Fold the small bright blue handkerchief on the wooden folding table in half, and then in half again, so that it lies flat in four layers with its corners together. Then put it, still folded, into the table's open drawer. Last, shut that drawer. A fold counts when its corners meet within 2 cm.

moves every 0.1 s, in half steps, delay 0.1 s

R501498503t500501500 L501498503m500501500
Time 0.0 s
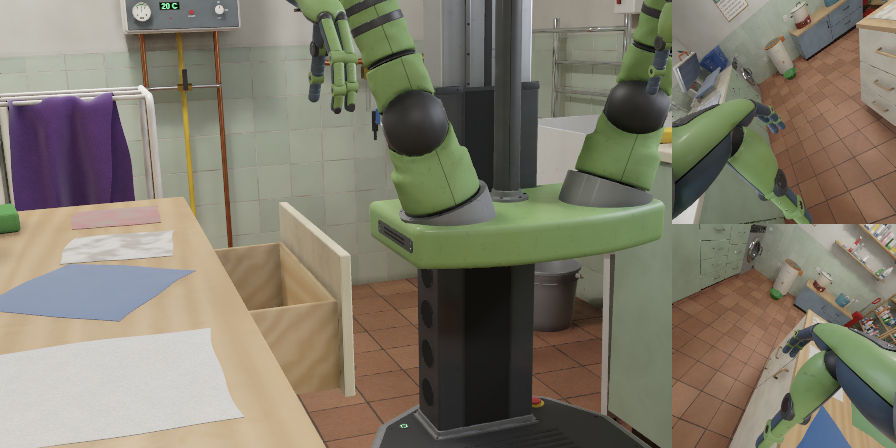C513 R494519505500600500528500404118t515472641i523610644m506610644e498447620 L612521514500600500472500596118t515527641i523390644m506390644e660445616

R490502498500510500500t500506502i500494500m500494500 L484504503499506502500t500495502i500506500m500506500
R472510494500524500500t500511502i500488500m500488500 L457512501498518506500t500489502i500512500m500512500
R455518489500538500500t500511504i500488500m500488500 L423524499499530508500t500489502i500512500m500512500
R442524489500546500500t500512501i500488500m500488500 L396532497498540512500t500491503i500512500m500512500
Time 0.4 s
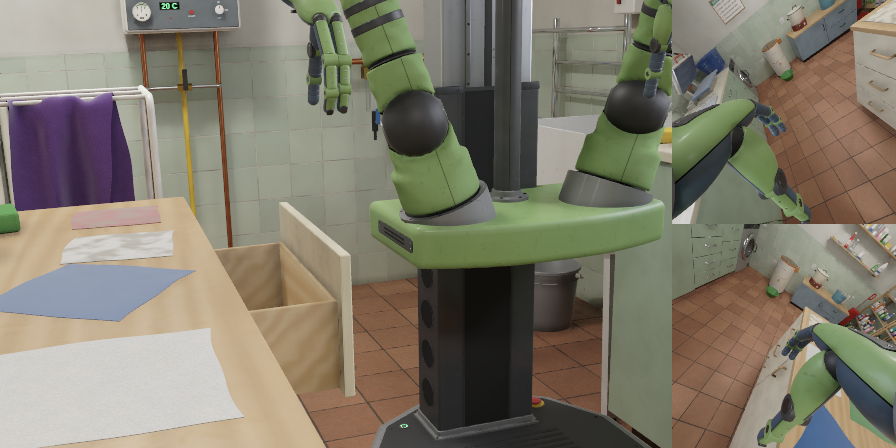C513 R491520504500600500520500402103t515482644i523599644m506600644e499446620 L607523513498600500478500598102t515518643i523401644m506400644e659445615

R438526487500552500500t500510500i500488500m500488500 L379538497498546512500t500490500i500512500m500512500
R437526487500552500500t500506498i500488500m500488500 L371540496497548514500i500512500m500512500
R437524485500554500500t500505499i500488500m500488500 L368540497498550516500i500512500m500512500
R437524485500552500500t500506501i500495500m500490500 L368540499498550516500t500496500i500505500m500506500
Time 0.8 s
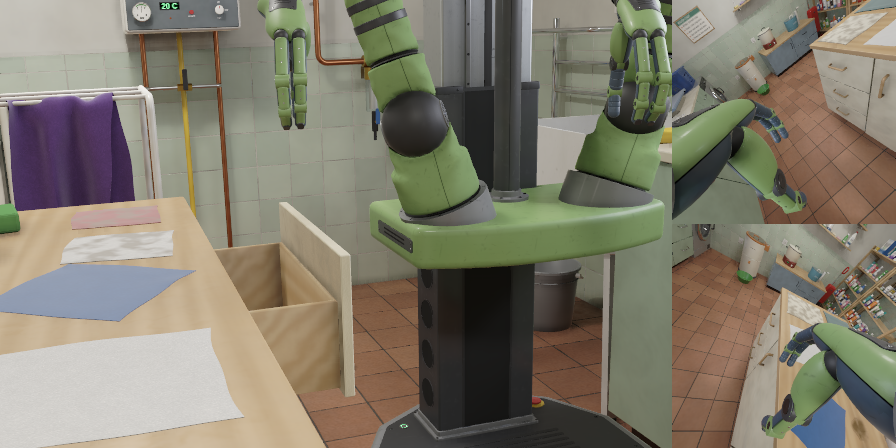C513 R481525502501600501493501400080t515490645i523585644m506585644e501445616 L588529513492600500502500600079t515509646i523415644m506415644e655447608

R437524485499552502500i500495500m500495500 L366538503495550518500t500493499i500505500m500505500
R437524487499552502500t500508499i500496500m500497500 L365538507491548518500t500491499i500504500m500504500
R438526487499554502500t500506500 L362536510488546521500t500493500
R437526487500554500500 L360536513485546522500
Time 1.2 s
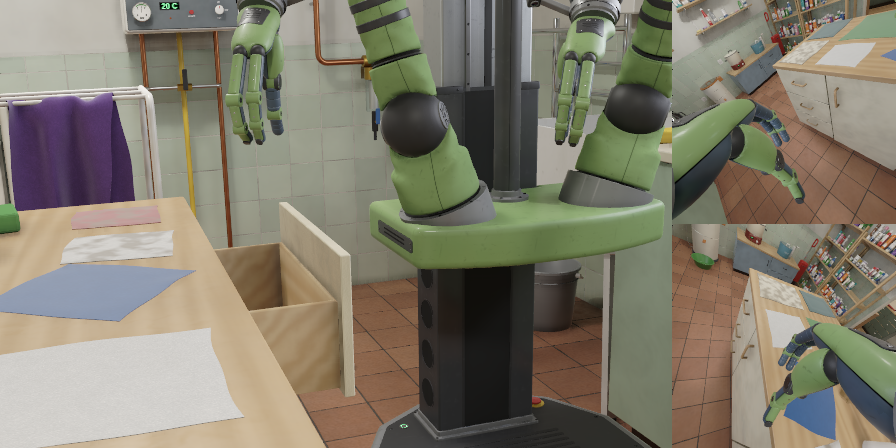C513 R472528499501600501469501405067t515498645i523580644m506580644e503444612 L570534513485599501525503597067t515503644i523420644m506420644e652450601

R437524485500554500500t500501500 L359534515485546522500t500495501
R437524485500552500500t500503501i500497500m500498500 L361534518485546522500i500503500m500501500
R437524485499552502500t499502500i500499500m500499500 L360532520483544523500i500501500m501500500
R438524487499552502500i500501500 L362532520478540524500i500499500m500499500
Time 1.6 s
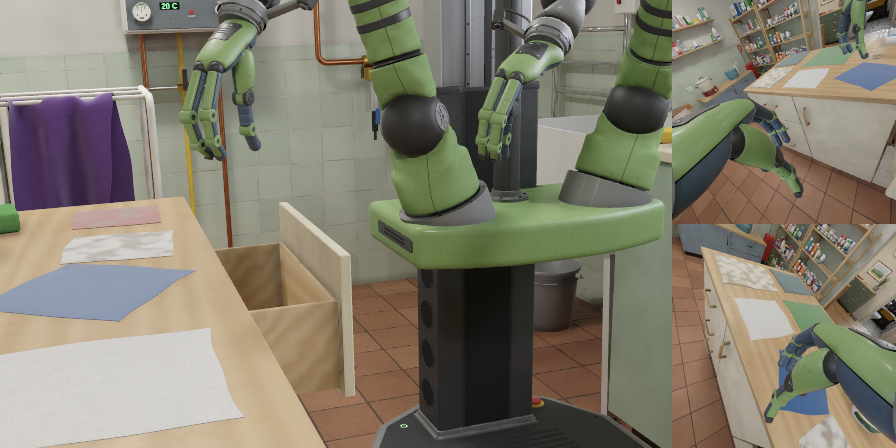C513 R463532497502600501444502417061t515502645i523577644m506578644e503444605 L547540514474597499546514588060t515497645i523423644m506422644e646454593

R438524487499552502500 L365532524476538525500m500499500
R438524487500552500500i500501500 L366530526475536527500i500499500
R441524486500550500500t500499500 L370528526473534526500e350510535
R441524486500552500500 L373526525470530527500
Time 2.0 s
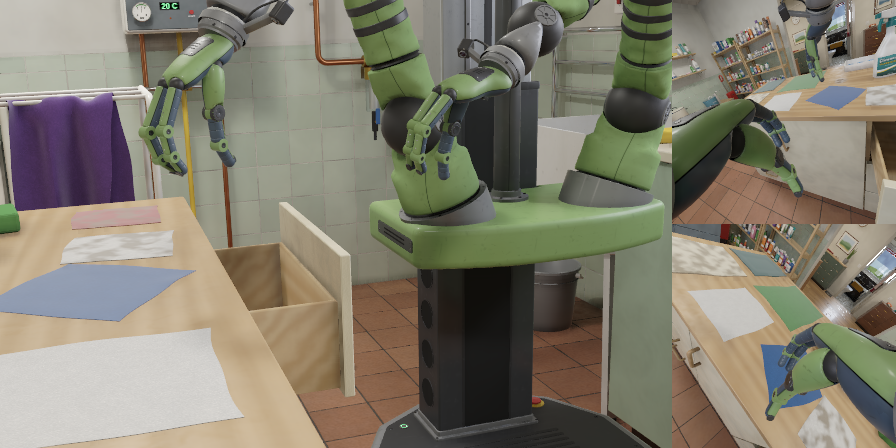C513 R452537494502600501421502438060t515504645i523579644m506578644e499447596 L523545518460591494561532572061t515497646i523421644m506421644e626456592

R443528487500552500500 L376526523466526528500
R441530486499552502500 L377526524462520528500
R435542486501546503500 L383528522459514529500
R419560482501532503500 L387530521457510529500
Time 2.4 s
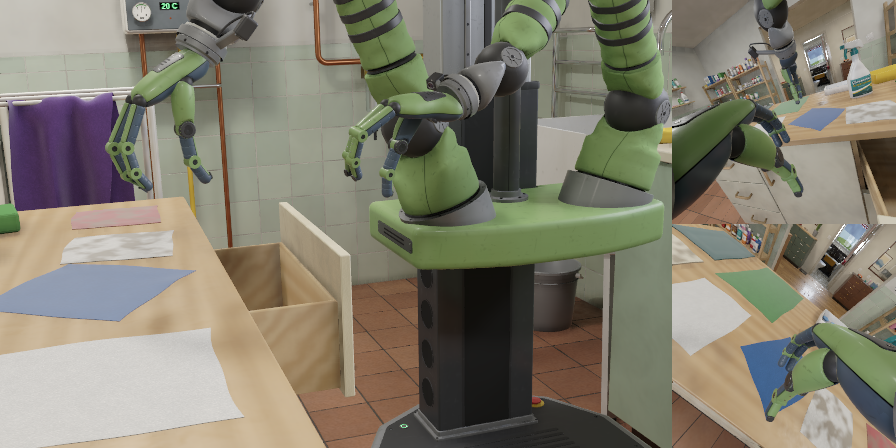C513 R443542492502600500408502461060t515503645i523579644m506578644e493450588 L503549521446582484563553557061t515497646i523421644m506421644e603461597

R410576479 L399534519455504528500
R404588477 L410536517454498525500
R413586480 L423538516455492523500e379576542
R429574484 L437538515456488520500
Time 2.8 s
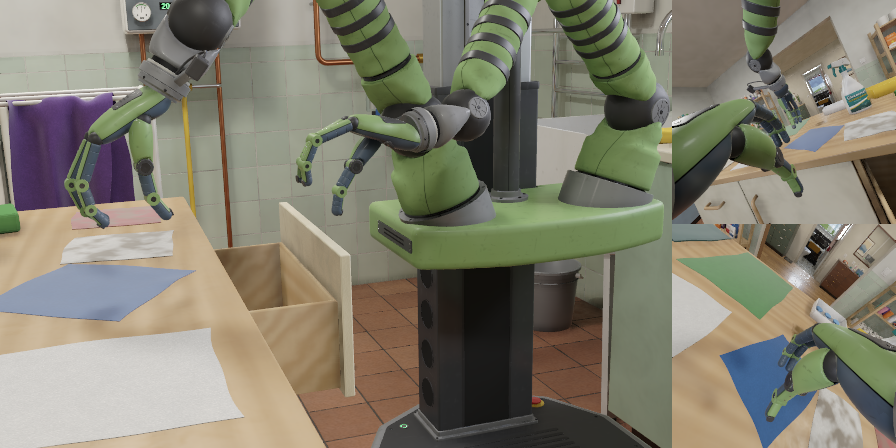C513 R431553489502600501405502468061t515503645i523579644m506578644e487455581 L489553522436571470557570544061t515497646i523421644m506421644e589469601

R450554490 L451532511464488516500
R470532495
hold
L497502503494498504500
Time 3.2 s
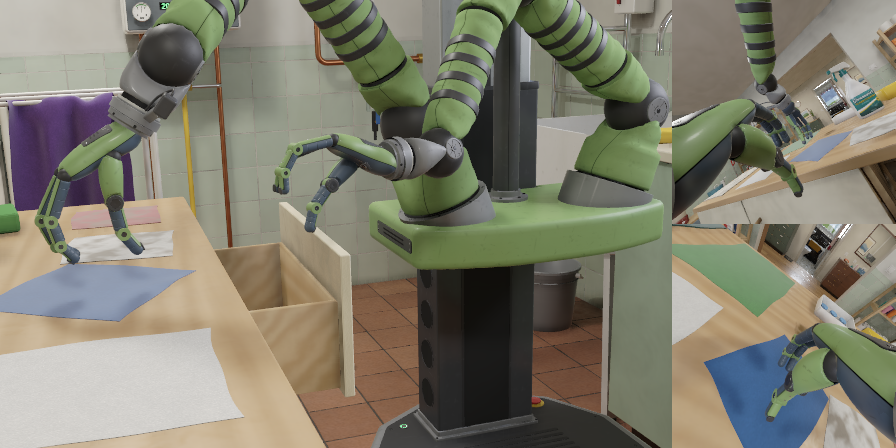C513 R423562487502600501405502468061t515503645i523579644m506578644e482461574 L482557523433559455549581533061t515497646i523421644m506421644e575479606

hold
hold
hold
hold
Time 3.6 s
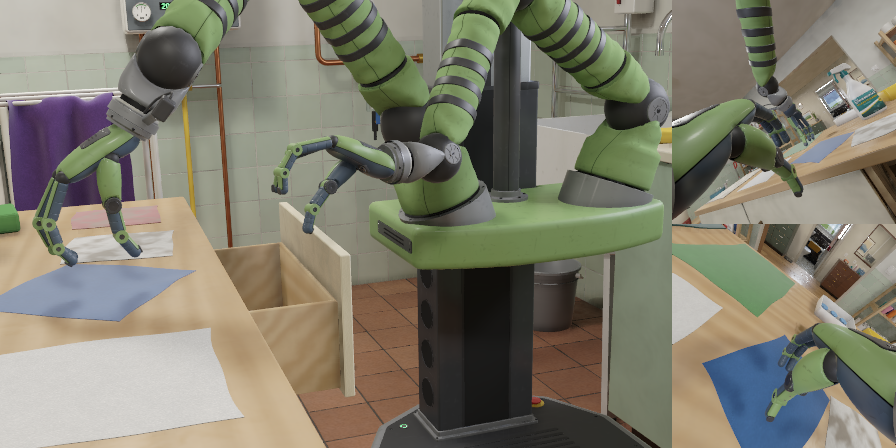C513 R422562486502600501405502468061t515503645i523579644m506578644e481462574 L481558523432557454547582532061t515497646i523421644m506421644e573480607

hold
R501496503 L501498503
R503494503 L502498505
L502496505
R503494503
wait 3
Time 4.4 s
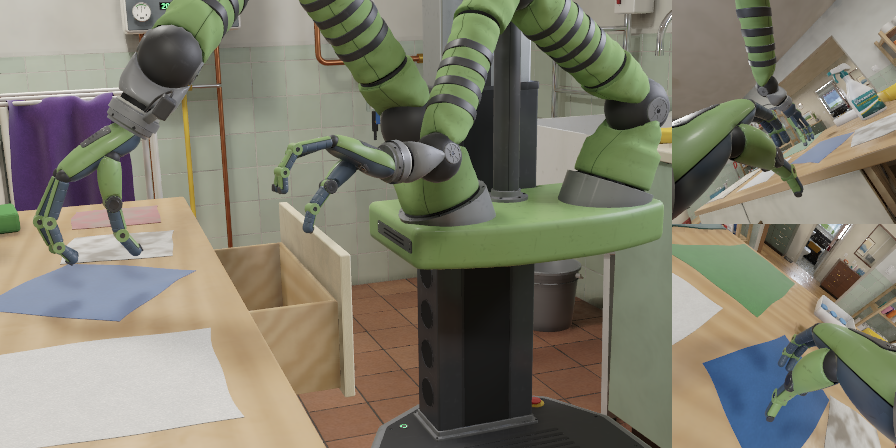C513 R423561487502600501405502468061t515503645i523579644m506578644e482461574 L481557523432557454547582532061t515497646i523421644m506421644e574480607

R501500503
R501504503
R501510503
R501512503
R501514503
R503514503
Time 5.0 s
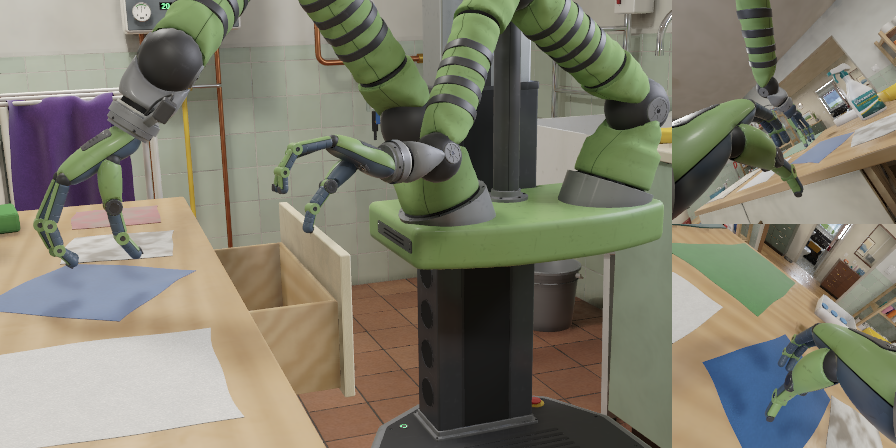C513 R422563487502600501405502468061t515503645i523579644m506578644e481462574 L481557523432557454547582532061t515497646i523421644m506421644e574480607

R503514503
R503514503
R501514503
R501514503
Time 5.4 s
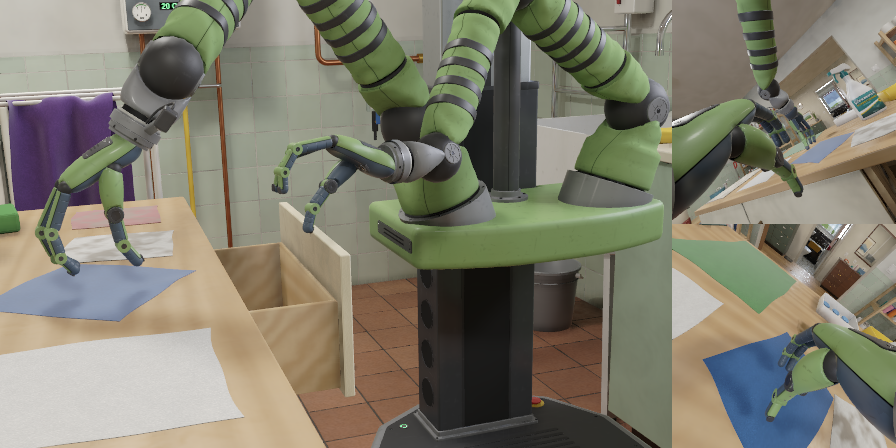C513 R423565487502600501405502468061t515503645i523579644m506578644e481462573 L481557523432557454547582532061t515497646i523421644m506421644e574480607

R501514503
R501512503e488508498
R501512503
R501512503
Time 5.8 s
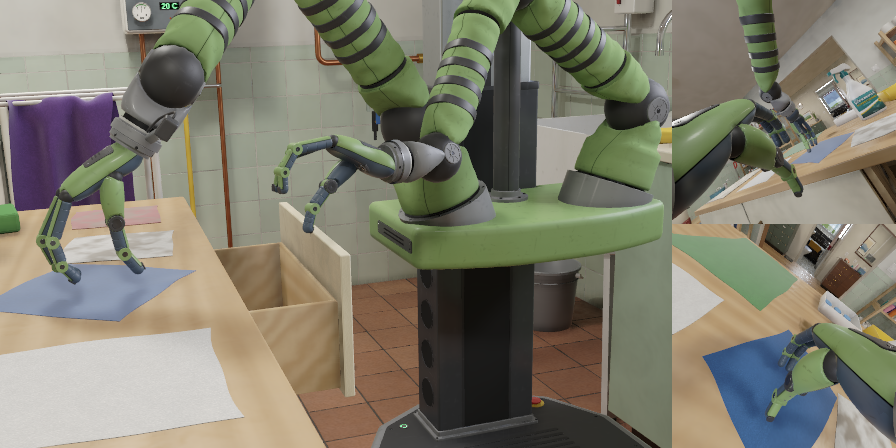C513 R423568487502600501405502468061t515503645i523579644m506578644e480463572 L481557523432557454547582532061t515497646i523421644m506421644e574480607

R501512503
R502512501
R501514503
R501514503
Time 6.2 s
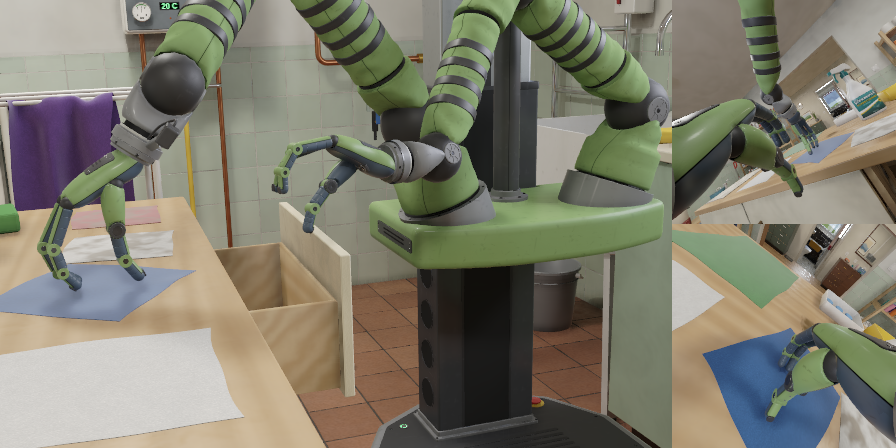C513 R423570487502600501405502468061t515503645i523579644m506578644e479464572 L481557523432557454547582532061t515497646i523421644m506421644e573480607

R501514503
R501514503
R501498503
Rt501501500m500501500
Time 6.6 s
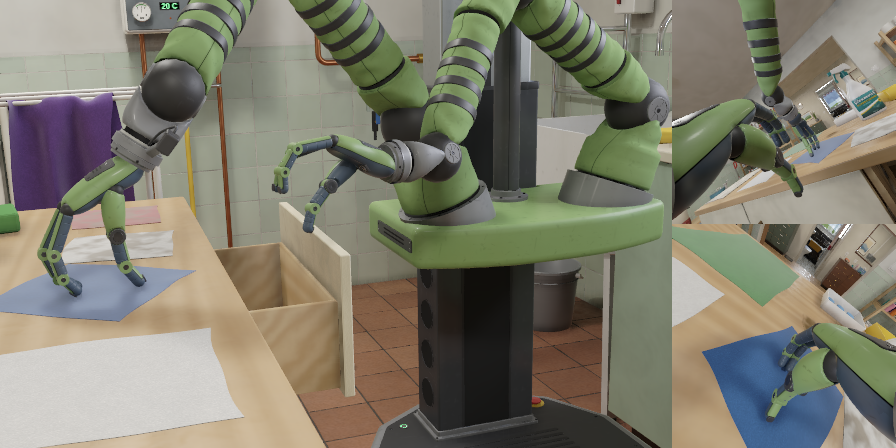C513 R422572487501600500405502468061t514502645i523578644m506578644e479465571 L481557523432557454547582532061t515497646i523421644m506421644e573480607

hold
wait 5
R504500501
R522502500500490500500
R541502498500476500500
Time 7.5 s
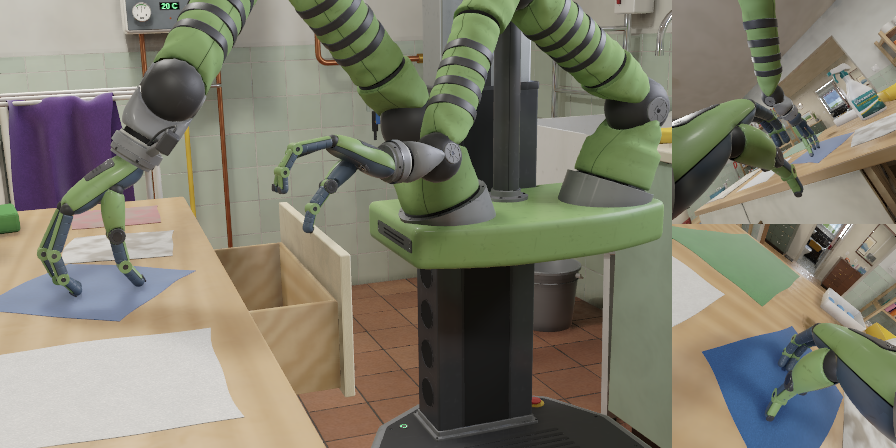C513 R423572487502600501405502468060t515503645i523579644m506579644e479464571 L481557523432557454547582532061t515497646i523421644m506421644e573480607

R563500498500464500500
R574500498500458500500
R578500497500456500500
R579500496498456499500t500499500
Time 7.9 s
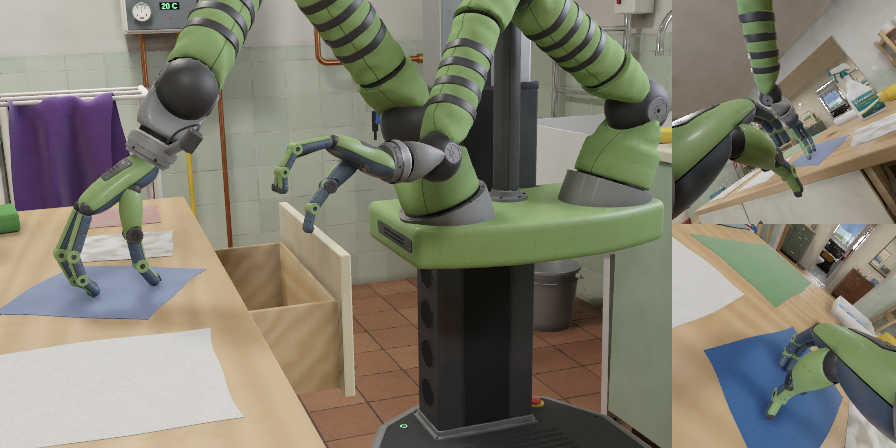C513 R431572486501600501412502453060t515504645i523579644m506579644e481461574 L481557523432557454547582532061t515497646i523421644m506421644e573480607

R578500497498454499500
R578500497500454500500t500498500
R575500499500456500500
R567500498500462500500
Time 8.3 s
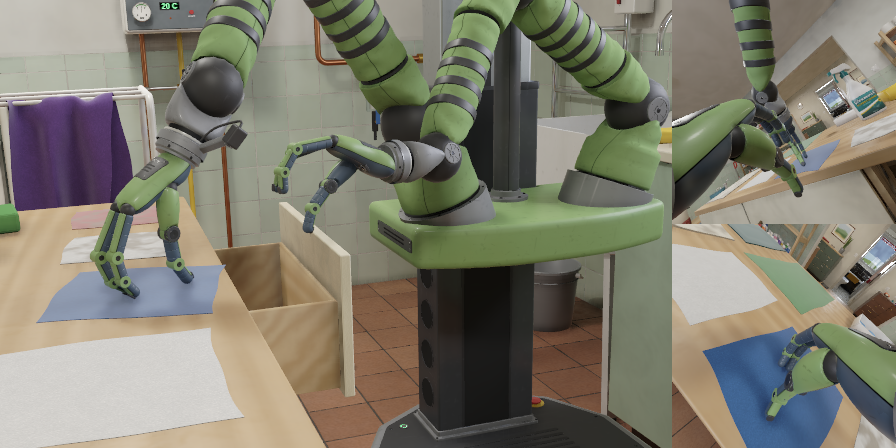C513 R441572485501600501423502436061t515503645i523579644m506579644e483459576 L481557523432557454547582532061t515497646i523421644m506421644e573480607

R550500498500472500500
hold
R515500501
Rt501501500
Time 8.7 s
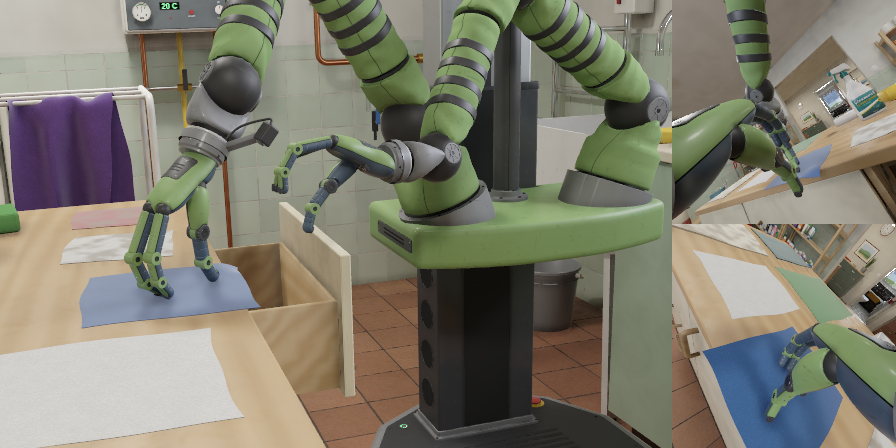C513 R449572485501600502436502423062t515502645i523579644m506579644e485457578 L481557523432557454547582532061t515497646i523421644m506421644e573480607

hold
hold
R506476502493504506500 L495506496
R512454502488508515500 L488512491500498500500
R522444500480514525500 L484518485
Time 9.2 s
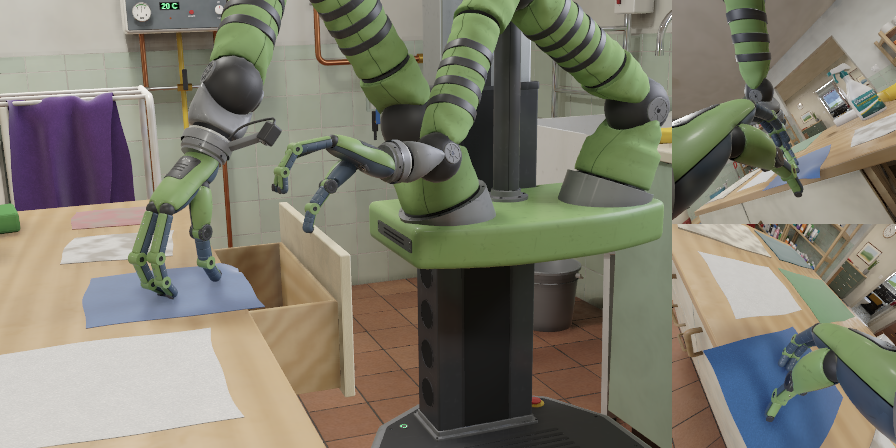C513 R450571485501600502436502423061t515503645i523579644m506579644e485457578 L481557523432557454547582532061t515497646i523421644m506421644e573480607

R534450496478518530500 L482520485
R545462489474520535500t499500500 L481520482500498500500
R554472482471520536500 L479524481500498500500
R560476478468520539500 L477524481
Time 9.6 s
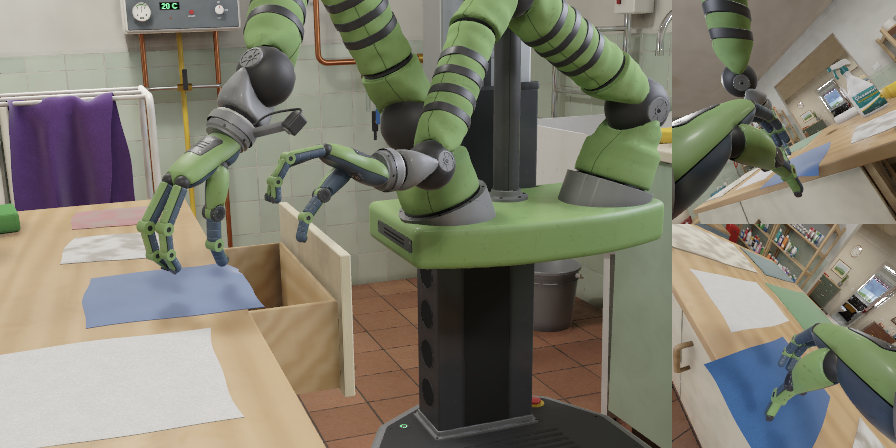C513 R453564484487599493431485429061t515503645i523579644m506579644e490454582 L479561520433557453547582533061t515497646i523421644m506421644e571484605

R562478477468520539500 L479524481500498500500
R562482477468520539500 L479524481
R564486477468520539500 L479522481500496500500
R562494477468520539500 L479524481
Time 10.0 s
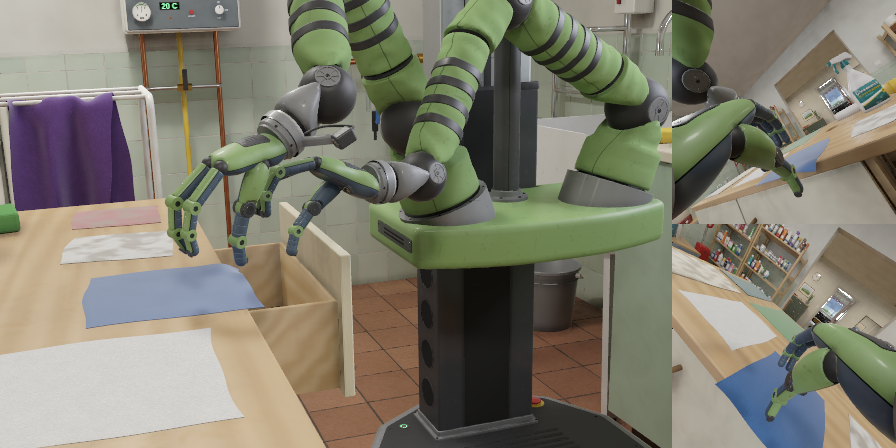C513 R461561479463590479430458443061t515503645i523578644m506579644e491456575 L475565517433558453547582533061t515497646i523421644m506421644e568490602

R564504477470520540500 L477522481
R562512477471520538500 L477524483
R560522478471522538500 L474520484500498500500
R554536482473520537500e510594367 L471520487
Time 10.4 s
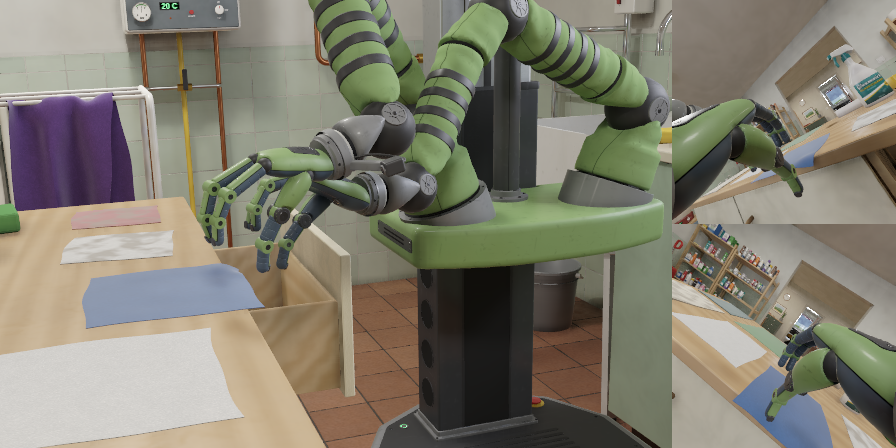C513 R468560475446579471434439456061t515503645i523578644m506579644e491461564 L471568514434558452547582534061t515497646i523421644m506421644e567494600

R546554485476520534500 L467514490
R535566492480516529500 L469514492
R522570498485512522500 L472510494
R513554501 L482508497
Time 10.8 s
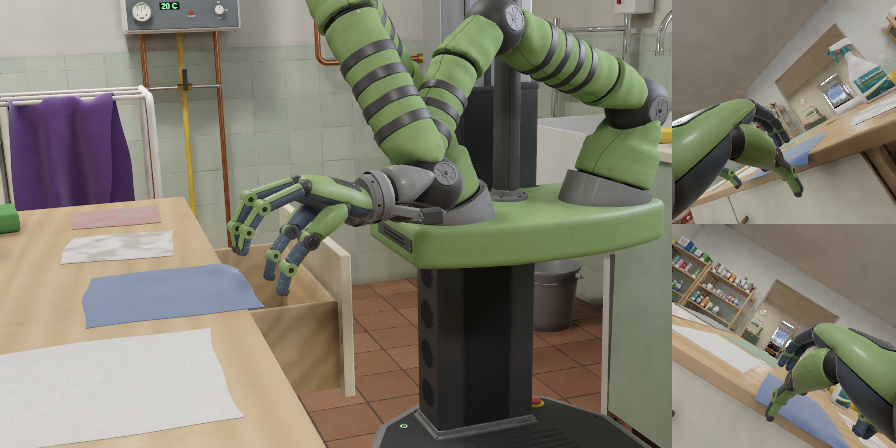C513 R475567472429562467444422473061t515503645i523578644m506579644e493479541 L466572511434558452546582535061t515497646i523421644m506421644e564500598

R505532504495504507500 L490502498
hold
R501504503
R501500503
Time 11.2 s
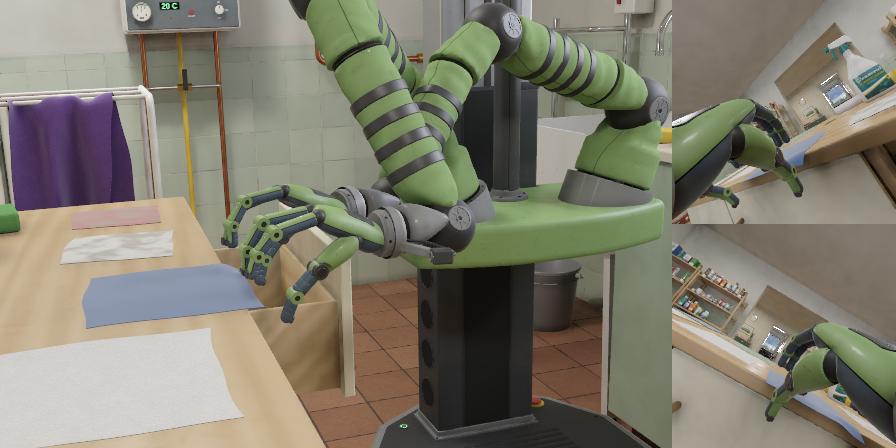C513 R476572472425558467447418477061t515503645i523578644m506579644e494483536 L464573511434558452546582535061t515497646i523421644m506421644e564502598

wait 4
R499498502
hold
hold
R496506500t500504501i500495500m500495500 L496506499t500496500i500505500m500505500e491518501
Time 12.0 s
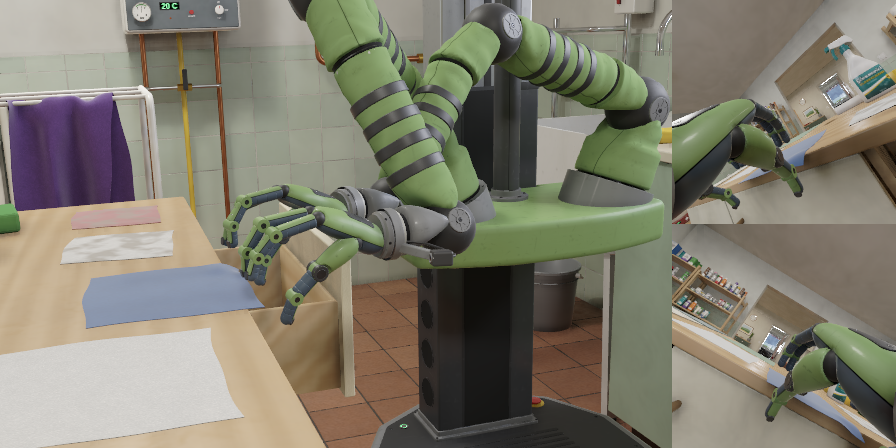C513 R476573472425558467447419477061t515503645i523578644m506579644e494484536 L464573511434558452546582535061t515497646i523421644m506421644e564502598

R488512498t500505501 L489514494e491528496
R475516493i500495500m500495500 L476518489t500495501i500505500m500505500e494538483
R464514488t500504500i500495500m500495500 L467514485t499495501i500505500m500505500e499540468
R464508488t500503500i500495500m500495500 L468506484t499495500i500505500m500505500e502536467
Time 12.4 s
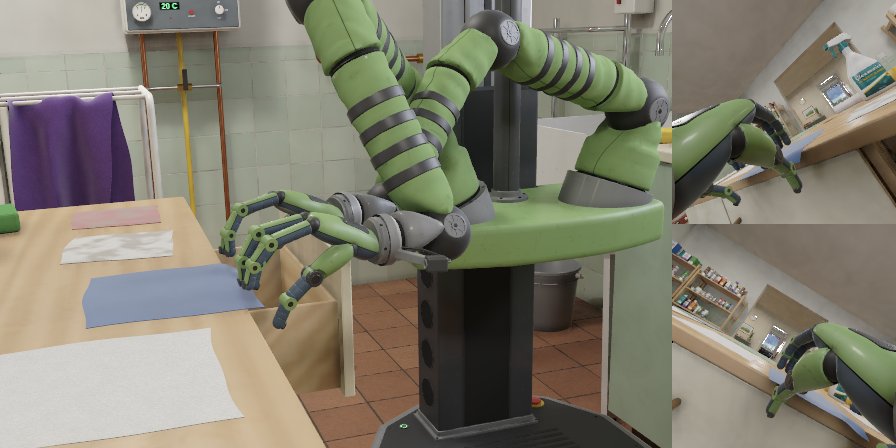C513 R473575471425558467447419477050t515508646i523572644m506573644e493485536 L461575509434558452546582535049t515491646i523428644m506427644e563506596

R469500491t500504500i500495500m500495500 L475500486i500505500m500505500e501528475
R484488496t500505500i500495500m500495500 L486488492t500496500i500505500m500505500
R496474500t500505500i500495500m500495500 L496474499t500495500i500505500m500505500
R503466503t500505500i500495500m500495500 L503466503t500495500i500505500m500505500
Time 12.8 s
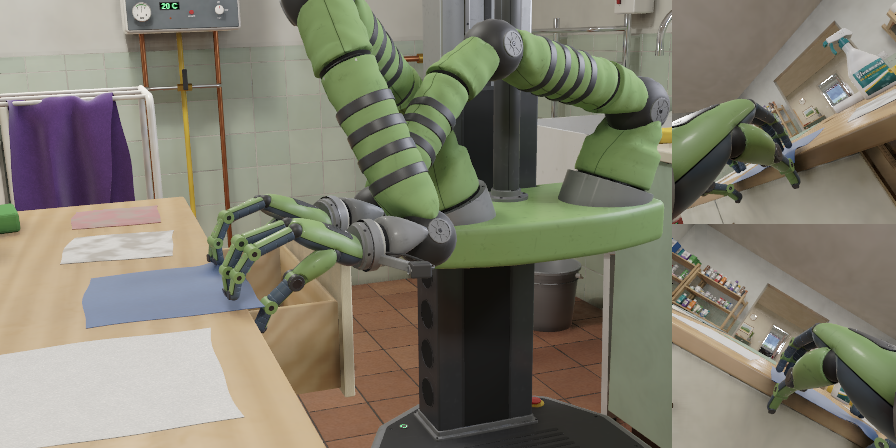C513 R469575469425558467447419477037t515514646i523566644m506566644e492485537 L458574507434558452546582534037t515486646i523434644m506434644e564508594

R507462505t500505500i500495500m500495500 L506462507t500495500i500505500m500505500
R507466505t500505500i500495500m500495500 L506466507t500495500i500505500m500505500
R507472503t500505500i500495500m500495500 L506474507t500495500i500505500m500505500
R507484503t500505500i500495500m500495500 L507484505t500495500i500505500m500505500
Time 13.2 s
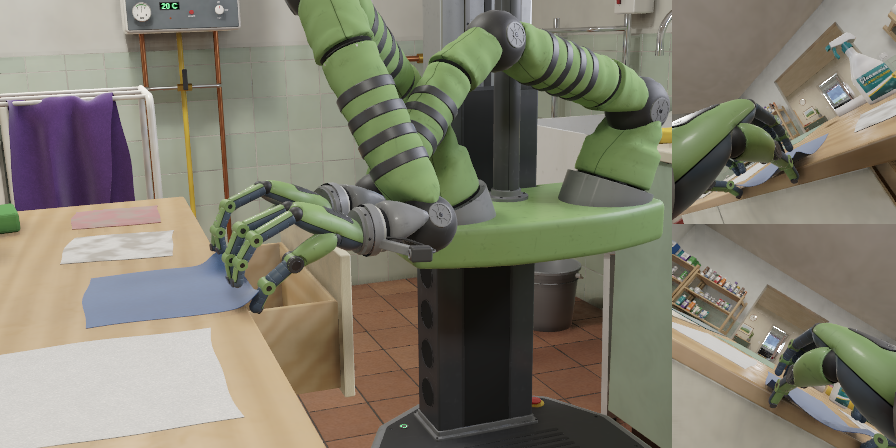C513 R470570470425558467447419477026t515520647i523560644m506561644e492482539 L459570508434558452546582534025t515480647i523440644m506439644e565505594

R507492503t500505500i500495500m500495500 L505492504t500495500i500505500m500505500
R507498505t500505500i500495500m500495500 L505500504t500495500i500505500m500505500
R507502505t500505500i500495500m500495500 L504504506t500495500i500505500m500505500
R507504505t500505500i500495500m500495500 L506506507t500495500i500506500m500505500
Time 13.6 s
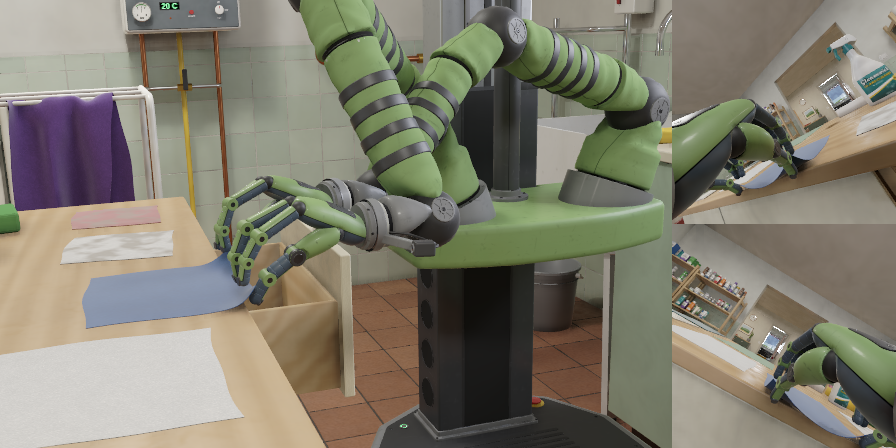C513 R470569470425558467447419477012t515526647i523553644m506553644e493481539 L459569508434558452546582534012t515473647i523447644m506446644e565503595

R505504504t500504500i500494500m500495500 L506504507t500496500i500506500m500505500
R505504504t500504500i500494500m500495500 L507504505t500496500i500506500m500505500
R505504504t500504500i500494500m500495500 L505504504t500496500i500506500m500505500
R507504505i500494500m500495500 L505504504i500506500m500505500
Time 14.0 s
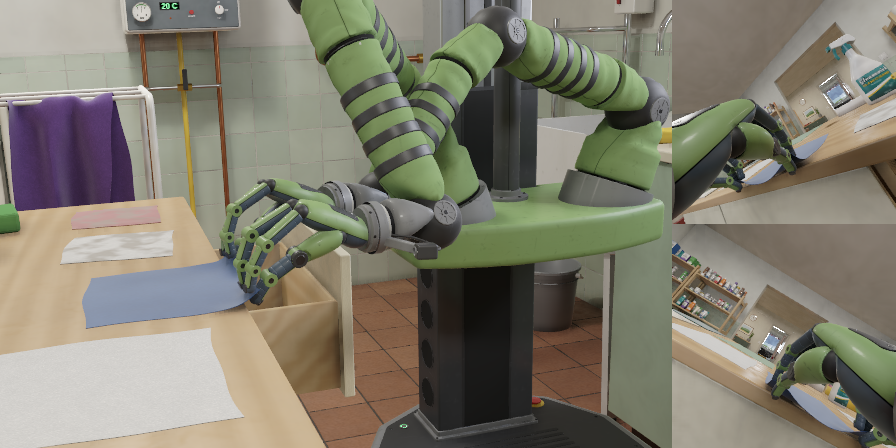C513 R471570470425558467447419477002t515530647i523547644m506548644e493482539 L460570509434558452546582534002t515469647i523453645m506452644e565503595

R507504505t500503499i500494499m500494499 L504506506t500497499i500506499m500506499
R505504504t500499500m500494499 L504504506t500501500m500506499
Rt500504500i499496498m500498498 Lt500496500i498504498m500502499
Rt500511500i497493497m500496498 L503500503t500489500i497507497m500504498
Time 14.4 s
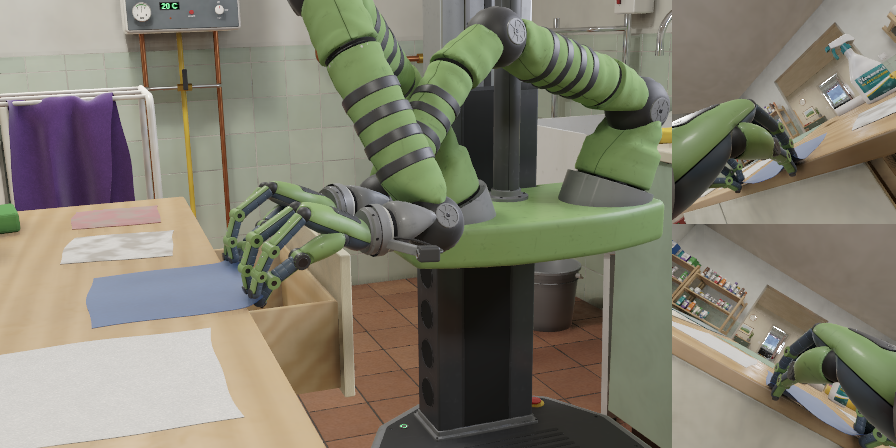C513 R472571471425558467447418477001t515528646i524544645m506545645e493482538 L460571509434558452546582534001t515472646i524457645m506455645e565503595

R501500503t501518499i496490495m500495496 Lt501483499i496510495m499505497
Lt501483499m499506496
hold
Rm499494497
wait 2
R505478504501500492500 L507480503
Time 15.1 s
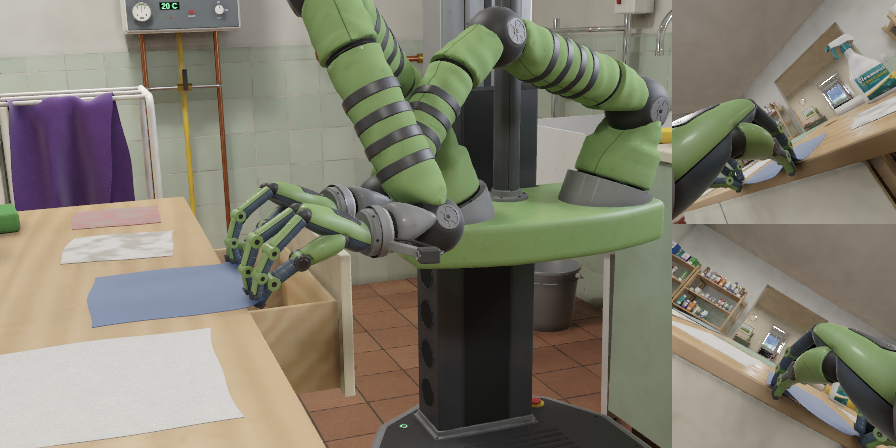C513 R472571471425558467447418477000t515530646i523542644m506546644e493482538 L461571509434558452546582534000t514470646i522458644m506455644e565503595

R511458506504500484500 L512462502499500497500
R514438509507500477500 L518442505500500496500
R517430511507500475500 L521434506500500494500
R520430510508500473500 L527432508500500494500
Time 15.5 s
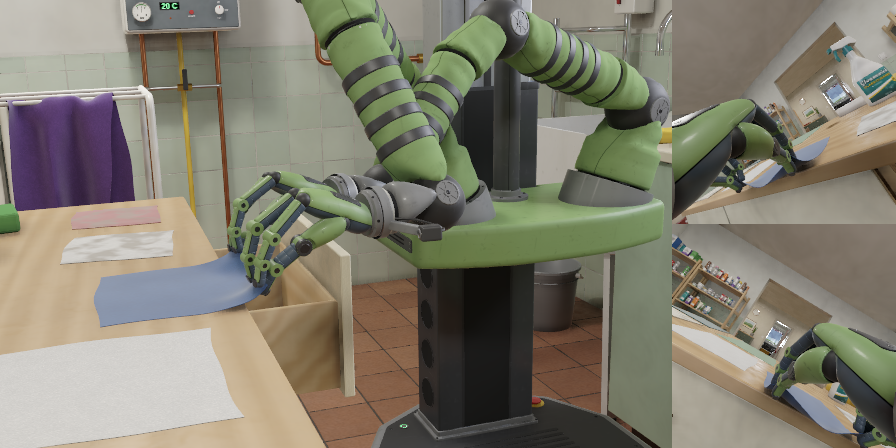C513 R474565471431565469440424475000t515530646i523542644m506546644e493474545 L463565509435559451548581534000t514470646i522458644m506455644e567497596

R524430509508500473500 L531436509503500493500
R528432511509500471500 L532438512
R530434511509500471500 L534438513502500494500
R528438511508500473500 L532442512502500494500e526448523
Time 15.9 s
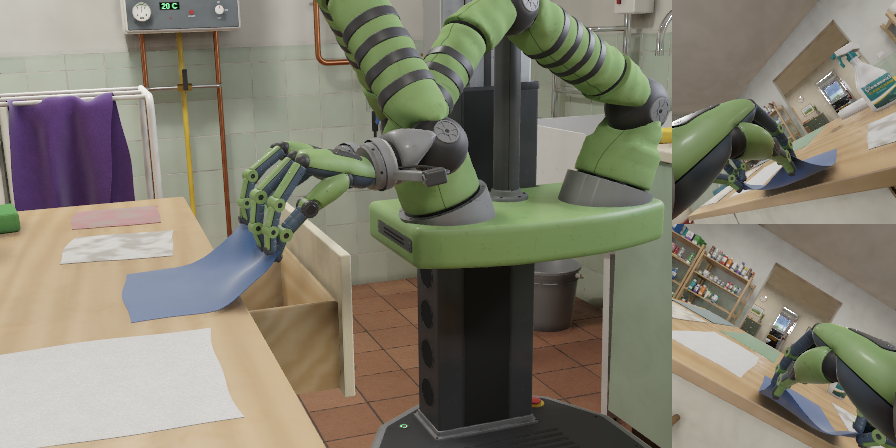C513 R478556473441576472429435472000t515530646i523542644m506546644e494464556 L467556511437561452550579535000t514470646i522458644m506455644e572488598

R524446509507500477500 L528450511500500494500e522456521
R519462507 L521464508
hold
hold
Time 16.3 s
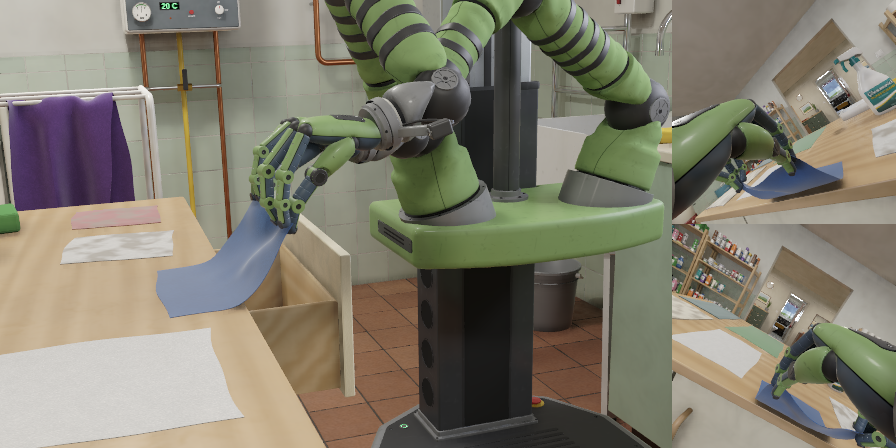C513 R481550474449582474423443470000t515530646i523542644m506546644e495459564 L471550512439563452552578535000t514470646i522458644m506455644e575482601

R503494503
R501496503
hold
hold
R478502496503500493500 L480502497501500498500
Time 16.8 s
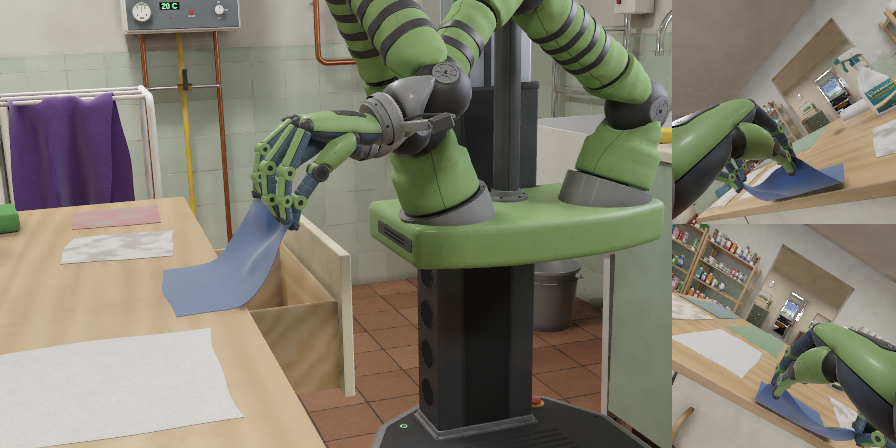C513 R481550474449582474423444470000t515530646i523542644m506546644e495459564 L471550512439563452552577535000t514470646i522458644m506455644e575482601

R453506489504500484500 L458508493503500497500
R432512483506500479500 L438514487504500495500
R422516479507500477500 L431520485
R424522480506498479500 L431524485501500496500
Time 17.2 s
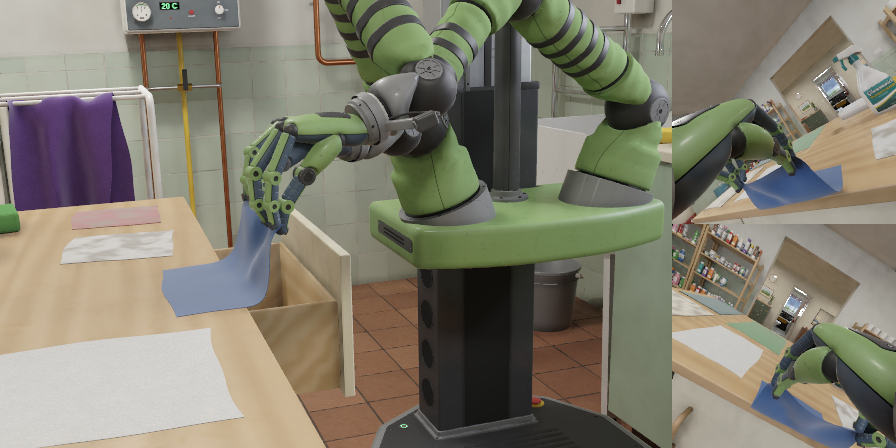C513 R475551472456586477419450469000t515531646i523542644m506546644e493459566 L465551510440565453554576537000t514470646i522458644m506455644e572487599

R424526480505500482500e471512502 L433530485501500496500
R426534481504500484500 L435536486
R431538480503500486500 L438542487501500496500
R436548482502500488500 L447552488
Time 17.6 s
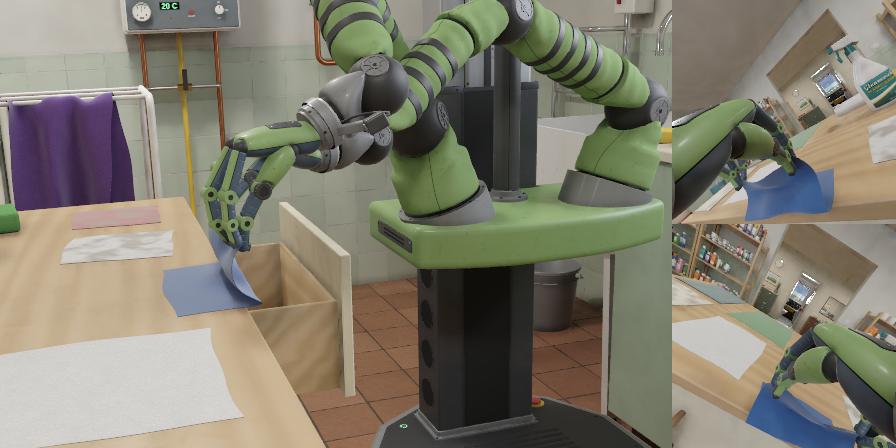C513 R464556469464591479415459467000t515531646i523542644m506546644e489461566 L454556507442567454556574537000t514470646i522458644m506455644e566498597

R446554486502500490500t501515499 L454556491
R457560490501500492500 L464558495
R469556492500500494500 L472554496498500499500
R480542497 L482538497
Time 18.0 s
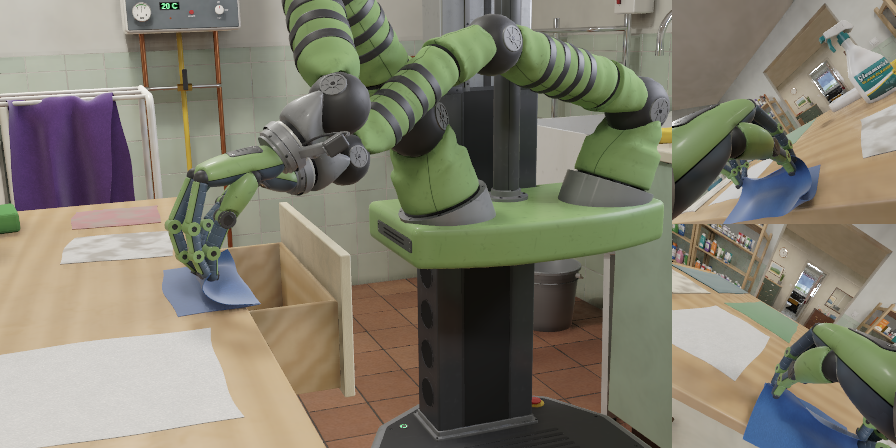C513 R456565466469593480413464467000t515531646i523542644m506546644e486465563 L447565506442568454556573538000t514470646i522458644m506455644e562510595

L491522501
hold
hold
hold
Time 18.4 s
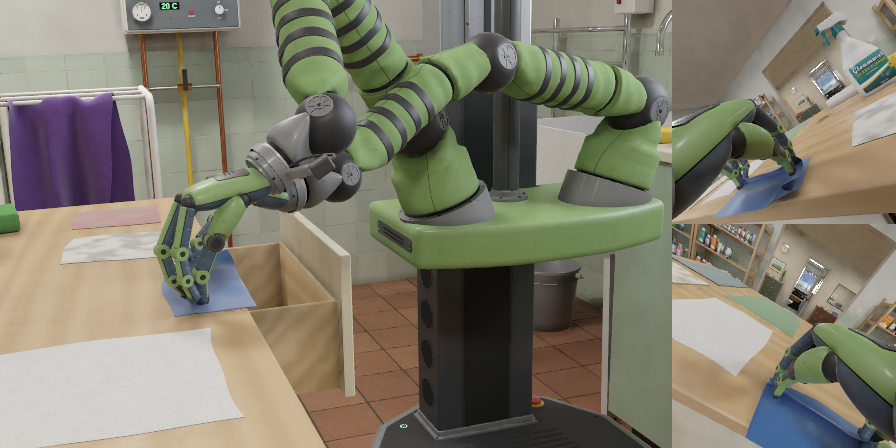C513 R454569466470594481412465467000t515531646i523542644m506546644e485466561 L445569505443568454557574537000t514470646i522458644m506455644e561514594

hold
R503498503 L507498505
R507496505 L511498506
R509496505 L514498508
R509496505 L517498506
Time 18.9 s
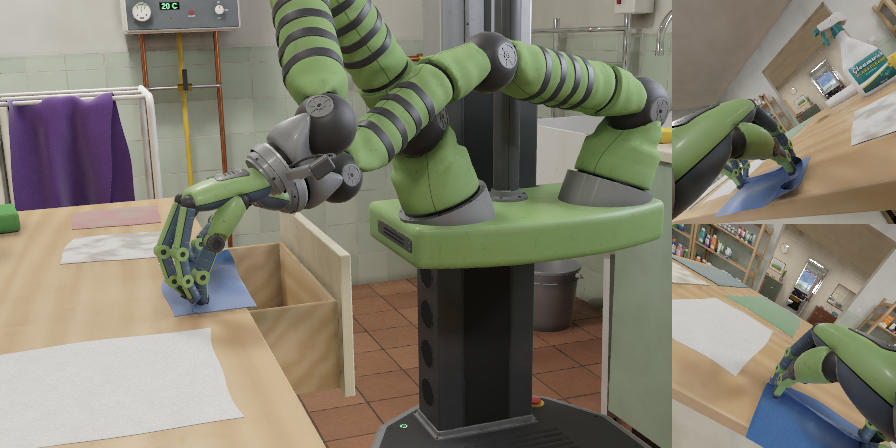C513 R454569466470594481412465467000t515531646i523542644m506546644e485466561 L446569506443568454557574537000t514470646i522458644m506455644e562513594

R507498505
L509498504
hold
L503498503
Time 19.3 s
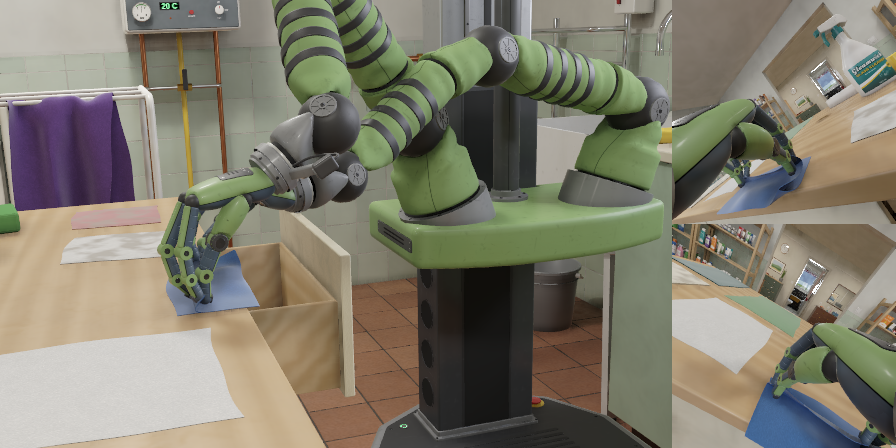C513 R455569466470594480412465467000t515531646i523542644m506546644e485466561 L448569506442567454557574537000t514470646i522458644m506455644e562511595

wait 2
R500496500 L499496502m500505497
R498496499t501504500i500501498m500503499 L499494502t501495500i500499498m500496499
R496494499t500486501i501515500m500517500 L498492499t501513501i501485500m500483500
R496494500t500473499i503534501m500530499 L498492499t501526499i502470501m500470500
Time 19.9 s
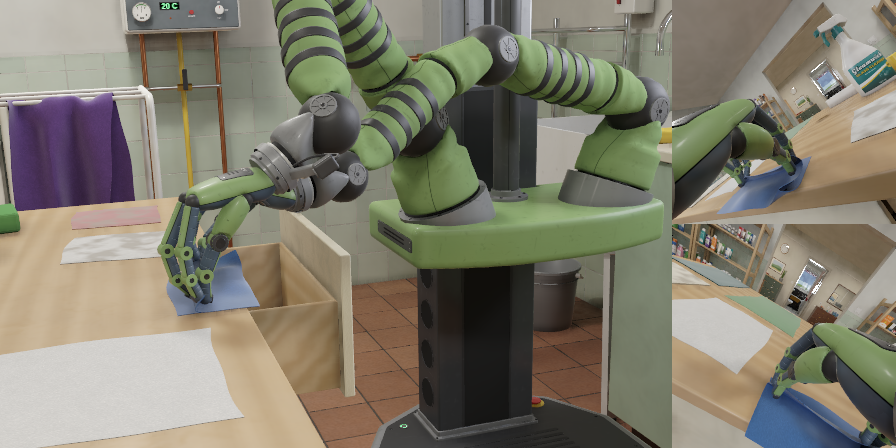C513 R455569466470594480412465467001t515531646i523545644m506549644e485466561 L448569506443568454557574537001t514469646i523455644m506451644e562511595

R494494500t500472498i500526500 L496490499t500528499i501469501m500477500
R492494499t500482498i499520499 L496496499t500526497i499478500m500485500
R488496498t500489498i498508499m500506500 L494502498t500524496i499491499m500494499
R486496497t500493499 L491504496t501523495
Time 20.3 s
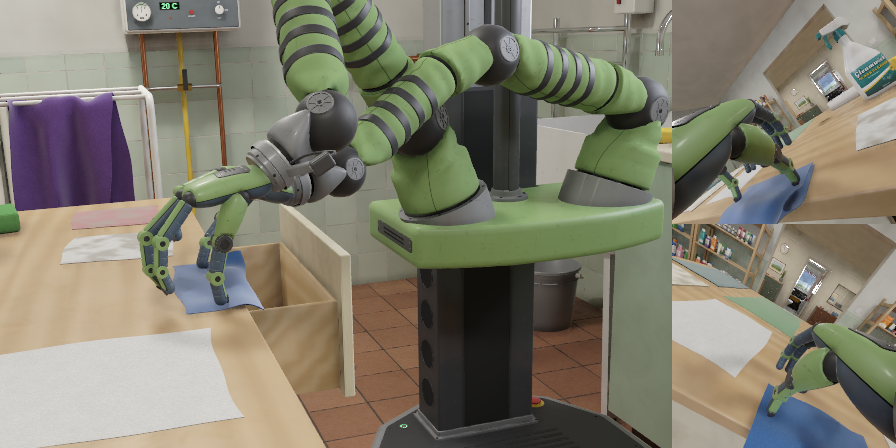C513 R454568466470593480412465467056t515505646i524575644m506576644e485466562 L447566506442567454556574537048t515487647i523423644m506424644e562511594

R482492495t500494499 L489502496t501522495
R480488497 L486500497t501521494m500499500
R478482496t501498500 L484494496t501519494
R478474496500500500500t501501500 L482486495t502517495
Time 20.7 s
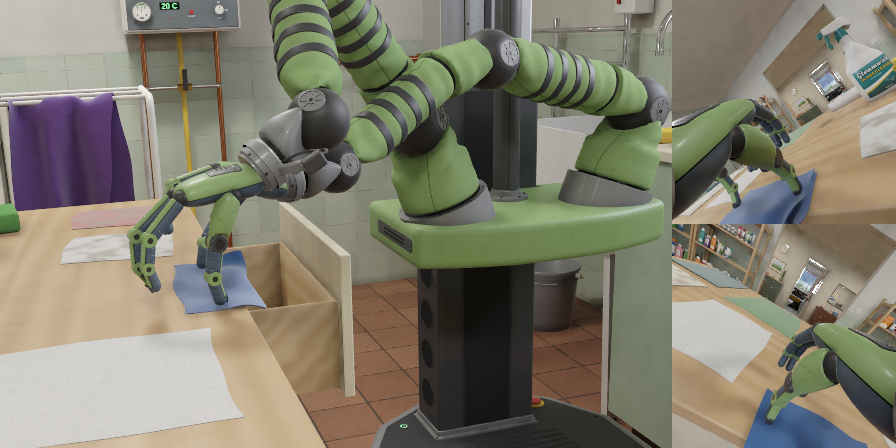C513 R451567465471594481412466467064t515499645i523578644m506578644e484466562 L444564505442567454556574537061t514498645i523422644m506422643e562513594

R481462495t500504501 L485474494
R482452495 L489458496t503509496
R490442498 L494442498t502504498
R497434501 L502432501t499494501
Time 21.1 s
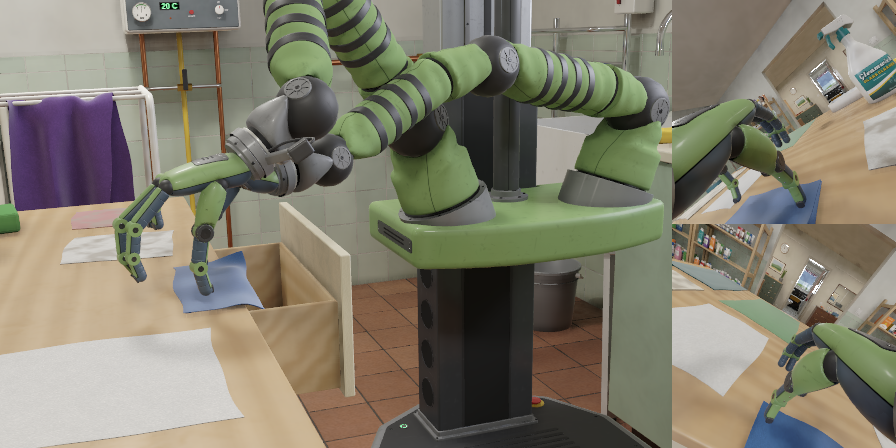C513 R448564464471594481412466467062t515502645i523578644m506578644e485465563 L442562504443568454557573537071t516508643i523422644m506422644e562515593

R504438501 L506436502t498491501
R506450502 L507446503t498491501
R505466504 L507464503t499495501
L505478504
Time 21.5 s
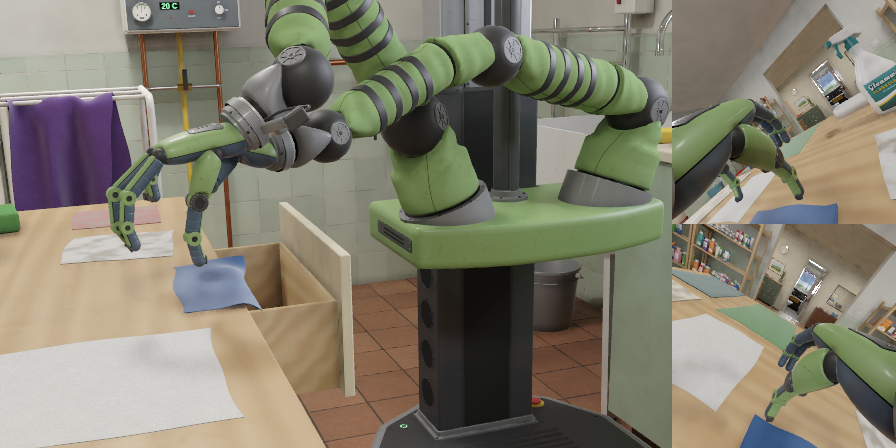C513 R448555464471594481412466467061t515502646i523578644m506578644e486462567 L442553503443568454557574537061t515498645i523422644m506422644e563510593

hold
hold
hold
L501498503
R501498503500498500500 L507498505
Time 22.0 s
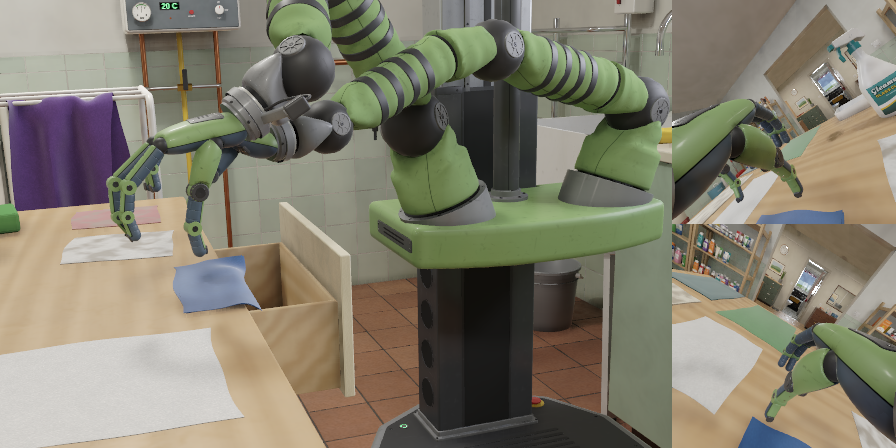C513 R448553464471594481412466467061t515502646i523578644m506578644e487461568 L443550503443568454557574537060t515497645i523422644m506422644e564508593

R502498507504484500500 L532494512
R503498514507470498500 L563490526500504500500
R504498519511458498500 L598482539500506500500e552376520
R505498521512450496500 L624480551503508499500e571360521
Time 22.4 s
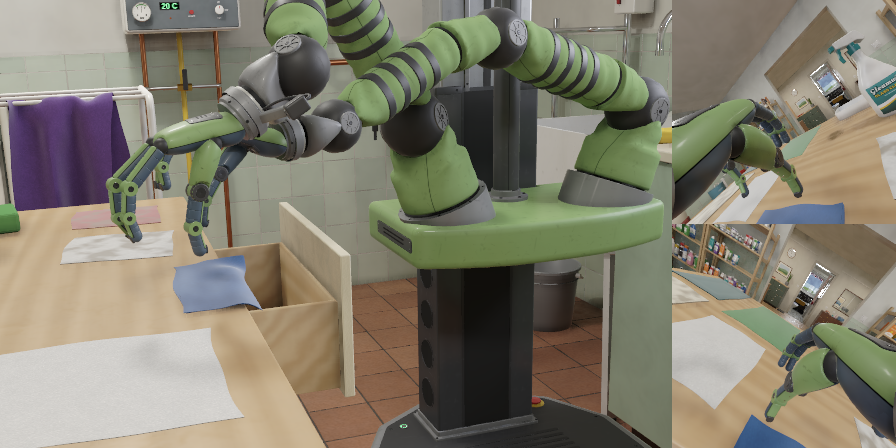C513 R448553465474594481416467456061t515502646i523578644m506578644e487459571 L449549506442567454557574536060t515497645i523422644m506422644e568498595

R505500521514448497500 L638480559503510499500
R502500522514448497500 L646480562503510499500
R503500520512448496500 L650480561503510499500
R503500520512448496500 L652480556503510499500
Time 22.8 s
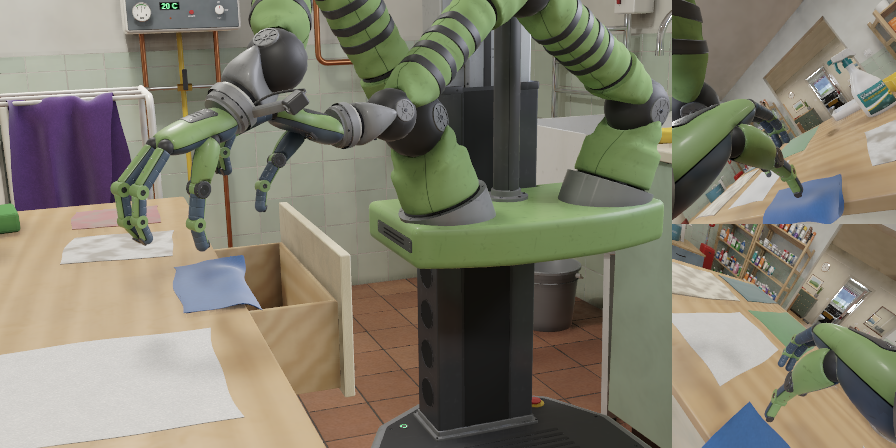C513 R449553468480596482431473433061t515502646i523578644m506578644e488456577 L470546514440567457558574534060t515497645i523422644m506422644e581478598

R505500521512448496500 L655480544503512497500e609408501
R504502523512450496500 L653480526503512497500e610424492
R503502525512454496500 L637482505503512497500e601444481
R503504525510460497500 L618486487503512499500e590464470
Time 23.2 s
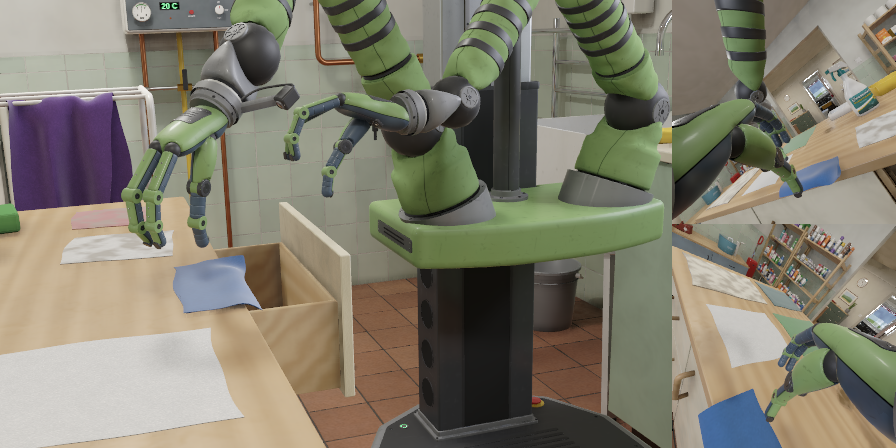C513 R450554471486598484448479417061t515502646i523578644m506578644e488455581 L490544519438568461560573532060t515497645i523422644m506422644e593467598

R505506526508466497500e487500518 L601490476503512499500
R505506526507470498500e481504521 L587492467503512499500
R503508527507472498500 L578492459503512499500
R503508525507472498500 L569492453503512499500
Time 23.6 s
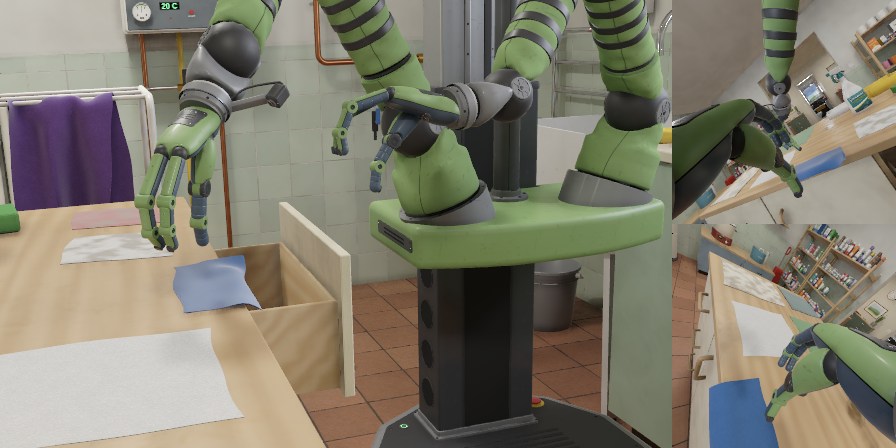C513 R451556475491599487466484407061t515502646i523578644m506578644e486454585 L507543515436569466563572529060t515497645i523422644m506422644e608462592

R503508525507472498500 L567492448503512499500
R505508526507472498500e462514526 L565494441503512499500
R506508528507468498500e457518529 L567494431503512499500
R506510530508466497500e452522531 L567494420502514501500
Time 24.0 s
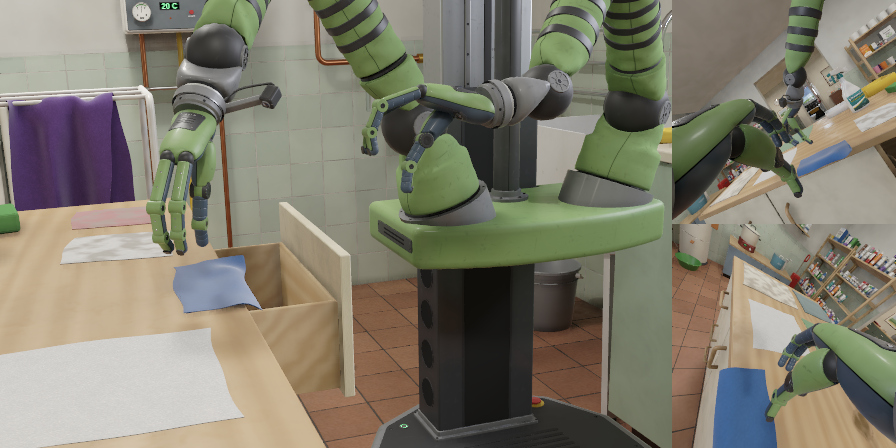C513 R452557478493599490479488403061t515502646i523578644m506578644e481456588 L516542506435570470565572525060t515497645i523422644m506422644e616464585

R506512534510460497500e436532538 L574494406502516501500
R507514539512456496500 L582494392502516501500
R506514541512452496500 L590492380503518499500e532558427
R506516541512450496500 L596494376503518499500e526570424
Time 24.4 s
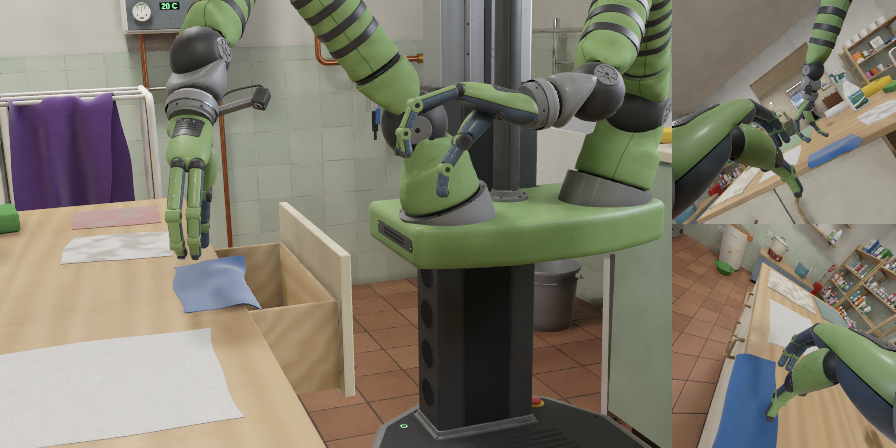C513 R453560484496600494501494400061t515502646i523578644m506578644e472461594 L527541491432570477567572521060t515497645i523422644m506422644e622470575

R505526536512452496500 L595494378503518499500
R505540532510458497500 L591496383503518499500
R504552523508468497500 L579496399503516499500
R501558513505476498500 L565496418503512499500
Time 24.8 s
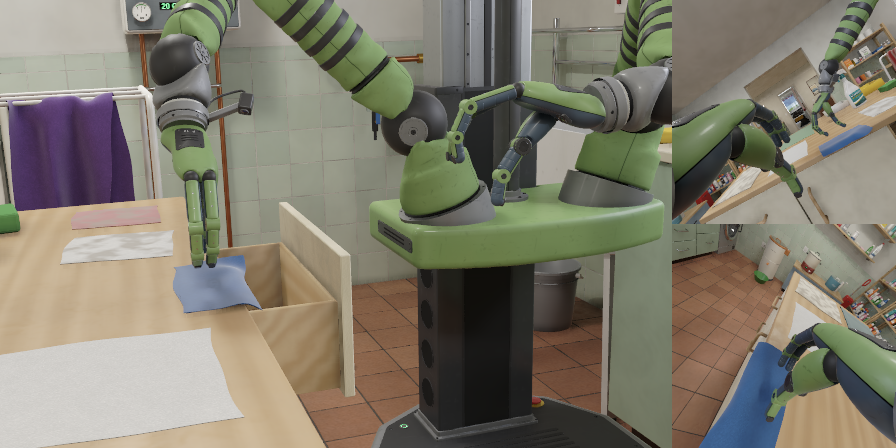C513 R453565489499600499524499403061t515502646i523578644m506578644e461470599 L541540472431571484569571515060t515497645i523422644m506422644e626482564

R502548507 L544496446
R503530503503492499500 L526496471
hold
hold
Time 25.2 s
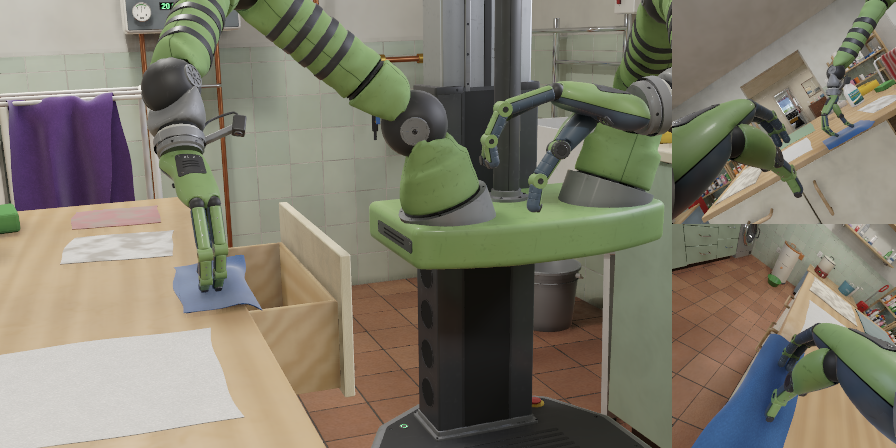C513 R454571489500600501530501405061t515502645i523578644m506578644e457475598 L546540466431571487570570514060t515497645i523422644m506422644e627489559

R501500503
Rt501501500
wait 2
R501502503
hold
R493504497500510500500t501502500
R481504488500526500500
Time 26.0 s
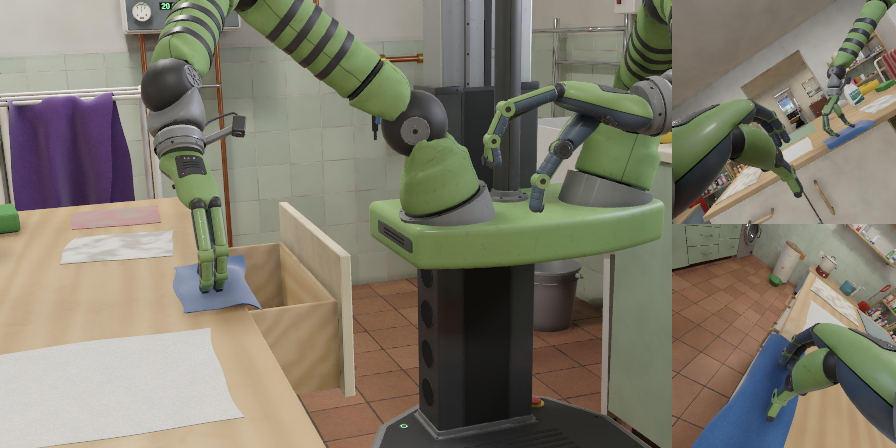C513 R454571489500600501529501404061t515502645i523578644m506578644e457475597 L546540466431571487570570514060t515497645i523422644m506422644e627489559

R470502482500538500500
R467502479500546500500m499501500
R467504481499550502500
R470502484499552502500
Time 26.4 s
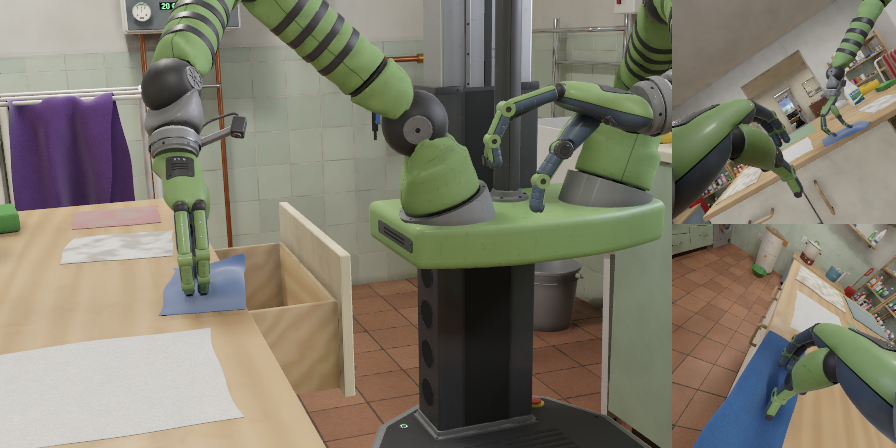C513 R450571486500600502509502400059t516504645i523578644m506578643e462470592 L546540466431571487570570514060t515497645i523422644m506422644e627489559

R471502487499552502500
R473502488497552501500t499500500m500501501
R476502491497552501500
R479502492497552501500t498500500
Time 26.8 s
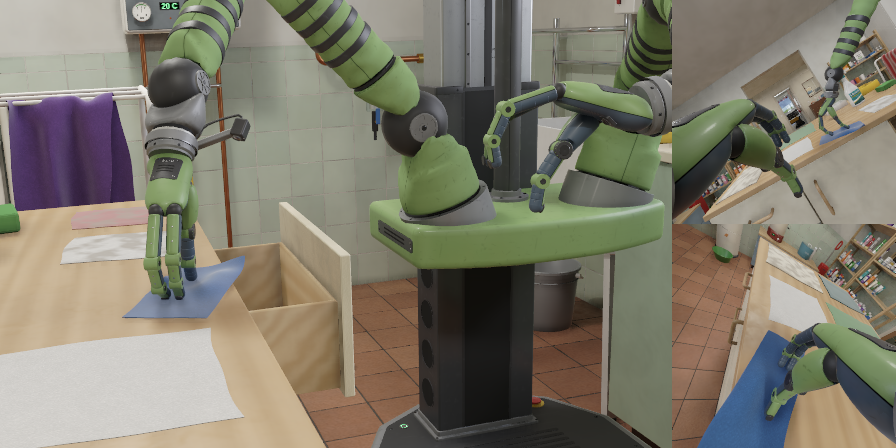C513 R446572484501600502486502401060t516503645i523578644m506578643e468466587 L546540466431571487570570514060t515497645i523422644m506422644e627489559

R484502496499552502500i500502501
R486502497499552502500t499502500
R490502498499552502500m500501501
R490502498500552500500t501502500
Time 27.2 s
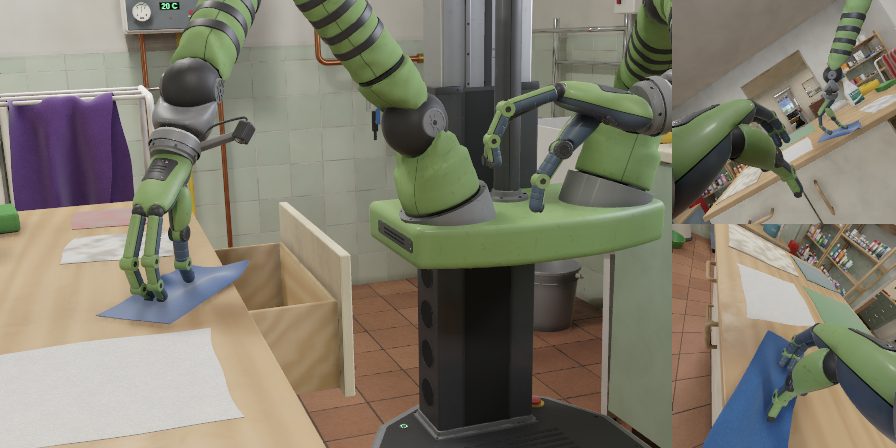C513 R444571482501600501458501409060t513503645i523578644m506578644e480460579 L546540466431571487570570514060t515497645i523422644m506422644e627489559

R492504499500552500500
R494504500500552500500t502501500i500502500
R498502499499552502500
R500502500499552502500t502500500
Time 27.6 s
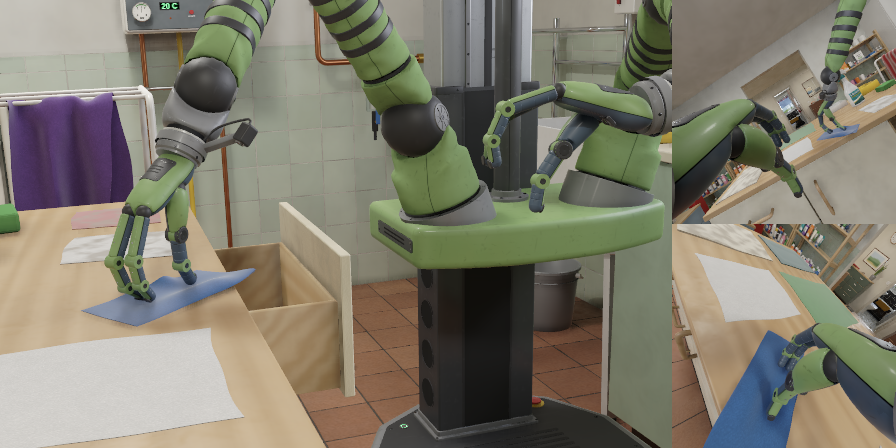C513 R443571482501600501438501421059t514504645i523578644m506578644e485459575 L546540466431571487570570514060t515497645i523422644m506422644e627489559

R504502501499552502500t502499500i500502500m500501501
R506504502500552500500
R509504504500552500500
R511504504500552500500t502499500i500499500
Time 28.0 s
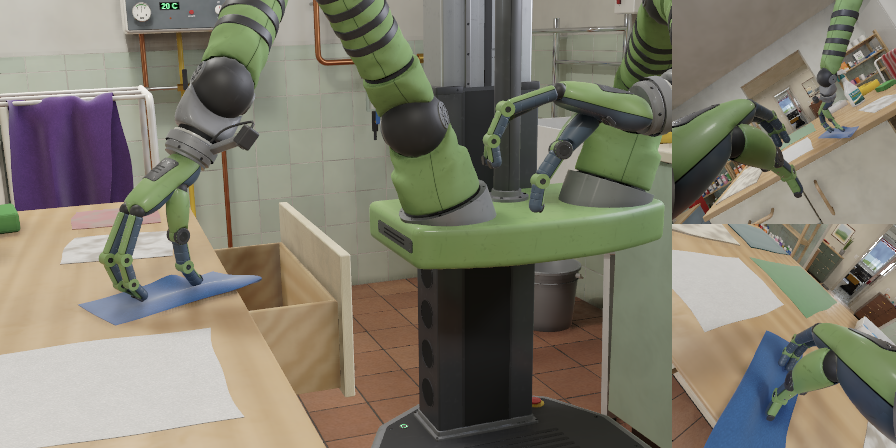C513 R443571482501600500418501443061t515504645i523580644m506579644e489459570 L546540466431571487570570514060t515497645i523422644m506422644e627489559

R511504504500552500500
R511504504500552500500
R509504504500542500500i500499500
hold
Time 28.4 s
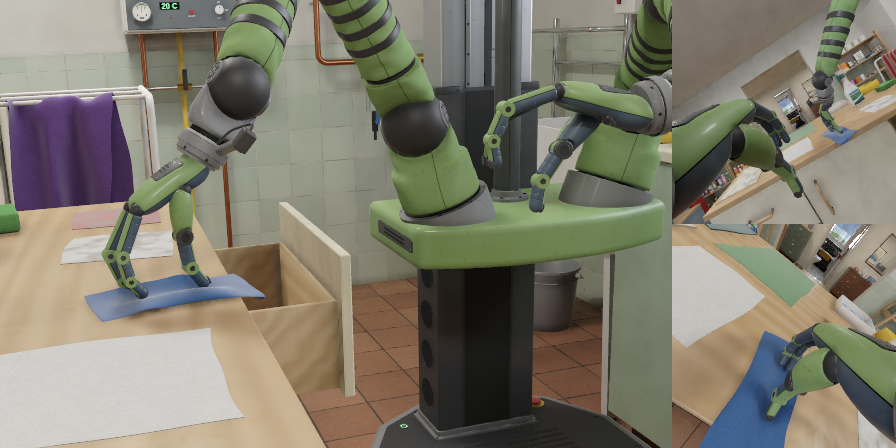C513 R444571482501600500406501466061t515503645i523579644m506579644e491459567 L546540466431571487570570514060t515497645i523422644m506422644e627489559

R505504504
Rm500499500
hold
hold
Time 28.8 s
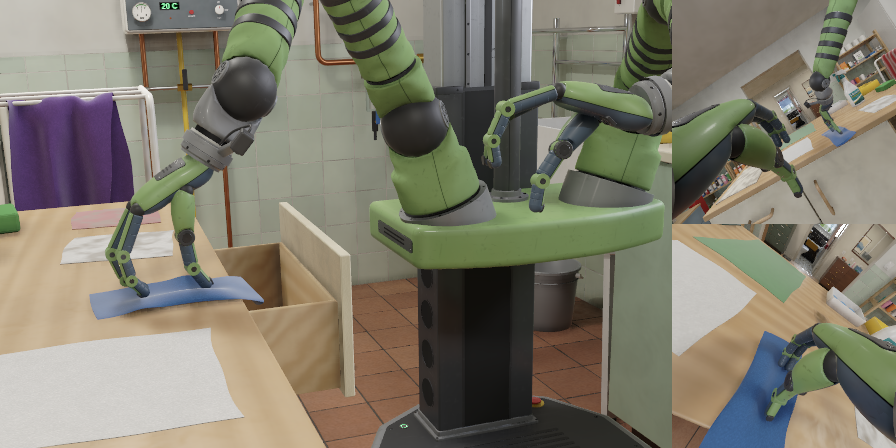C513 R445571482501600500404501471061t515503645i523579644m506578644e491460566 L546540466431571487570570514060t515497645i523422644m506422644e627489559

Rt500499500
R505504504500502500500
R509504505500506500500
R512504507500510500500t500500499
R514504508500510500500t500500499
R513496505499508502500t500500499
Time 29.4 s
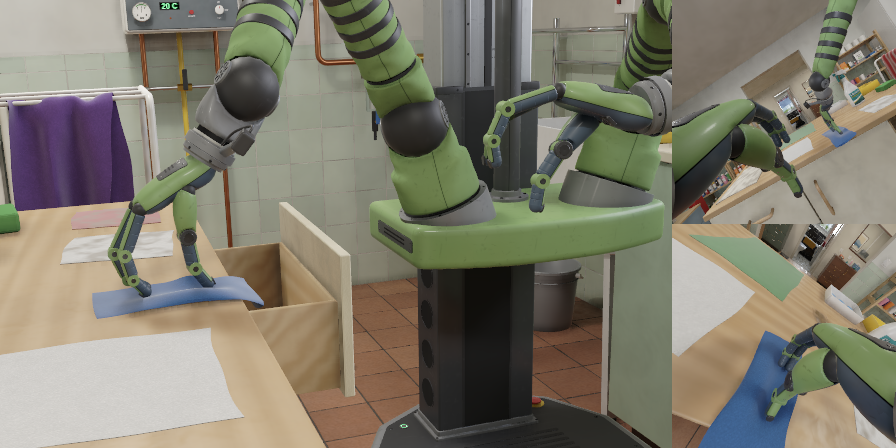C513 R446571482501600500403501474060t515504645i523579644m506578644e492460566 L546540466431571487570570514060t515497645i523422644m506422644e627489559

R513476505496504511500t500498500
R515456506492502521500t500496499
R527448508491498531500t500496499
R539452510490496539500t500499500
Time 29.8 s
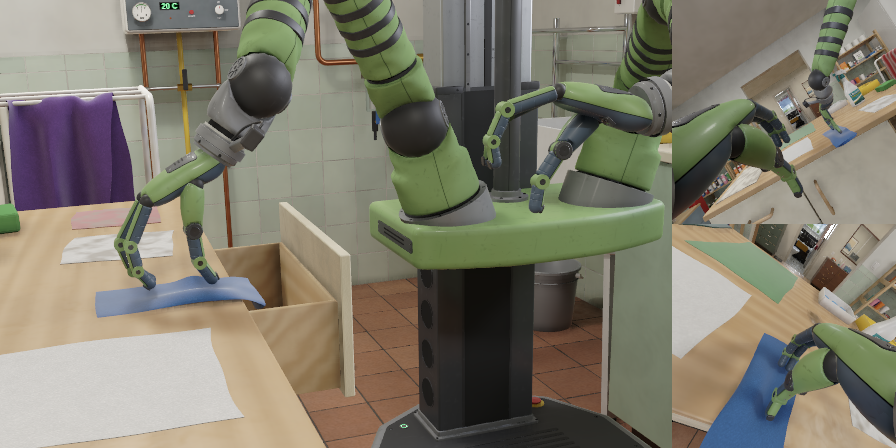C513 R447567483493600498403493476060t515504645i523579644m506578644e494457568 L546540465431571487570570514060t515497645i523422644m506422644e627489559

R551464513487494544500
R558474511485494546500
R560478512485494546500
R562482513485494546500
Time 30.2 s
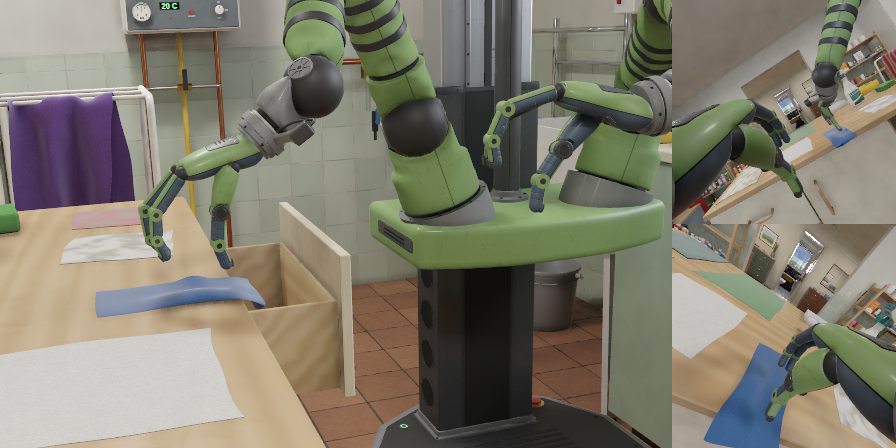C513 R453563484474596492407473475060t515503645i523579644m506578644e497455570 L546540466431571487570570514060t515497645i523422644m506422644e627489559

R562486513484494547500
R562492513484494547500
R562500511484494547500
R562508511487494546500
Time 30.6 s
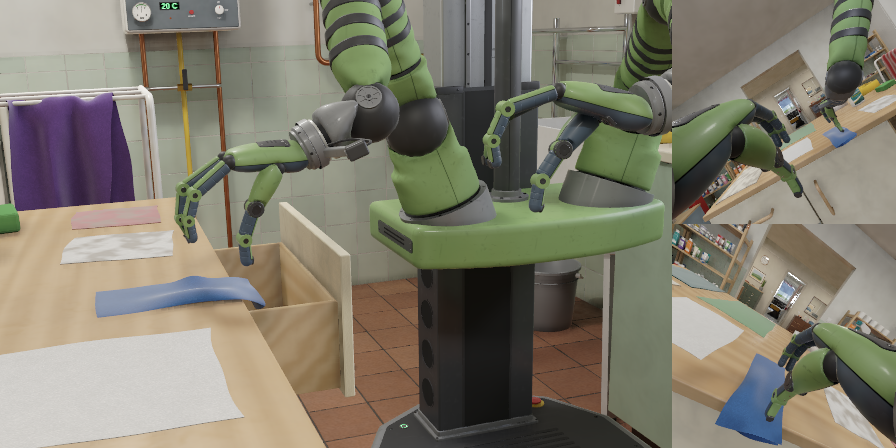C513 R462560485449584483419446475061t515503645i523578644m506578644e501456565 L546540466431571487570570514060t515497645i523422644m506422644e627489559

R560516512487494546500
R555526512487494546500
R549544512486496542500
R541558511488496536500
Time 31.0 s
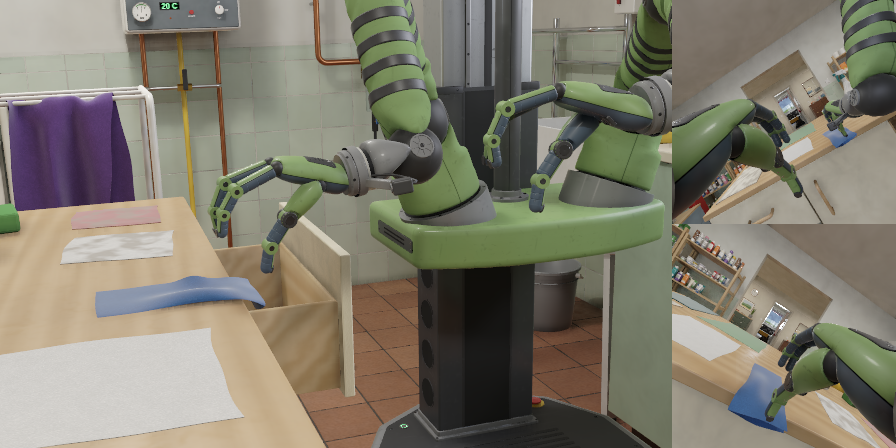C513 R468562486433571476433429477061t515503645i523578644m506578644e506460556 L546540466431571487570570514060t515497645i523422644m506422644e627489559

R528564506491496529500
R517558506494498521500
R507540505 L501498503
hold
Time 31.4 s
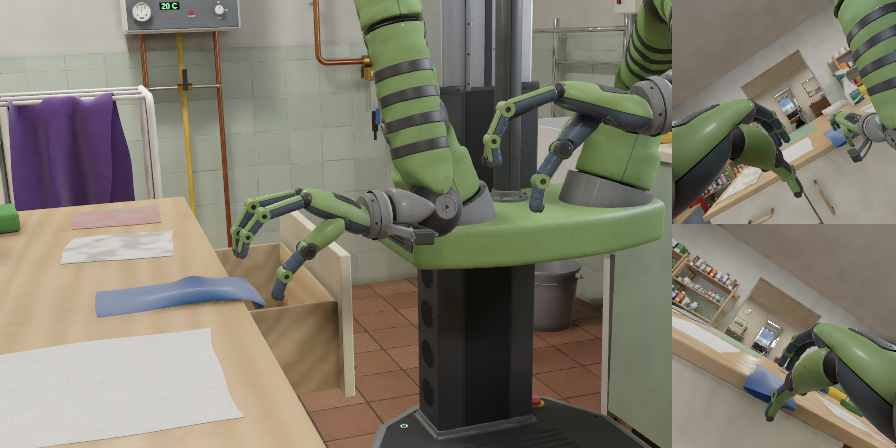C513 R472572487423558472446418480061t515503645i523578644m506578644e513472539 L546540465431571487570570514060t515497645i523422644m506422644e627489559

hold
hold
hold
R486508497
R472516494
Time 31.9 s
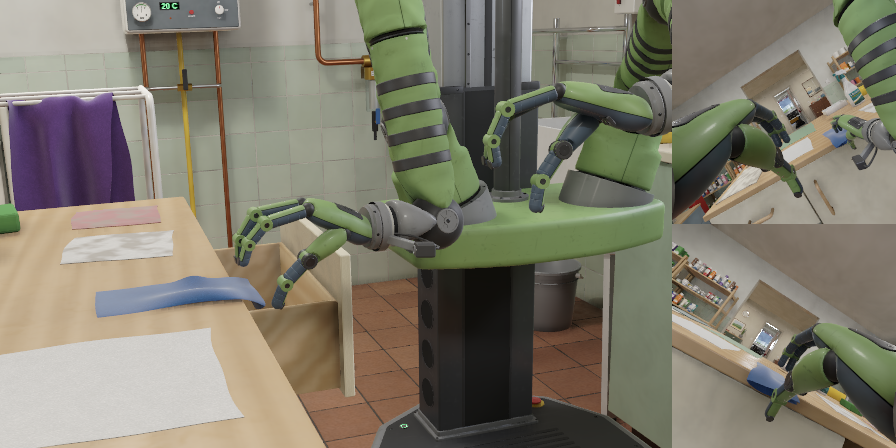C513 R472573487423557472446418480061t515503645i523578644m506578644e513474537 L546540465431571487570570514060t515497645i523422644m506422644e627489559

R461518490
R457514490
R457506490
R460502491
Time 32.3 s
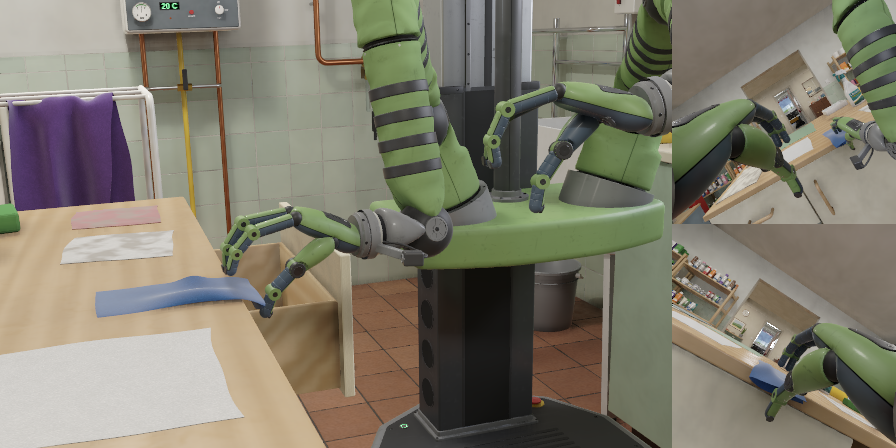C513 R467575485423557472446418480061t515503645i523578644m506578644e512476536 L546540465431571487570570514060t515497645i523422644m506422644e627489559

R472498494
hold
R494496500
hold
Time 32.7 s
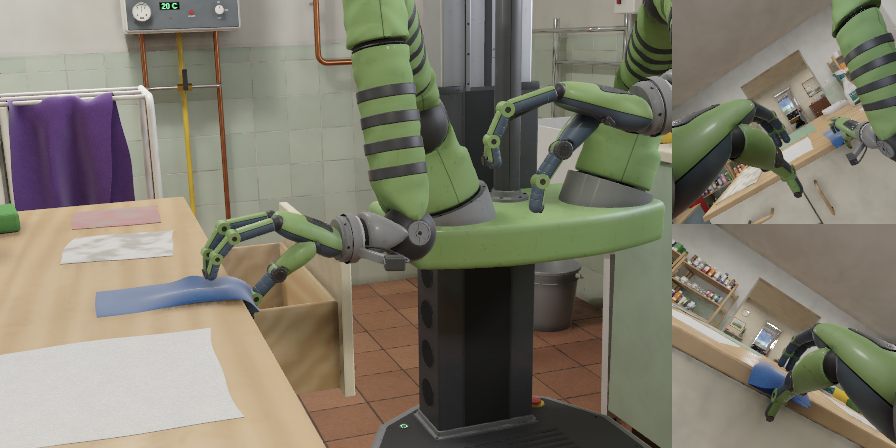C513 R462576484423557472446418480061t515503645i523578644m506578644e510476536 L546540465431571487570570514060t515497645i523422644m506422644e627489559

hold
hold
R511498506
R519498507
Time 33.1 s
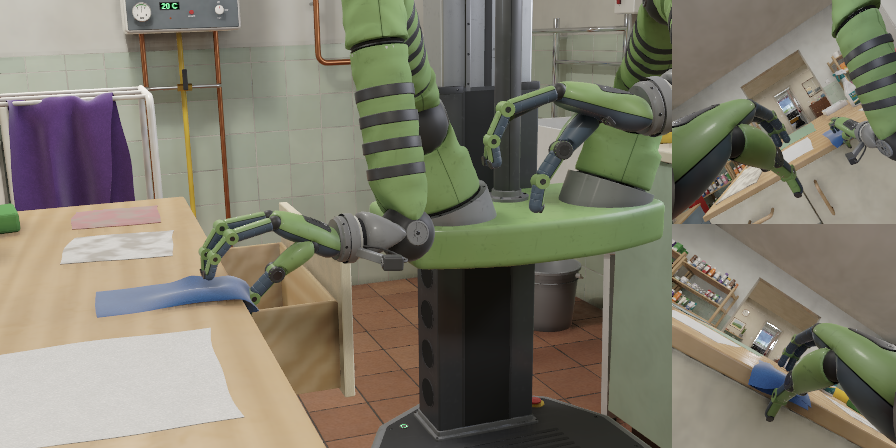C513 R462576484423557472446418480061t515503645i523578644m506578644e509476536 L546540465431571487570570514060t515497645i523422644m506422644e627489559

R526500510
R526500510
R520500510
R512498507
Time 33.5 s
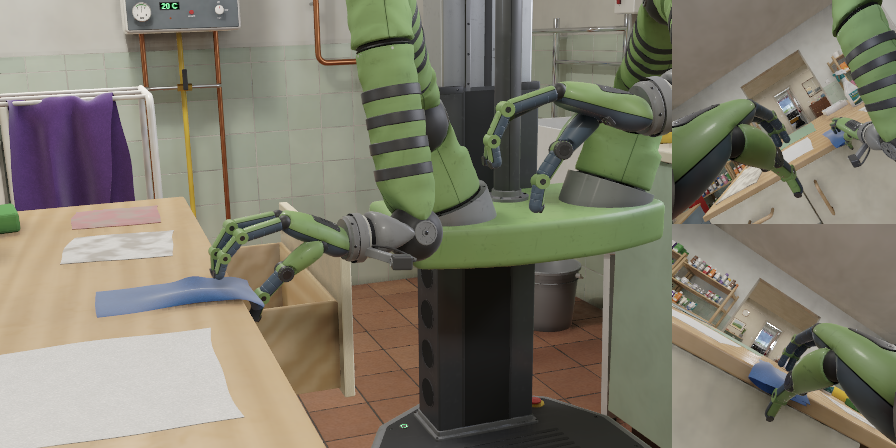C513 R465576485423557472446418480061t515503645i523578644m506578644e511476536 L546540465431571487570570514060t515497645i523422644m506422644e627489559

hold
hold
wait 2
R506500502
R509504504
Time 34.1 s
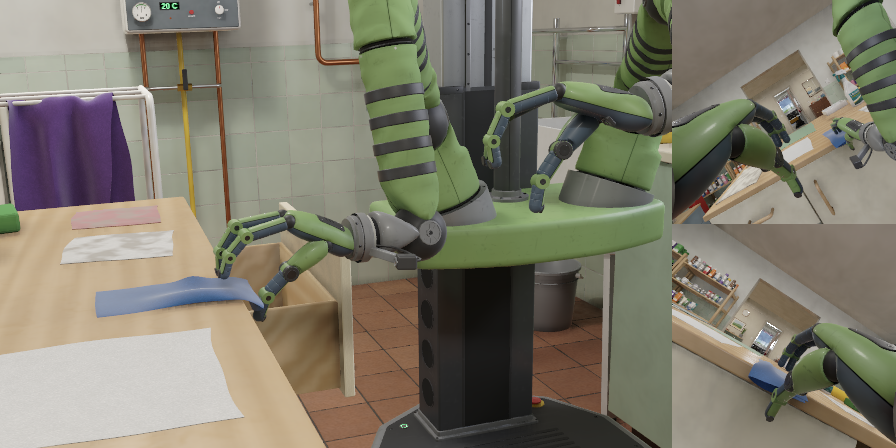C513 R466576485423557472446418480061t515503645i523578644m506578644e511476536 L546540465431571487570570514060t515497645i523422644m506422644e627489559

R511506504
R511508506
R509510505
R507512505
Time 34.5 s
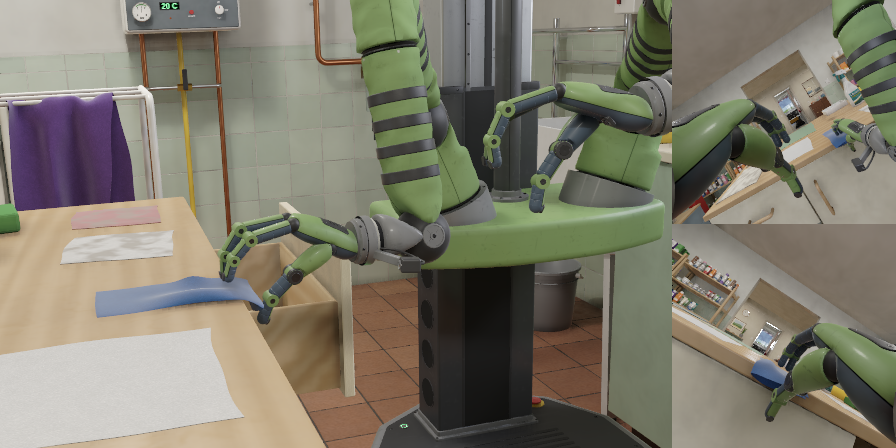C513 R467578485423557472446418480061t515503645i523578644m506578644e512477534 L546540465431571487570570514060t515497645i523422644m506422644e627489559

R505514504
R501514503
R501514503
R499510502
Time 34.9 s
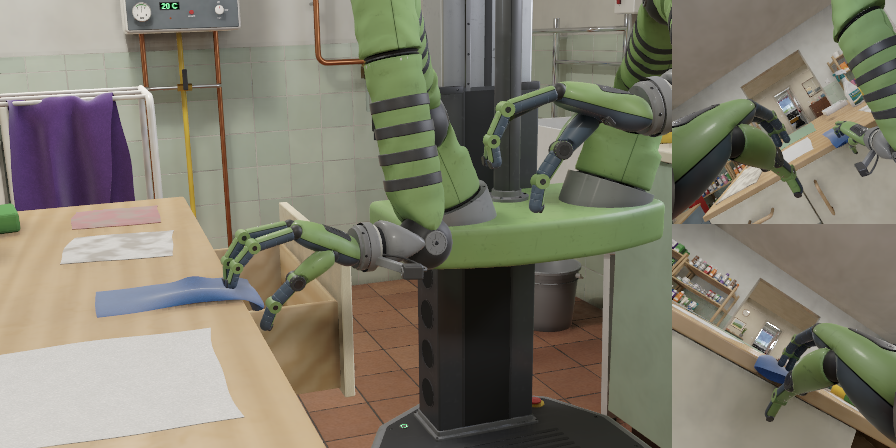C513 R468580486423557472446418480061t515503645i523578644m506578644e512479533 L546540465431571487570570514060t515497645i523422644m506422644e627489559

R497508501
R501498503
hold
Ri500498500
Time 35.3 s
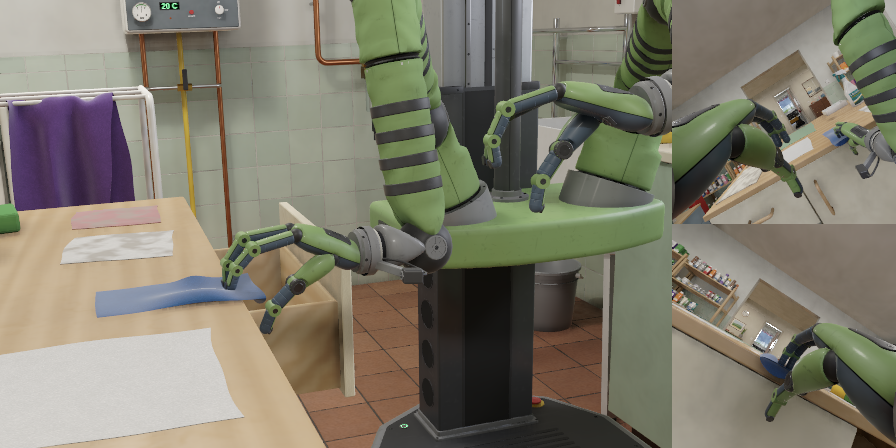C513 R468580486423557472447418480062t515503645i523580644m506580644e513480532 L546540465431571487570570514060t515497645i523422644m506422644e627489559

hold
Ri500498500m500498499
hold
Ri500498500
Rm500498500
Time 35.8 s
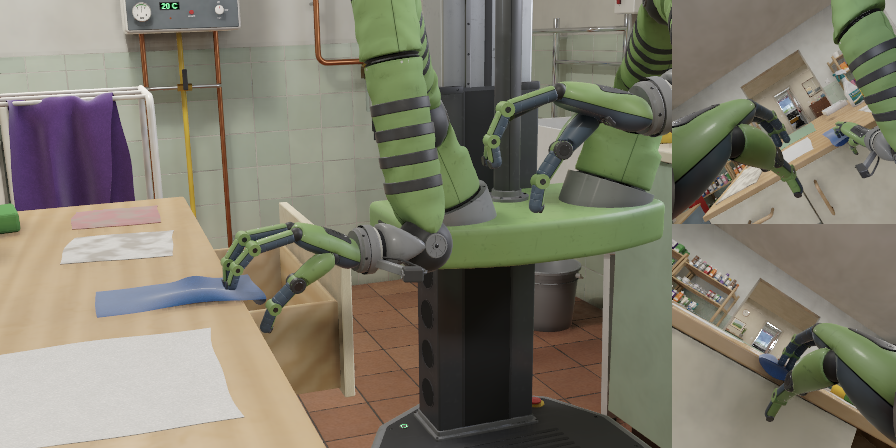C513 R468580486423557472446418480061t515503645i523579644m506579644e513480532 L546540465431571487570570514060t515497645i523422644m506422644e627489559

Ri500497500
R499500502m500497500
R496500500i499497499
R494500500
R492500499
Rm499498500
hold
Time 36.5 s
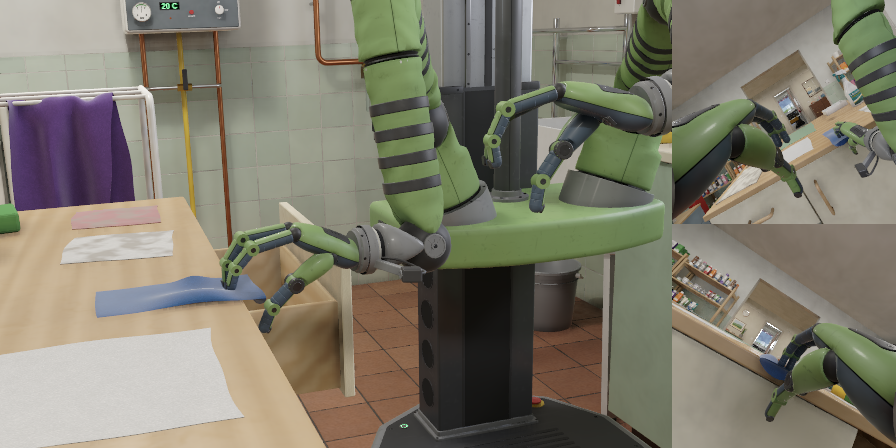C513 R467580485423557472447418480060t515503645i523578643m506578643e512480532 L546540465431571487570570514060t515497645i523422644m506422644e627489559

Ri500499500
Rm500499500
Ri501499500
Ri501499501
Rt500505500i500495500m500495500
R497498501i500495500
R496496500t500505500i500495500
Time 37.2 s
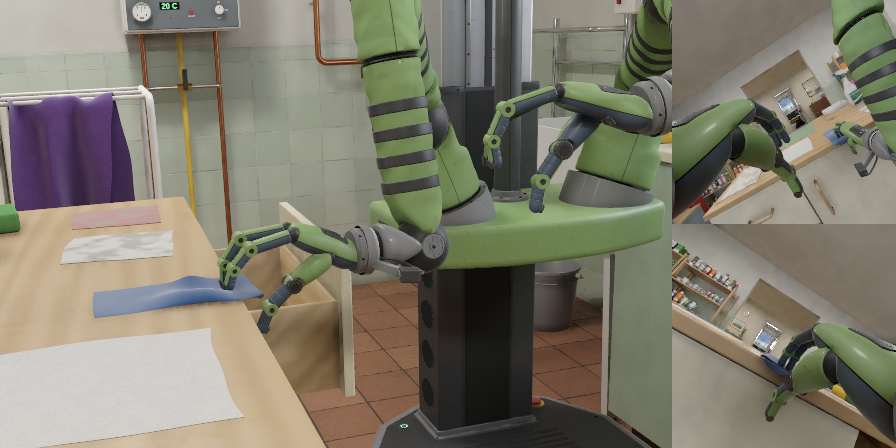C513 R467580485423557472447418480057t515506646i523577644m506577644e512480533 L546540465431571487570570514060t515497645i523422644m506422644e627489559

R496496500t500505500i500501500m500501500
R496494500t500505500i500501500
R493494502t500505500
R493490502t500505500
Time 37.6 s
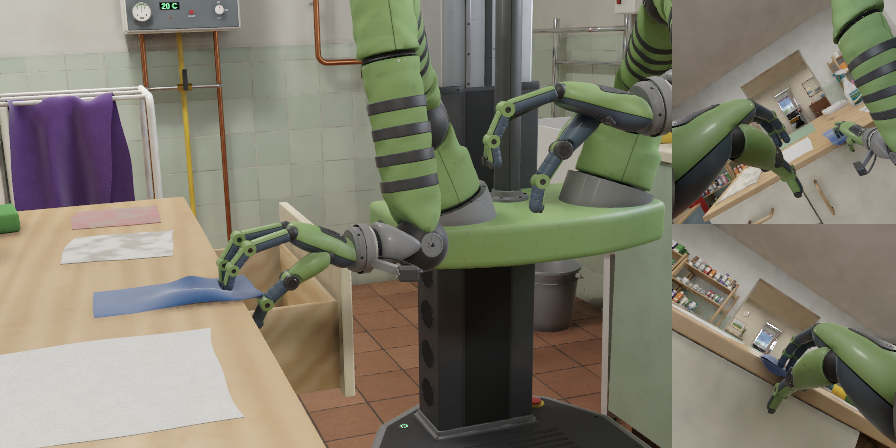C513 R466580485423557472447418480049t515513646i523577644m506577644e512479533 L546540465431571487570570514060t515497645i523422644m506422644e627489559

R496490500t499505500
R497490501t499505500
R498490499t500505500
R499490502t500505500
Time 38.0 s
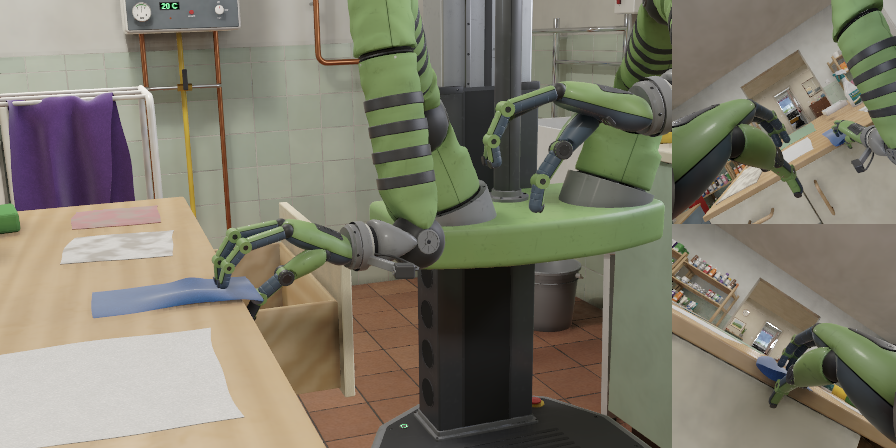C513 R465579485423557472446418480042t515520647i523577644m506578644e511478534 L546540465431571487570570514060t515497645i523422644m506422644e627489559

R501490503t500505500
R503490503t500505500
R506490502t500505500
R507488503t500505500
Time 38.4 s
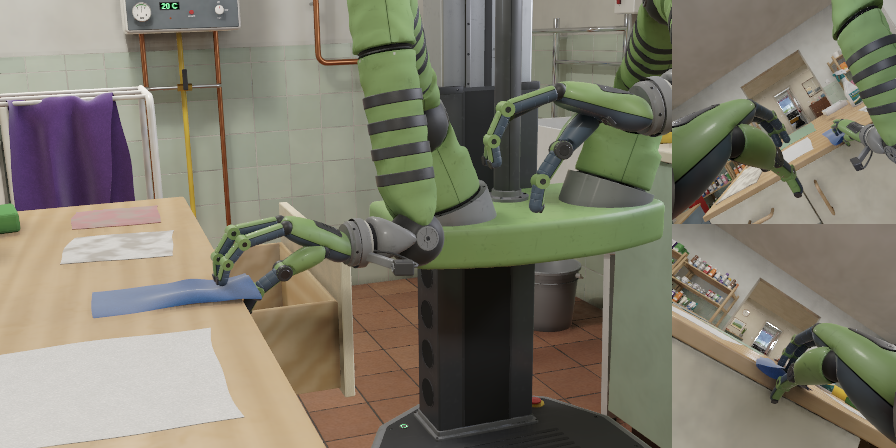C513 R465578485423557472446418480037t515526647i523577644m506578644e511477535 L546540465431571487570570514060t515497645i523422644m506422644e627489559

R507488503
R506486502t500504499
R505484504
R505482504t500503499
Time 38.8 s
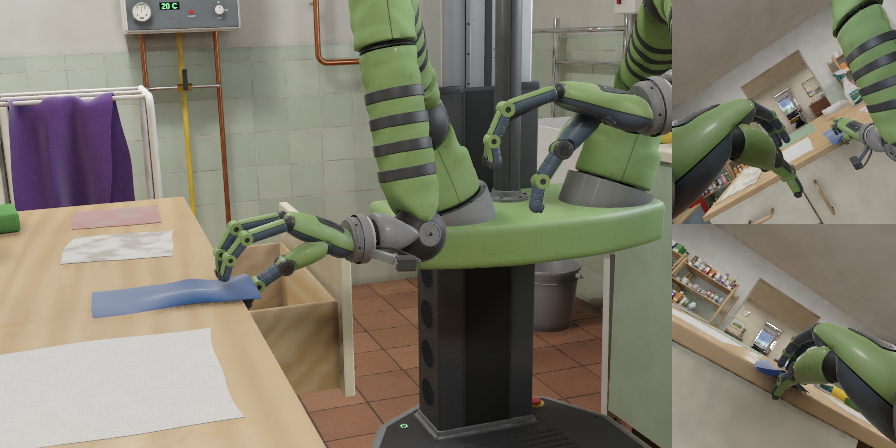C513 R466576485423557472446418480032t515531646i523577644m506578644e511476536 L546540465431571487570570514060t515497645i523422644m506422644e627489559

R507480505t500505499
R507480503t500505499
R507480503t500505499
R506482502t500505499
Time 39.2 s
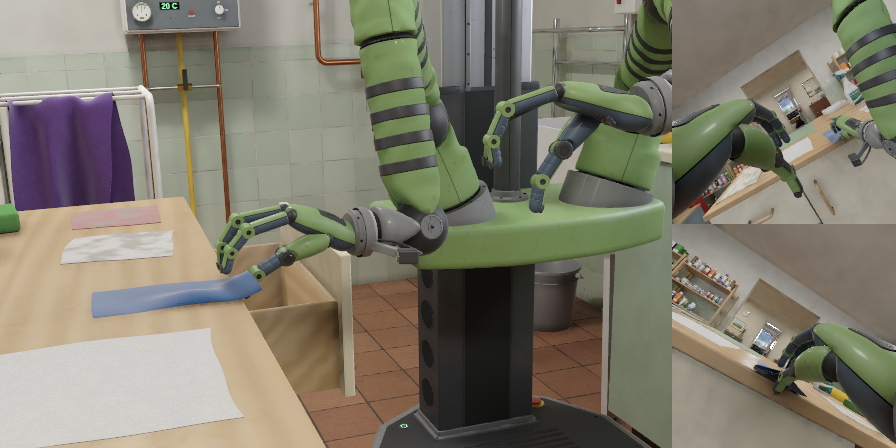C513 R467574485423557472446418480025t515538645i523577644m506578644e511474538 L546540465431571487570570514060t515497645i523422644m506422644e627489559

R503486503t500503500i500497500m500498500
R503490503i500498500m500499500
Ri500495500m500495500
Ri500495500m500495500
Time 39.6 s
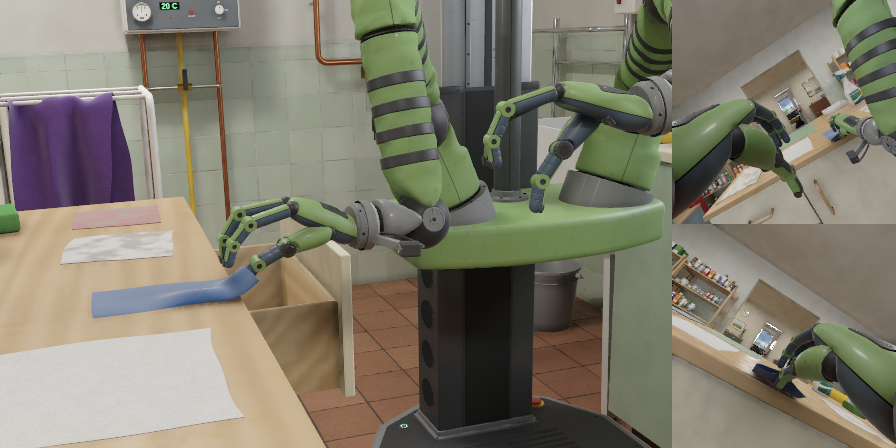C513 R467572485423557472446418480019t515542645i523575644m506577644e511473539 L546540465431571487570570514060t515497645i523422644m506422644e627489559

Ri500495500
Ri500495500m500495500
Ri500495500m500495500
Ri500495500
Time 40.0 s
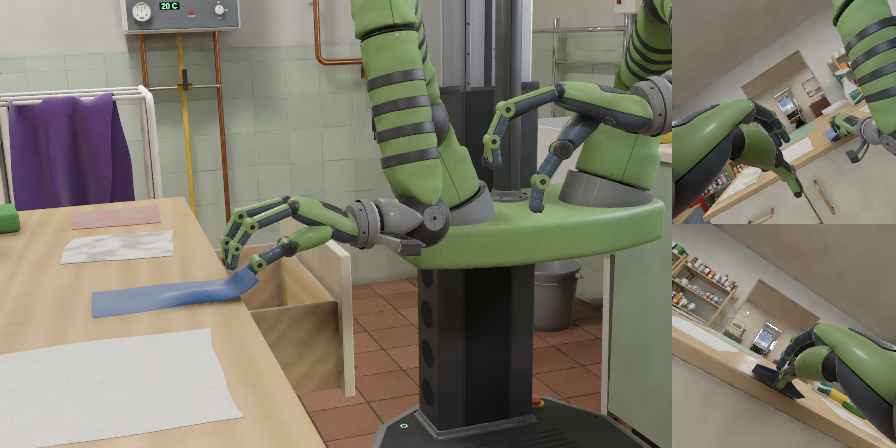C513 R467572485423557472446418480013t515542645i523568644m506570644e511473539 L546540465431571487570570514060t515497645i523422644m506422644e627489559

Ri500495500m500495500
Rt500497500i500495500m500495500
Ri500495500
Ri500495500m500495500
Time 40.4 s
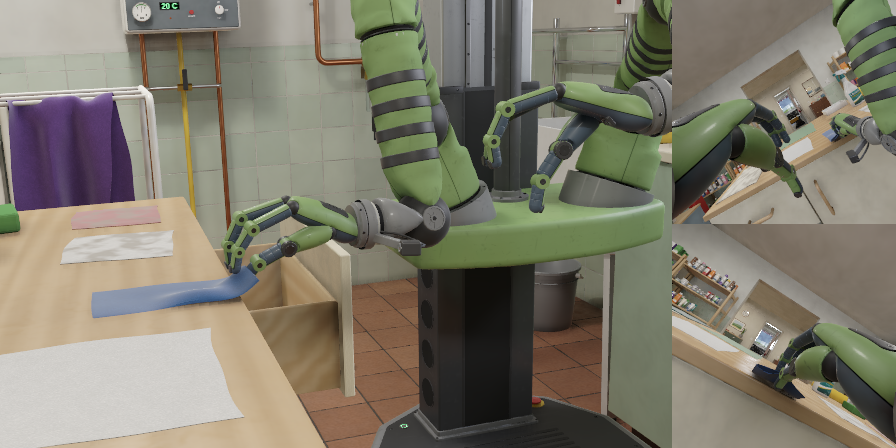C513 R467572485423557472446418480008t515541645i523563644m506565644e511473539 L546540465431571487570570514060t515497645i523422644m506422644e627489559

Ri500495500m501495500
Ri500495500
Ri500495500m500495500
Ri500495500m500495500
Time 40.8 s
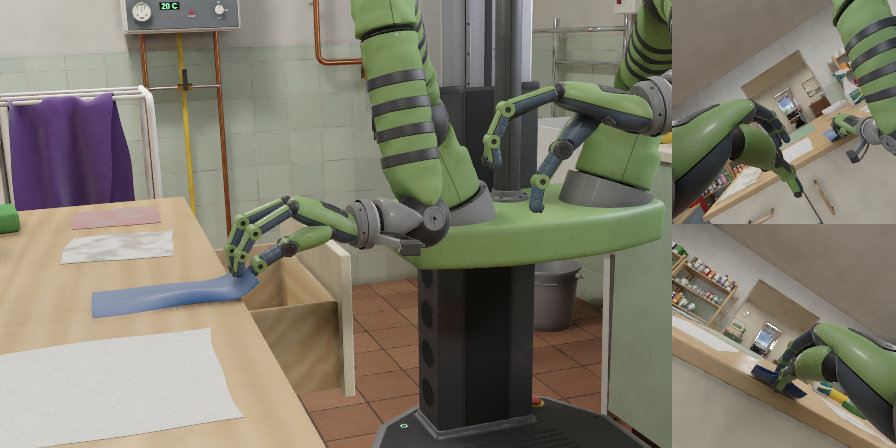C513 R467572485423557472446418480003t515539645i523556644m506558643e511473539 L546540465431571487570570514060t515497645i523422644m506422644e627489559

Ri500495500m500495500
Ri500494500m500495500
Ri499493499m500495500
Rt500501500i499492499m500494500
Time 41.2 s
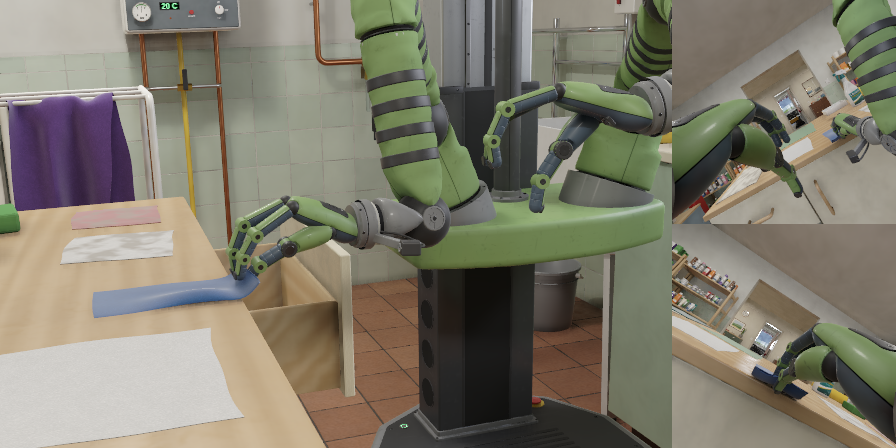C513 R467572485423557472446418480001t515537645i524553645m506554644e511473539 L546540465431571487570570514060t515497645i523422644m506422644e627489559

Rt500501500i499492499m500494499
Rt500501500i499497499m500493499
Rt500501500m500493499
Rt500501500i499497498m499498499
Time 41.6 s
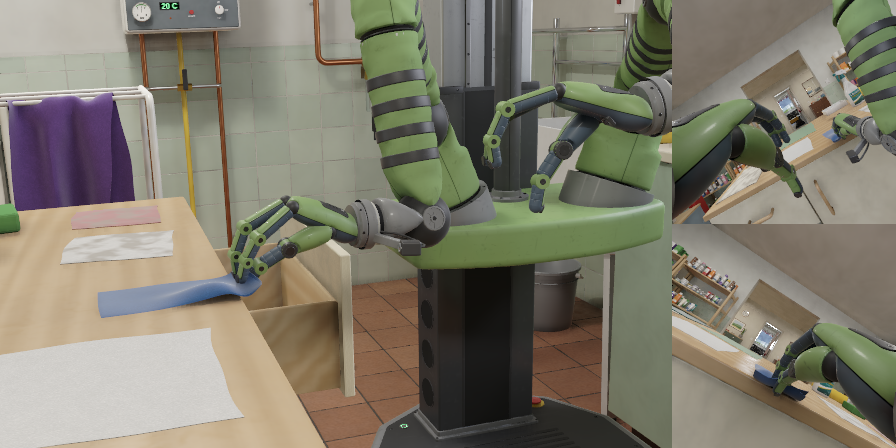C513 R467572485423557472446418480000t515534646i524549645m507550645e511473539 L546540465431571487570570514060t515497645i523422644m506422644e627489559

Rt501507499i499492497m499497497
Rt501513499i498489496m499496497
Rt502517499i497488495m500494497
hold
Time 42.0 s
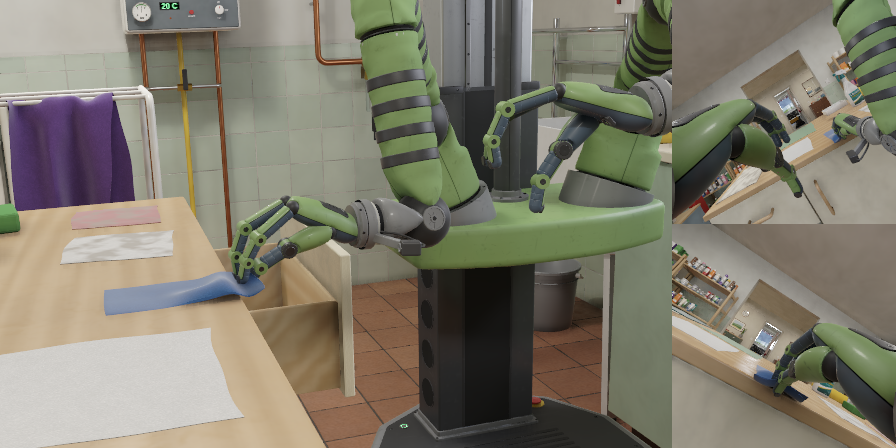C513 R467572485423557472446418480000t514535646i524547645m506549645e511473539 L546540465431571487570570514060t515497645i523422644m506422644e627489559

Rt502516498
hold
R501490503501500496500
R505472504504500484500
R511452506506500472500
R514436509510500463500
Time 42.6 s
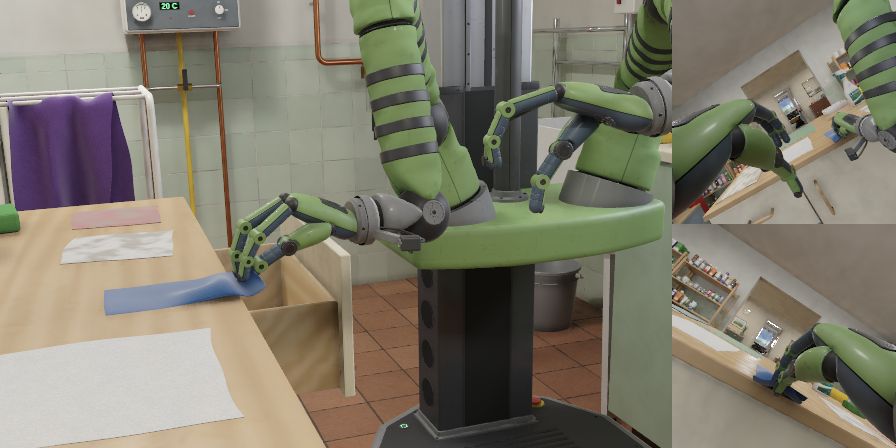C513 R468569485426562473442422479000t514535646i524547645m506549644e510469543 L546540465431571487570570514060t515497645i523422644m506422644e627489559

R518430509512498457500
R522428510513498456500
R526428510513498456500
R530430511513500456500
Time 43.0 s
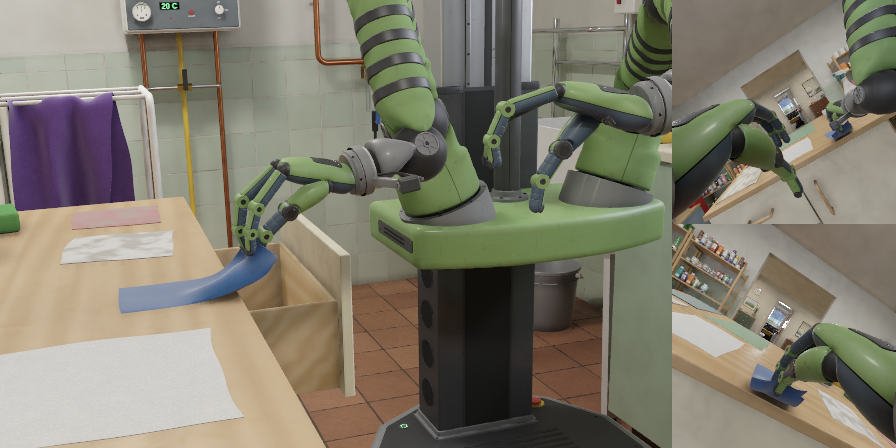C513 R471561487440576477428435475000t514535646i524547645m506549644e506459557 L546540465431571487570570514060t515497645i523422644m506422644e627489559

R530432511513500456500
R531438509511500459500
R527448508509498465500
R519464507
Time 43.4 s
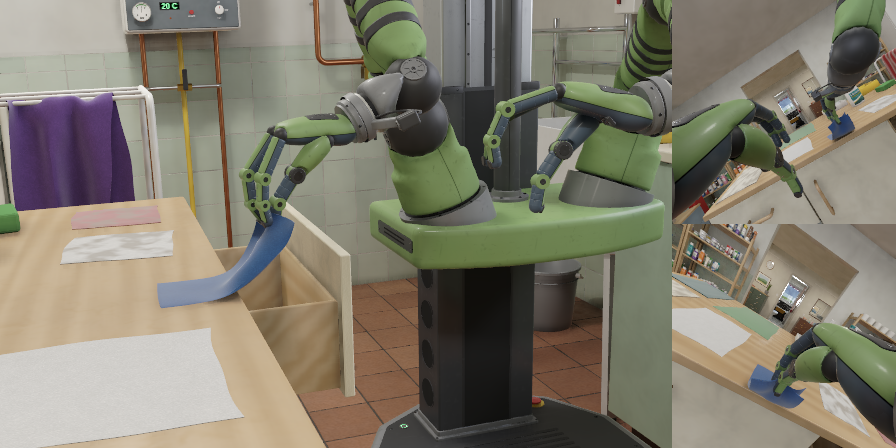C513 R476553488458589482415455471000t514535646i524547645m506549644e502451574 L546540465431571487570570514060t515497645i523422644m506422644e627489559

hold
hold
R501496503501500498500
hold
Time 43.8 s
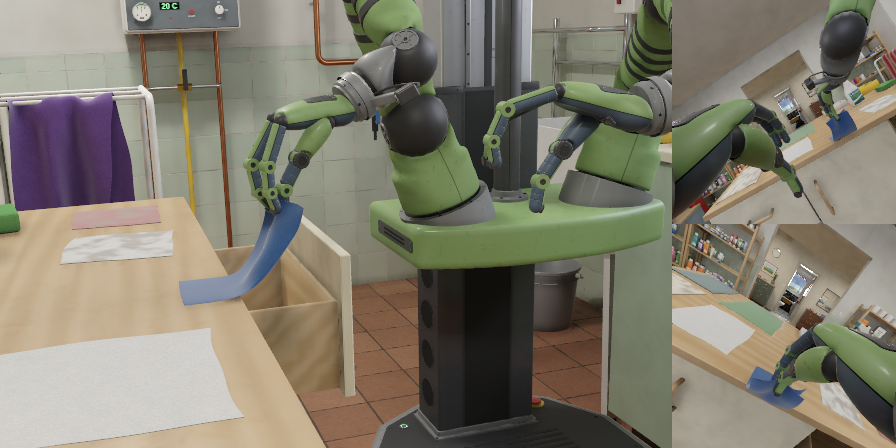C513 R478550489465592483413462470000t514535646i524547645m506549644e501449581 L546540465431571487570570514060t515497645i523422644m506422644e627489559

hold
hold
R480502497504502489500
R459508491510504478500
R437514485514506469500
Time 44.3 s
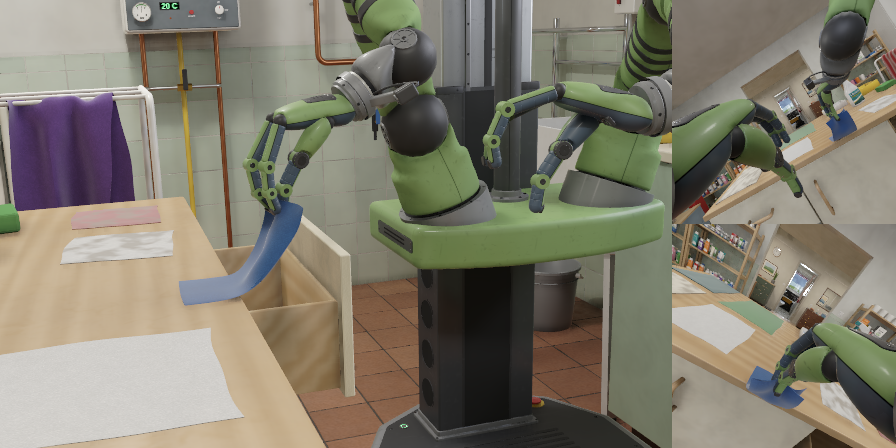C513 R478550489466593484412463470000t514535646i524547645m506549644e501449581 L546540465431571487570570514060t515497645i523422644m506422644e627489559

R432520483515504465500
R430524482512504468500
R432528483510502474500
R434532483509504478500
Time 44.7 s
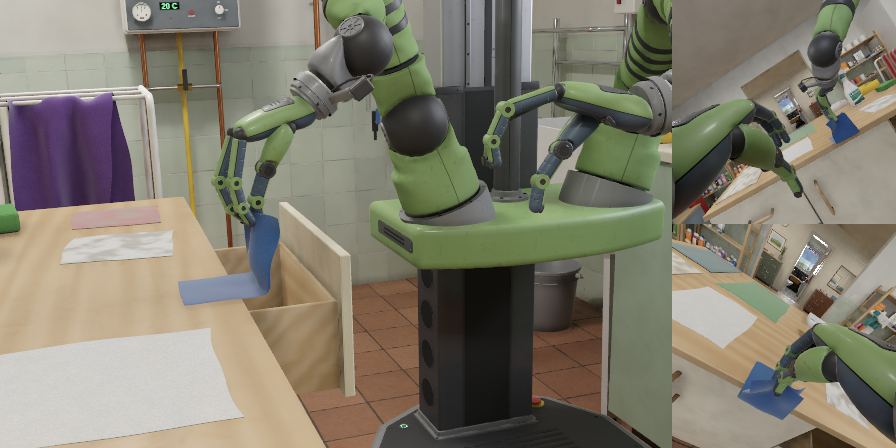C513 R468554486484598493406482470000t514535646i524547645m506549644e499451579 L546540465431571487570570514060t515497645i523422644m506422644e627489559

R437536485508502479500
R443542487507502481500
R449546489506502485500
R456548492504502489500
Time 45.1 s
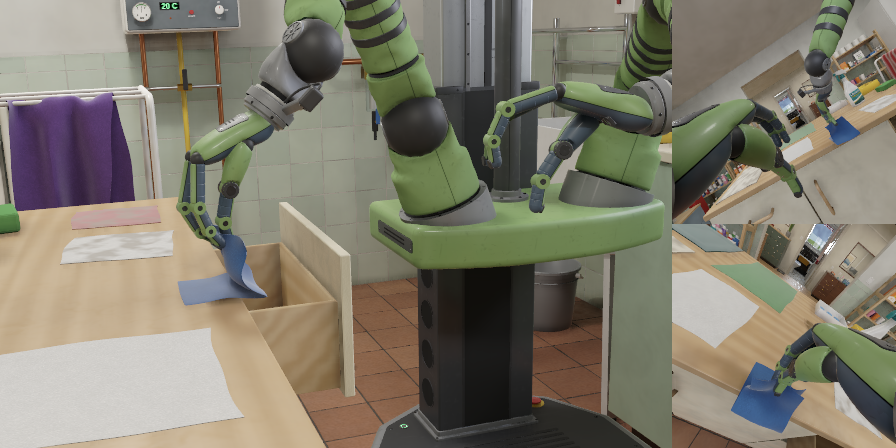C513 R459560484495600498404494471000t514535646i524547645m506549644e497454573 L546540465431571487570570514060t515497645i523422644m506422644e627489559

R466546494504502491500
R477534498
hold
hold
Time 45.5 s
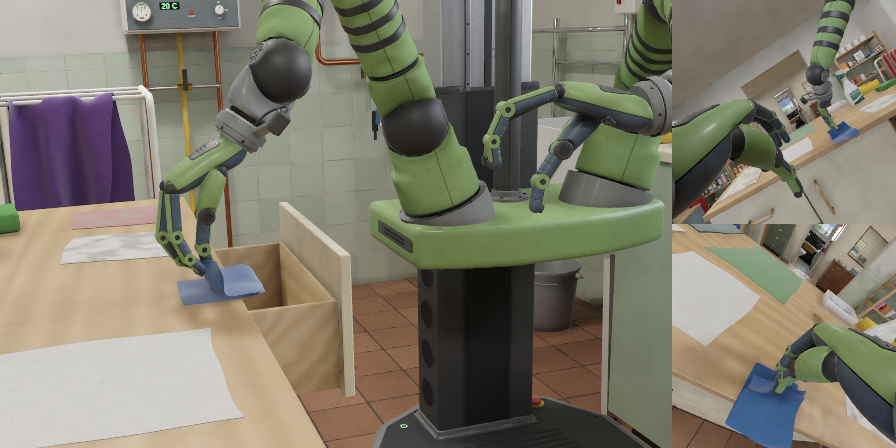C513 R454567483500600500404500472000t514535646i524547645m506549644e495456569 L546540465431571487570570514060t515497645i523422644m506422644e627489559

hold
hold
R500498500
R498498499t501504501i499499498m500503499
R496498499t501484501i500516499m500513499
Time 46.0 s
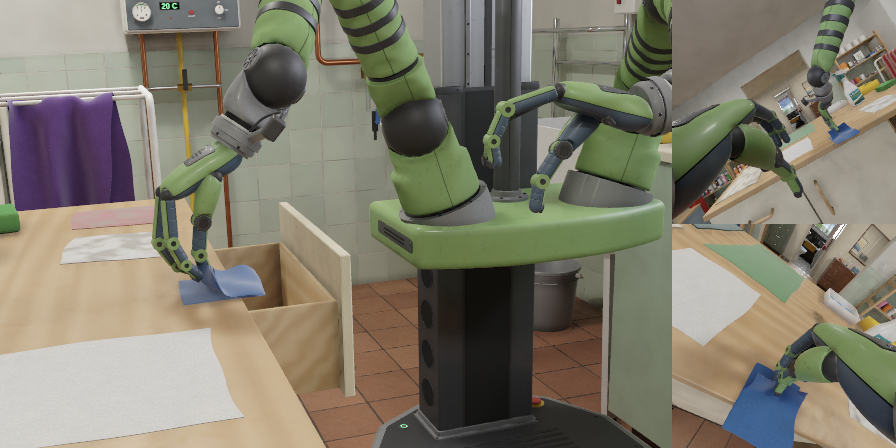C513 R453568483500600500404500472000t514535646i524548645m506549644e495457568 L546540465431571487570570514060t515497645i523422644m506422644e627489559

R494500500t501470500i500524500m500527500
R491500501t501468499i500527500m500523500
R487500499t500481499i499518500m500516500
R486498497t500493499m500506499
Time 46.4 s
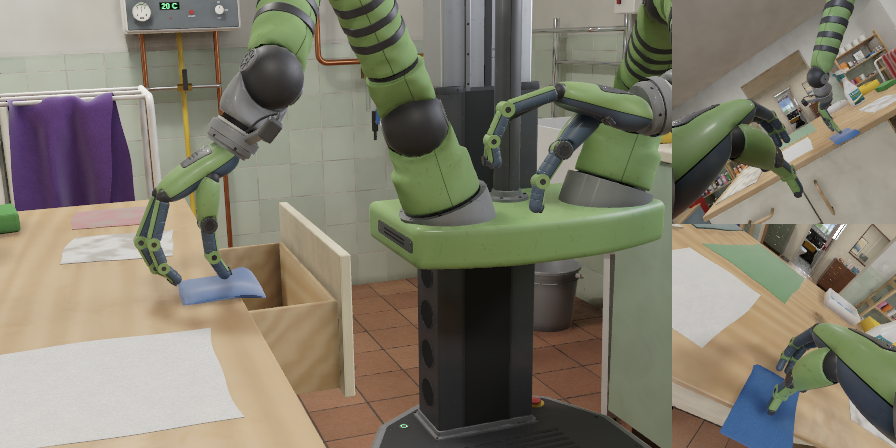C513 R452568482500600500404500472052t515506646i524573644m506574644e495457568 L546540465431571487570570514060t515497645i523422644m506422644e627489559

R482498495m500503500
R481494495i500501500
R478490496
R478484496
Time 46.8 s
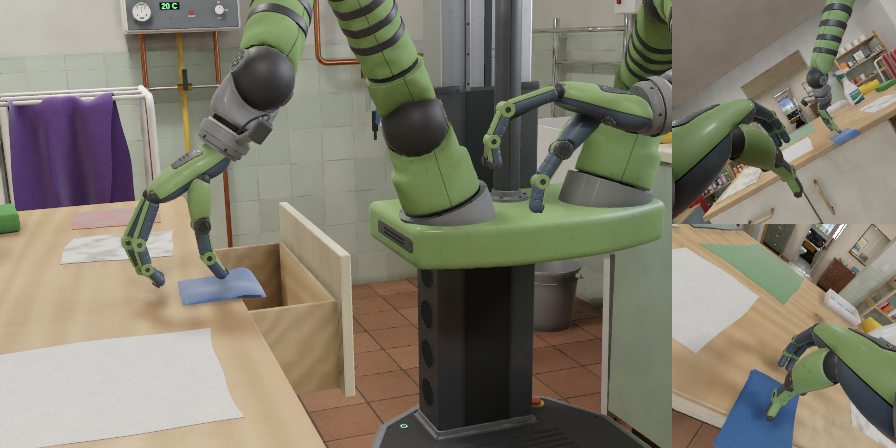C513 R449568481500600500404500472060t515503645i523578644m506578644e495458567 L546540465431571487570570514060t515497645i523422644m506422644e627489559

R480476497
R482466495
R488454498
R494444500
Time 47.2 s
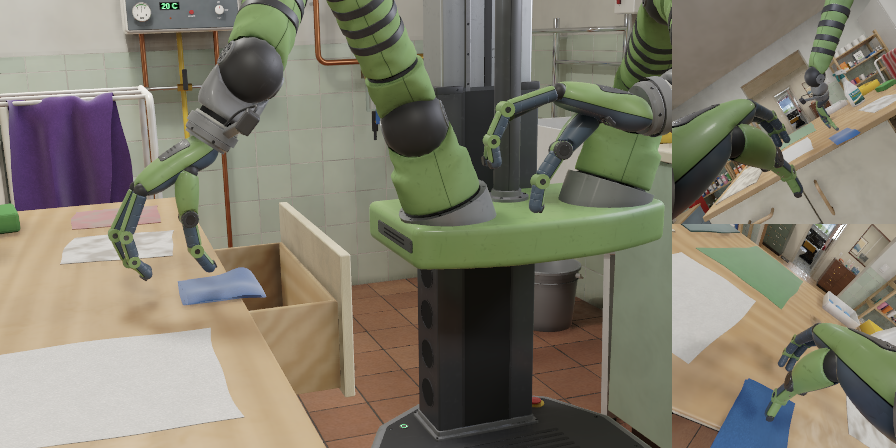C513 R446564480500600500404500472060t515503645i523578644m506578644e494457568 L546540465431571487570570514060t515497645i523422644m506422644e627489559

R499438502
R505442504
R509452505
R507468505
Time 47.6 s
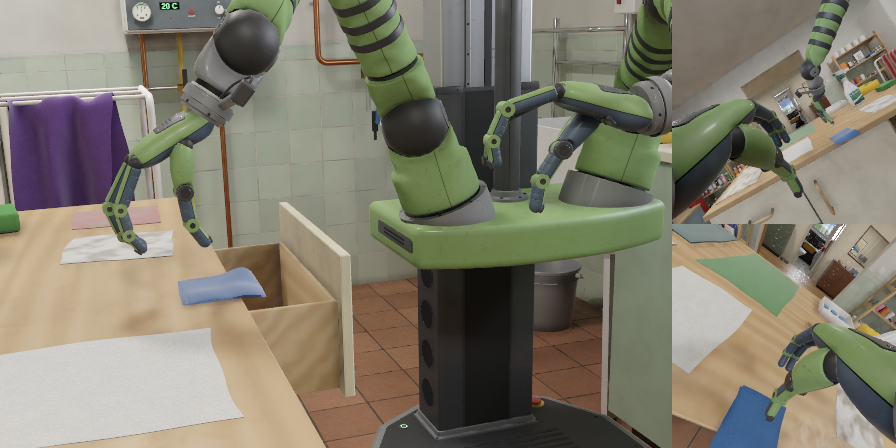C513 R446556480500600500404500472060t515503645i523578644m506578644e494455572 L546540465431571487570570514060t515497645i523422644m506422644e627489559

hold
hold
hold
hold
R518502509495500513500
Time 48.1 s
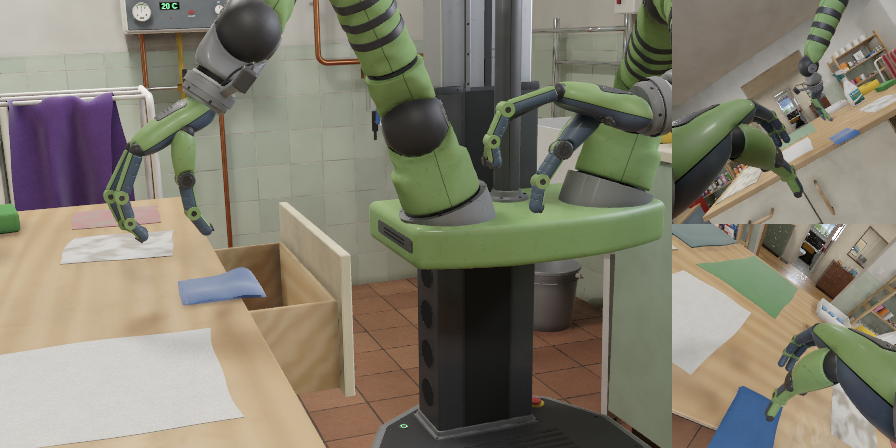C513 R446554480500600500404500472060t515503645i523578644m506578644e495455573 L546540465431571487570570514060t515497645i523422644m506422644e627489559

R535506515491498529500
R552512520487496540500
R558512522485496546500
R559514520482494547500
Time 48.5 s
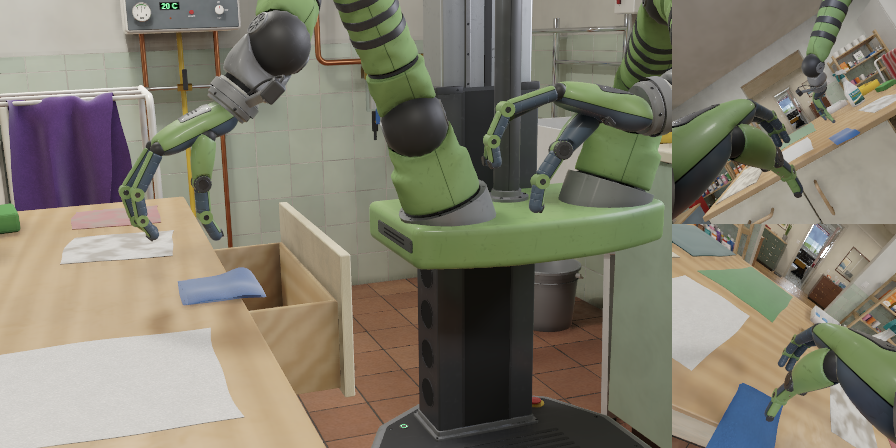C513 R451555482484599495406483471060t515503645i523578644m506578644e497453575 L546540465431571487570570514060t515497645i523422644m506422644e627489559

R559516520482494547500
R559516518482494547500
R561516519482496547500
R559516518482496549500
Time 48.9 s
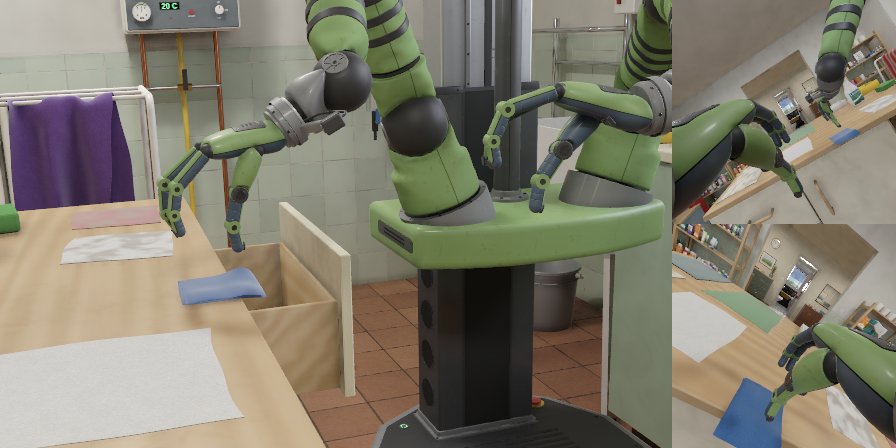C513 R457557484463592487413461471060t515503645i523578644m506578644e499453573 L546540465431571487570570514060t515497645i523422644m506422644e627489559

R559518520482496549500
R557520519482494549500
R554524521484494547500
R550536519486496544500
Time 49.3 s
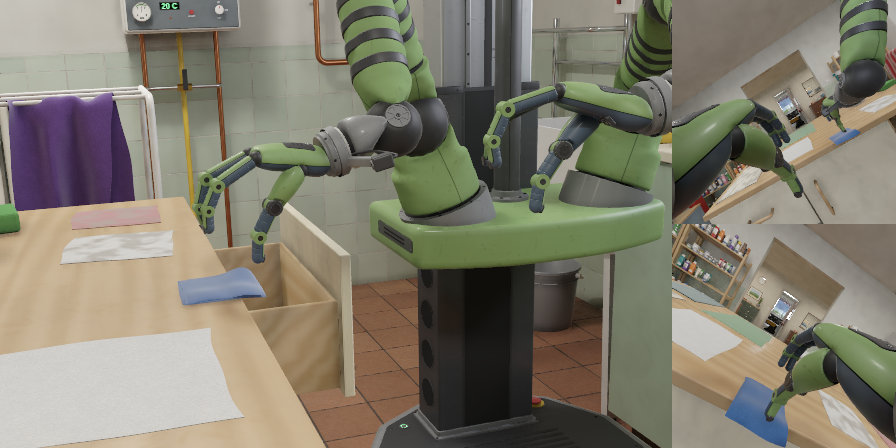C513 R466560487439576477428435474060t515503645i523578644m506578644e505457561 L546540465431571487570570514060t515497645i523422644m506422644e627489559

R545550517487496540500
R536570513487498534500
R522582509489498528500
R501574503493498519500e521584405
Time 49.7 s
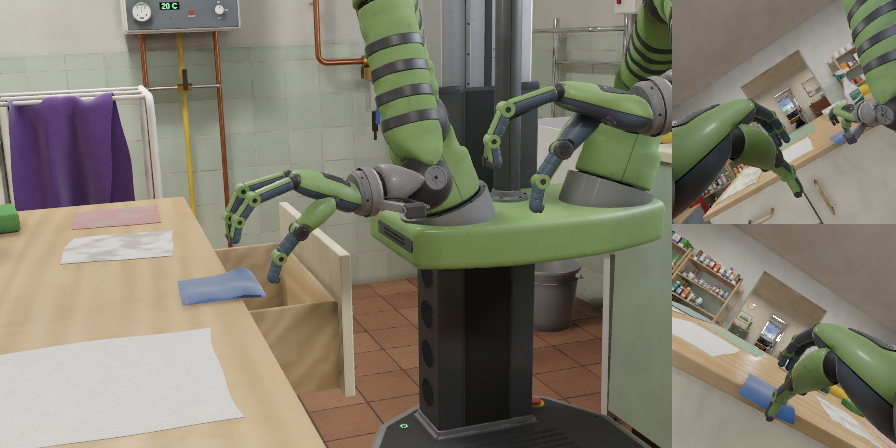C513 R471567488428563472441422478060t515503645i523578644m506578644e510464549 L546540465431571487570570514060t515497645i523422644m506422644e627489559

R482556495
R479530494
R484514496499500502500
R494502500
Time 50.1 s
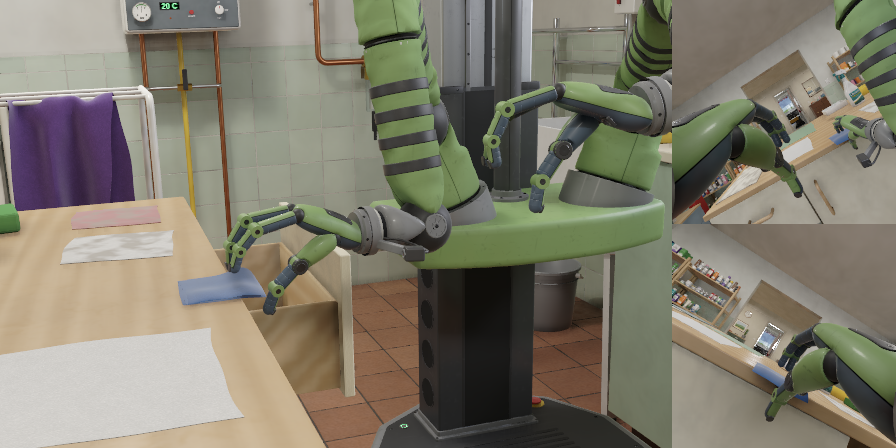C513 R468575487424558470446418479060t515503645i523578644m506578644e512475537 L546540465431571487570570514060t515497645i523422644m506422644e627489559

hold
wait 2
R490502498t500505501i500495500m500495500
R479504494
R473506492i500495500m500495500
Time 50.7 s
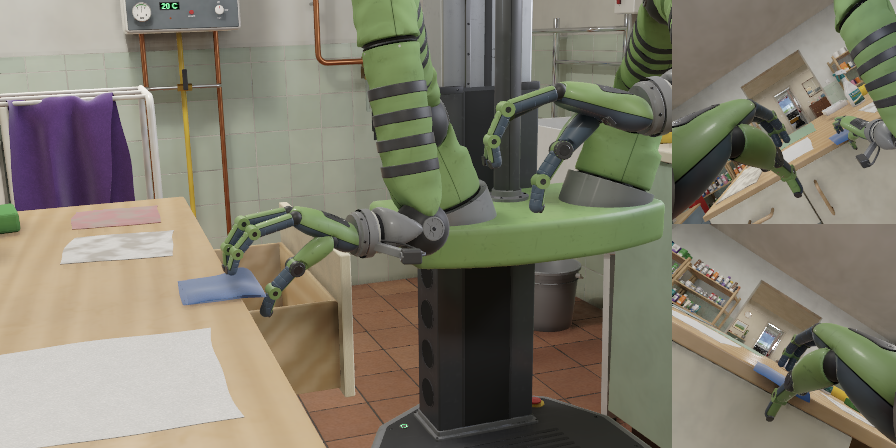C513 R468576487424557470446418479059t515504646i523578644m506577644e512475536 L546540465431571487570570514060t515497645i523422644m506422644e627489559

R476502495t500504500i500495500m500495500
R485494499i500495500m500495500
R496484500t500504500i500495500m500495500
R501476503t500505500i500495500m500495500
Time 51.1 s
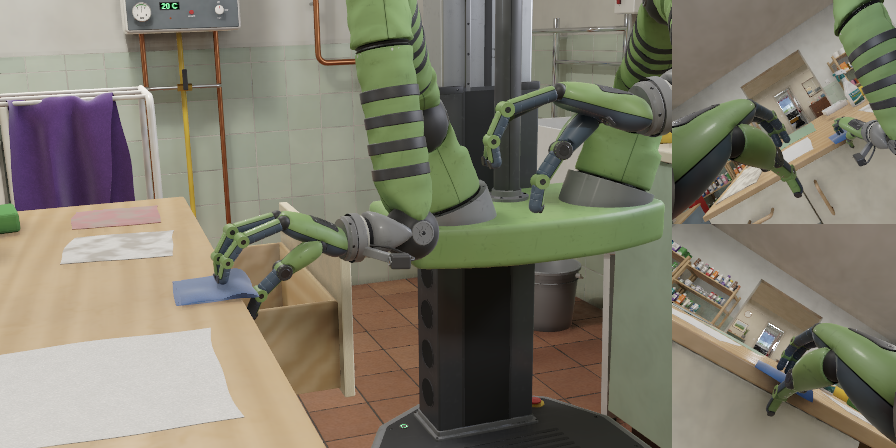C513 R464577486424558470446418479046t515509646i523570644m506570644e511476536 L546540465431571487570570514060t515497645i523422644m506422644e627489559

R505470504t500505500i500495500m500495500
R507468505t500505500i500495500m500495500
R509466505t499505500i500495500m500495500
R509468504t499505500i500495500m500495500
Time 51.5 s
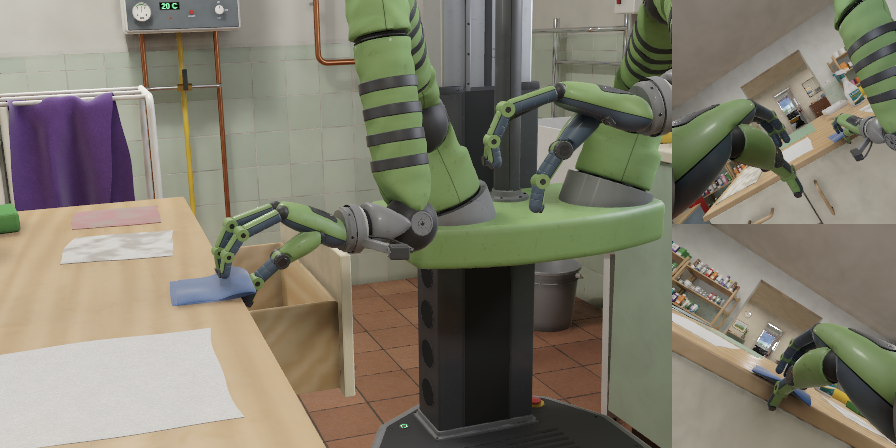C513 R464573486424558470446418479033t515516647i523564644m506564644e510473539 L546540465431571487570570514060t515497645i523422644m506422644e627489559

R509470504t500505500i500494500m500495500
R507480505t500505500i500494500m500495500
R507490505t500505500i500494500m500495500
R507498505t500505500i500494500m500495500
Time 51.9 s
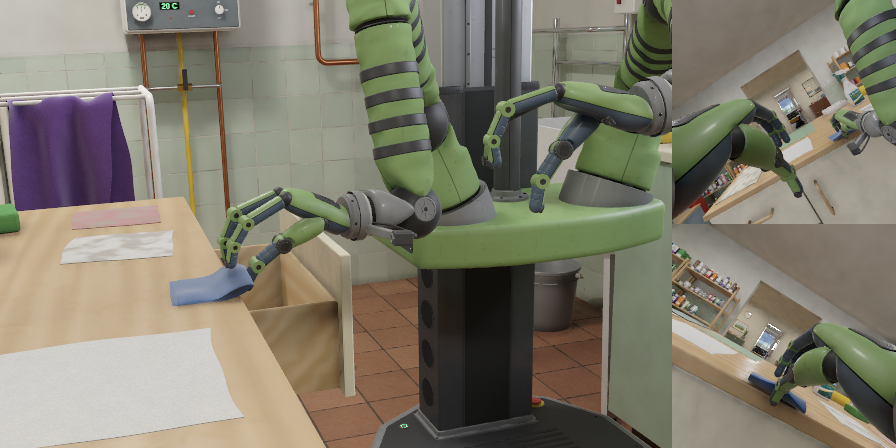C513 R465569487424558470446418479019t515523647i523556644m506557644e510470542 L546540465431571487570570514060t515497645i523422644m506422644e627489559

R507504505t500505500i500494500m500495500
R505504504t500505500i500494500m500495500
R505504504t500504500i500494500m500495500
R505504504t500504500i500494500m500495500
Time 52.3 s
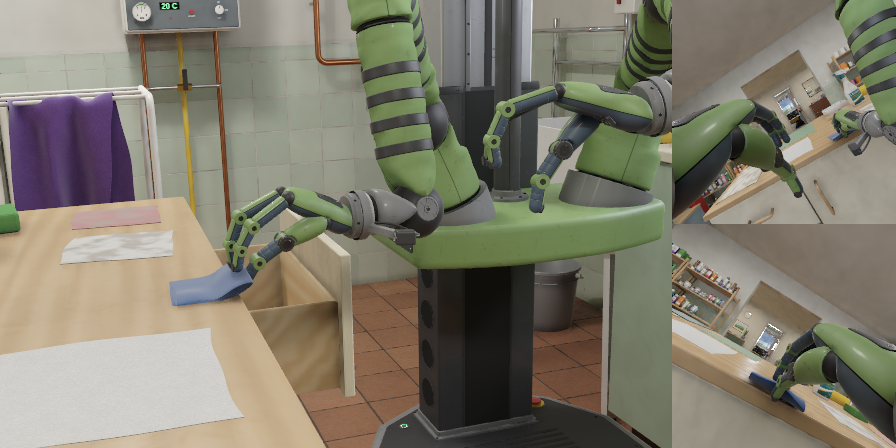C513 R466569487424558470446418479008t515528647i523550644m506551644e511470541 L546540465431571487570570514060t515497645i523422644m506422644e627489559

R505504504t500504500i500494500m500495500
R507506505t500504499i500493499m500494500
Rt500499500i500496499m500494500
R505504504t500503500i499495498m500498499
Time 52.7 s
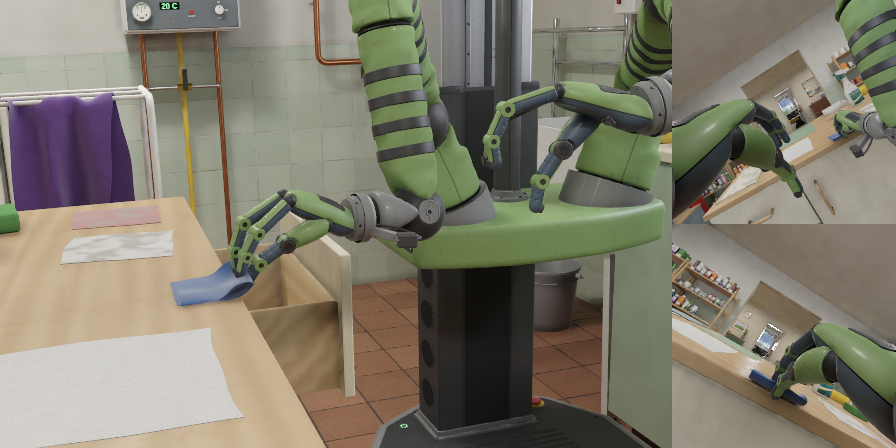C513 R467570487424557470447418479003t515528646i524546646m506546645e511471541 L546540465431571487570570514060t515497645i523422644m506422644e627489559

Rt500510500i497492496m499496497
R503502503t501517499i496489495m499494496
Rt501518499i496489494
hold
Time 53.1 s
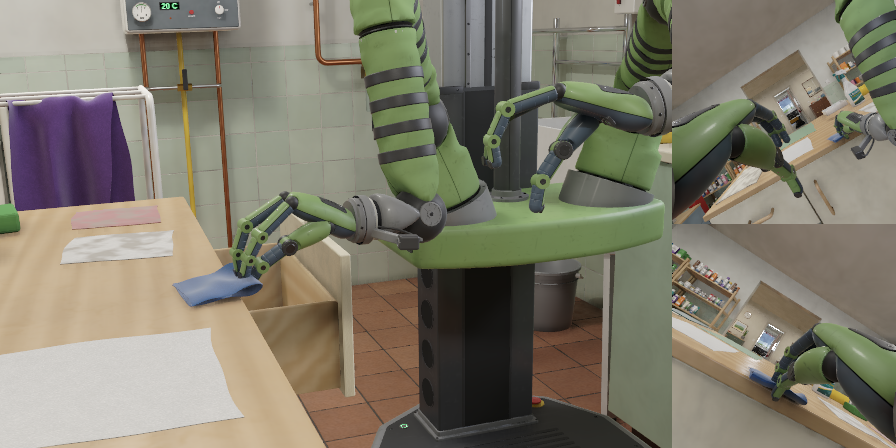C513 R467571487424557470447418479002t514528646i524544645m506546645e511471540 L546540465431571487570570514060t515497645i523422644m506422644e627489559

hold
Ri497489495
R501496503
R503476503504496491500
R507452505510492480500
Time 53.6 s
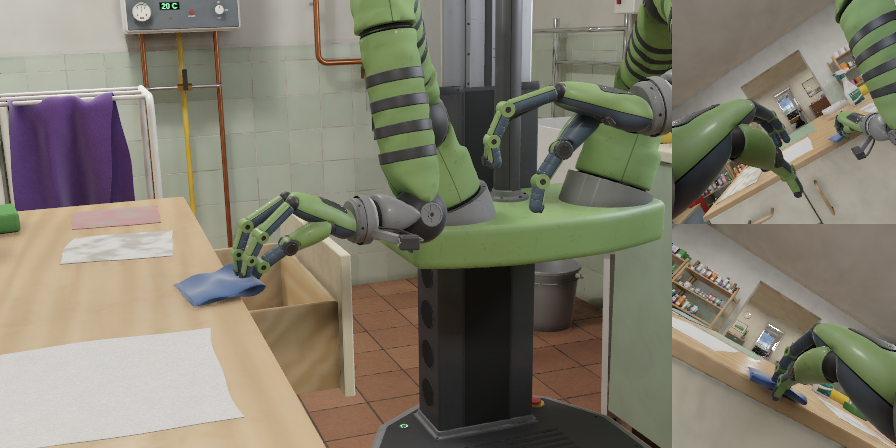C513 R467571487424558470446418479001t514528646i524543645m506546645e511471541 L546540465431571487570570514060t515497645i523422644m506422644e627489559

R511430506513488471500
R515422510516484468500
R517430511516474470500
R517442513517466472500
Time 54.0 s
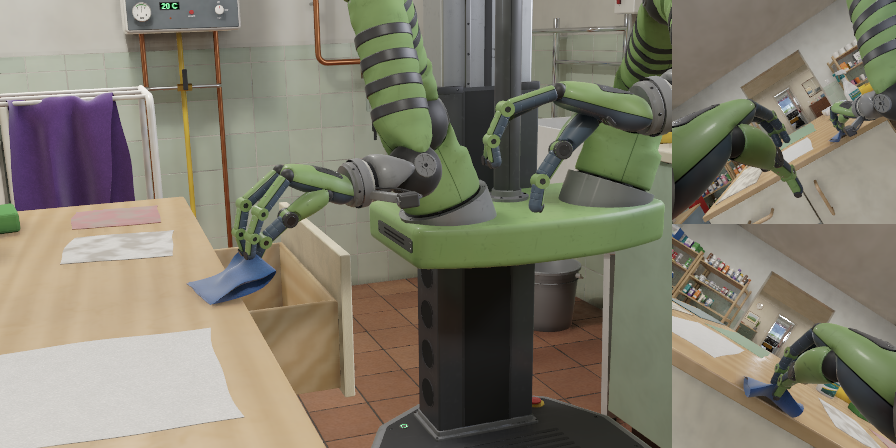C513 R470561488436571470436429469000t514529646i524543644m506545644e506458559 L546540466431571487570570514060t515497645i523422644m506422644e627489559

R516454515518460475500
R517460517517458477500
R516464519517456479500
R516466519517456479500
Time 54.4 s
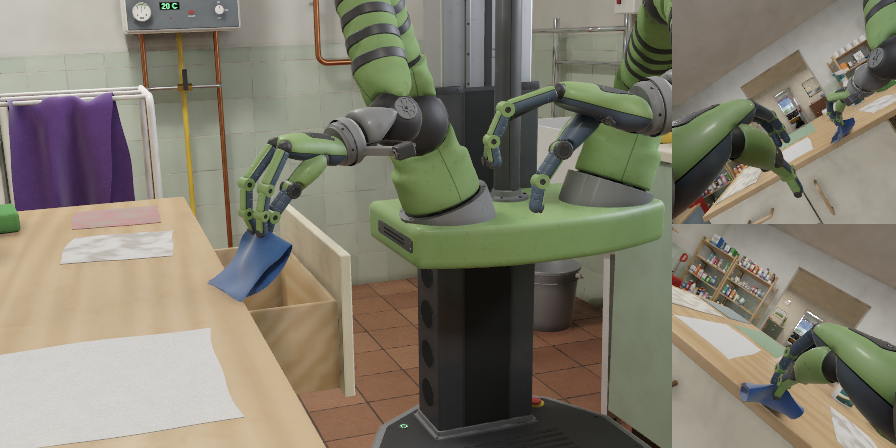C513 R473556490453581465437441449000t514529646i524543644m506545644e500450580 L546540465431571487570570514060t515497645i523422644m506422644e627489559

R515470523517456479500
R512474524517454479500
R511480528515452484500
R509486533512450490500
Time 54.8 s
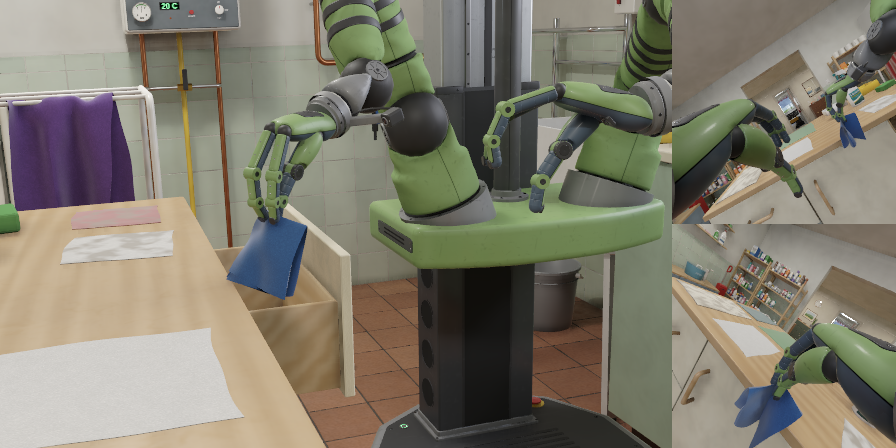C513 R475553492468588464444452433000t514529646i524543644m506545644e497448594 L546540465431571487570570514060t515497645i523422644m506422644e627489559

R507494539511450493500
R503498542510450495500
R500502540510456495500e472512573
R499502536510462497500e459520568
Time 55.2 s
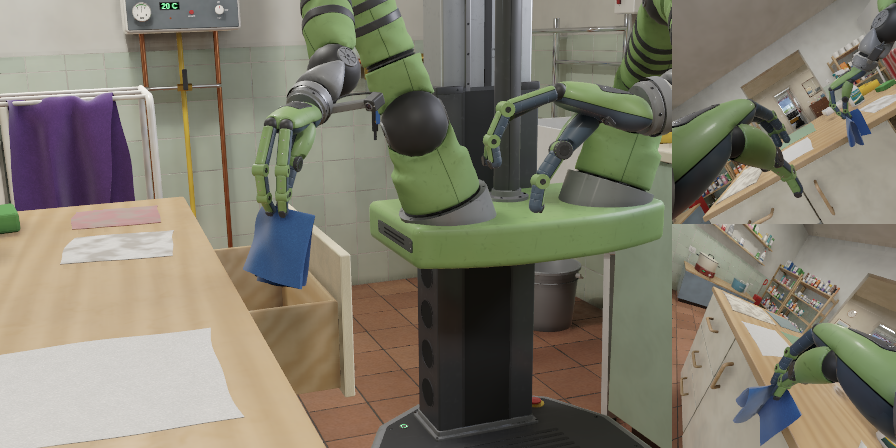C513 R477552498483591462464459416000t514529646i524543644m506545644e494447611 L546540465431571487570570514060t515497645i523422644m506422644e627489559

R498502533508468497500e438532568
R499504532508466497500e421546573
R497506535508460497500e410558579
R494512551508454497500e409570594
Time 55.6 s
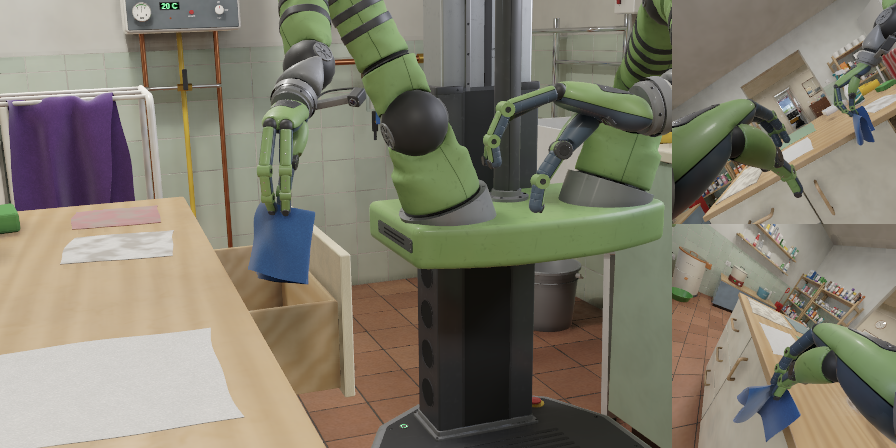C513 R477553503490593464480463409000t514530646i524543644m506544644e484453622 L546540465431571487570570514060t515497645i523422644m506422644e627489559

R488518572508452497500
R480524599508454497500
R471530622507456498500
R464536634507456498500
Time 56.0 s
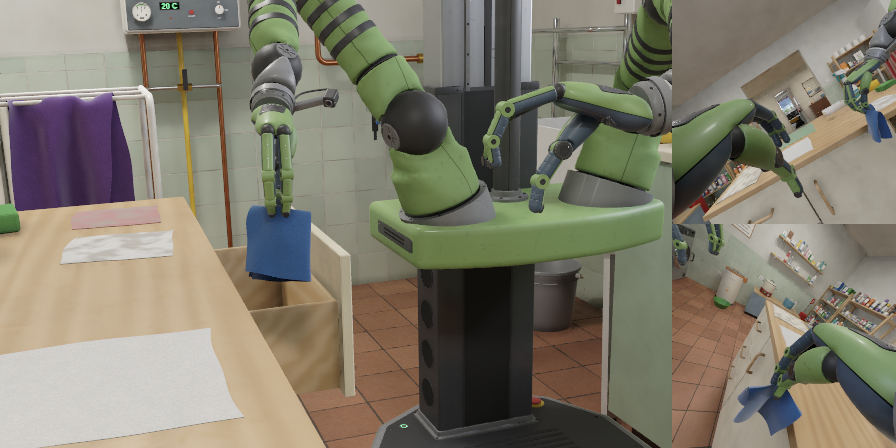C513 R475556513499594466499466406000t514530646i524543644m506544644e475461635 L546540465431571487570570514060t515497645i523422644m506422644e627489559

R462542640504456500500e506550609
R462552635504464500500e521530585
R464564630504476500500e530512561
R467572620506488500500e532500540
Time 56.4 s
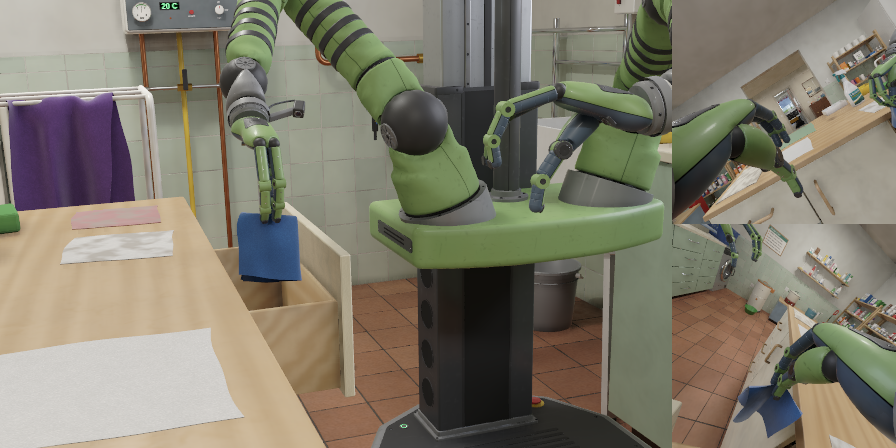C513 R470563533506595469519469407000t514530646i524543644m506544644e474471653 L546540465431571487570570514060t515497645i523422644m506422644e627489559

R469578610e526492521
R475574593506500500500e519490507
R480562576e510488495
R486544553504500501500e507490492
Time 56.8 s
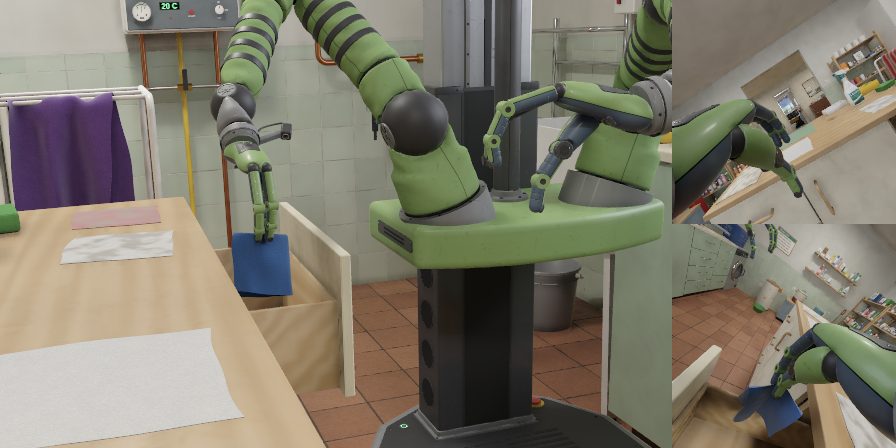C513 R465576551507596472522471407000t514530646i524543644m506544644e478471659 L546540465431571487570570514060t515497645i523422644m506422644e627489559

Re503492493
hold
R498502506502500501500
hold
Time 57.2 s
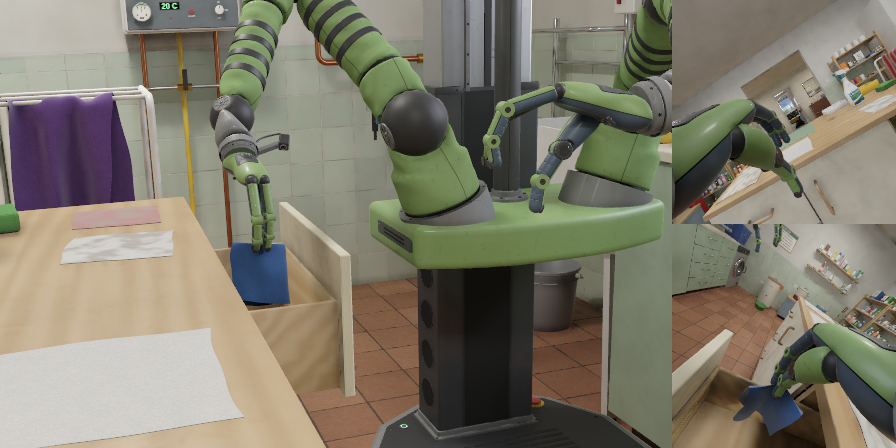C513 R464579554506596473523472407000t514530646i524543644m506544644e479470658 L546540465431571487570570514060t515497645i523422644m506422644e627489559

hold
hold
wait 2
R499528502494500500500e469534514
R499562504486500497500e441572527
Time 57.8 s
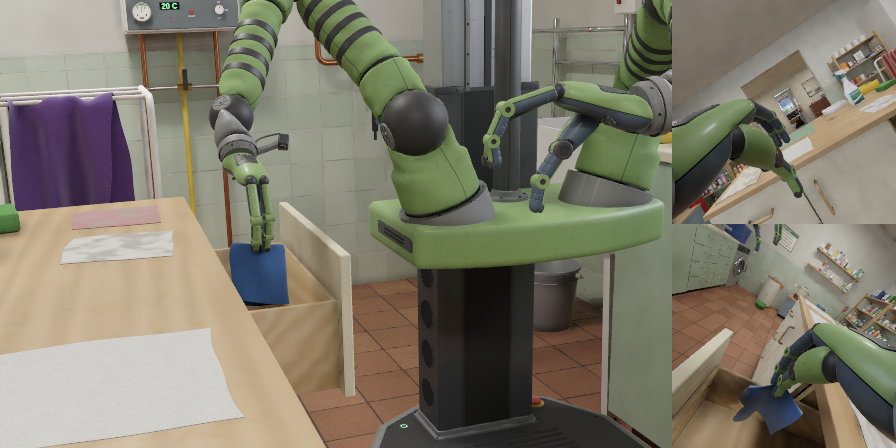C513 R464579554506596473523473406000t514530646i524543644m506544644e478470658 L546540465431571487570570514060t515497645i523422644m506422644e627489559

R496602505479500494500e410618541
R495624507475500493500e403654553
R496632509474500495500e411670554
R497628514476500495500e430666550
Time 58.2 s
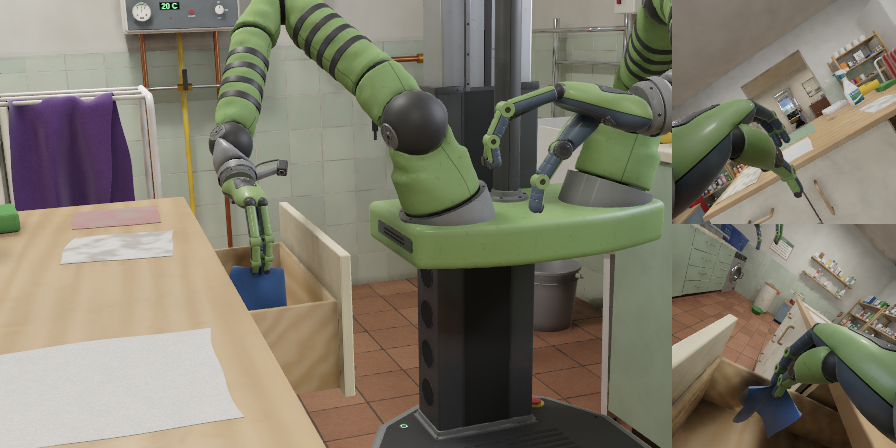C513 R463593554509593463522462410000t514530646i524543644m506544644e465490665 L546540465431571487570570514060t515497645i523422644m506422644e627489559

R495606530482500495500e459622540
R490580548e484570526
R485556563e498516510
R482542570502500501500e504488500
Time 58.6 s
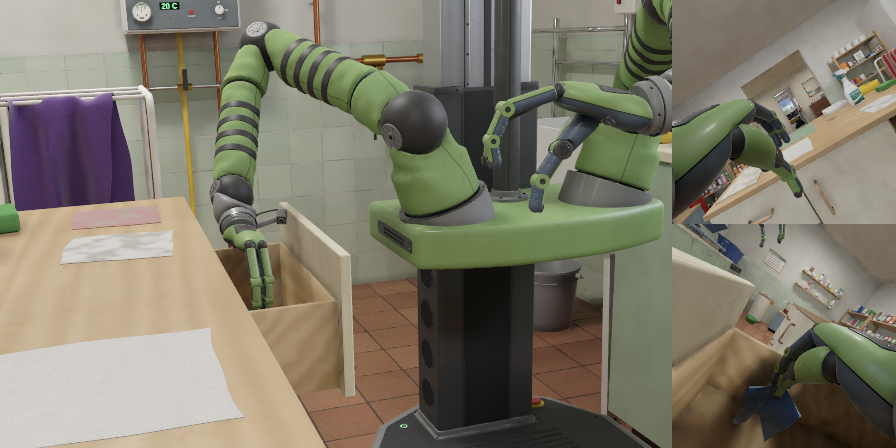C513 R462609558511588455521453414000t514530646i524543644m506544644e460506671 L546540466431571487570570514060t515497645i523422644m506422644e627489559

R480540569504500501500e504482495
R480542569507500503500e502488494
R482546566510500502500e500494496
R482546564512500502500
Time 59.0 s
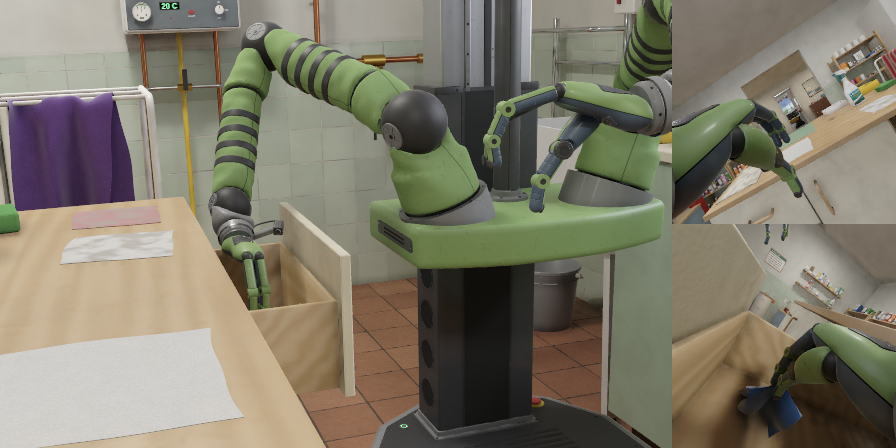C513 R459616569510589456521455413000t514530646i524543644m506544644e461504671 L546540466431571487570570514060t515497645i523422644m506422644e627489559

R483548562512500502500
R484546560512500502500
R484544558510500502500
R485538556510500502500
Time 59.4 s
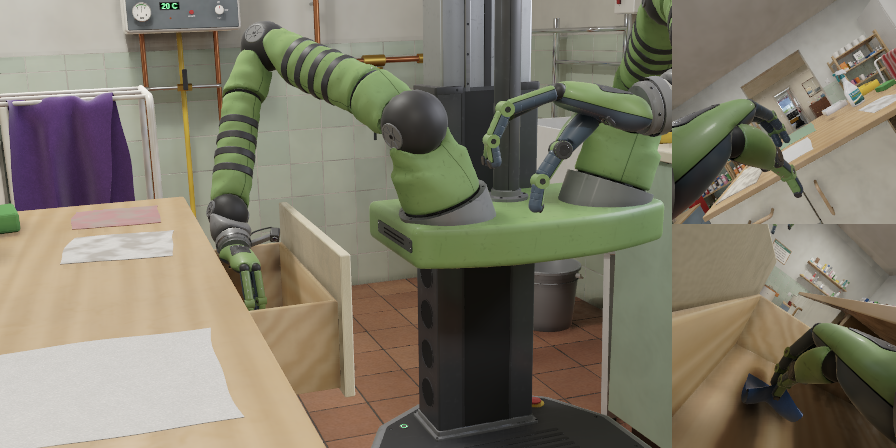C513 R456624578509592461521460411000t514530646i524543644m506545644e461504670 L546540466431571487570570514060t515497645i523422644m506422644e627489559

R484532554509500504500
R485526550509500504500
R490518537
hold
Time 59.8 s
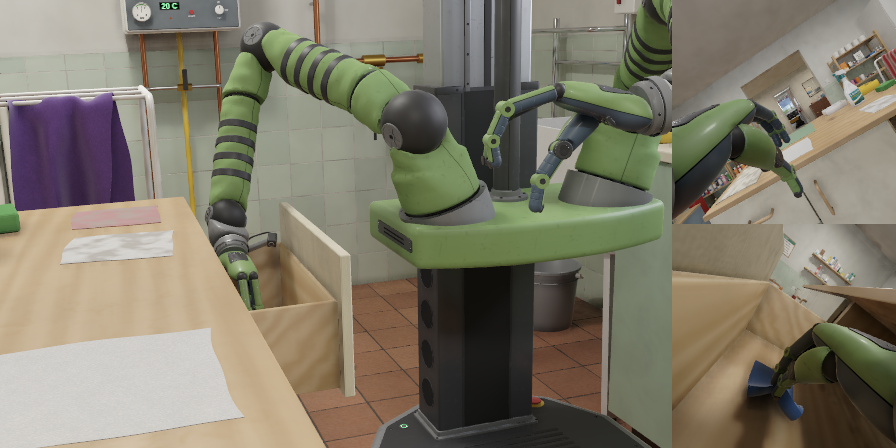C513 R454628585508593465522464409000t514529646i524543644m506545644e461504670 L546540466431571487570570514060t515497645i523422644m506422644e627489559

hold
R500500504
hold
hold
hold
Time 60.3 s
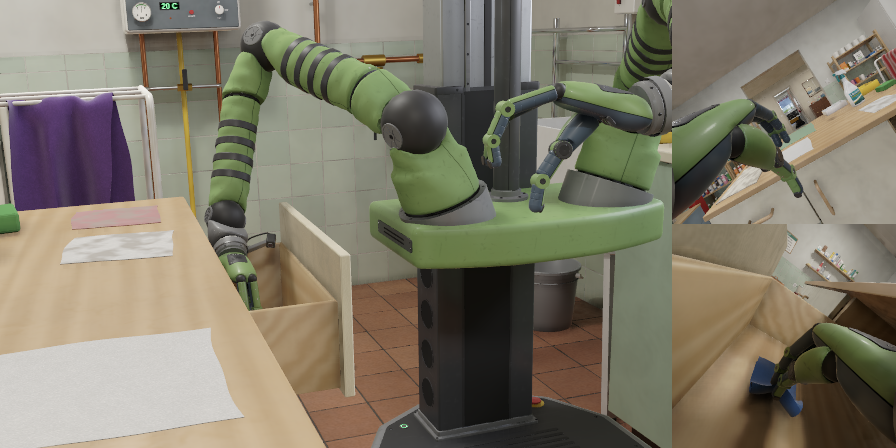C513 R453630588508594467522466408000t514529646i524543644m506545644e461504670 L546540466431571487570570514060t515497645i523422644m506422644e627489559

hold
R502500501
R503500499
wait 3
R500500504
R499502508t502508500i499499497m500502498
R498502512504498500500t501493501i500515500m500516500
R497502514506498500500t501483500i500525500m500522500
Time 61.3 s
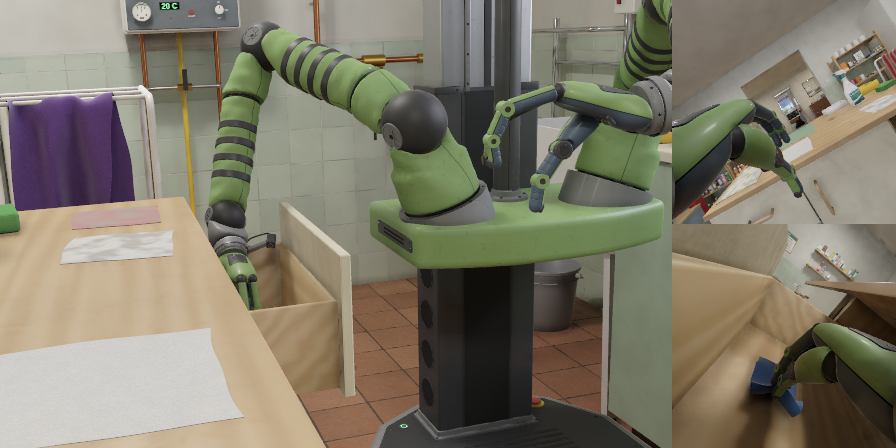C513 R453630589508594467522466408000t514530646i524545644m506547644e461504670 L546540466431571487570570514060t515497645i523422644m506422644e627489559

R496500516510498502500t501479500i500520500m500517500
R495498518511500504500t500487499i499515500m500512500
R495496519513500505500
R497496520514500503500
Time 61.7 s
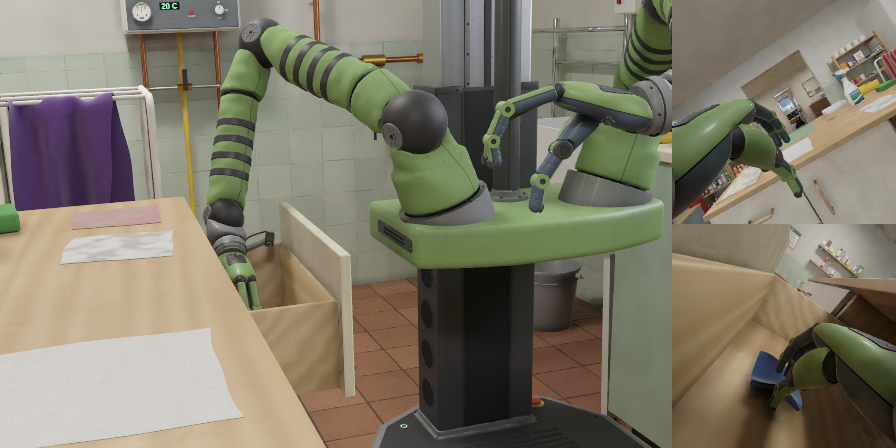C513 R452631591507596472523471407042t515512646i523568644m506568644e460501668 L546540466431571487570570514060t515497645i523422644m506422644e627489559

R497494520514500503500
R497492520512500502500
R496488522512500502500
R493486523514500503500
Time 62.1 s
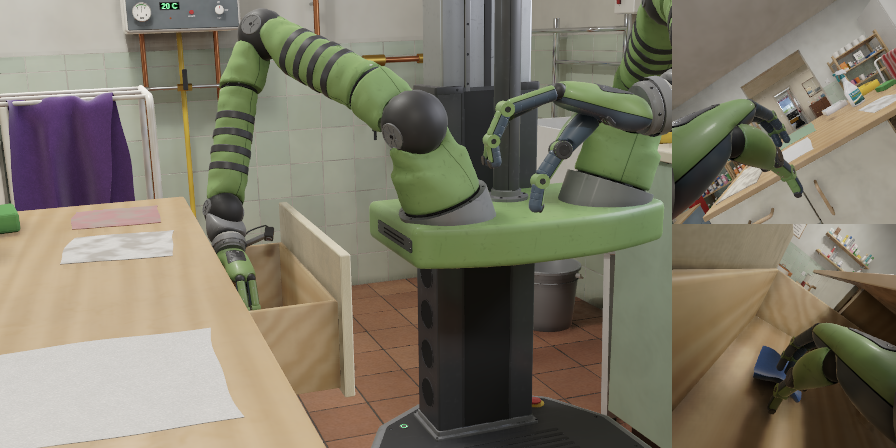C513 R452630594506597478523478405044t515511646i523571644m506570644e461496665 L546540466431571487570570514060t515497645i523422644m506422644e627489559

R495480519514500503500
R496472516513500505500e514454475
R498458510511500504500e520444471
R500448504511500504500e524436464
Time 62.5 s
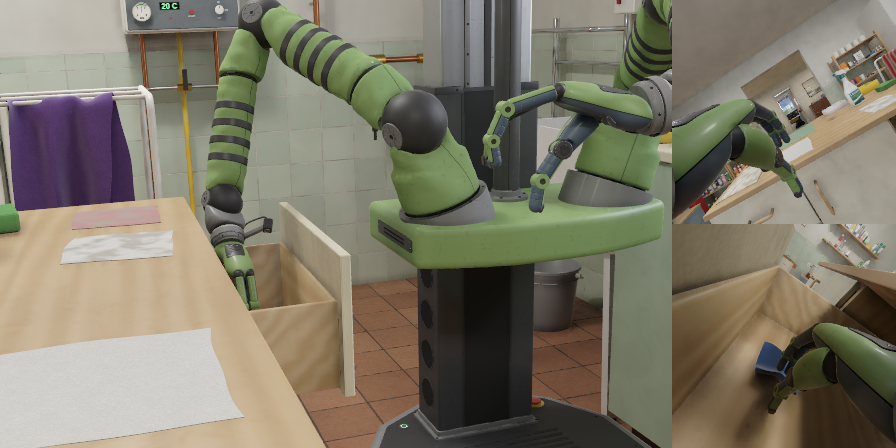C513 R450627597504599485523485404044t515511646i523571644m506570644e462489661 L546540466431571487570570514060t515497645i523422644m506422644e627489559

R502442501512500502500e527430457
R504442495e527434457
R504456495506500500500
hold
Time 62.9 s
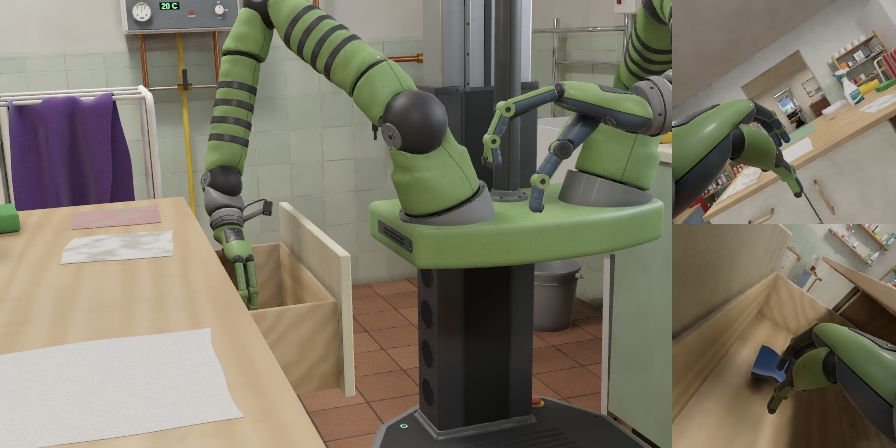C513 R451619598502600491524490403044t515511646i523571644m506570644e466479655 L546540466431571487570570514060t515497645i523422644m506422644e627489559

hold
hold
hold
R512506481504500501500t500497500i500502500m500503500
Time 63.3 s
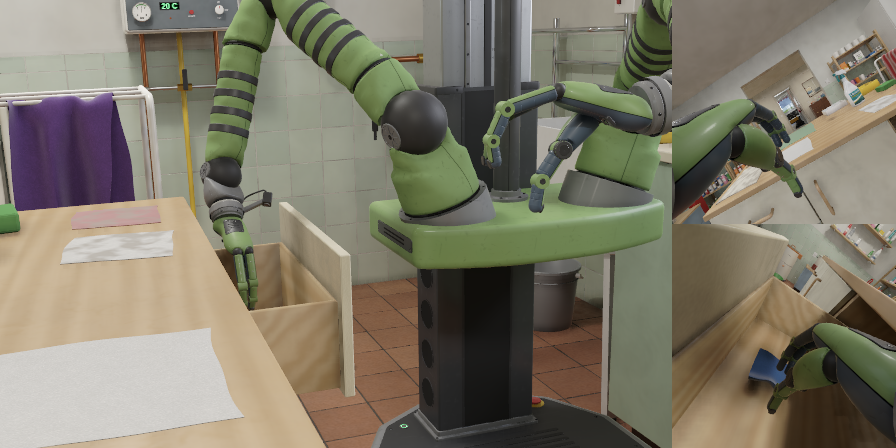C513 R451617597503600492524491403044t515511646i523571644m506570644e467477653 L546540466431571487570570514060t515497645i523422644m506422644e627489559

R520516458507500503500t500493499i500507500m500507500
R530524439509498504500
R533528429511498504500
R532526433511498504500
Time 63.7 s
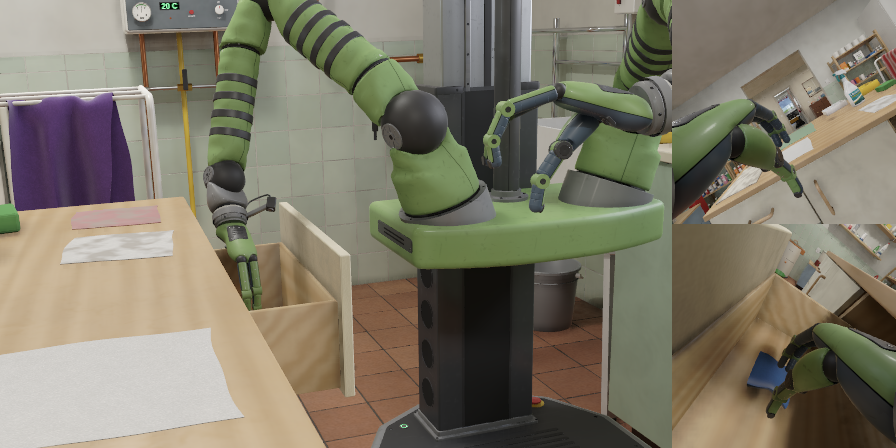C513 R454620590501600496524496403056t515506646i523577644m506577644e463480651 L546540465431571487570570514060t515497645i523422644m506422644e627489559

R529522440511498504500t500498500
R519514460
hold
R505502493
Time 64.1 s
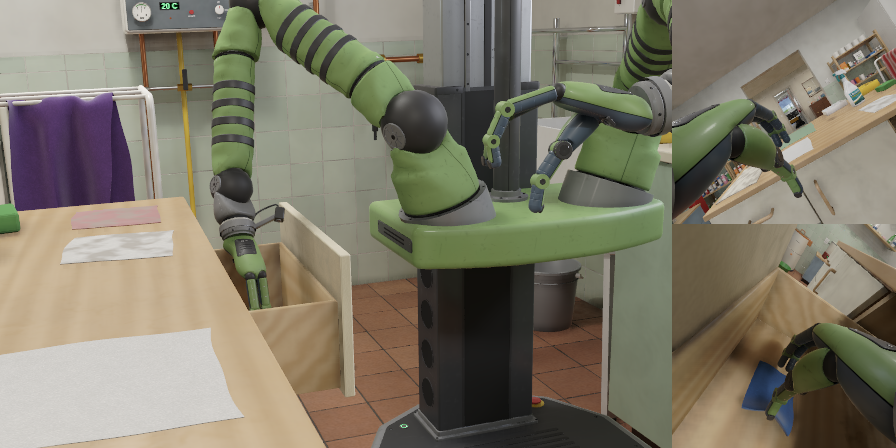C513 R457623583500600501525501403058t515504646i523577644m506577644e459482648 L546540465431571487570570514060t515497645i523422644m506422644e627489559

hold
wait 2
R502500501496500499500
R500504500486500497500
R500508500479500494500
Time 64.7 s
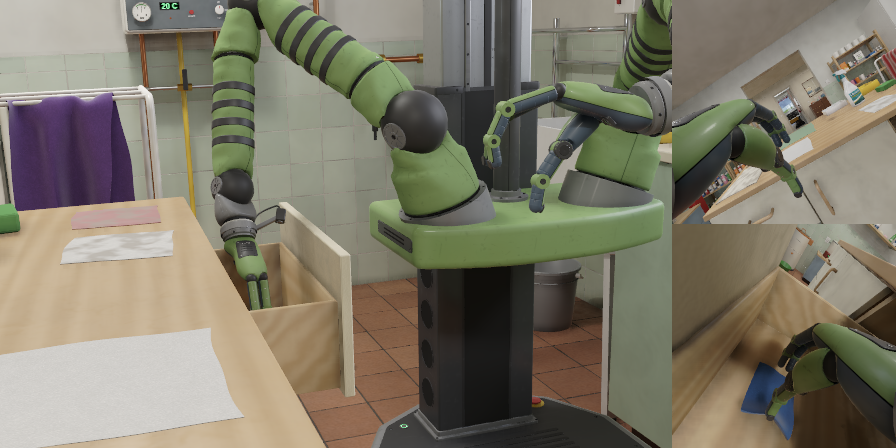C513 R457623582500600500525500403058t515504646i523577644m506577644e459484648 L546540465431571487570570514060t515497645i523422644m506422644e627489559

R497512501474500495500
R497514501479500494500
R497516503482500495500
R499516502
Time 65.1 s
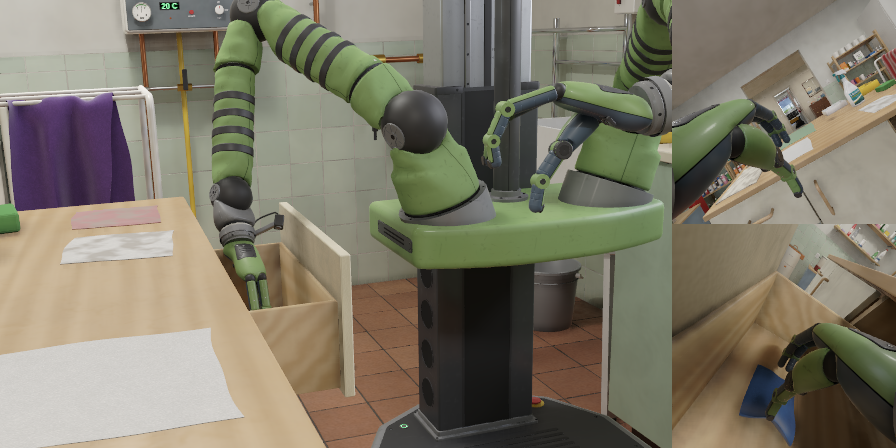C513 R457625582502599490525490404058t515504646i523577644m506577644e458489655 L546540466431571487570570514060t515497645i523422644m506422644e627489559

R499516504
R500514504496500499500
R500514504
R500514504e495522513
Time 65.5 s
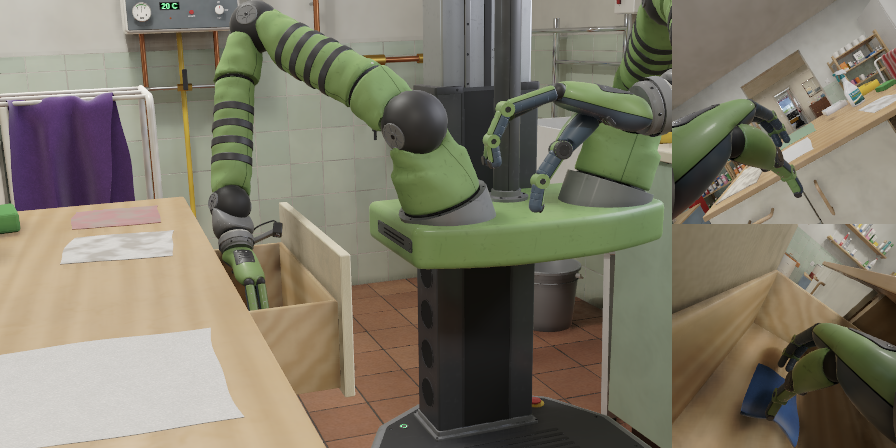C513 R457628582504599485525485404058t515504646i523577644m506577644e457494659 L546540466431571487570570514060t515497645i523422644m506422644e627489559

R498514506
R498514506
R498512506
R500512504
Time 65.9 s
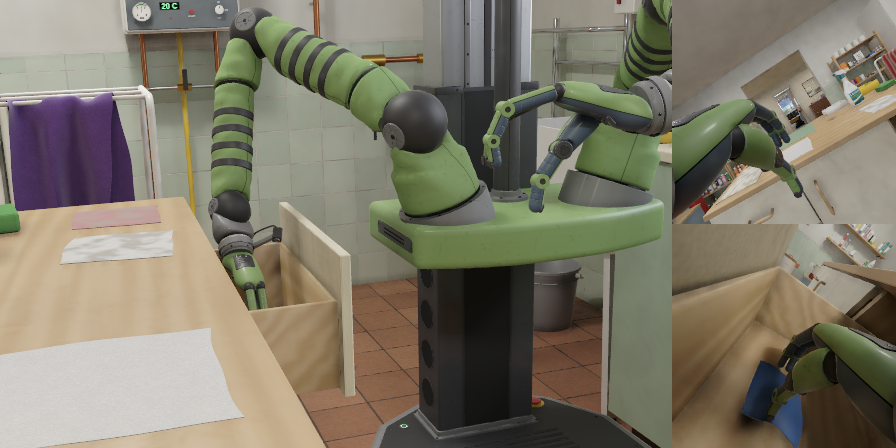C513 R457630582504599485525484404058t515504646i523577644m506577644e457497660 L546540466431571487570570514060t515497645i523422644m506422644e627489559

R500512504
R500514504
R500514504
R500514504
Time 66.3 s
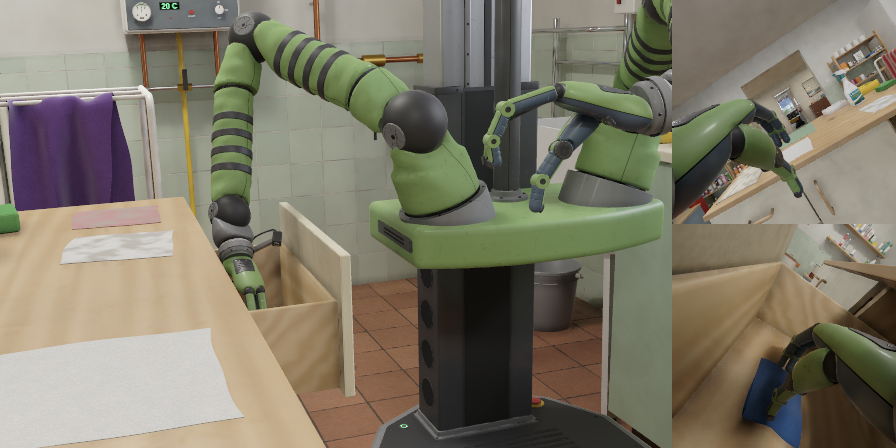C513 R456632583504599485525484404058t515504646i523577644m506577644e456499661 L546540466431571487570570514060t515497645i523422644m506422644e627489559

R501498503t501500500
hold
hold
hold
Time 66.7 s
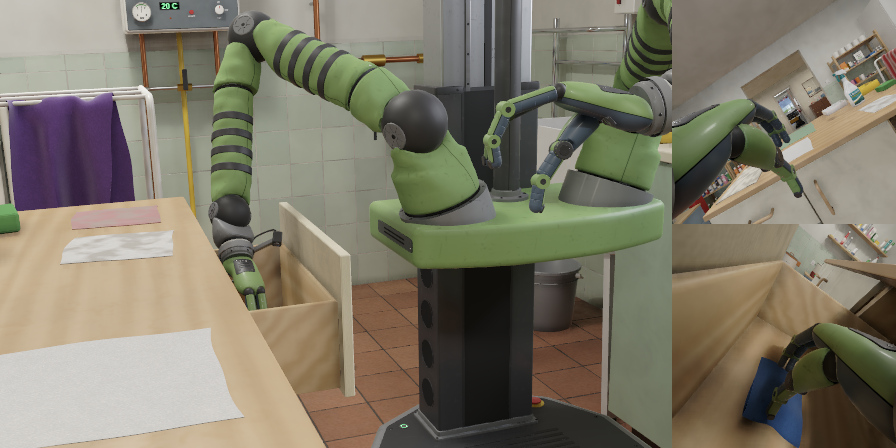C513 R456632583504599485525485404058t515505646i523577644m506577644e456499660 L546540465431571487570570514060t515497645i523422644m506422644e627489559

Rt501499500
hold
R500500500504502501500
R501502498513502505500
R502506494523502507500
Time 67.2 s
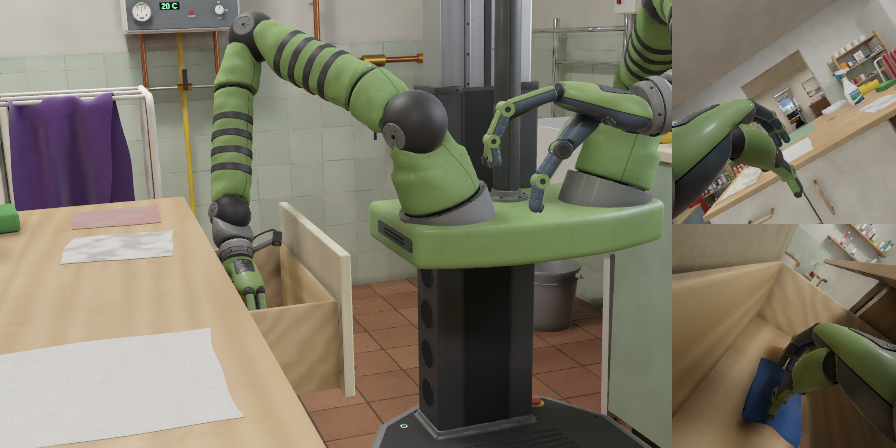C513 R456632583504599486525485404058t515504646i523577644m506577644e456499661 L546540466431571487570570514060t515497645i523422644m506422644e627489559

R503508493527500508500
R502506494525500507500
R503504497518500505500
R503498499
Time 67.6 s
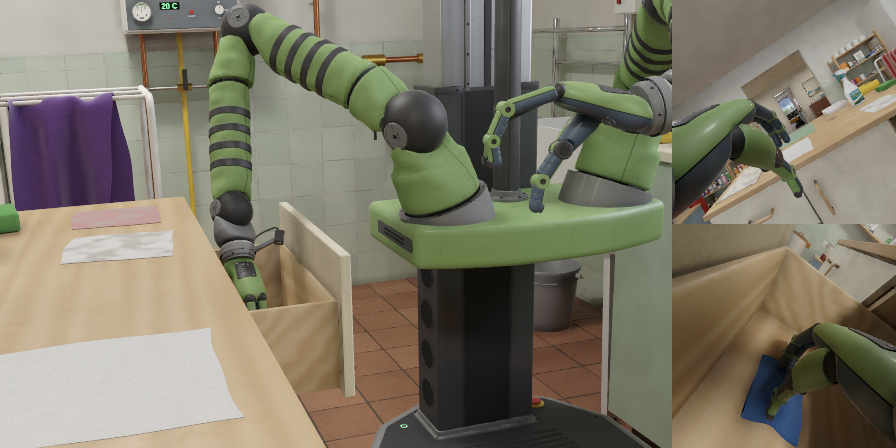C513 R456633583500600500525500403058t515504646i523577644m506577644e453494652 L546540465431571487570570514060t515497645i523422644m506422644e627489559

R502488501
R501472503498500499500t500499500e512468485
R501456503496500500500
R501444503492500499500t499500500
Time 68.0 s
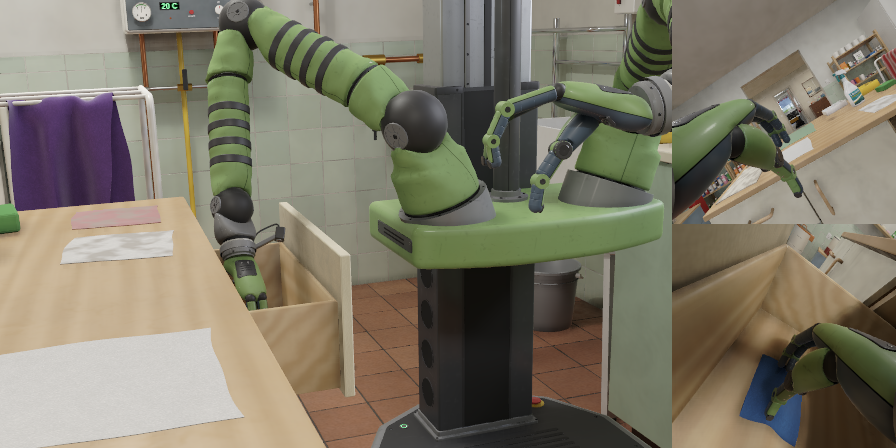C513 R456631583500600501524501403059t516503646i523577644m506577644e453492650 L546540466431571487570570514060t515497645i523422644m506422644e627489559

R500438504490500498500
R500446504
R500462504494500498500
R501480503496500499500
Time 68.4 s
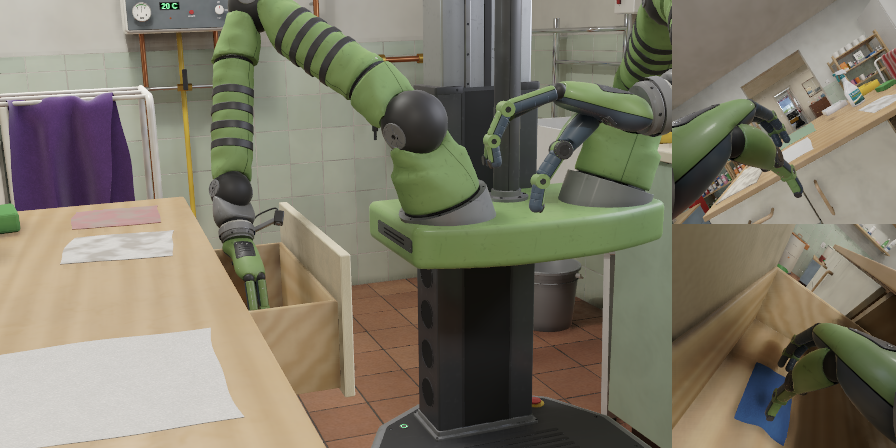C513 R456622583500600497524497403059t515503646i523577644m506577644e459483648 L546540466431571487570570514060t515497645i523422644m506422644e627489559

hold
hold
hold
R501480503 L494514528499504502500t500498500i500503500m500503500
R501458503 L483532556499506504500t500492501i500509500m500508500
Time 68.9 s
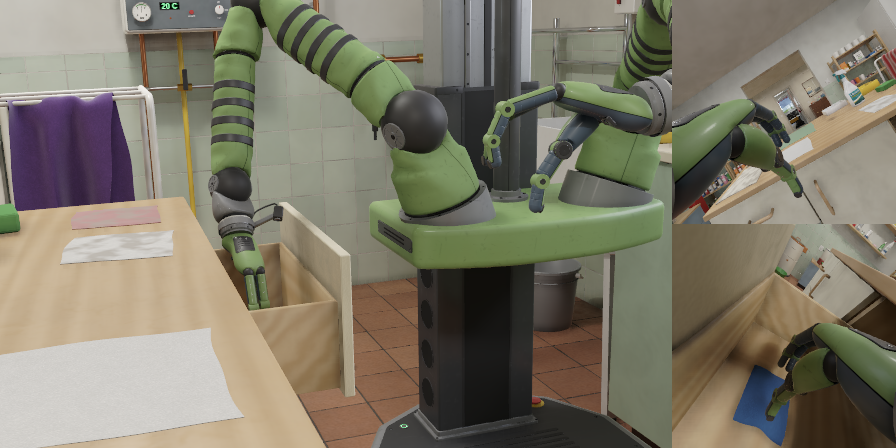C513 R456621583501600496524496403059t515503646i523577644m506577644e460482648 L546540466431571487570570514060t515497645i523422644m506422644e627489559

R501430503 L470554589500512504500t500488501i500512500m500512500
R501410503 L463568610500514506500t500488501i500513500m500512500
R503396503e581394432 L460576622500516506500t500488500i500513500m500512500
R502390505e592394420 L459578626500516506500t500488500i500511500m500511500
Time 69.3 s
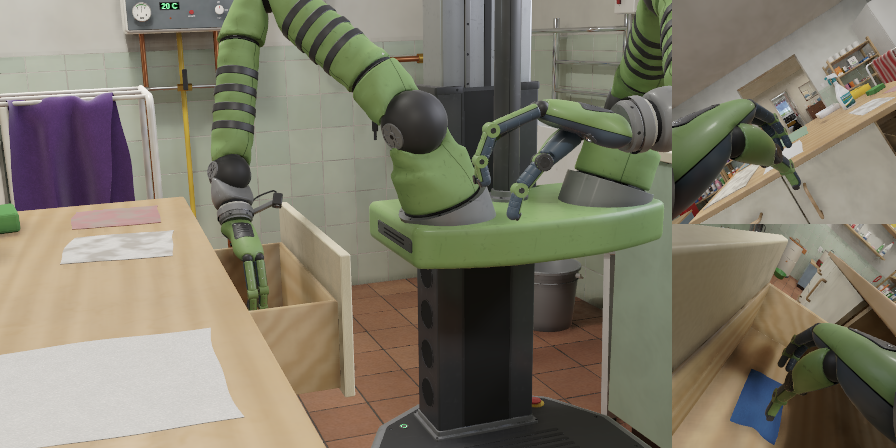C513 R456612583501600496524496403059t515503646i523577644m506577644e469469641 L542548478429569490569572510035t515485647i523436644m506435644e627485561

R502394505 L460576622500516506500t500494500i500506500m500505500
R502400505 L461572616500516506500t500495500i500503500m500504500
R503414503 L467562599500514504500t500497500i500503499m500501500
R504432501e566446371 L474550580500512504500t500493500i499505498m500502499
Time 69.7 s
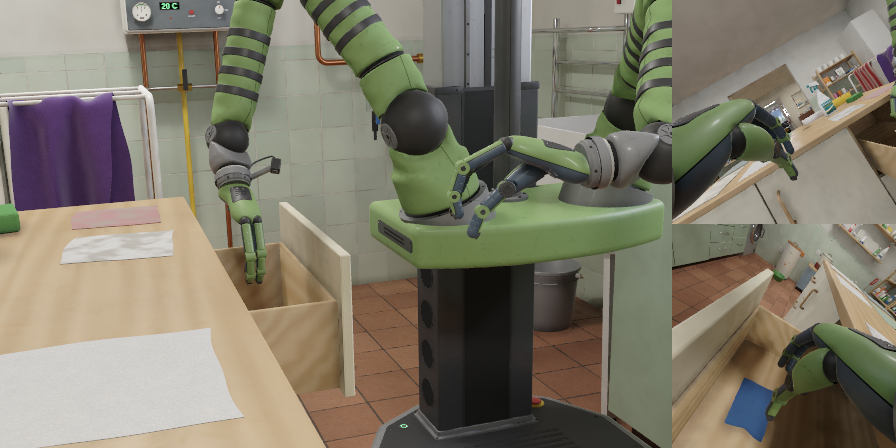C513 R456596583500600496524496403059t515503646i523578644m506577644e483454626 L535560496426567496567574504017t515476647i523444644m506443644e626484562

R510452502500498496500e544468440 L480538563501508503500t500499500i500501500m500501500
R508460501e535490543 L485530552501508503500i500498501
R501460503500500500500e534498607 L486526548501506503500t500502500
R496456505e539498605 L486526548501506503500
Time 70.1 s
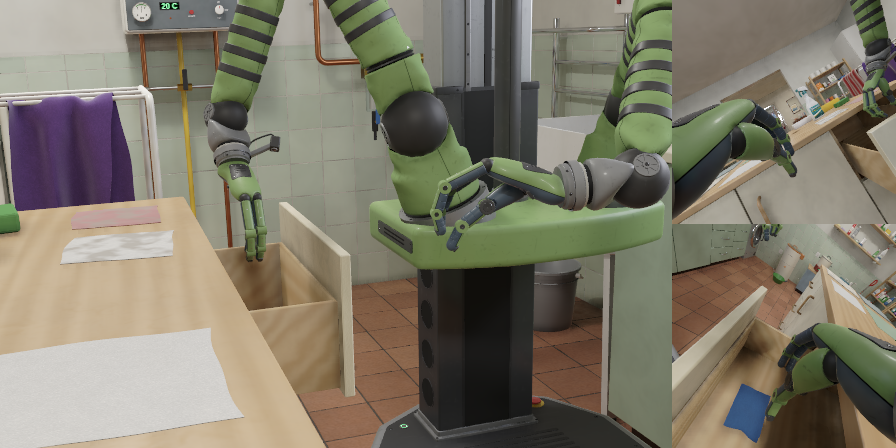C513 R457588583502600496525496403059t515503646i523578644m506577644e490451624 L532566506424566500566576501013t515473647i523445644m506444644e625485562

R496440505e555490576 L480538563500508504500
R499420504e572484553 L473556584500512504500
R501402503e587480541 L463570608500514506500
R502394505e595476519 L458576621500516506500
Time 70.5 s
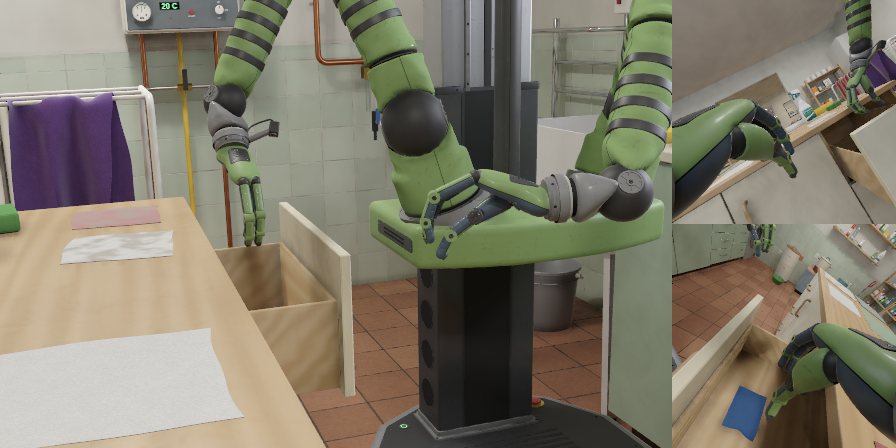C513 R457581584501600496525496403059t515503646i523578644m506577644e496449633 L529571514423564503564577499014t515474647i523445644m506444644e624486561

R502398505e587476501 L456578627500516506500
R502408505e577480495 L454576628500516506500
R503424503500498500500e559486497 L453574630500516506500e447542493
R503438503e544490495 L450570631500516506500e444544496
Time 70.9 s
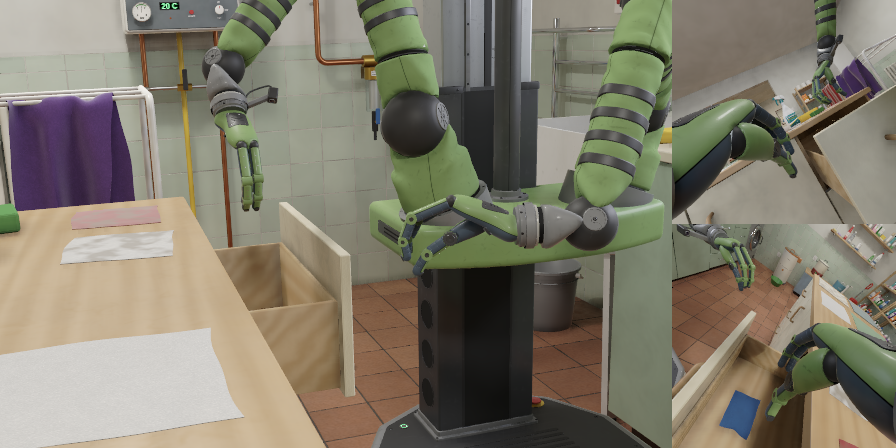C513 R457564584501600497525497403059t515503646i523578644m506577644e512445636 L522584535422561510561579494014t515474647i523445644m506444644e616493560

R503458503e529494496 L449566635500514506500e441544497
L447562634500514506500e440546501
L445556629500512504500
L443548615500512504500
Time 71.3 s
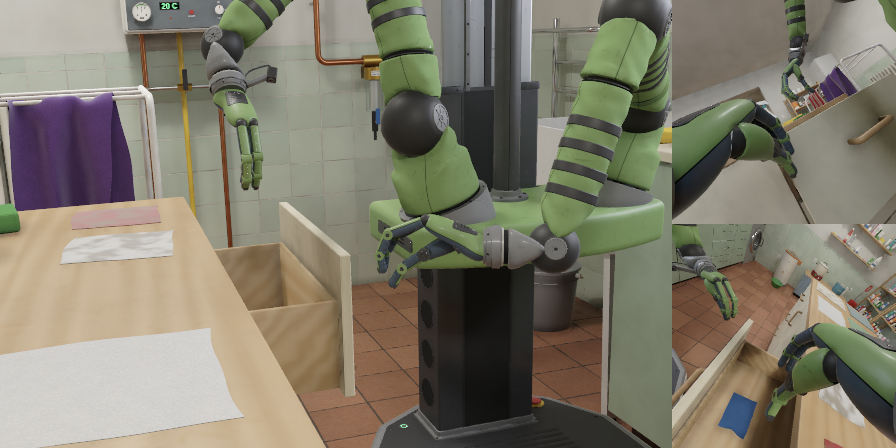C513 R457558584500600497525497403059t515503646i523578644m506577644e516445635 L514594555421559515558581489014t515474647i523445644m506444644e608499559

L441536582
R502498501 L440522546
L451510516
L467502502
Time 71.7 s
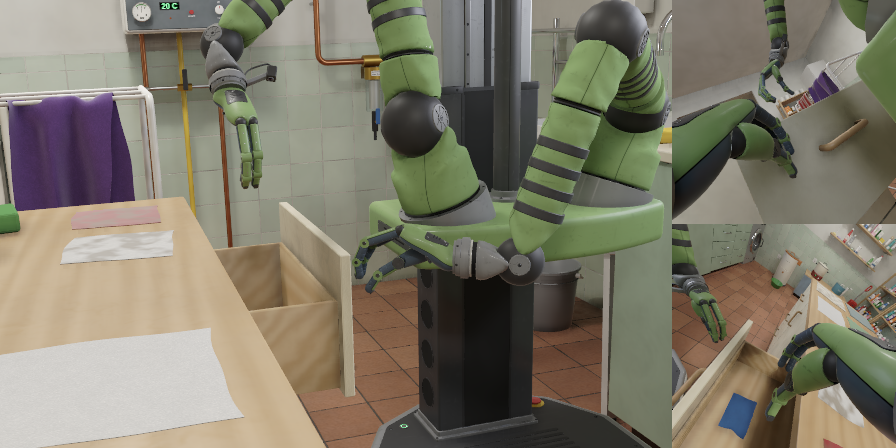C513 R457558584501600497525497403059t515503646i523578644m506577644e516445635 L505600568421558519556582487014t515474647i523445644m506444644e600505561

hold
hold
hold
L502498501
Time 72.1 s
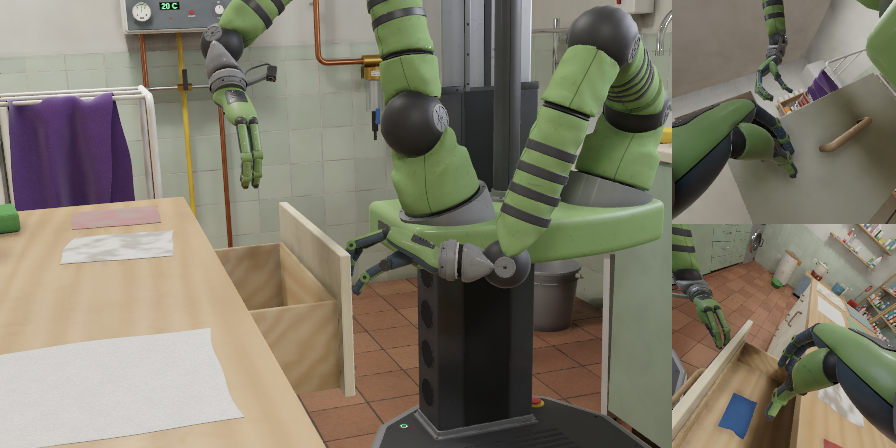C513 R457558584501600497525497403059t515503646i523578644m506577644e516445635 L502600568421558519556582487014t515474647i523445644m506444644e600505561

hold
hold
hold
L503498499
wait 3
L488498498
L474498495499500502500
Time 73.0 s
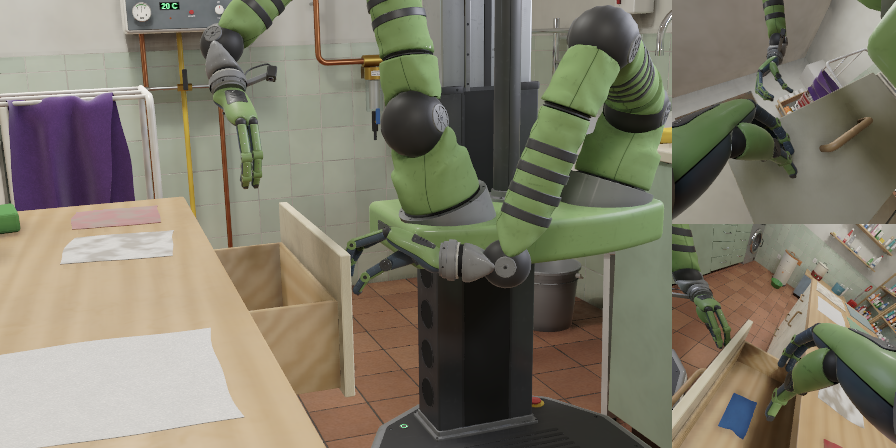C513 R457558584501600497525497403059t515503646i523578644m506577644e516445635 L502600567421558519556582487014t515474647i523445644m506444644e600505561

L460500491
L449500487500500504500e469524508
L431500480502500507500
L413500476501500509500m500498501
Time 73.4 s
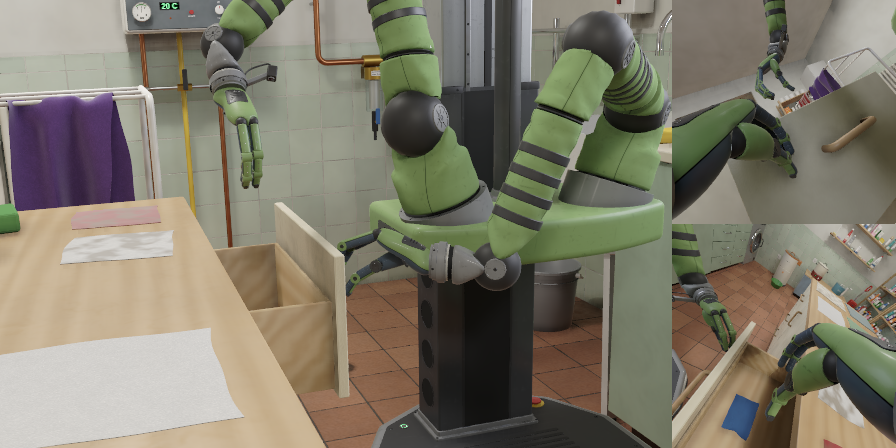C513 R457558584501600497525497403059t515503646i523578644m506577644e516445635 L495600565419556519554583487013t515474647i523445644m506446643e596508561

L400500471503500510500
L394500469502500511500m500497502
L392500468502500511500m500496502
L392500468502498511500
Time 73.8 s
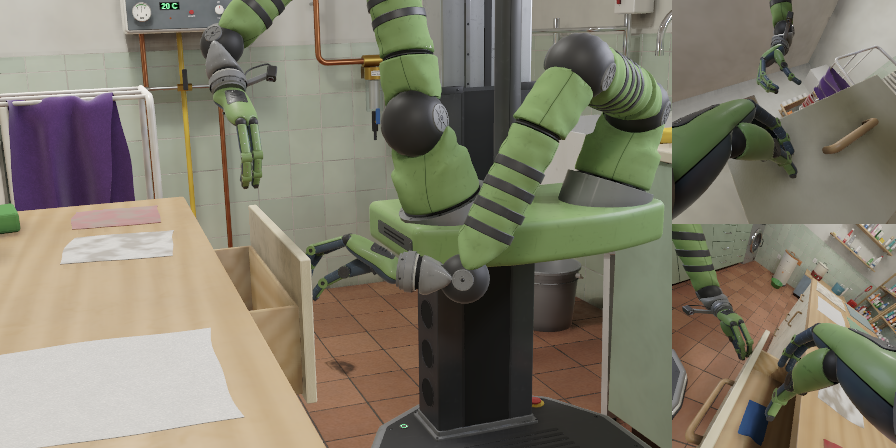C513 R457558584501600497525497403059t515503646i523578644m506577644e516444635 L480600561417551521549586487013t515474647i523445644m506447643e589518563

L397500467503498510500m499495502
L401498469503498510500
L402498469503498510500m499495502
L404498470503498510500m500494503
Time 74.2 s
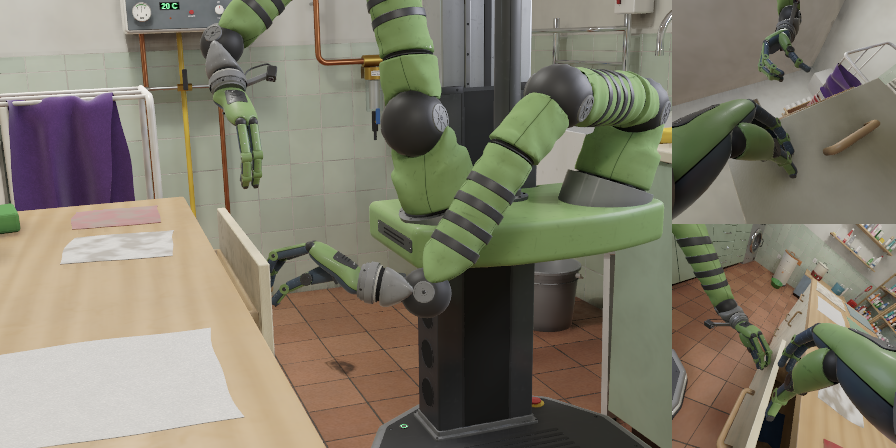C513 R457558584501600497525497403059t515503646i523578644m506577644e516444635 L467600557414547521546588488013t515474647i523445644m506447643e584527565

L412498473503498510500
L424498475m500493503
L447496482500498506500
hold
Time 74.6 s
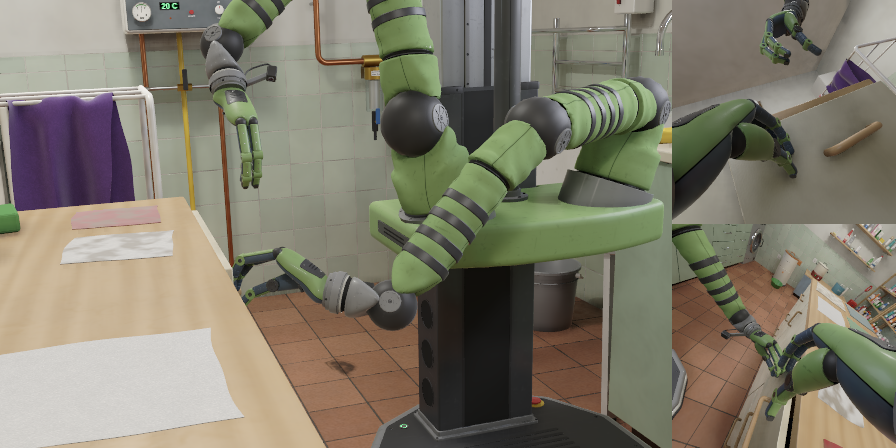C513 R457558584501600497525497403059t515503646i523578644m506577644e516444635 L453601553412543522542590490013t515474647i523445644m506446643e576542570

Lm500493503
hold
hold
L497496501
hold
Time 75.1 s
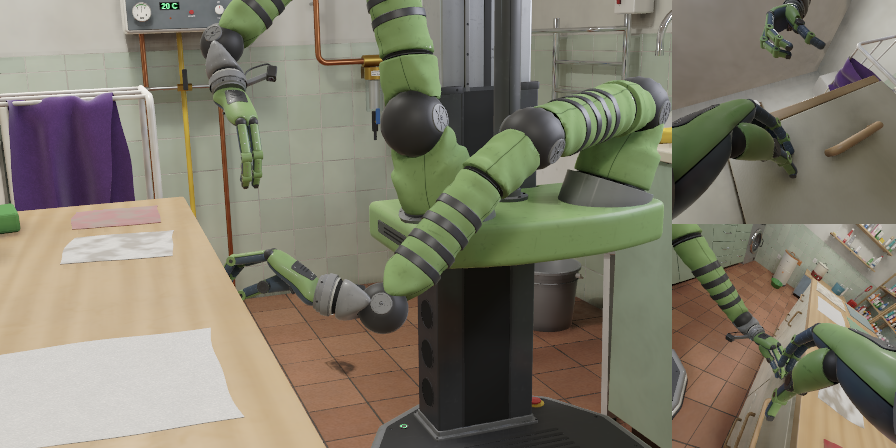C513 R457558584501600497525496403059t515503646i523578644m506577644e516444635 L451600552412542521541591490014t515474647i523445644m506445644e575544571

L494496500
L490496498
L486496497
L484496496
L484496496
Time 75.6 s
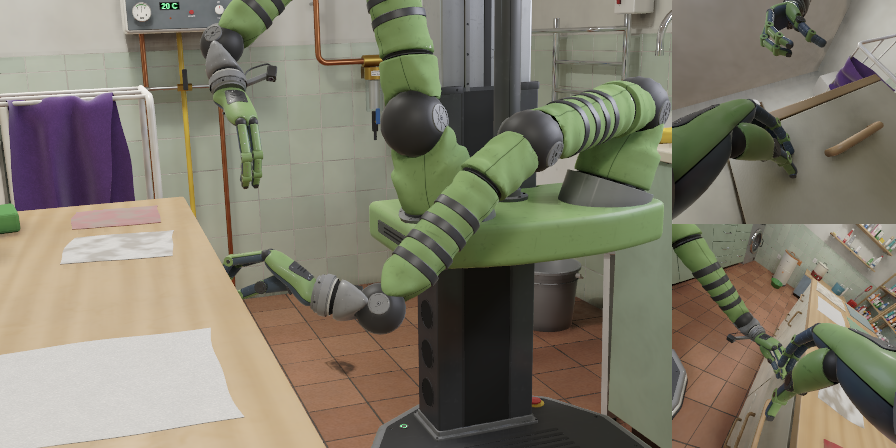C513 R457558584501600497525497403059t515503646i523578644m506577644e516444635 L450600552412542521541591490014t515474647i523445644m506445644e575545572

L484496496
L484496496m500493502
L484496496
L482494495
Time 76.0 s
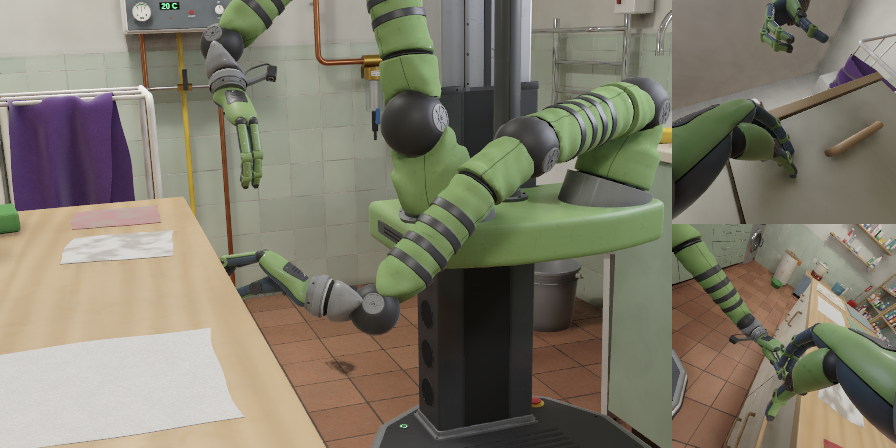C513 R457558584501600497525497403059t515503646i523578644m506577644e516444635 L448601551412542521541591490014t515474647i523445644m506444643e573548573

L482494495
L482494495
L482496495
L481496495
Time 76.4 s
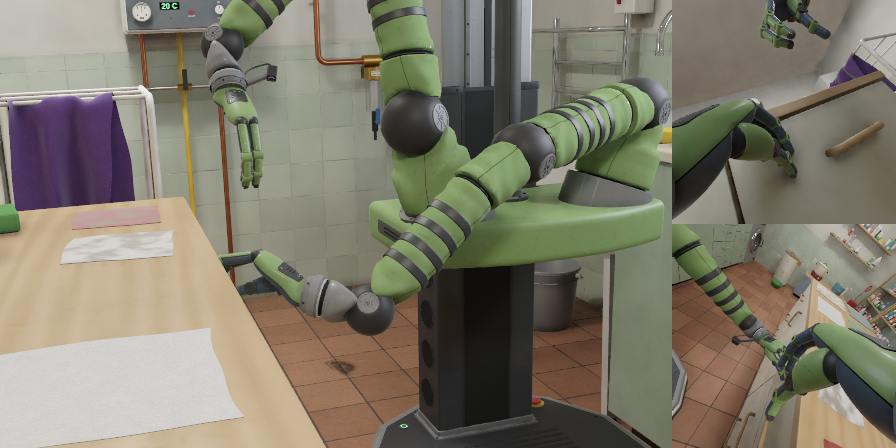C513 R457557584501600496525496403059t515503646i523578644m506577644e516444635 L446600551412542521541591489013t515474647i523445644m506446641e573550575

L504500501
hold
Lm499490507
Lm499491506
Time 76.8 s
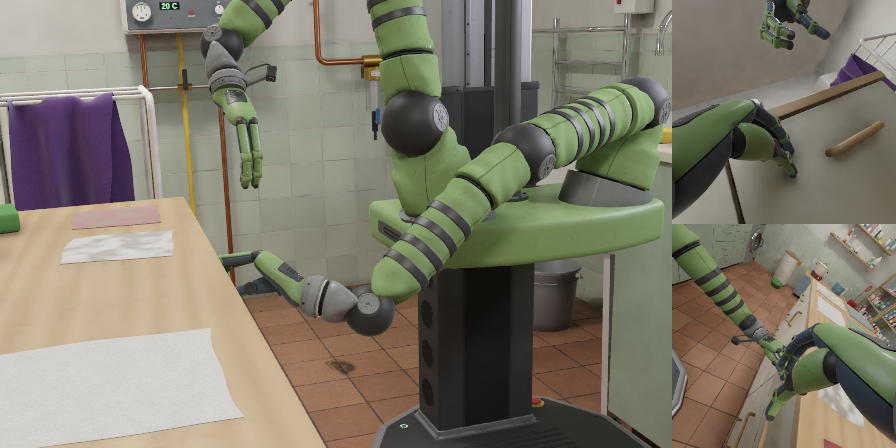C513 R457558584501600497525497403059t515503646i523578644m506577644e516444635 L446600551412542521540591490014t515474647i523445644m506444643e573550574

hold
L496496500m500492505
L506496500t500505500i500495500m500486504
L531494503t500511500i500489500m500481503
L559490501501498498500t500516500i500484500m499472502
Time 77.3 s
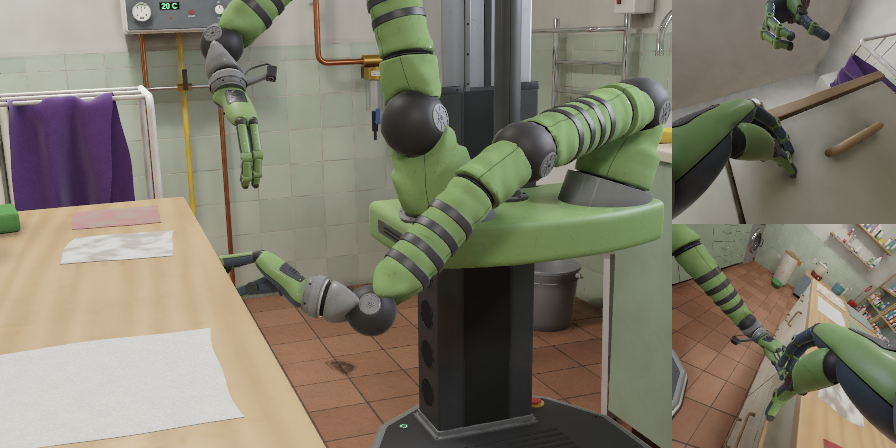C513 R457558584501600497525496403059t515503646i523578644m506577644e516445635 L447601551412542521541591490019t515476647i523442644m506442645e573548573

L586482498500496494500m499475500
L603474494500494489500m500496498
L611466489498492482500t500503499m501508497
L607462487499492480500m501511498
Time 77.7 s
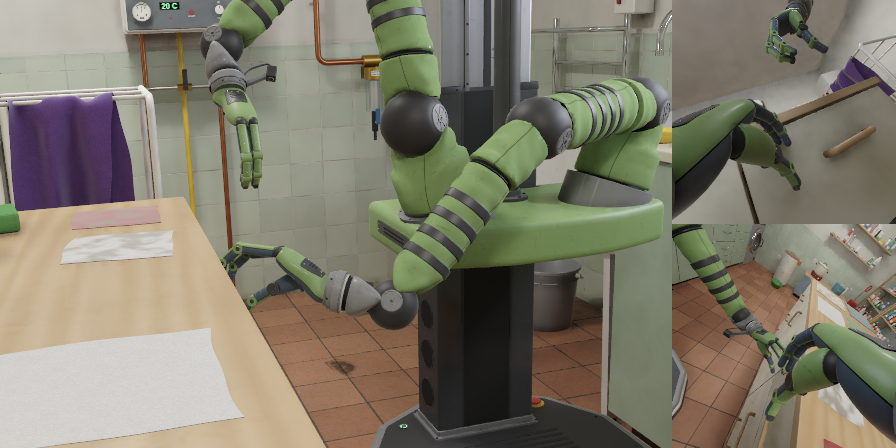C513 R457558584501600497525496403059t515503646i523578644m506577644e516444635 L459598550412544519543590491052t515490647i523428644m505418645e582532566

L595466487498492482500
L573474489499494487500
L545484494t500501500m500501500
hold
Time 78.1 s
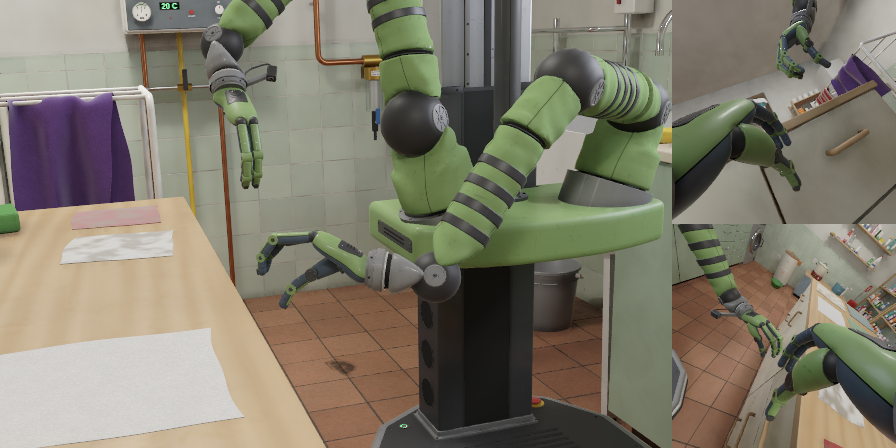C513 R457558584501600497525496403059t515503646i523578644m506577644e516444635 L472594548415551515551586492048t515490646i523428644m506427644e589519563

hold
hold
hold
hold
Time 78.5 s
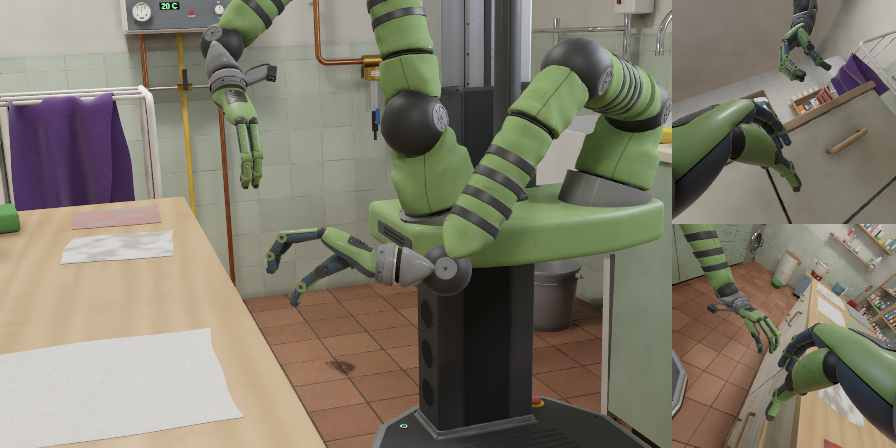C513 R457558584501600497525497403059t515503646i523578644m506577644e516444635 L474594548416553514552585492048t515491646i523428644m506427644e590517562

hold
hold
hold
hold
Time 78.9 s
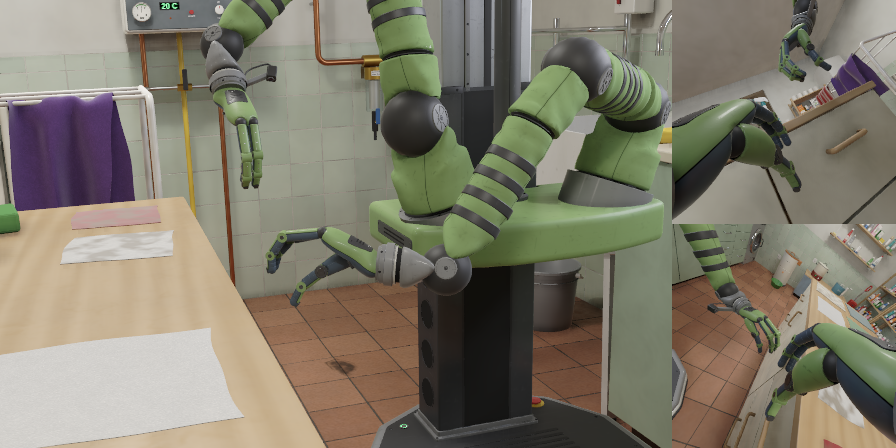C513 R457558584501600497525497403059t515503646i523578644m506577644e516444635 L474594548416553514552585492048t515491646i523428644m506427644e590517562

hold
hold
hold
hold
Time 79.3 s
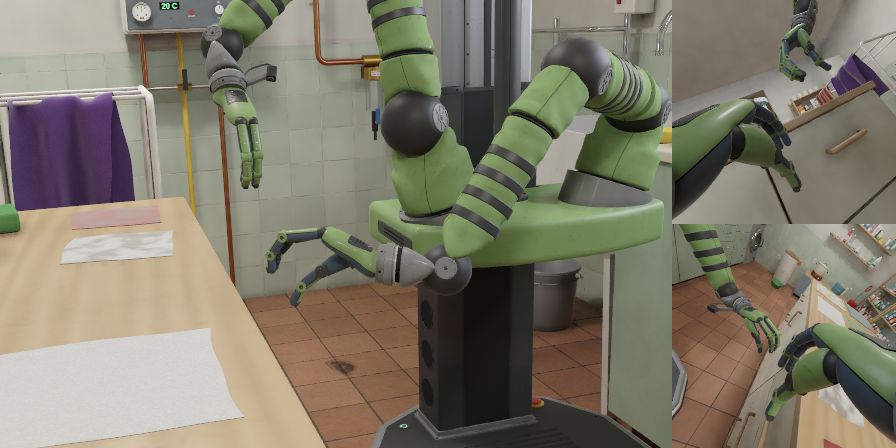C513 R457558584501600497525497403059t515503646i523578644m506577644e516444635 L474594548416553514552585492048t515491646i523428644m506427644e590517562

done
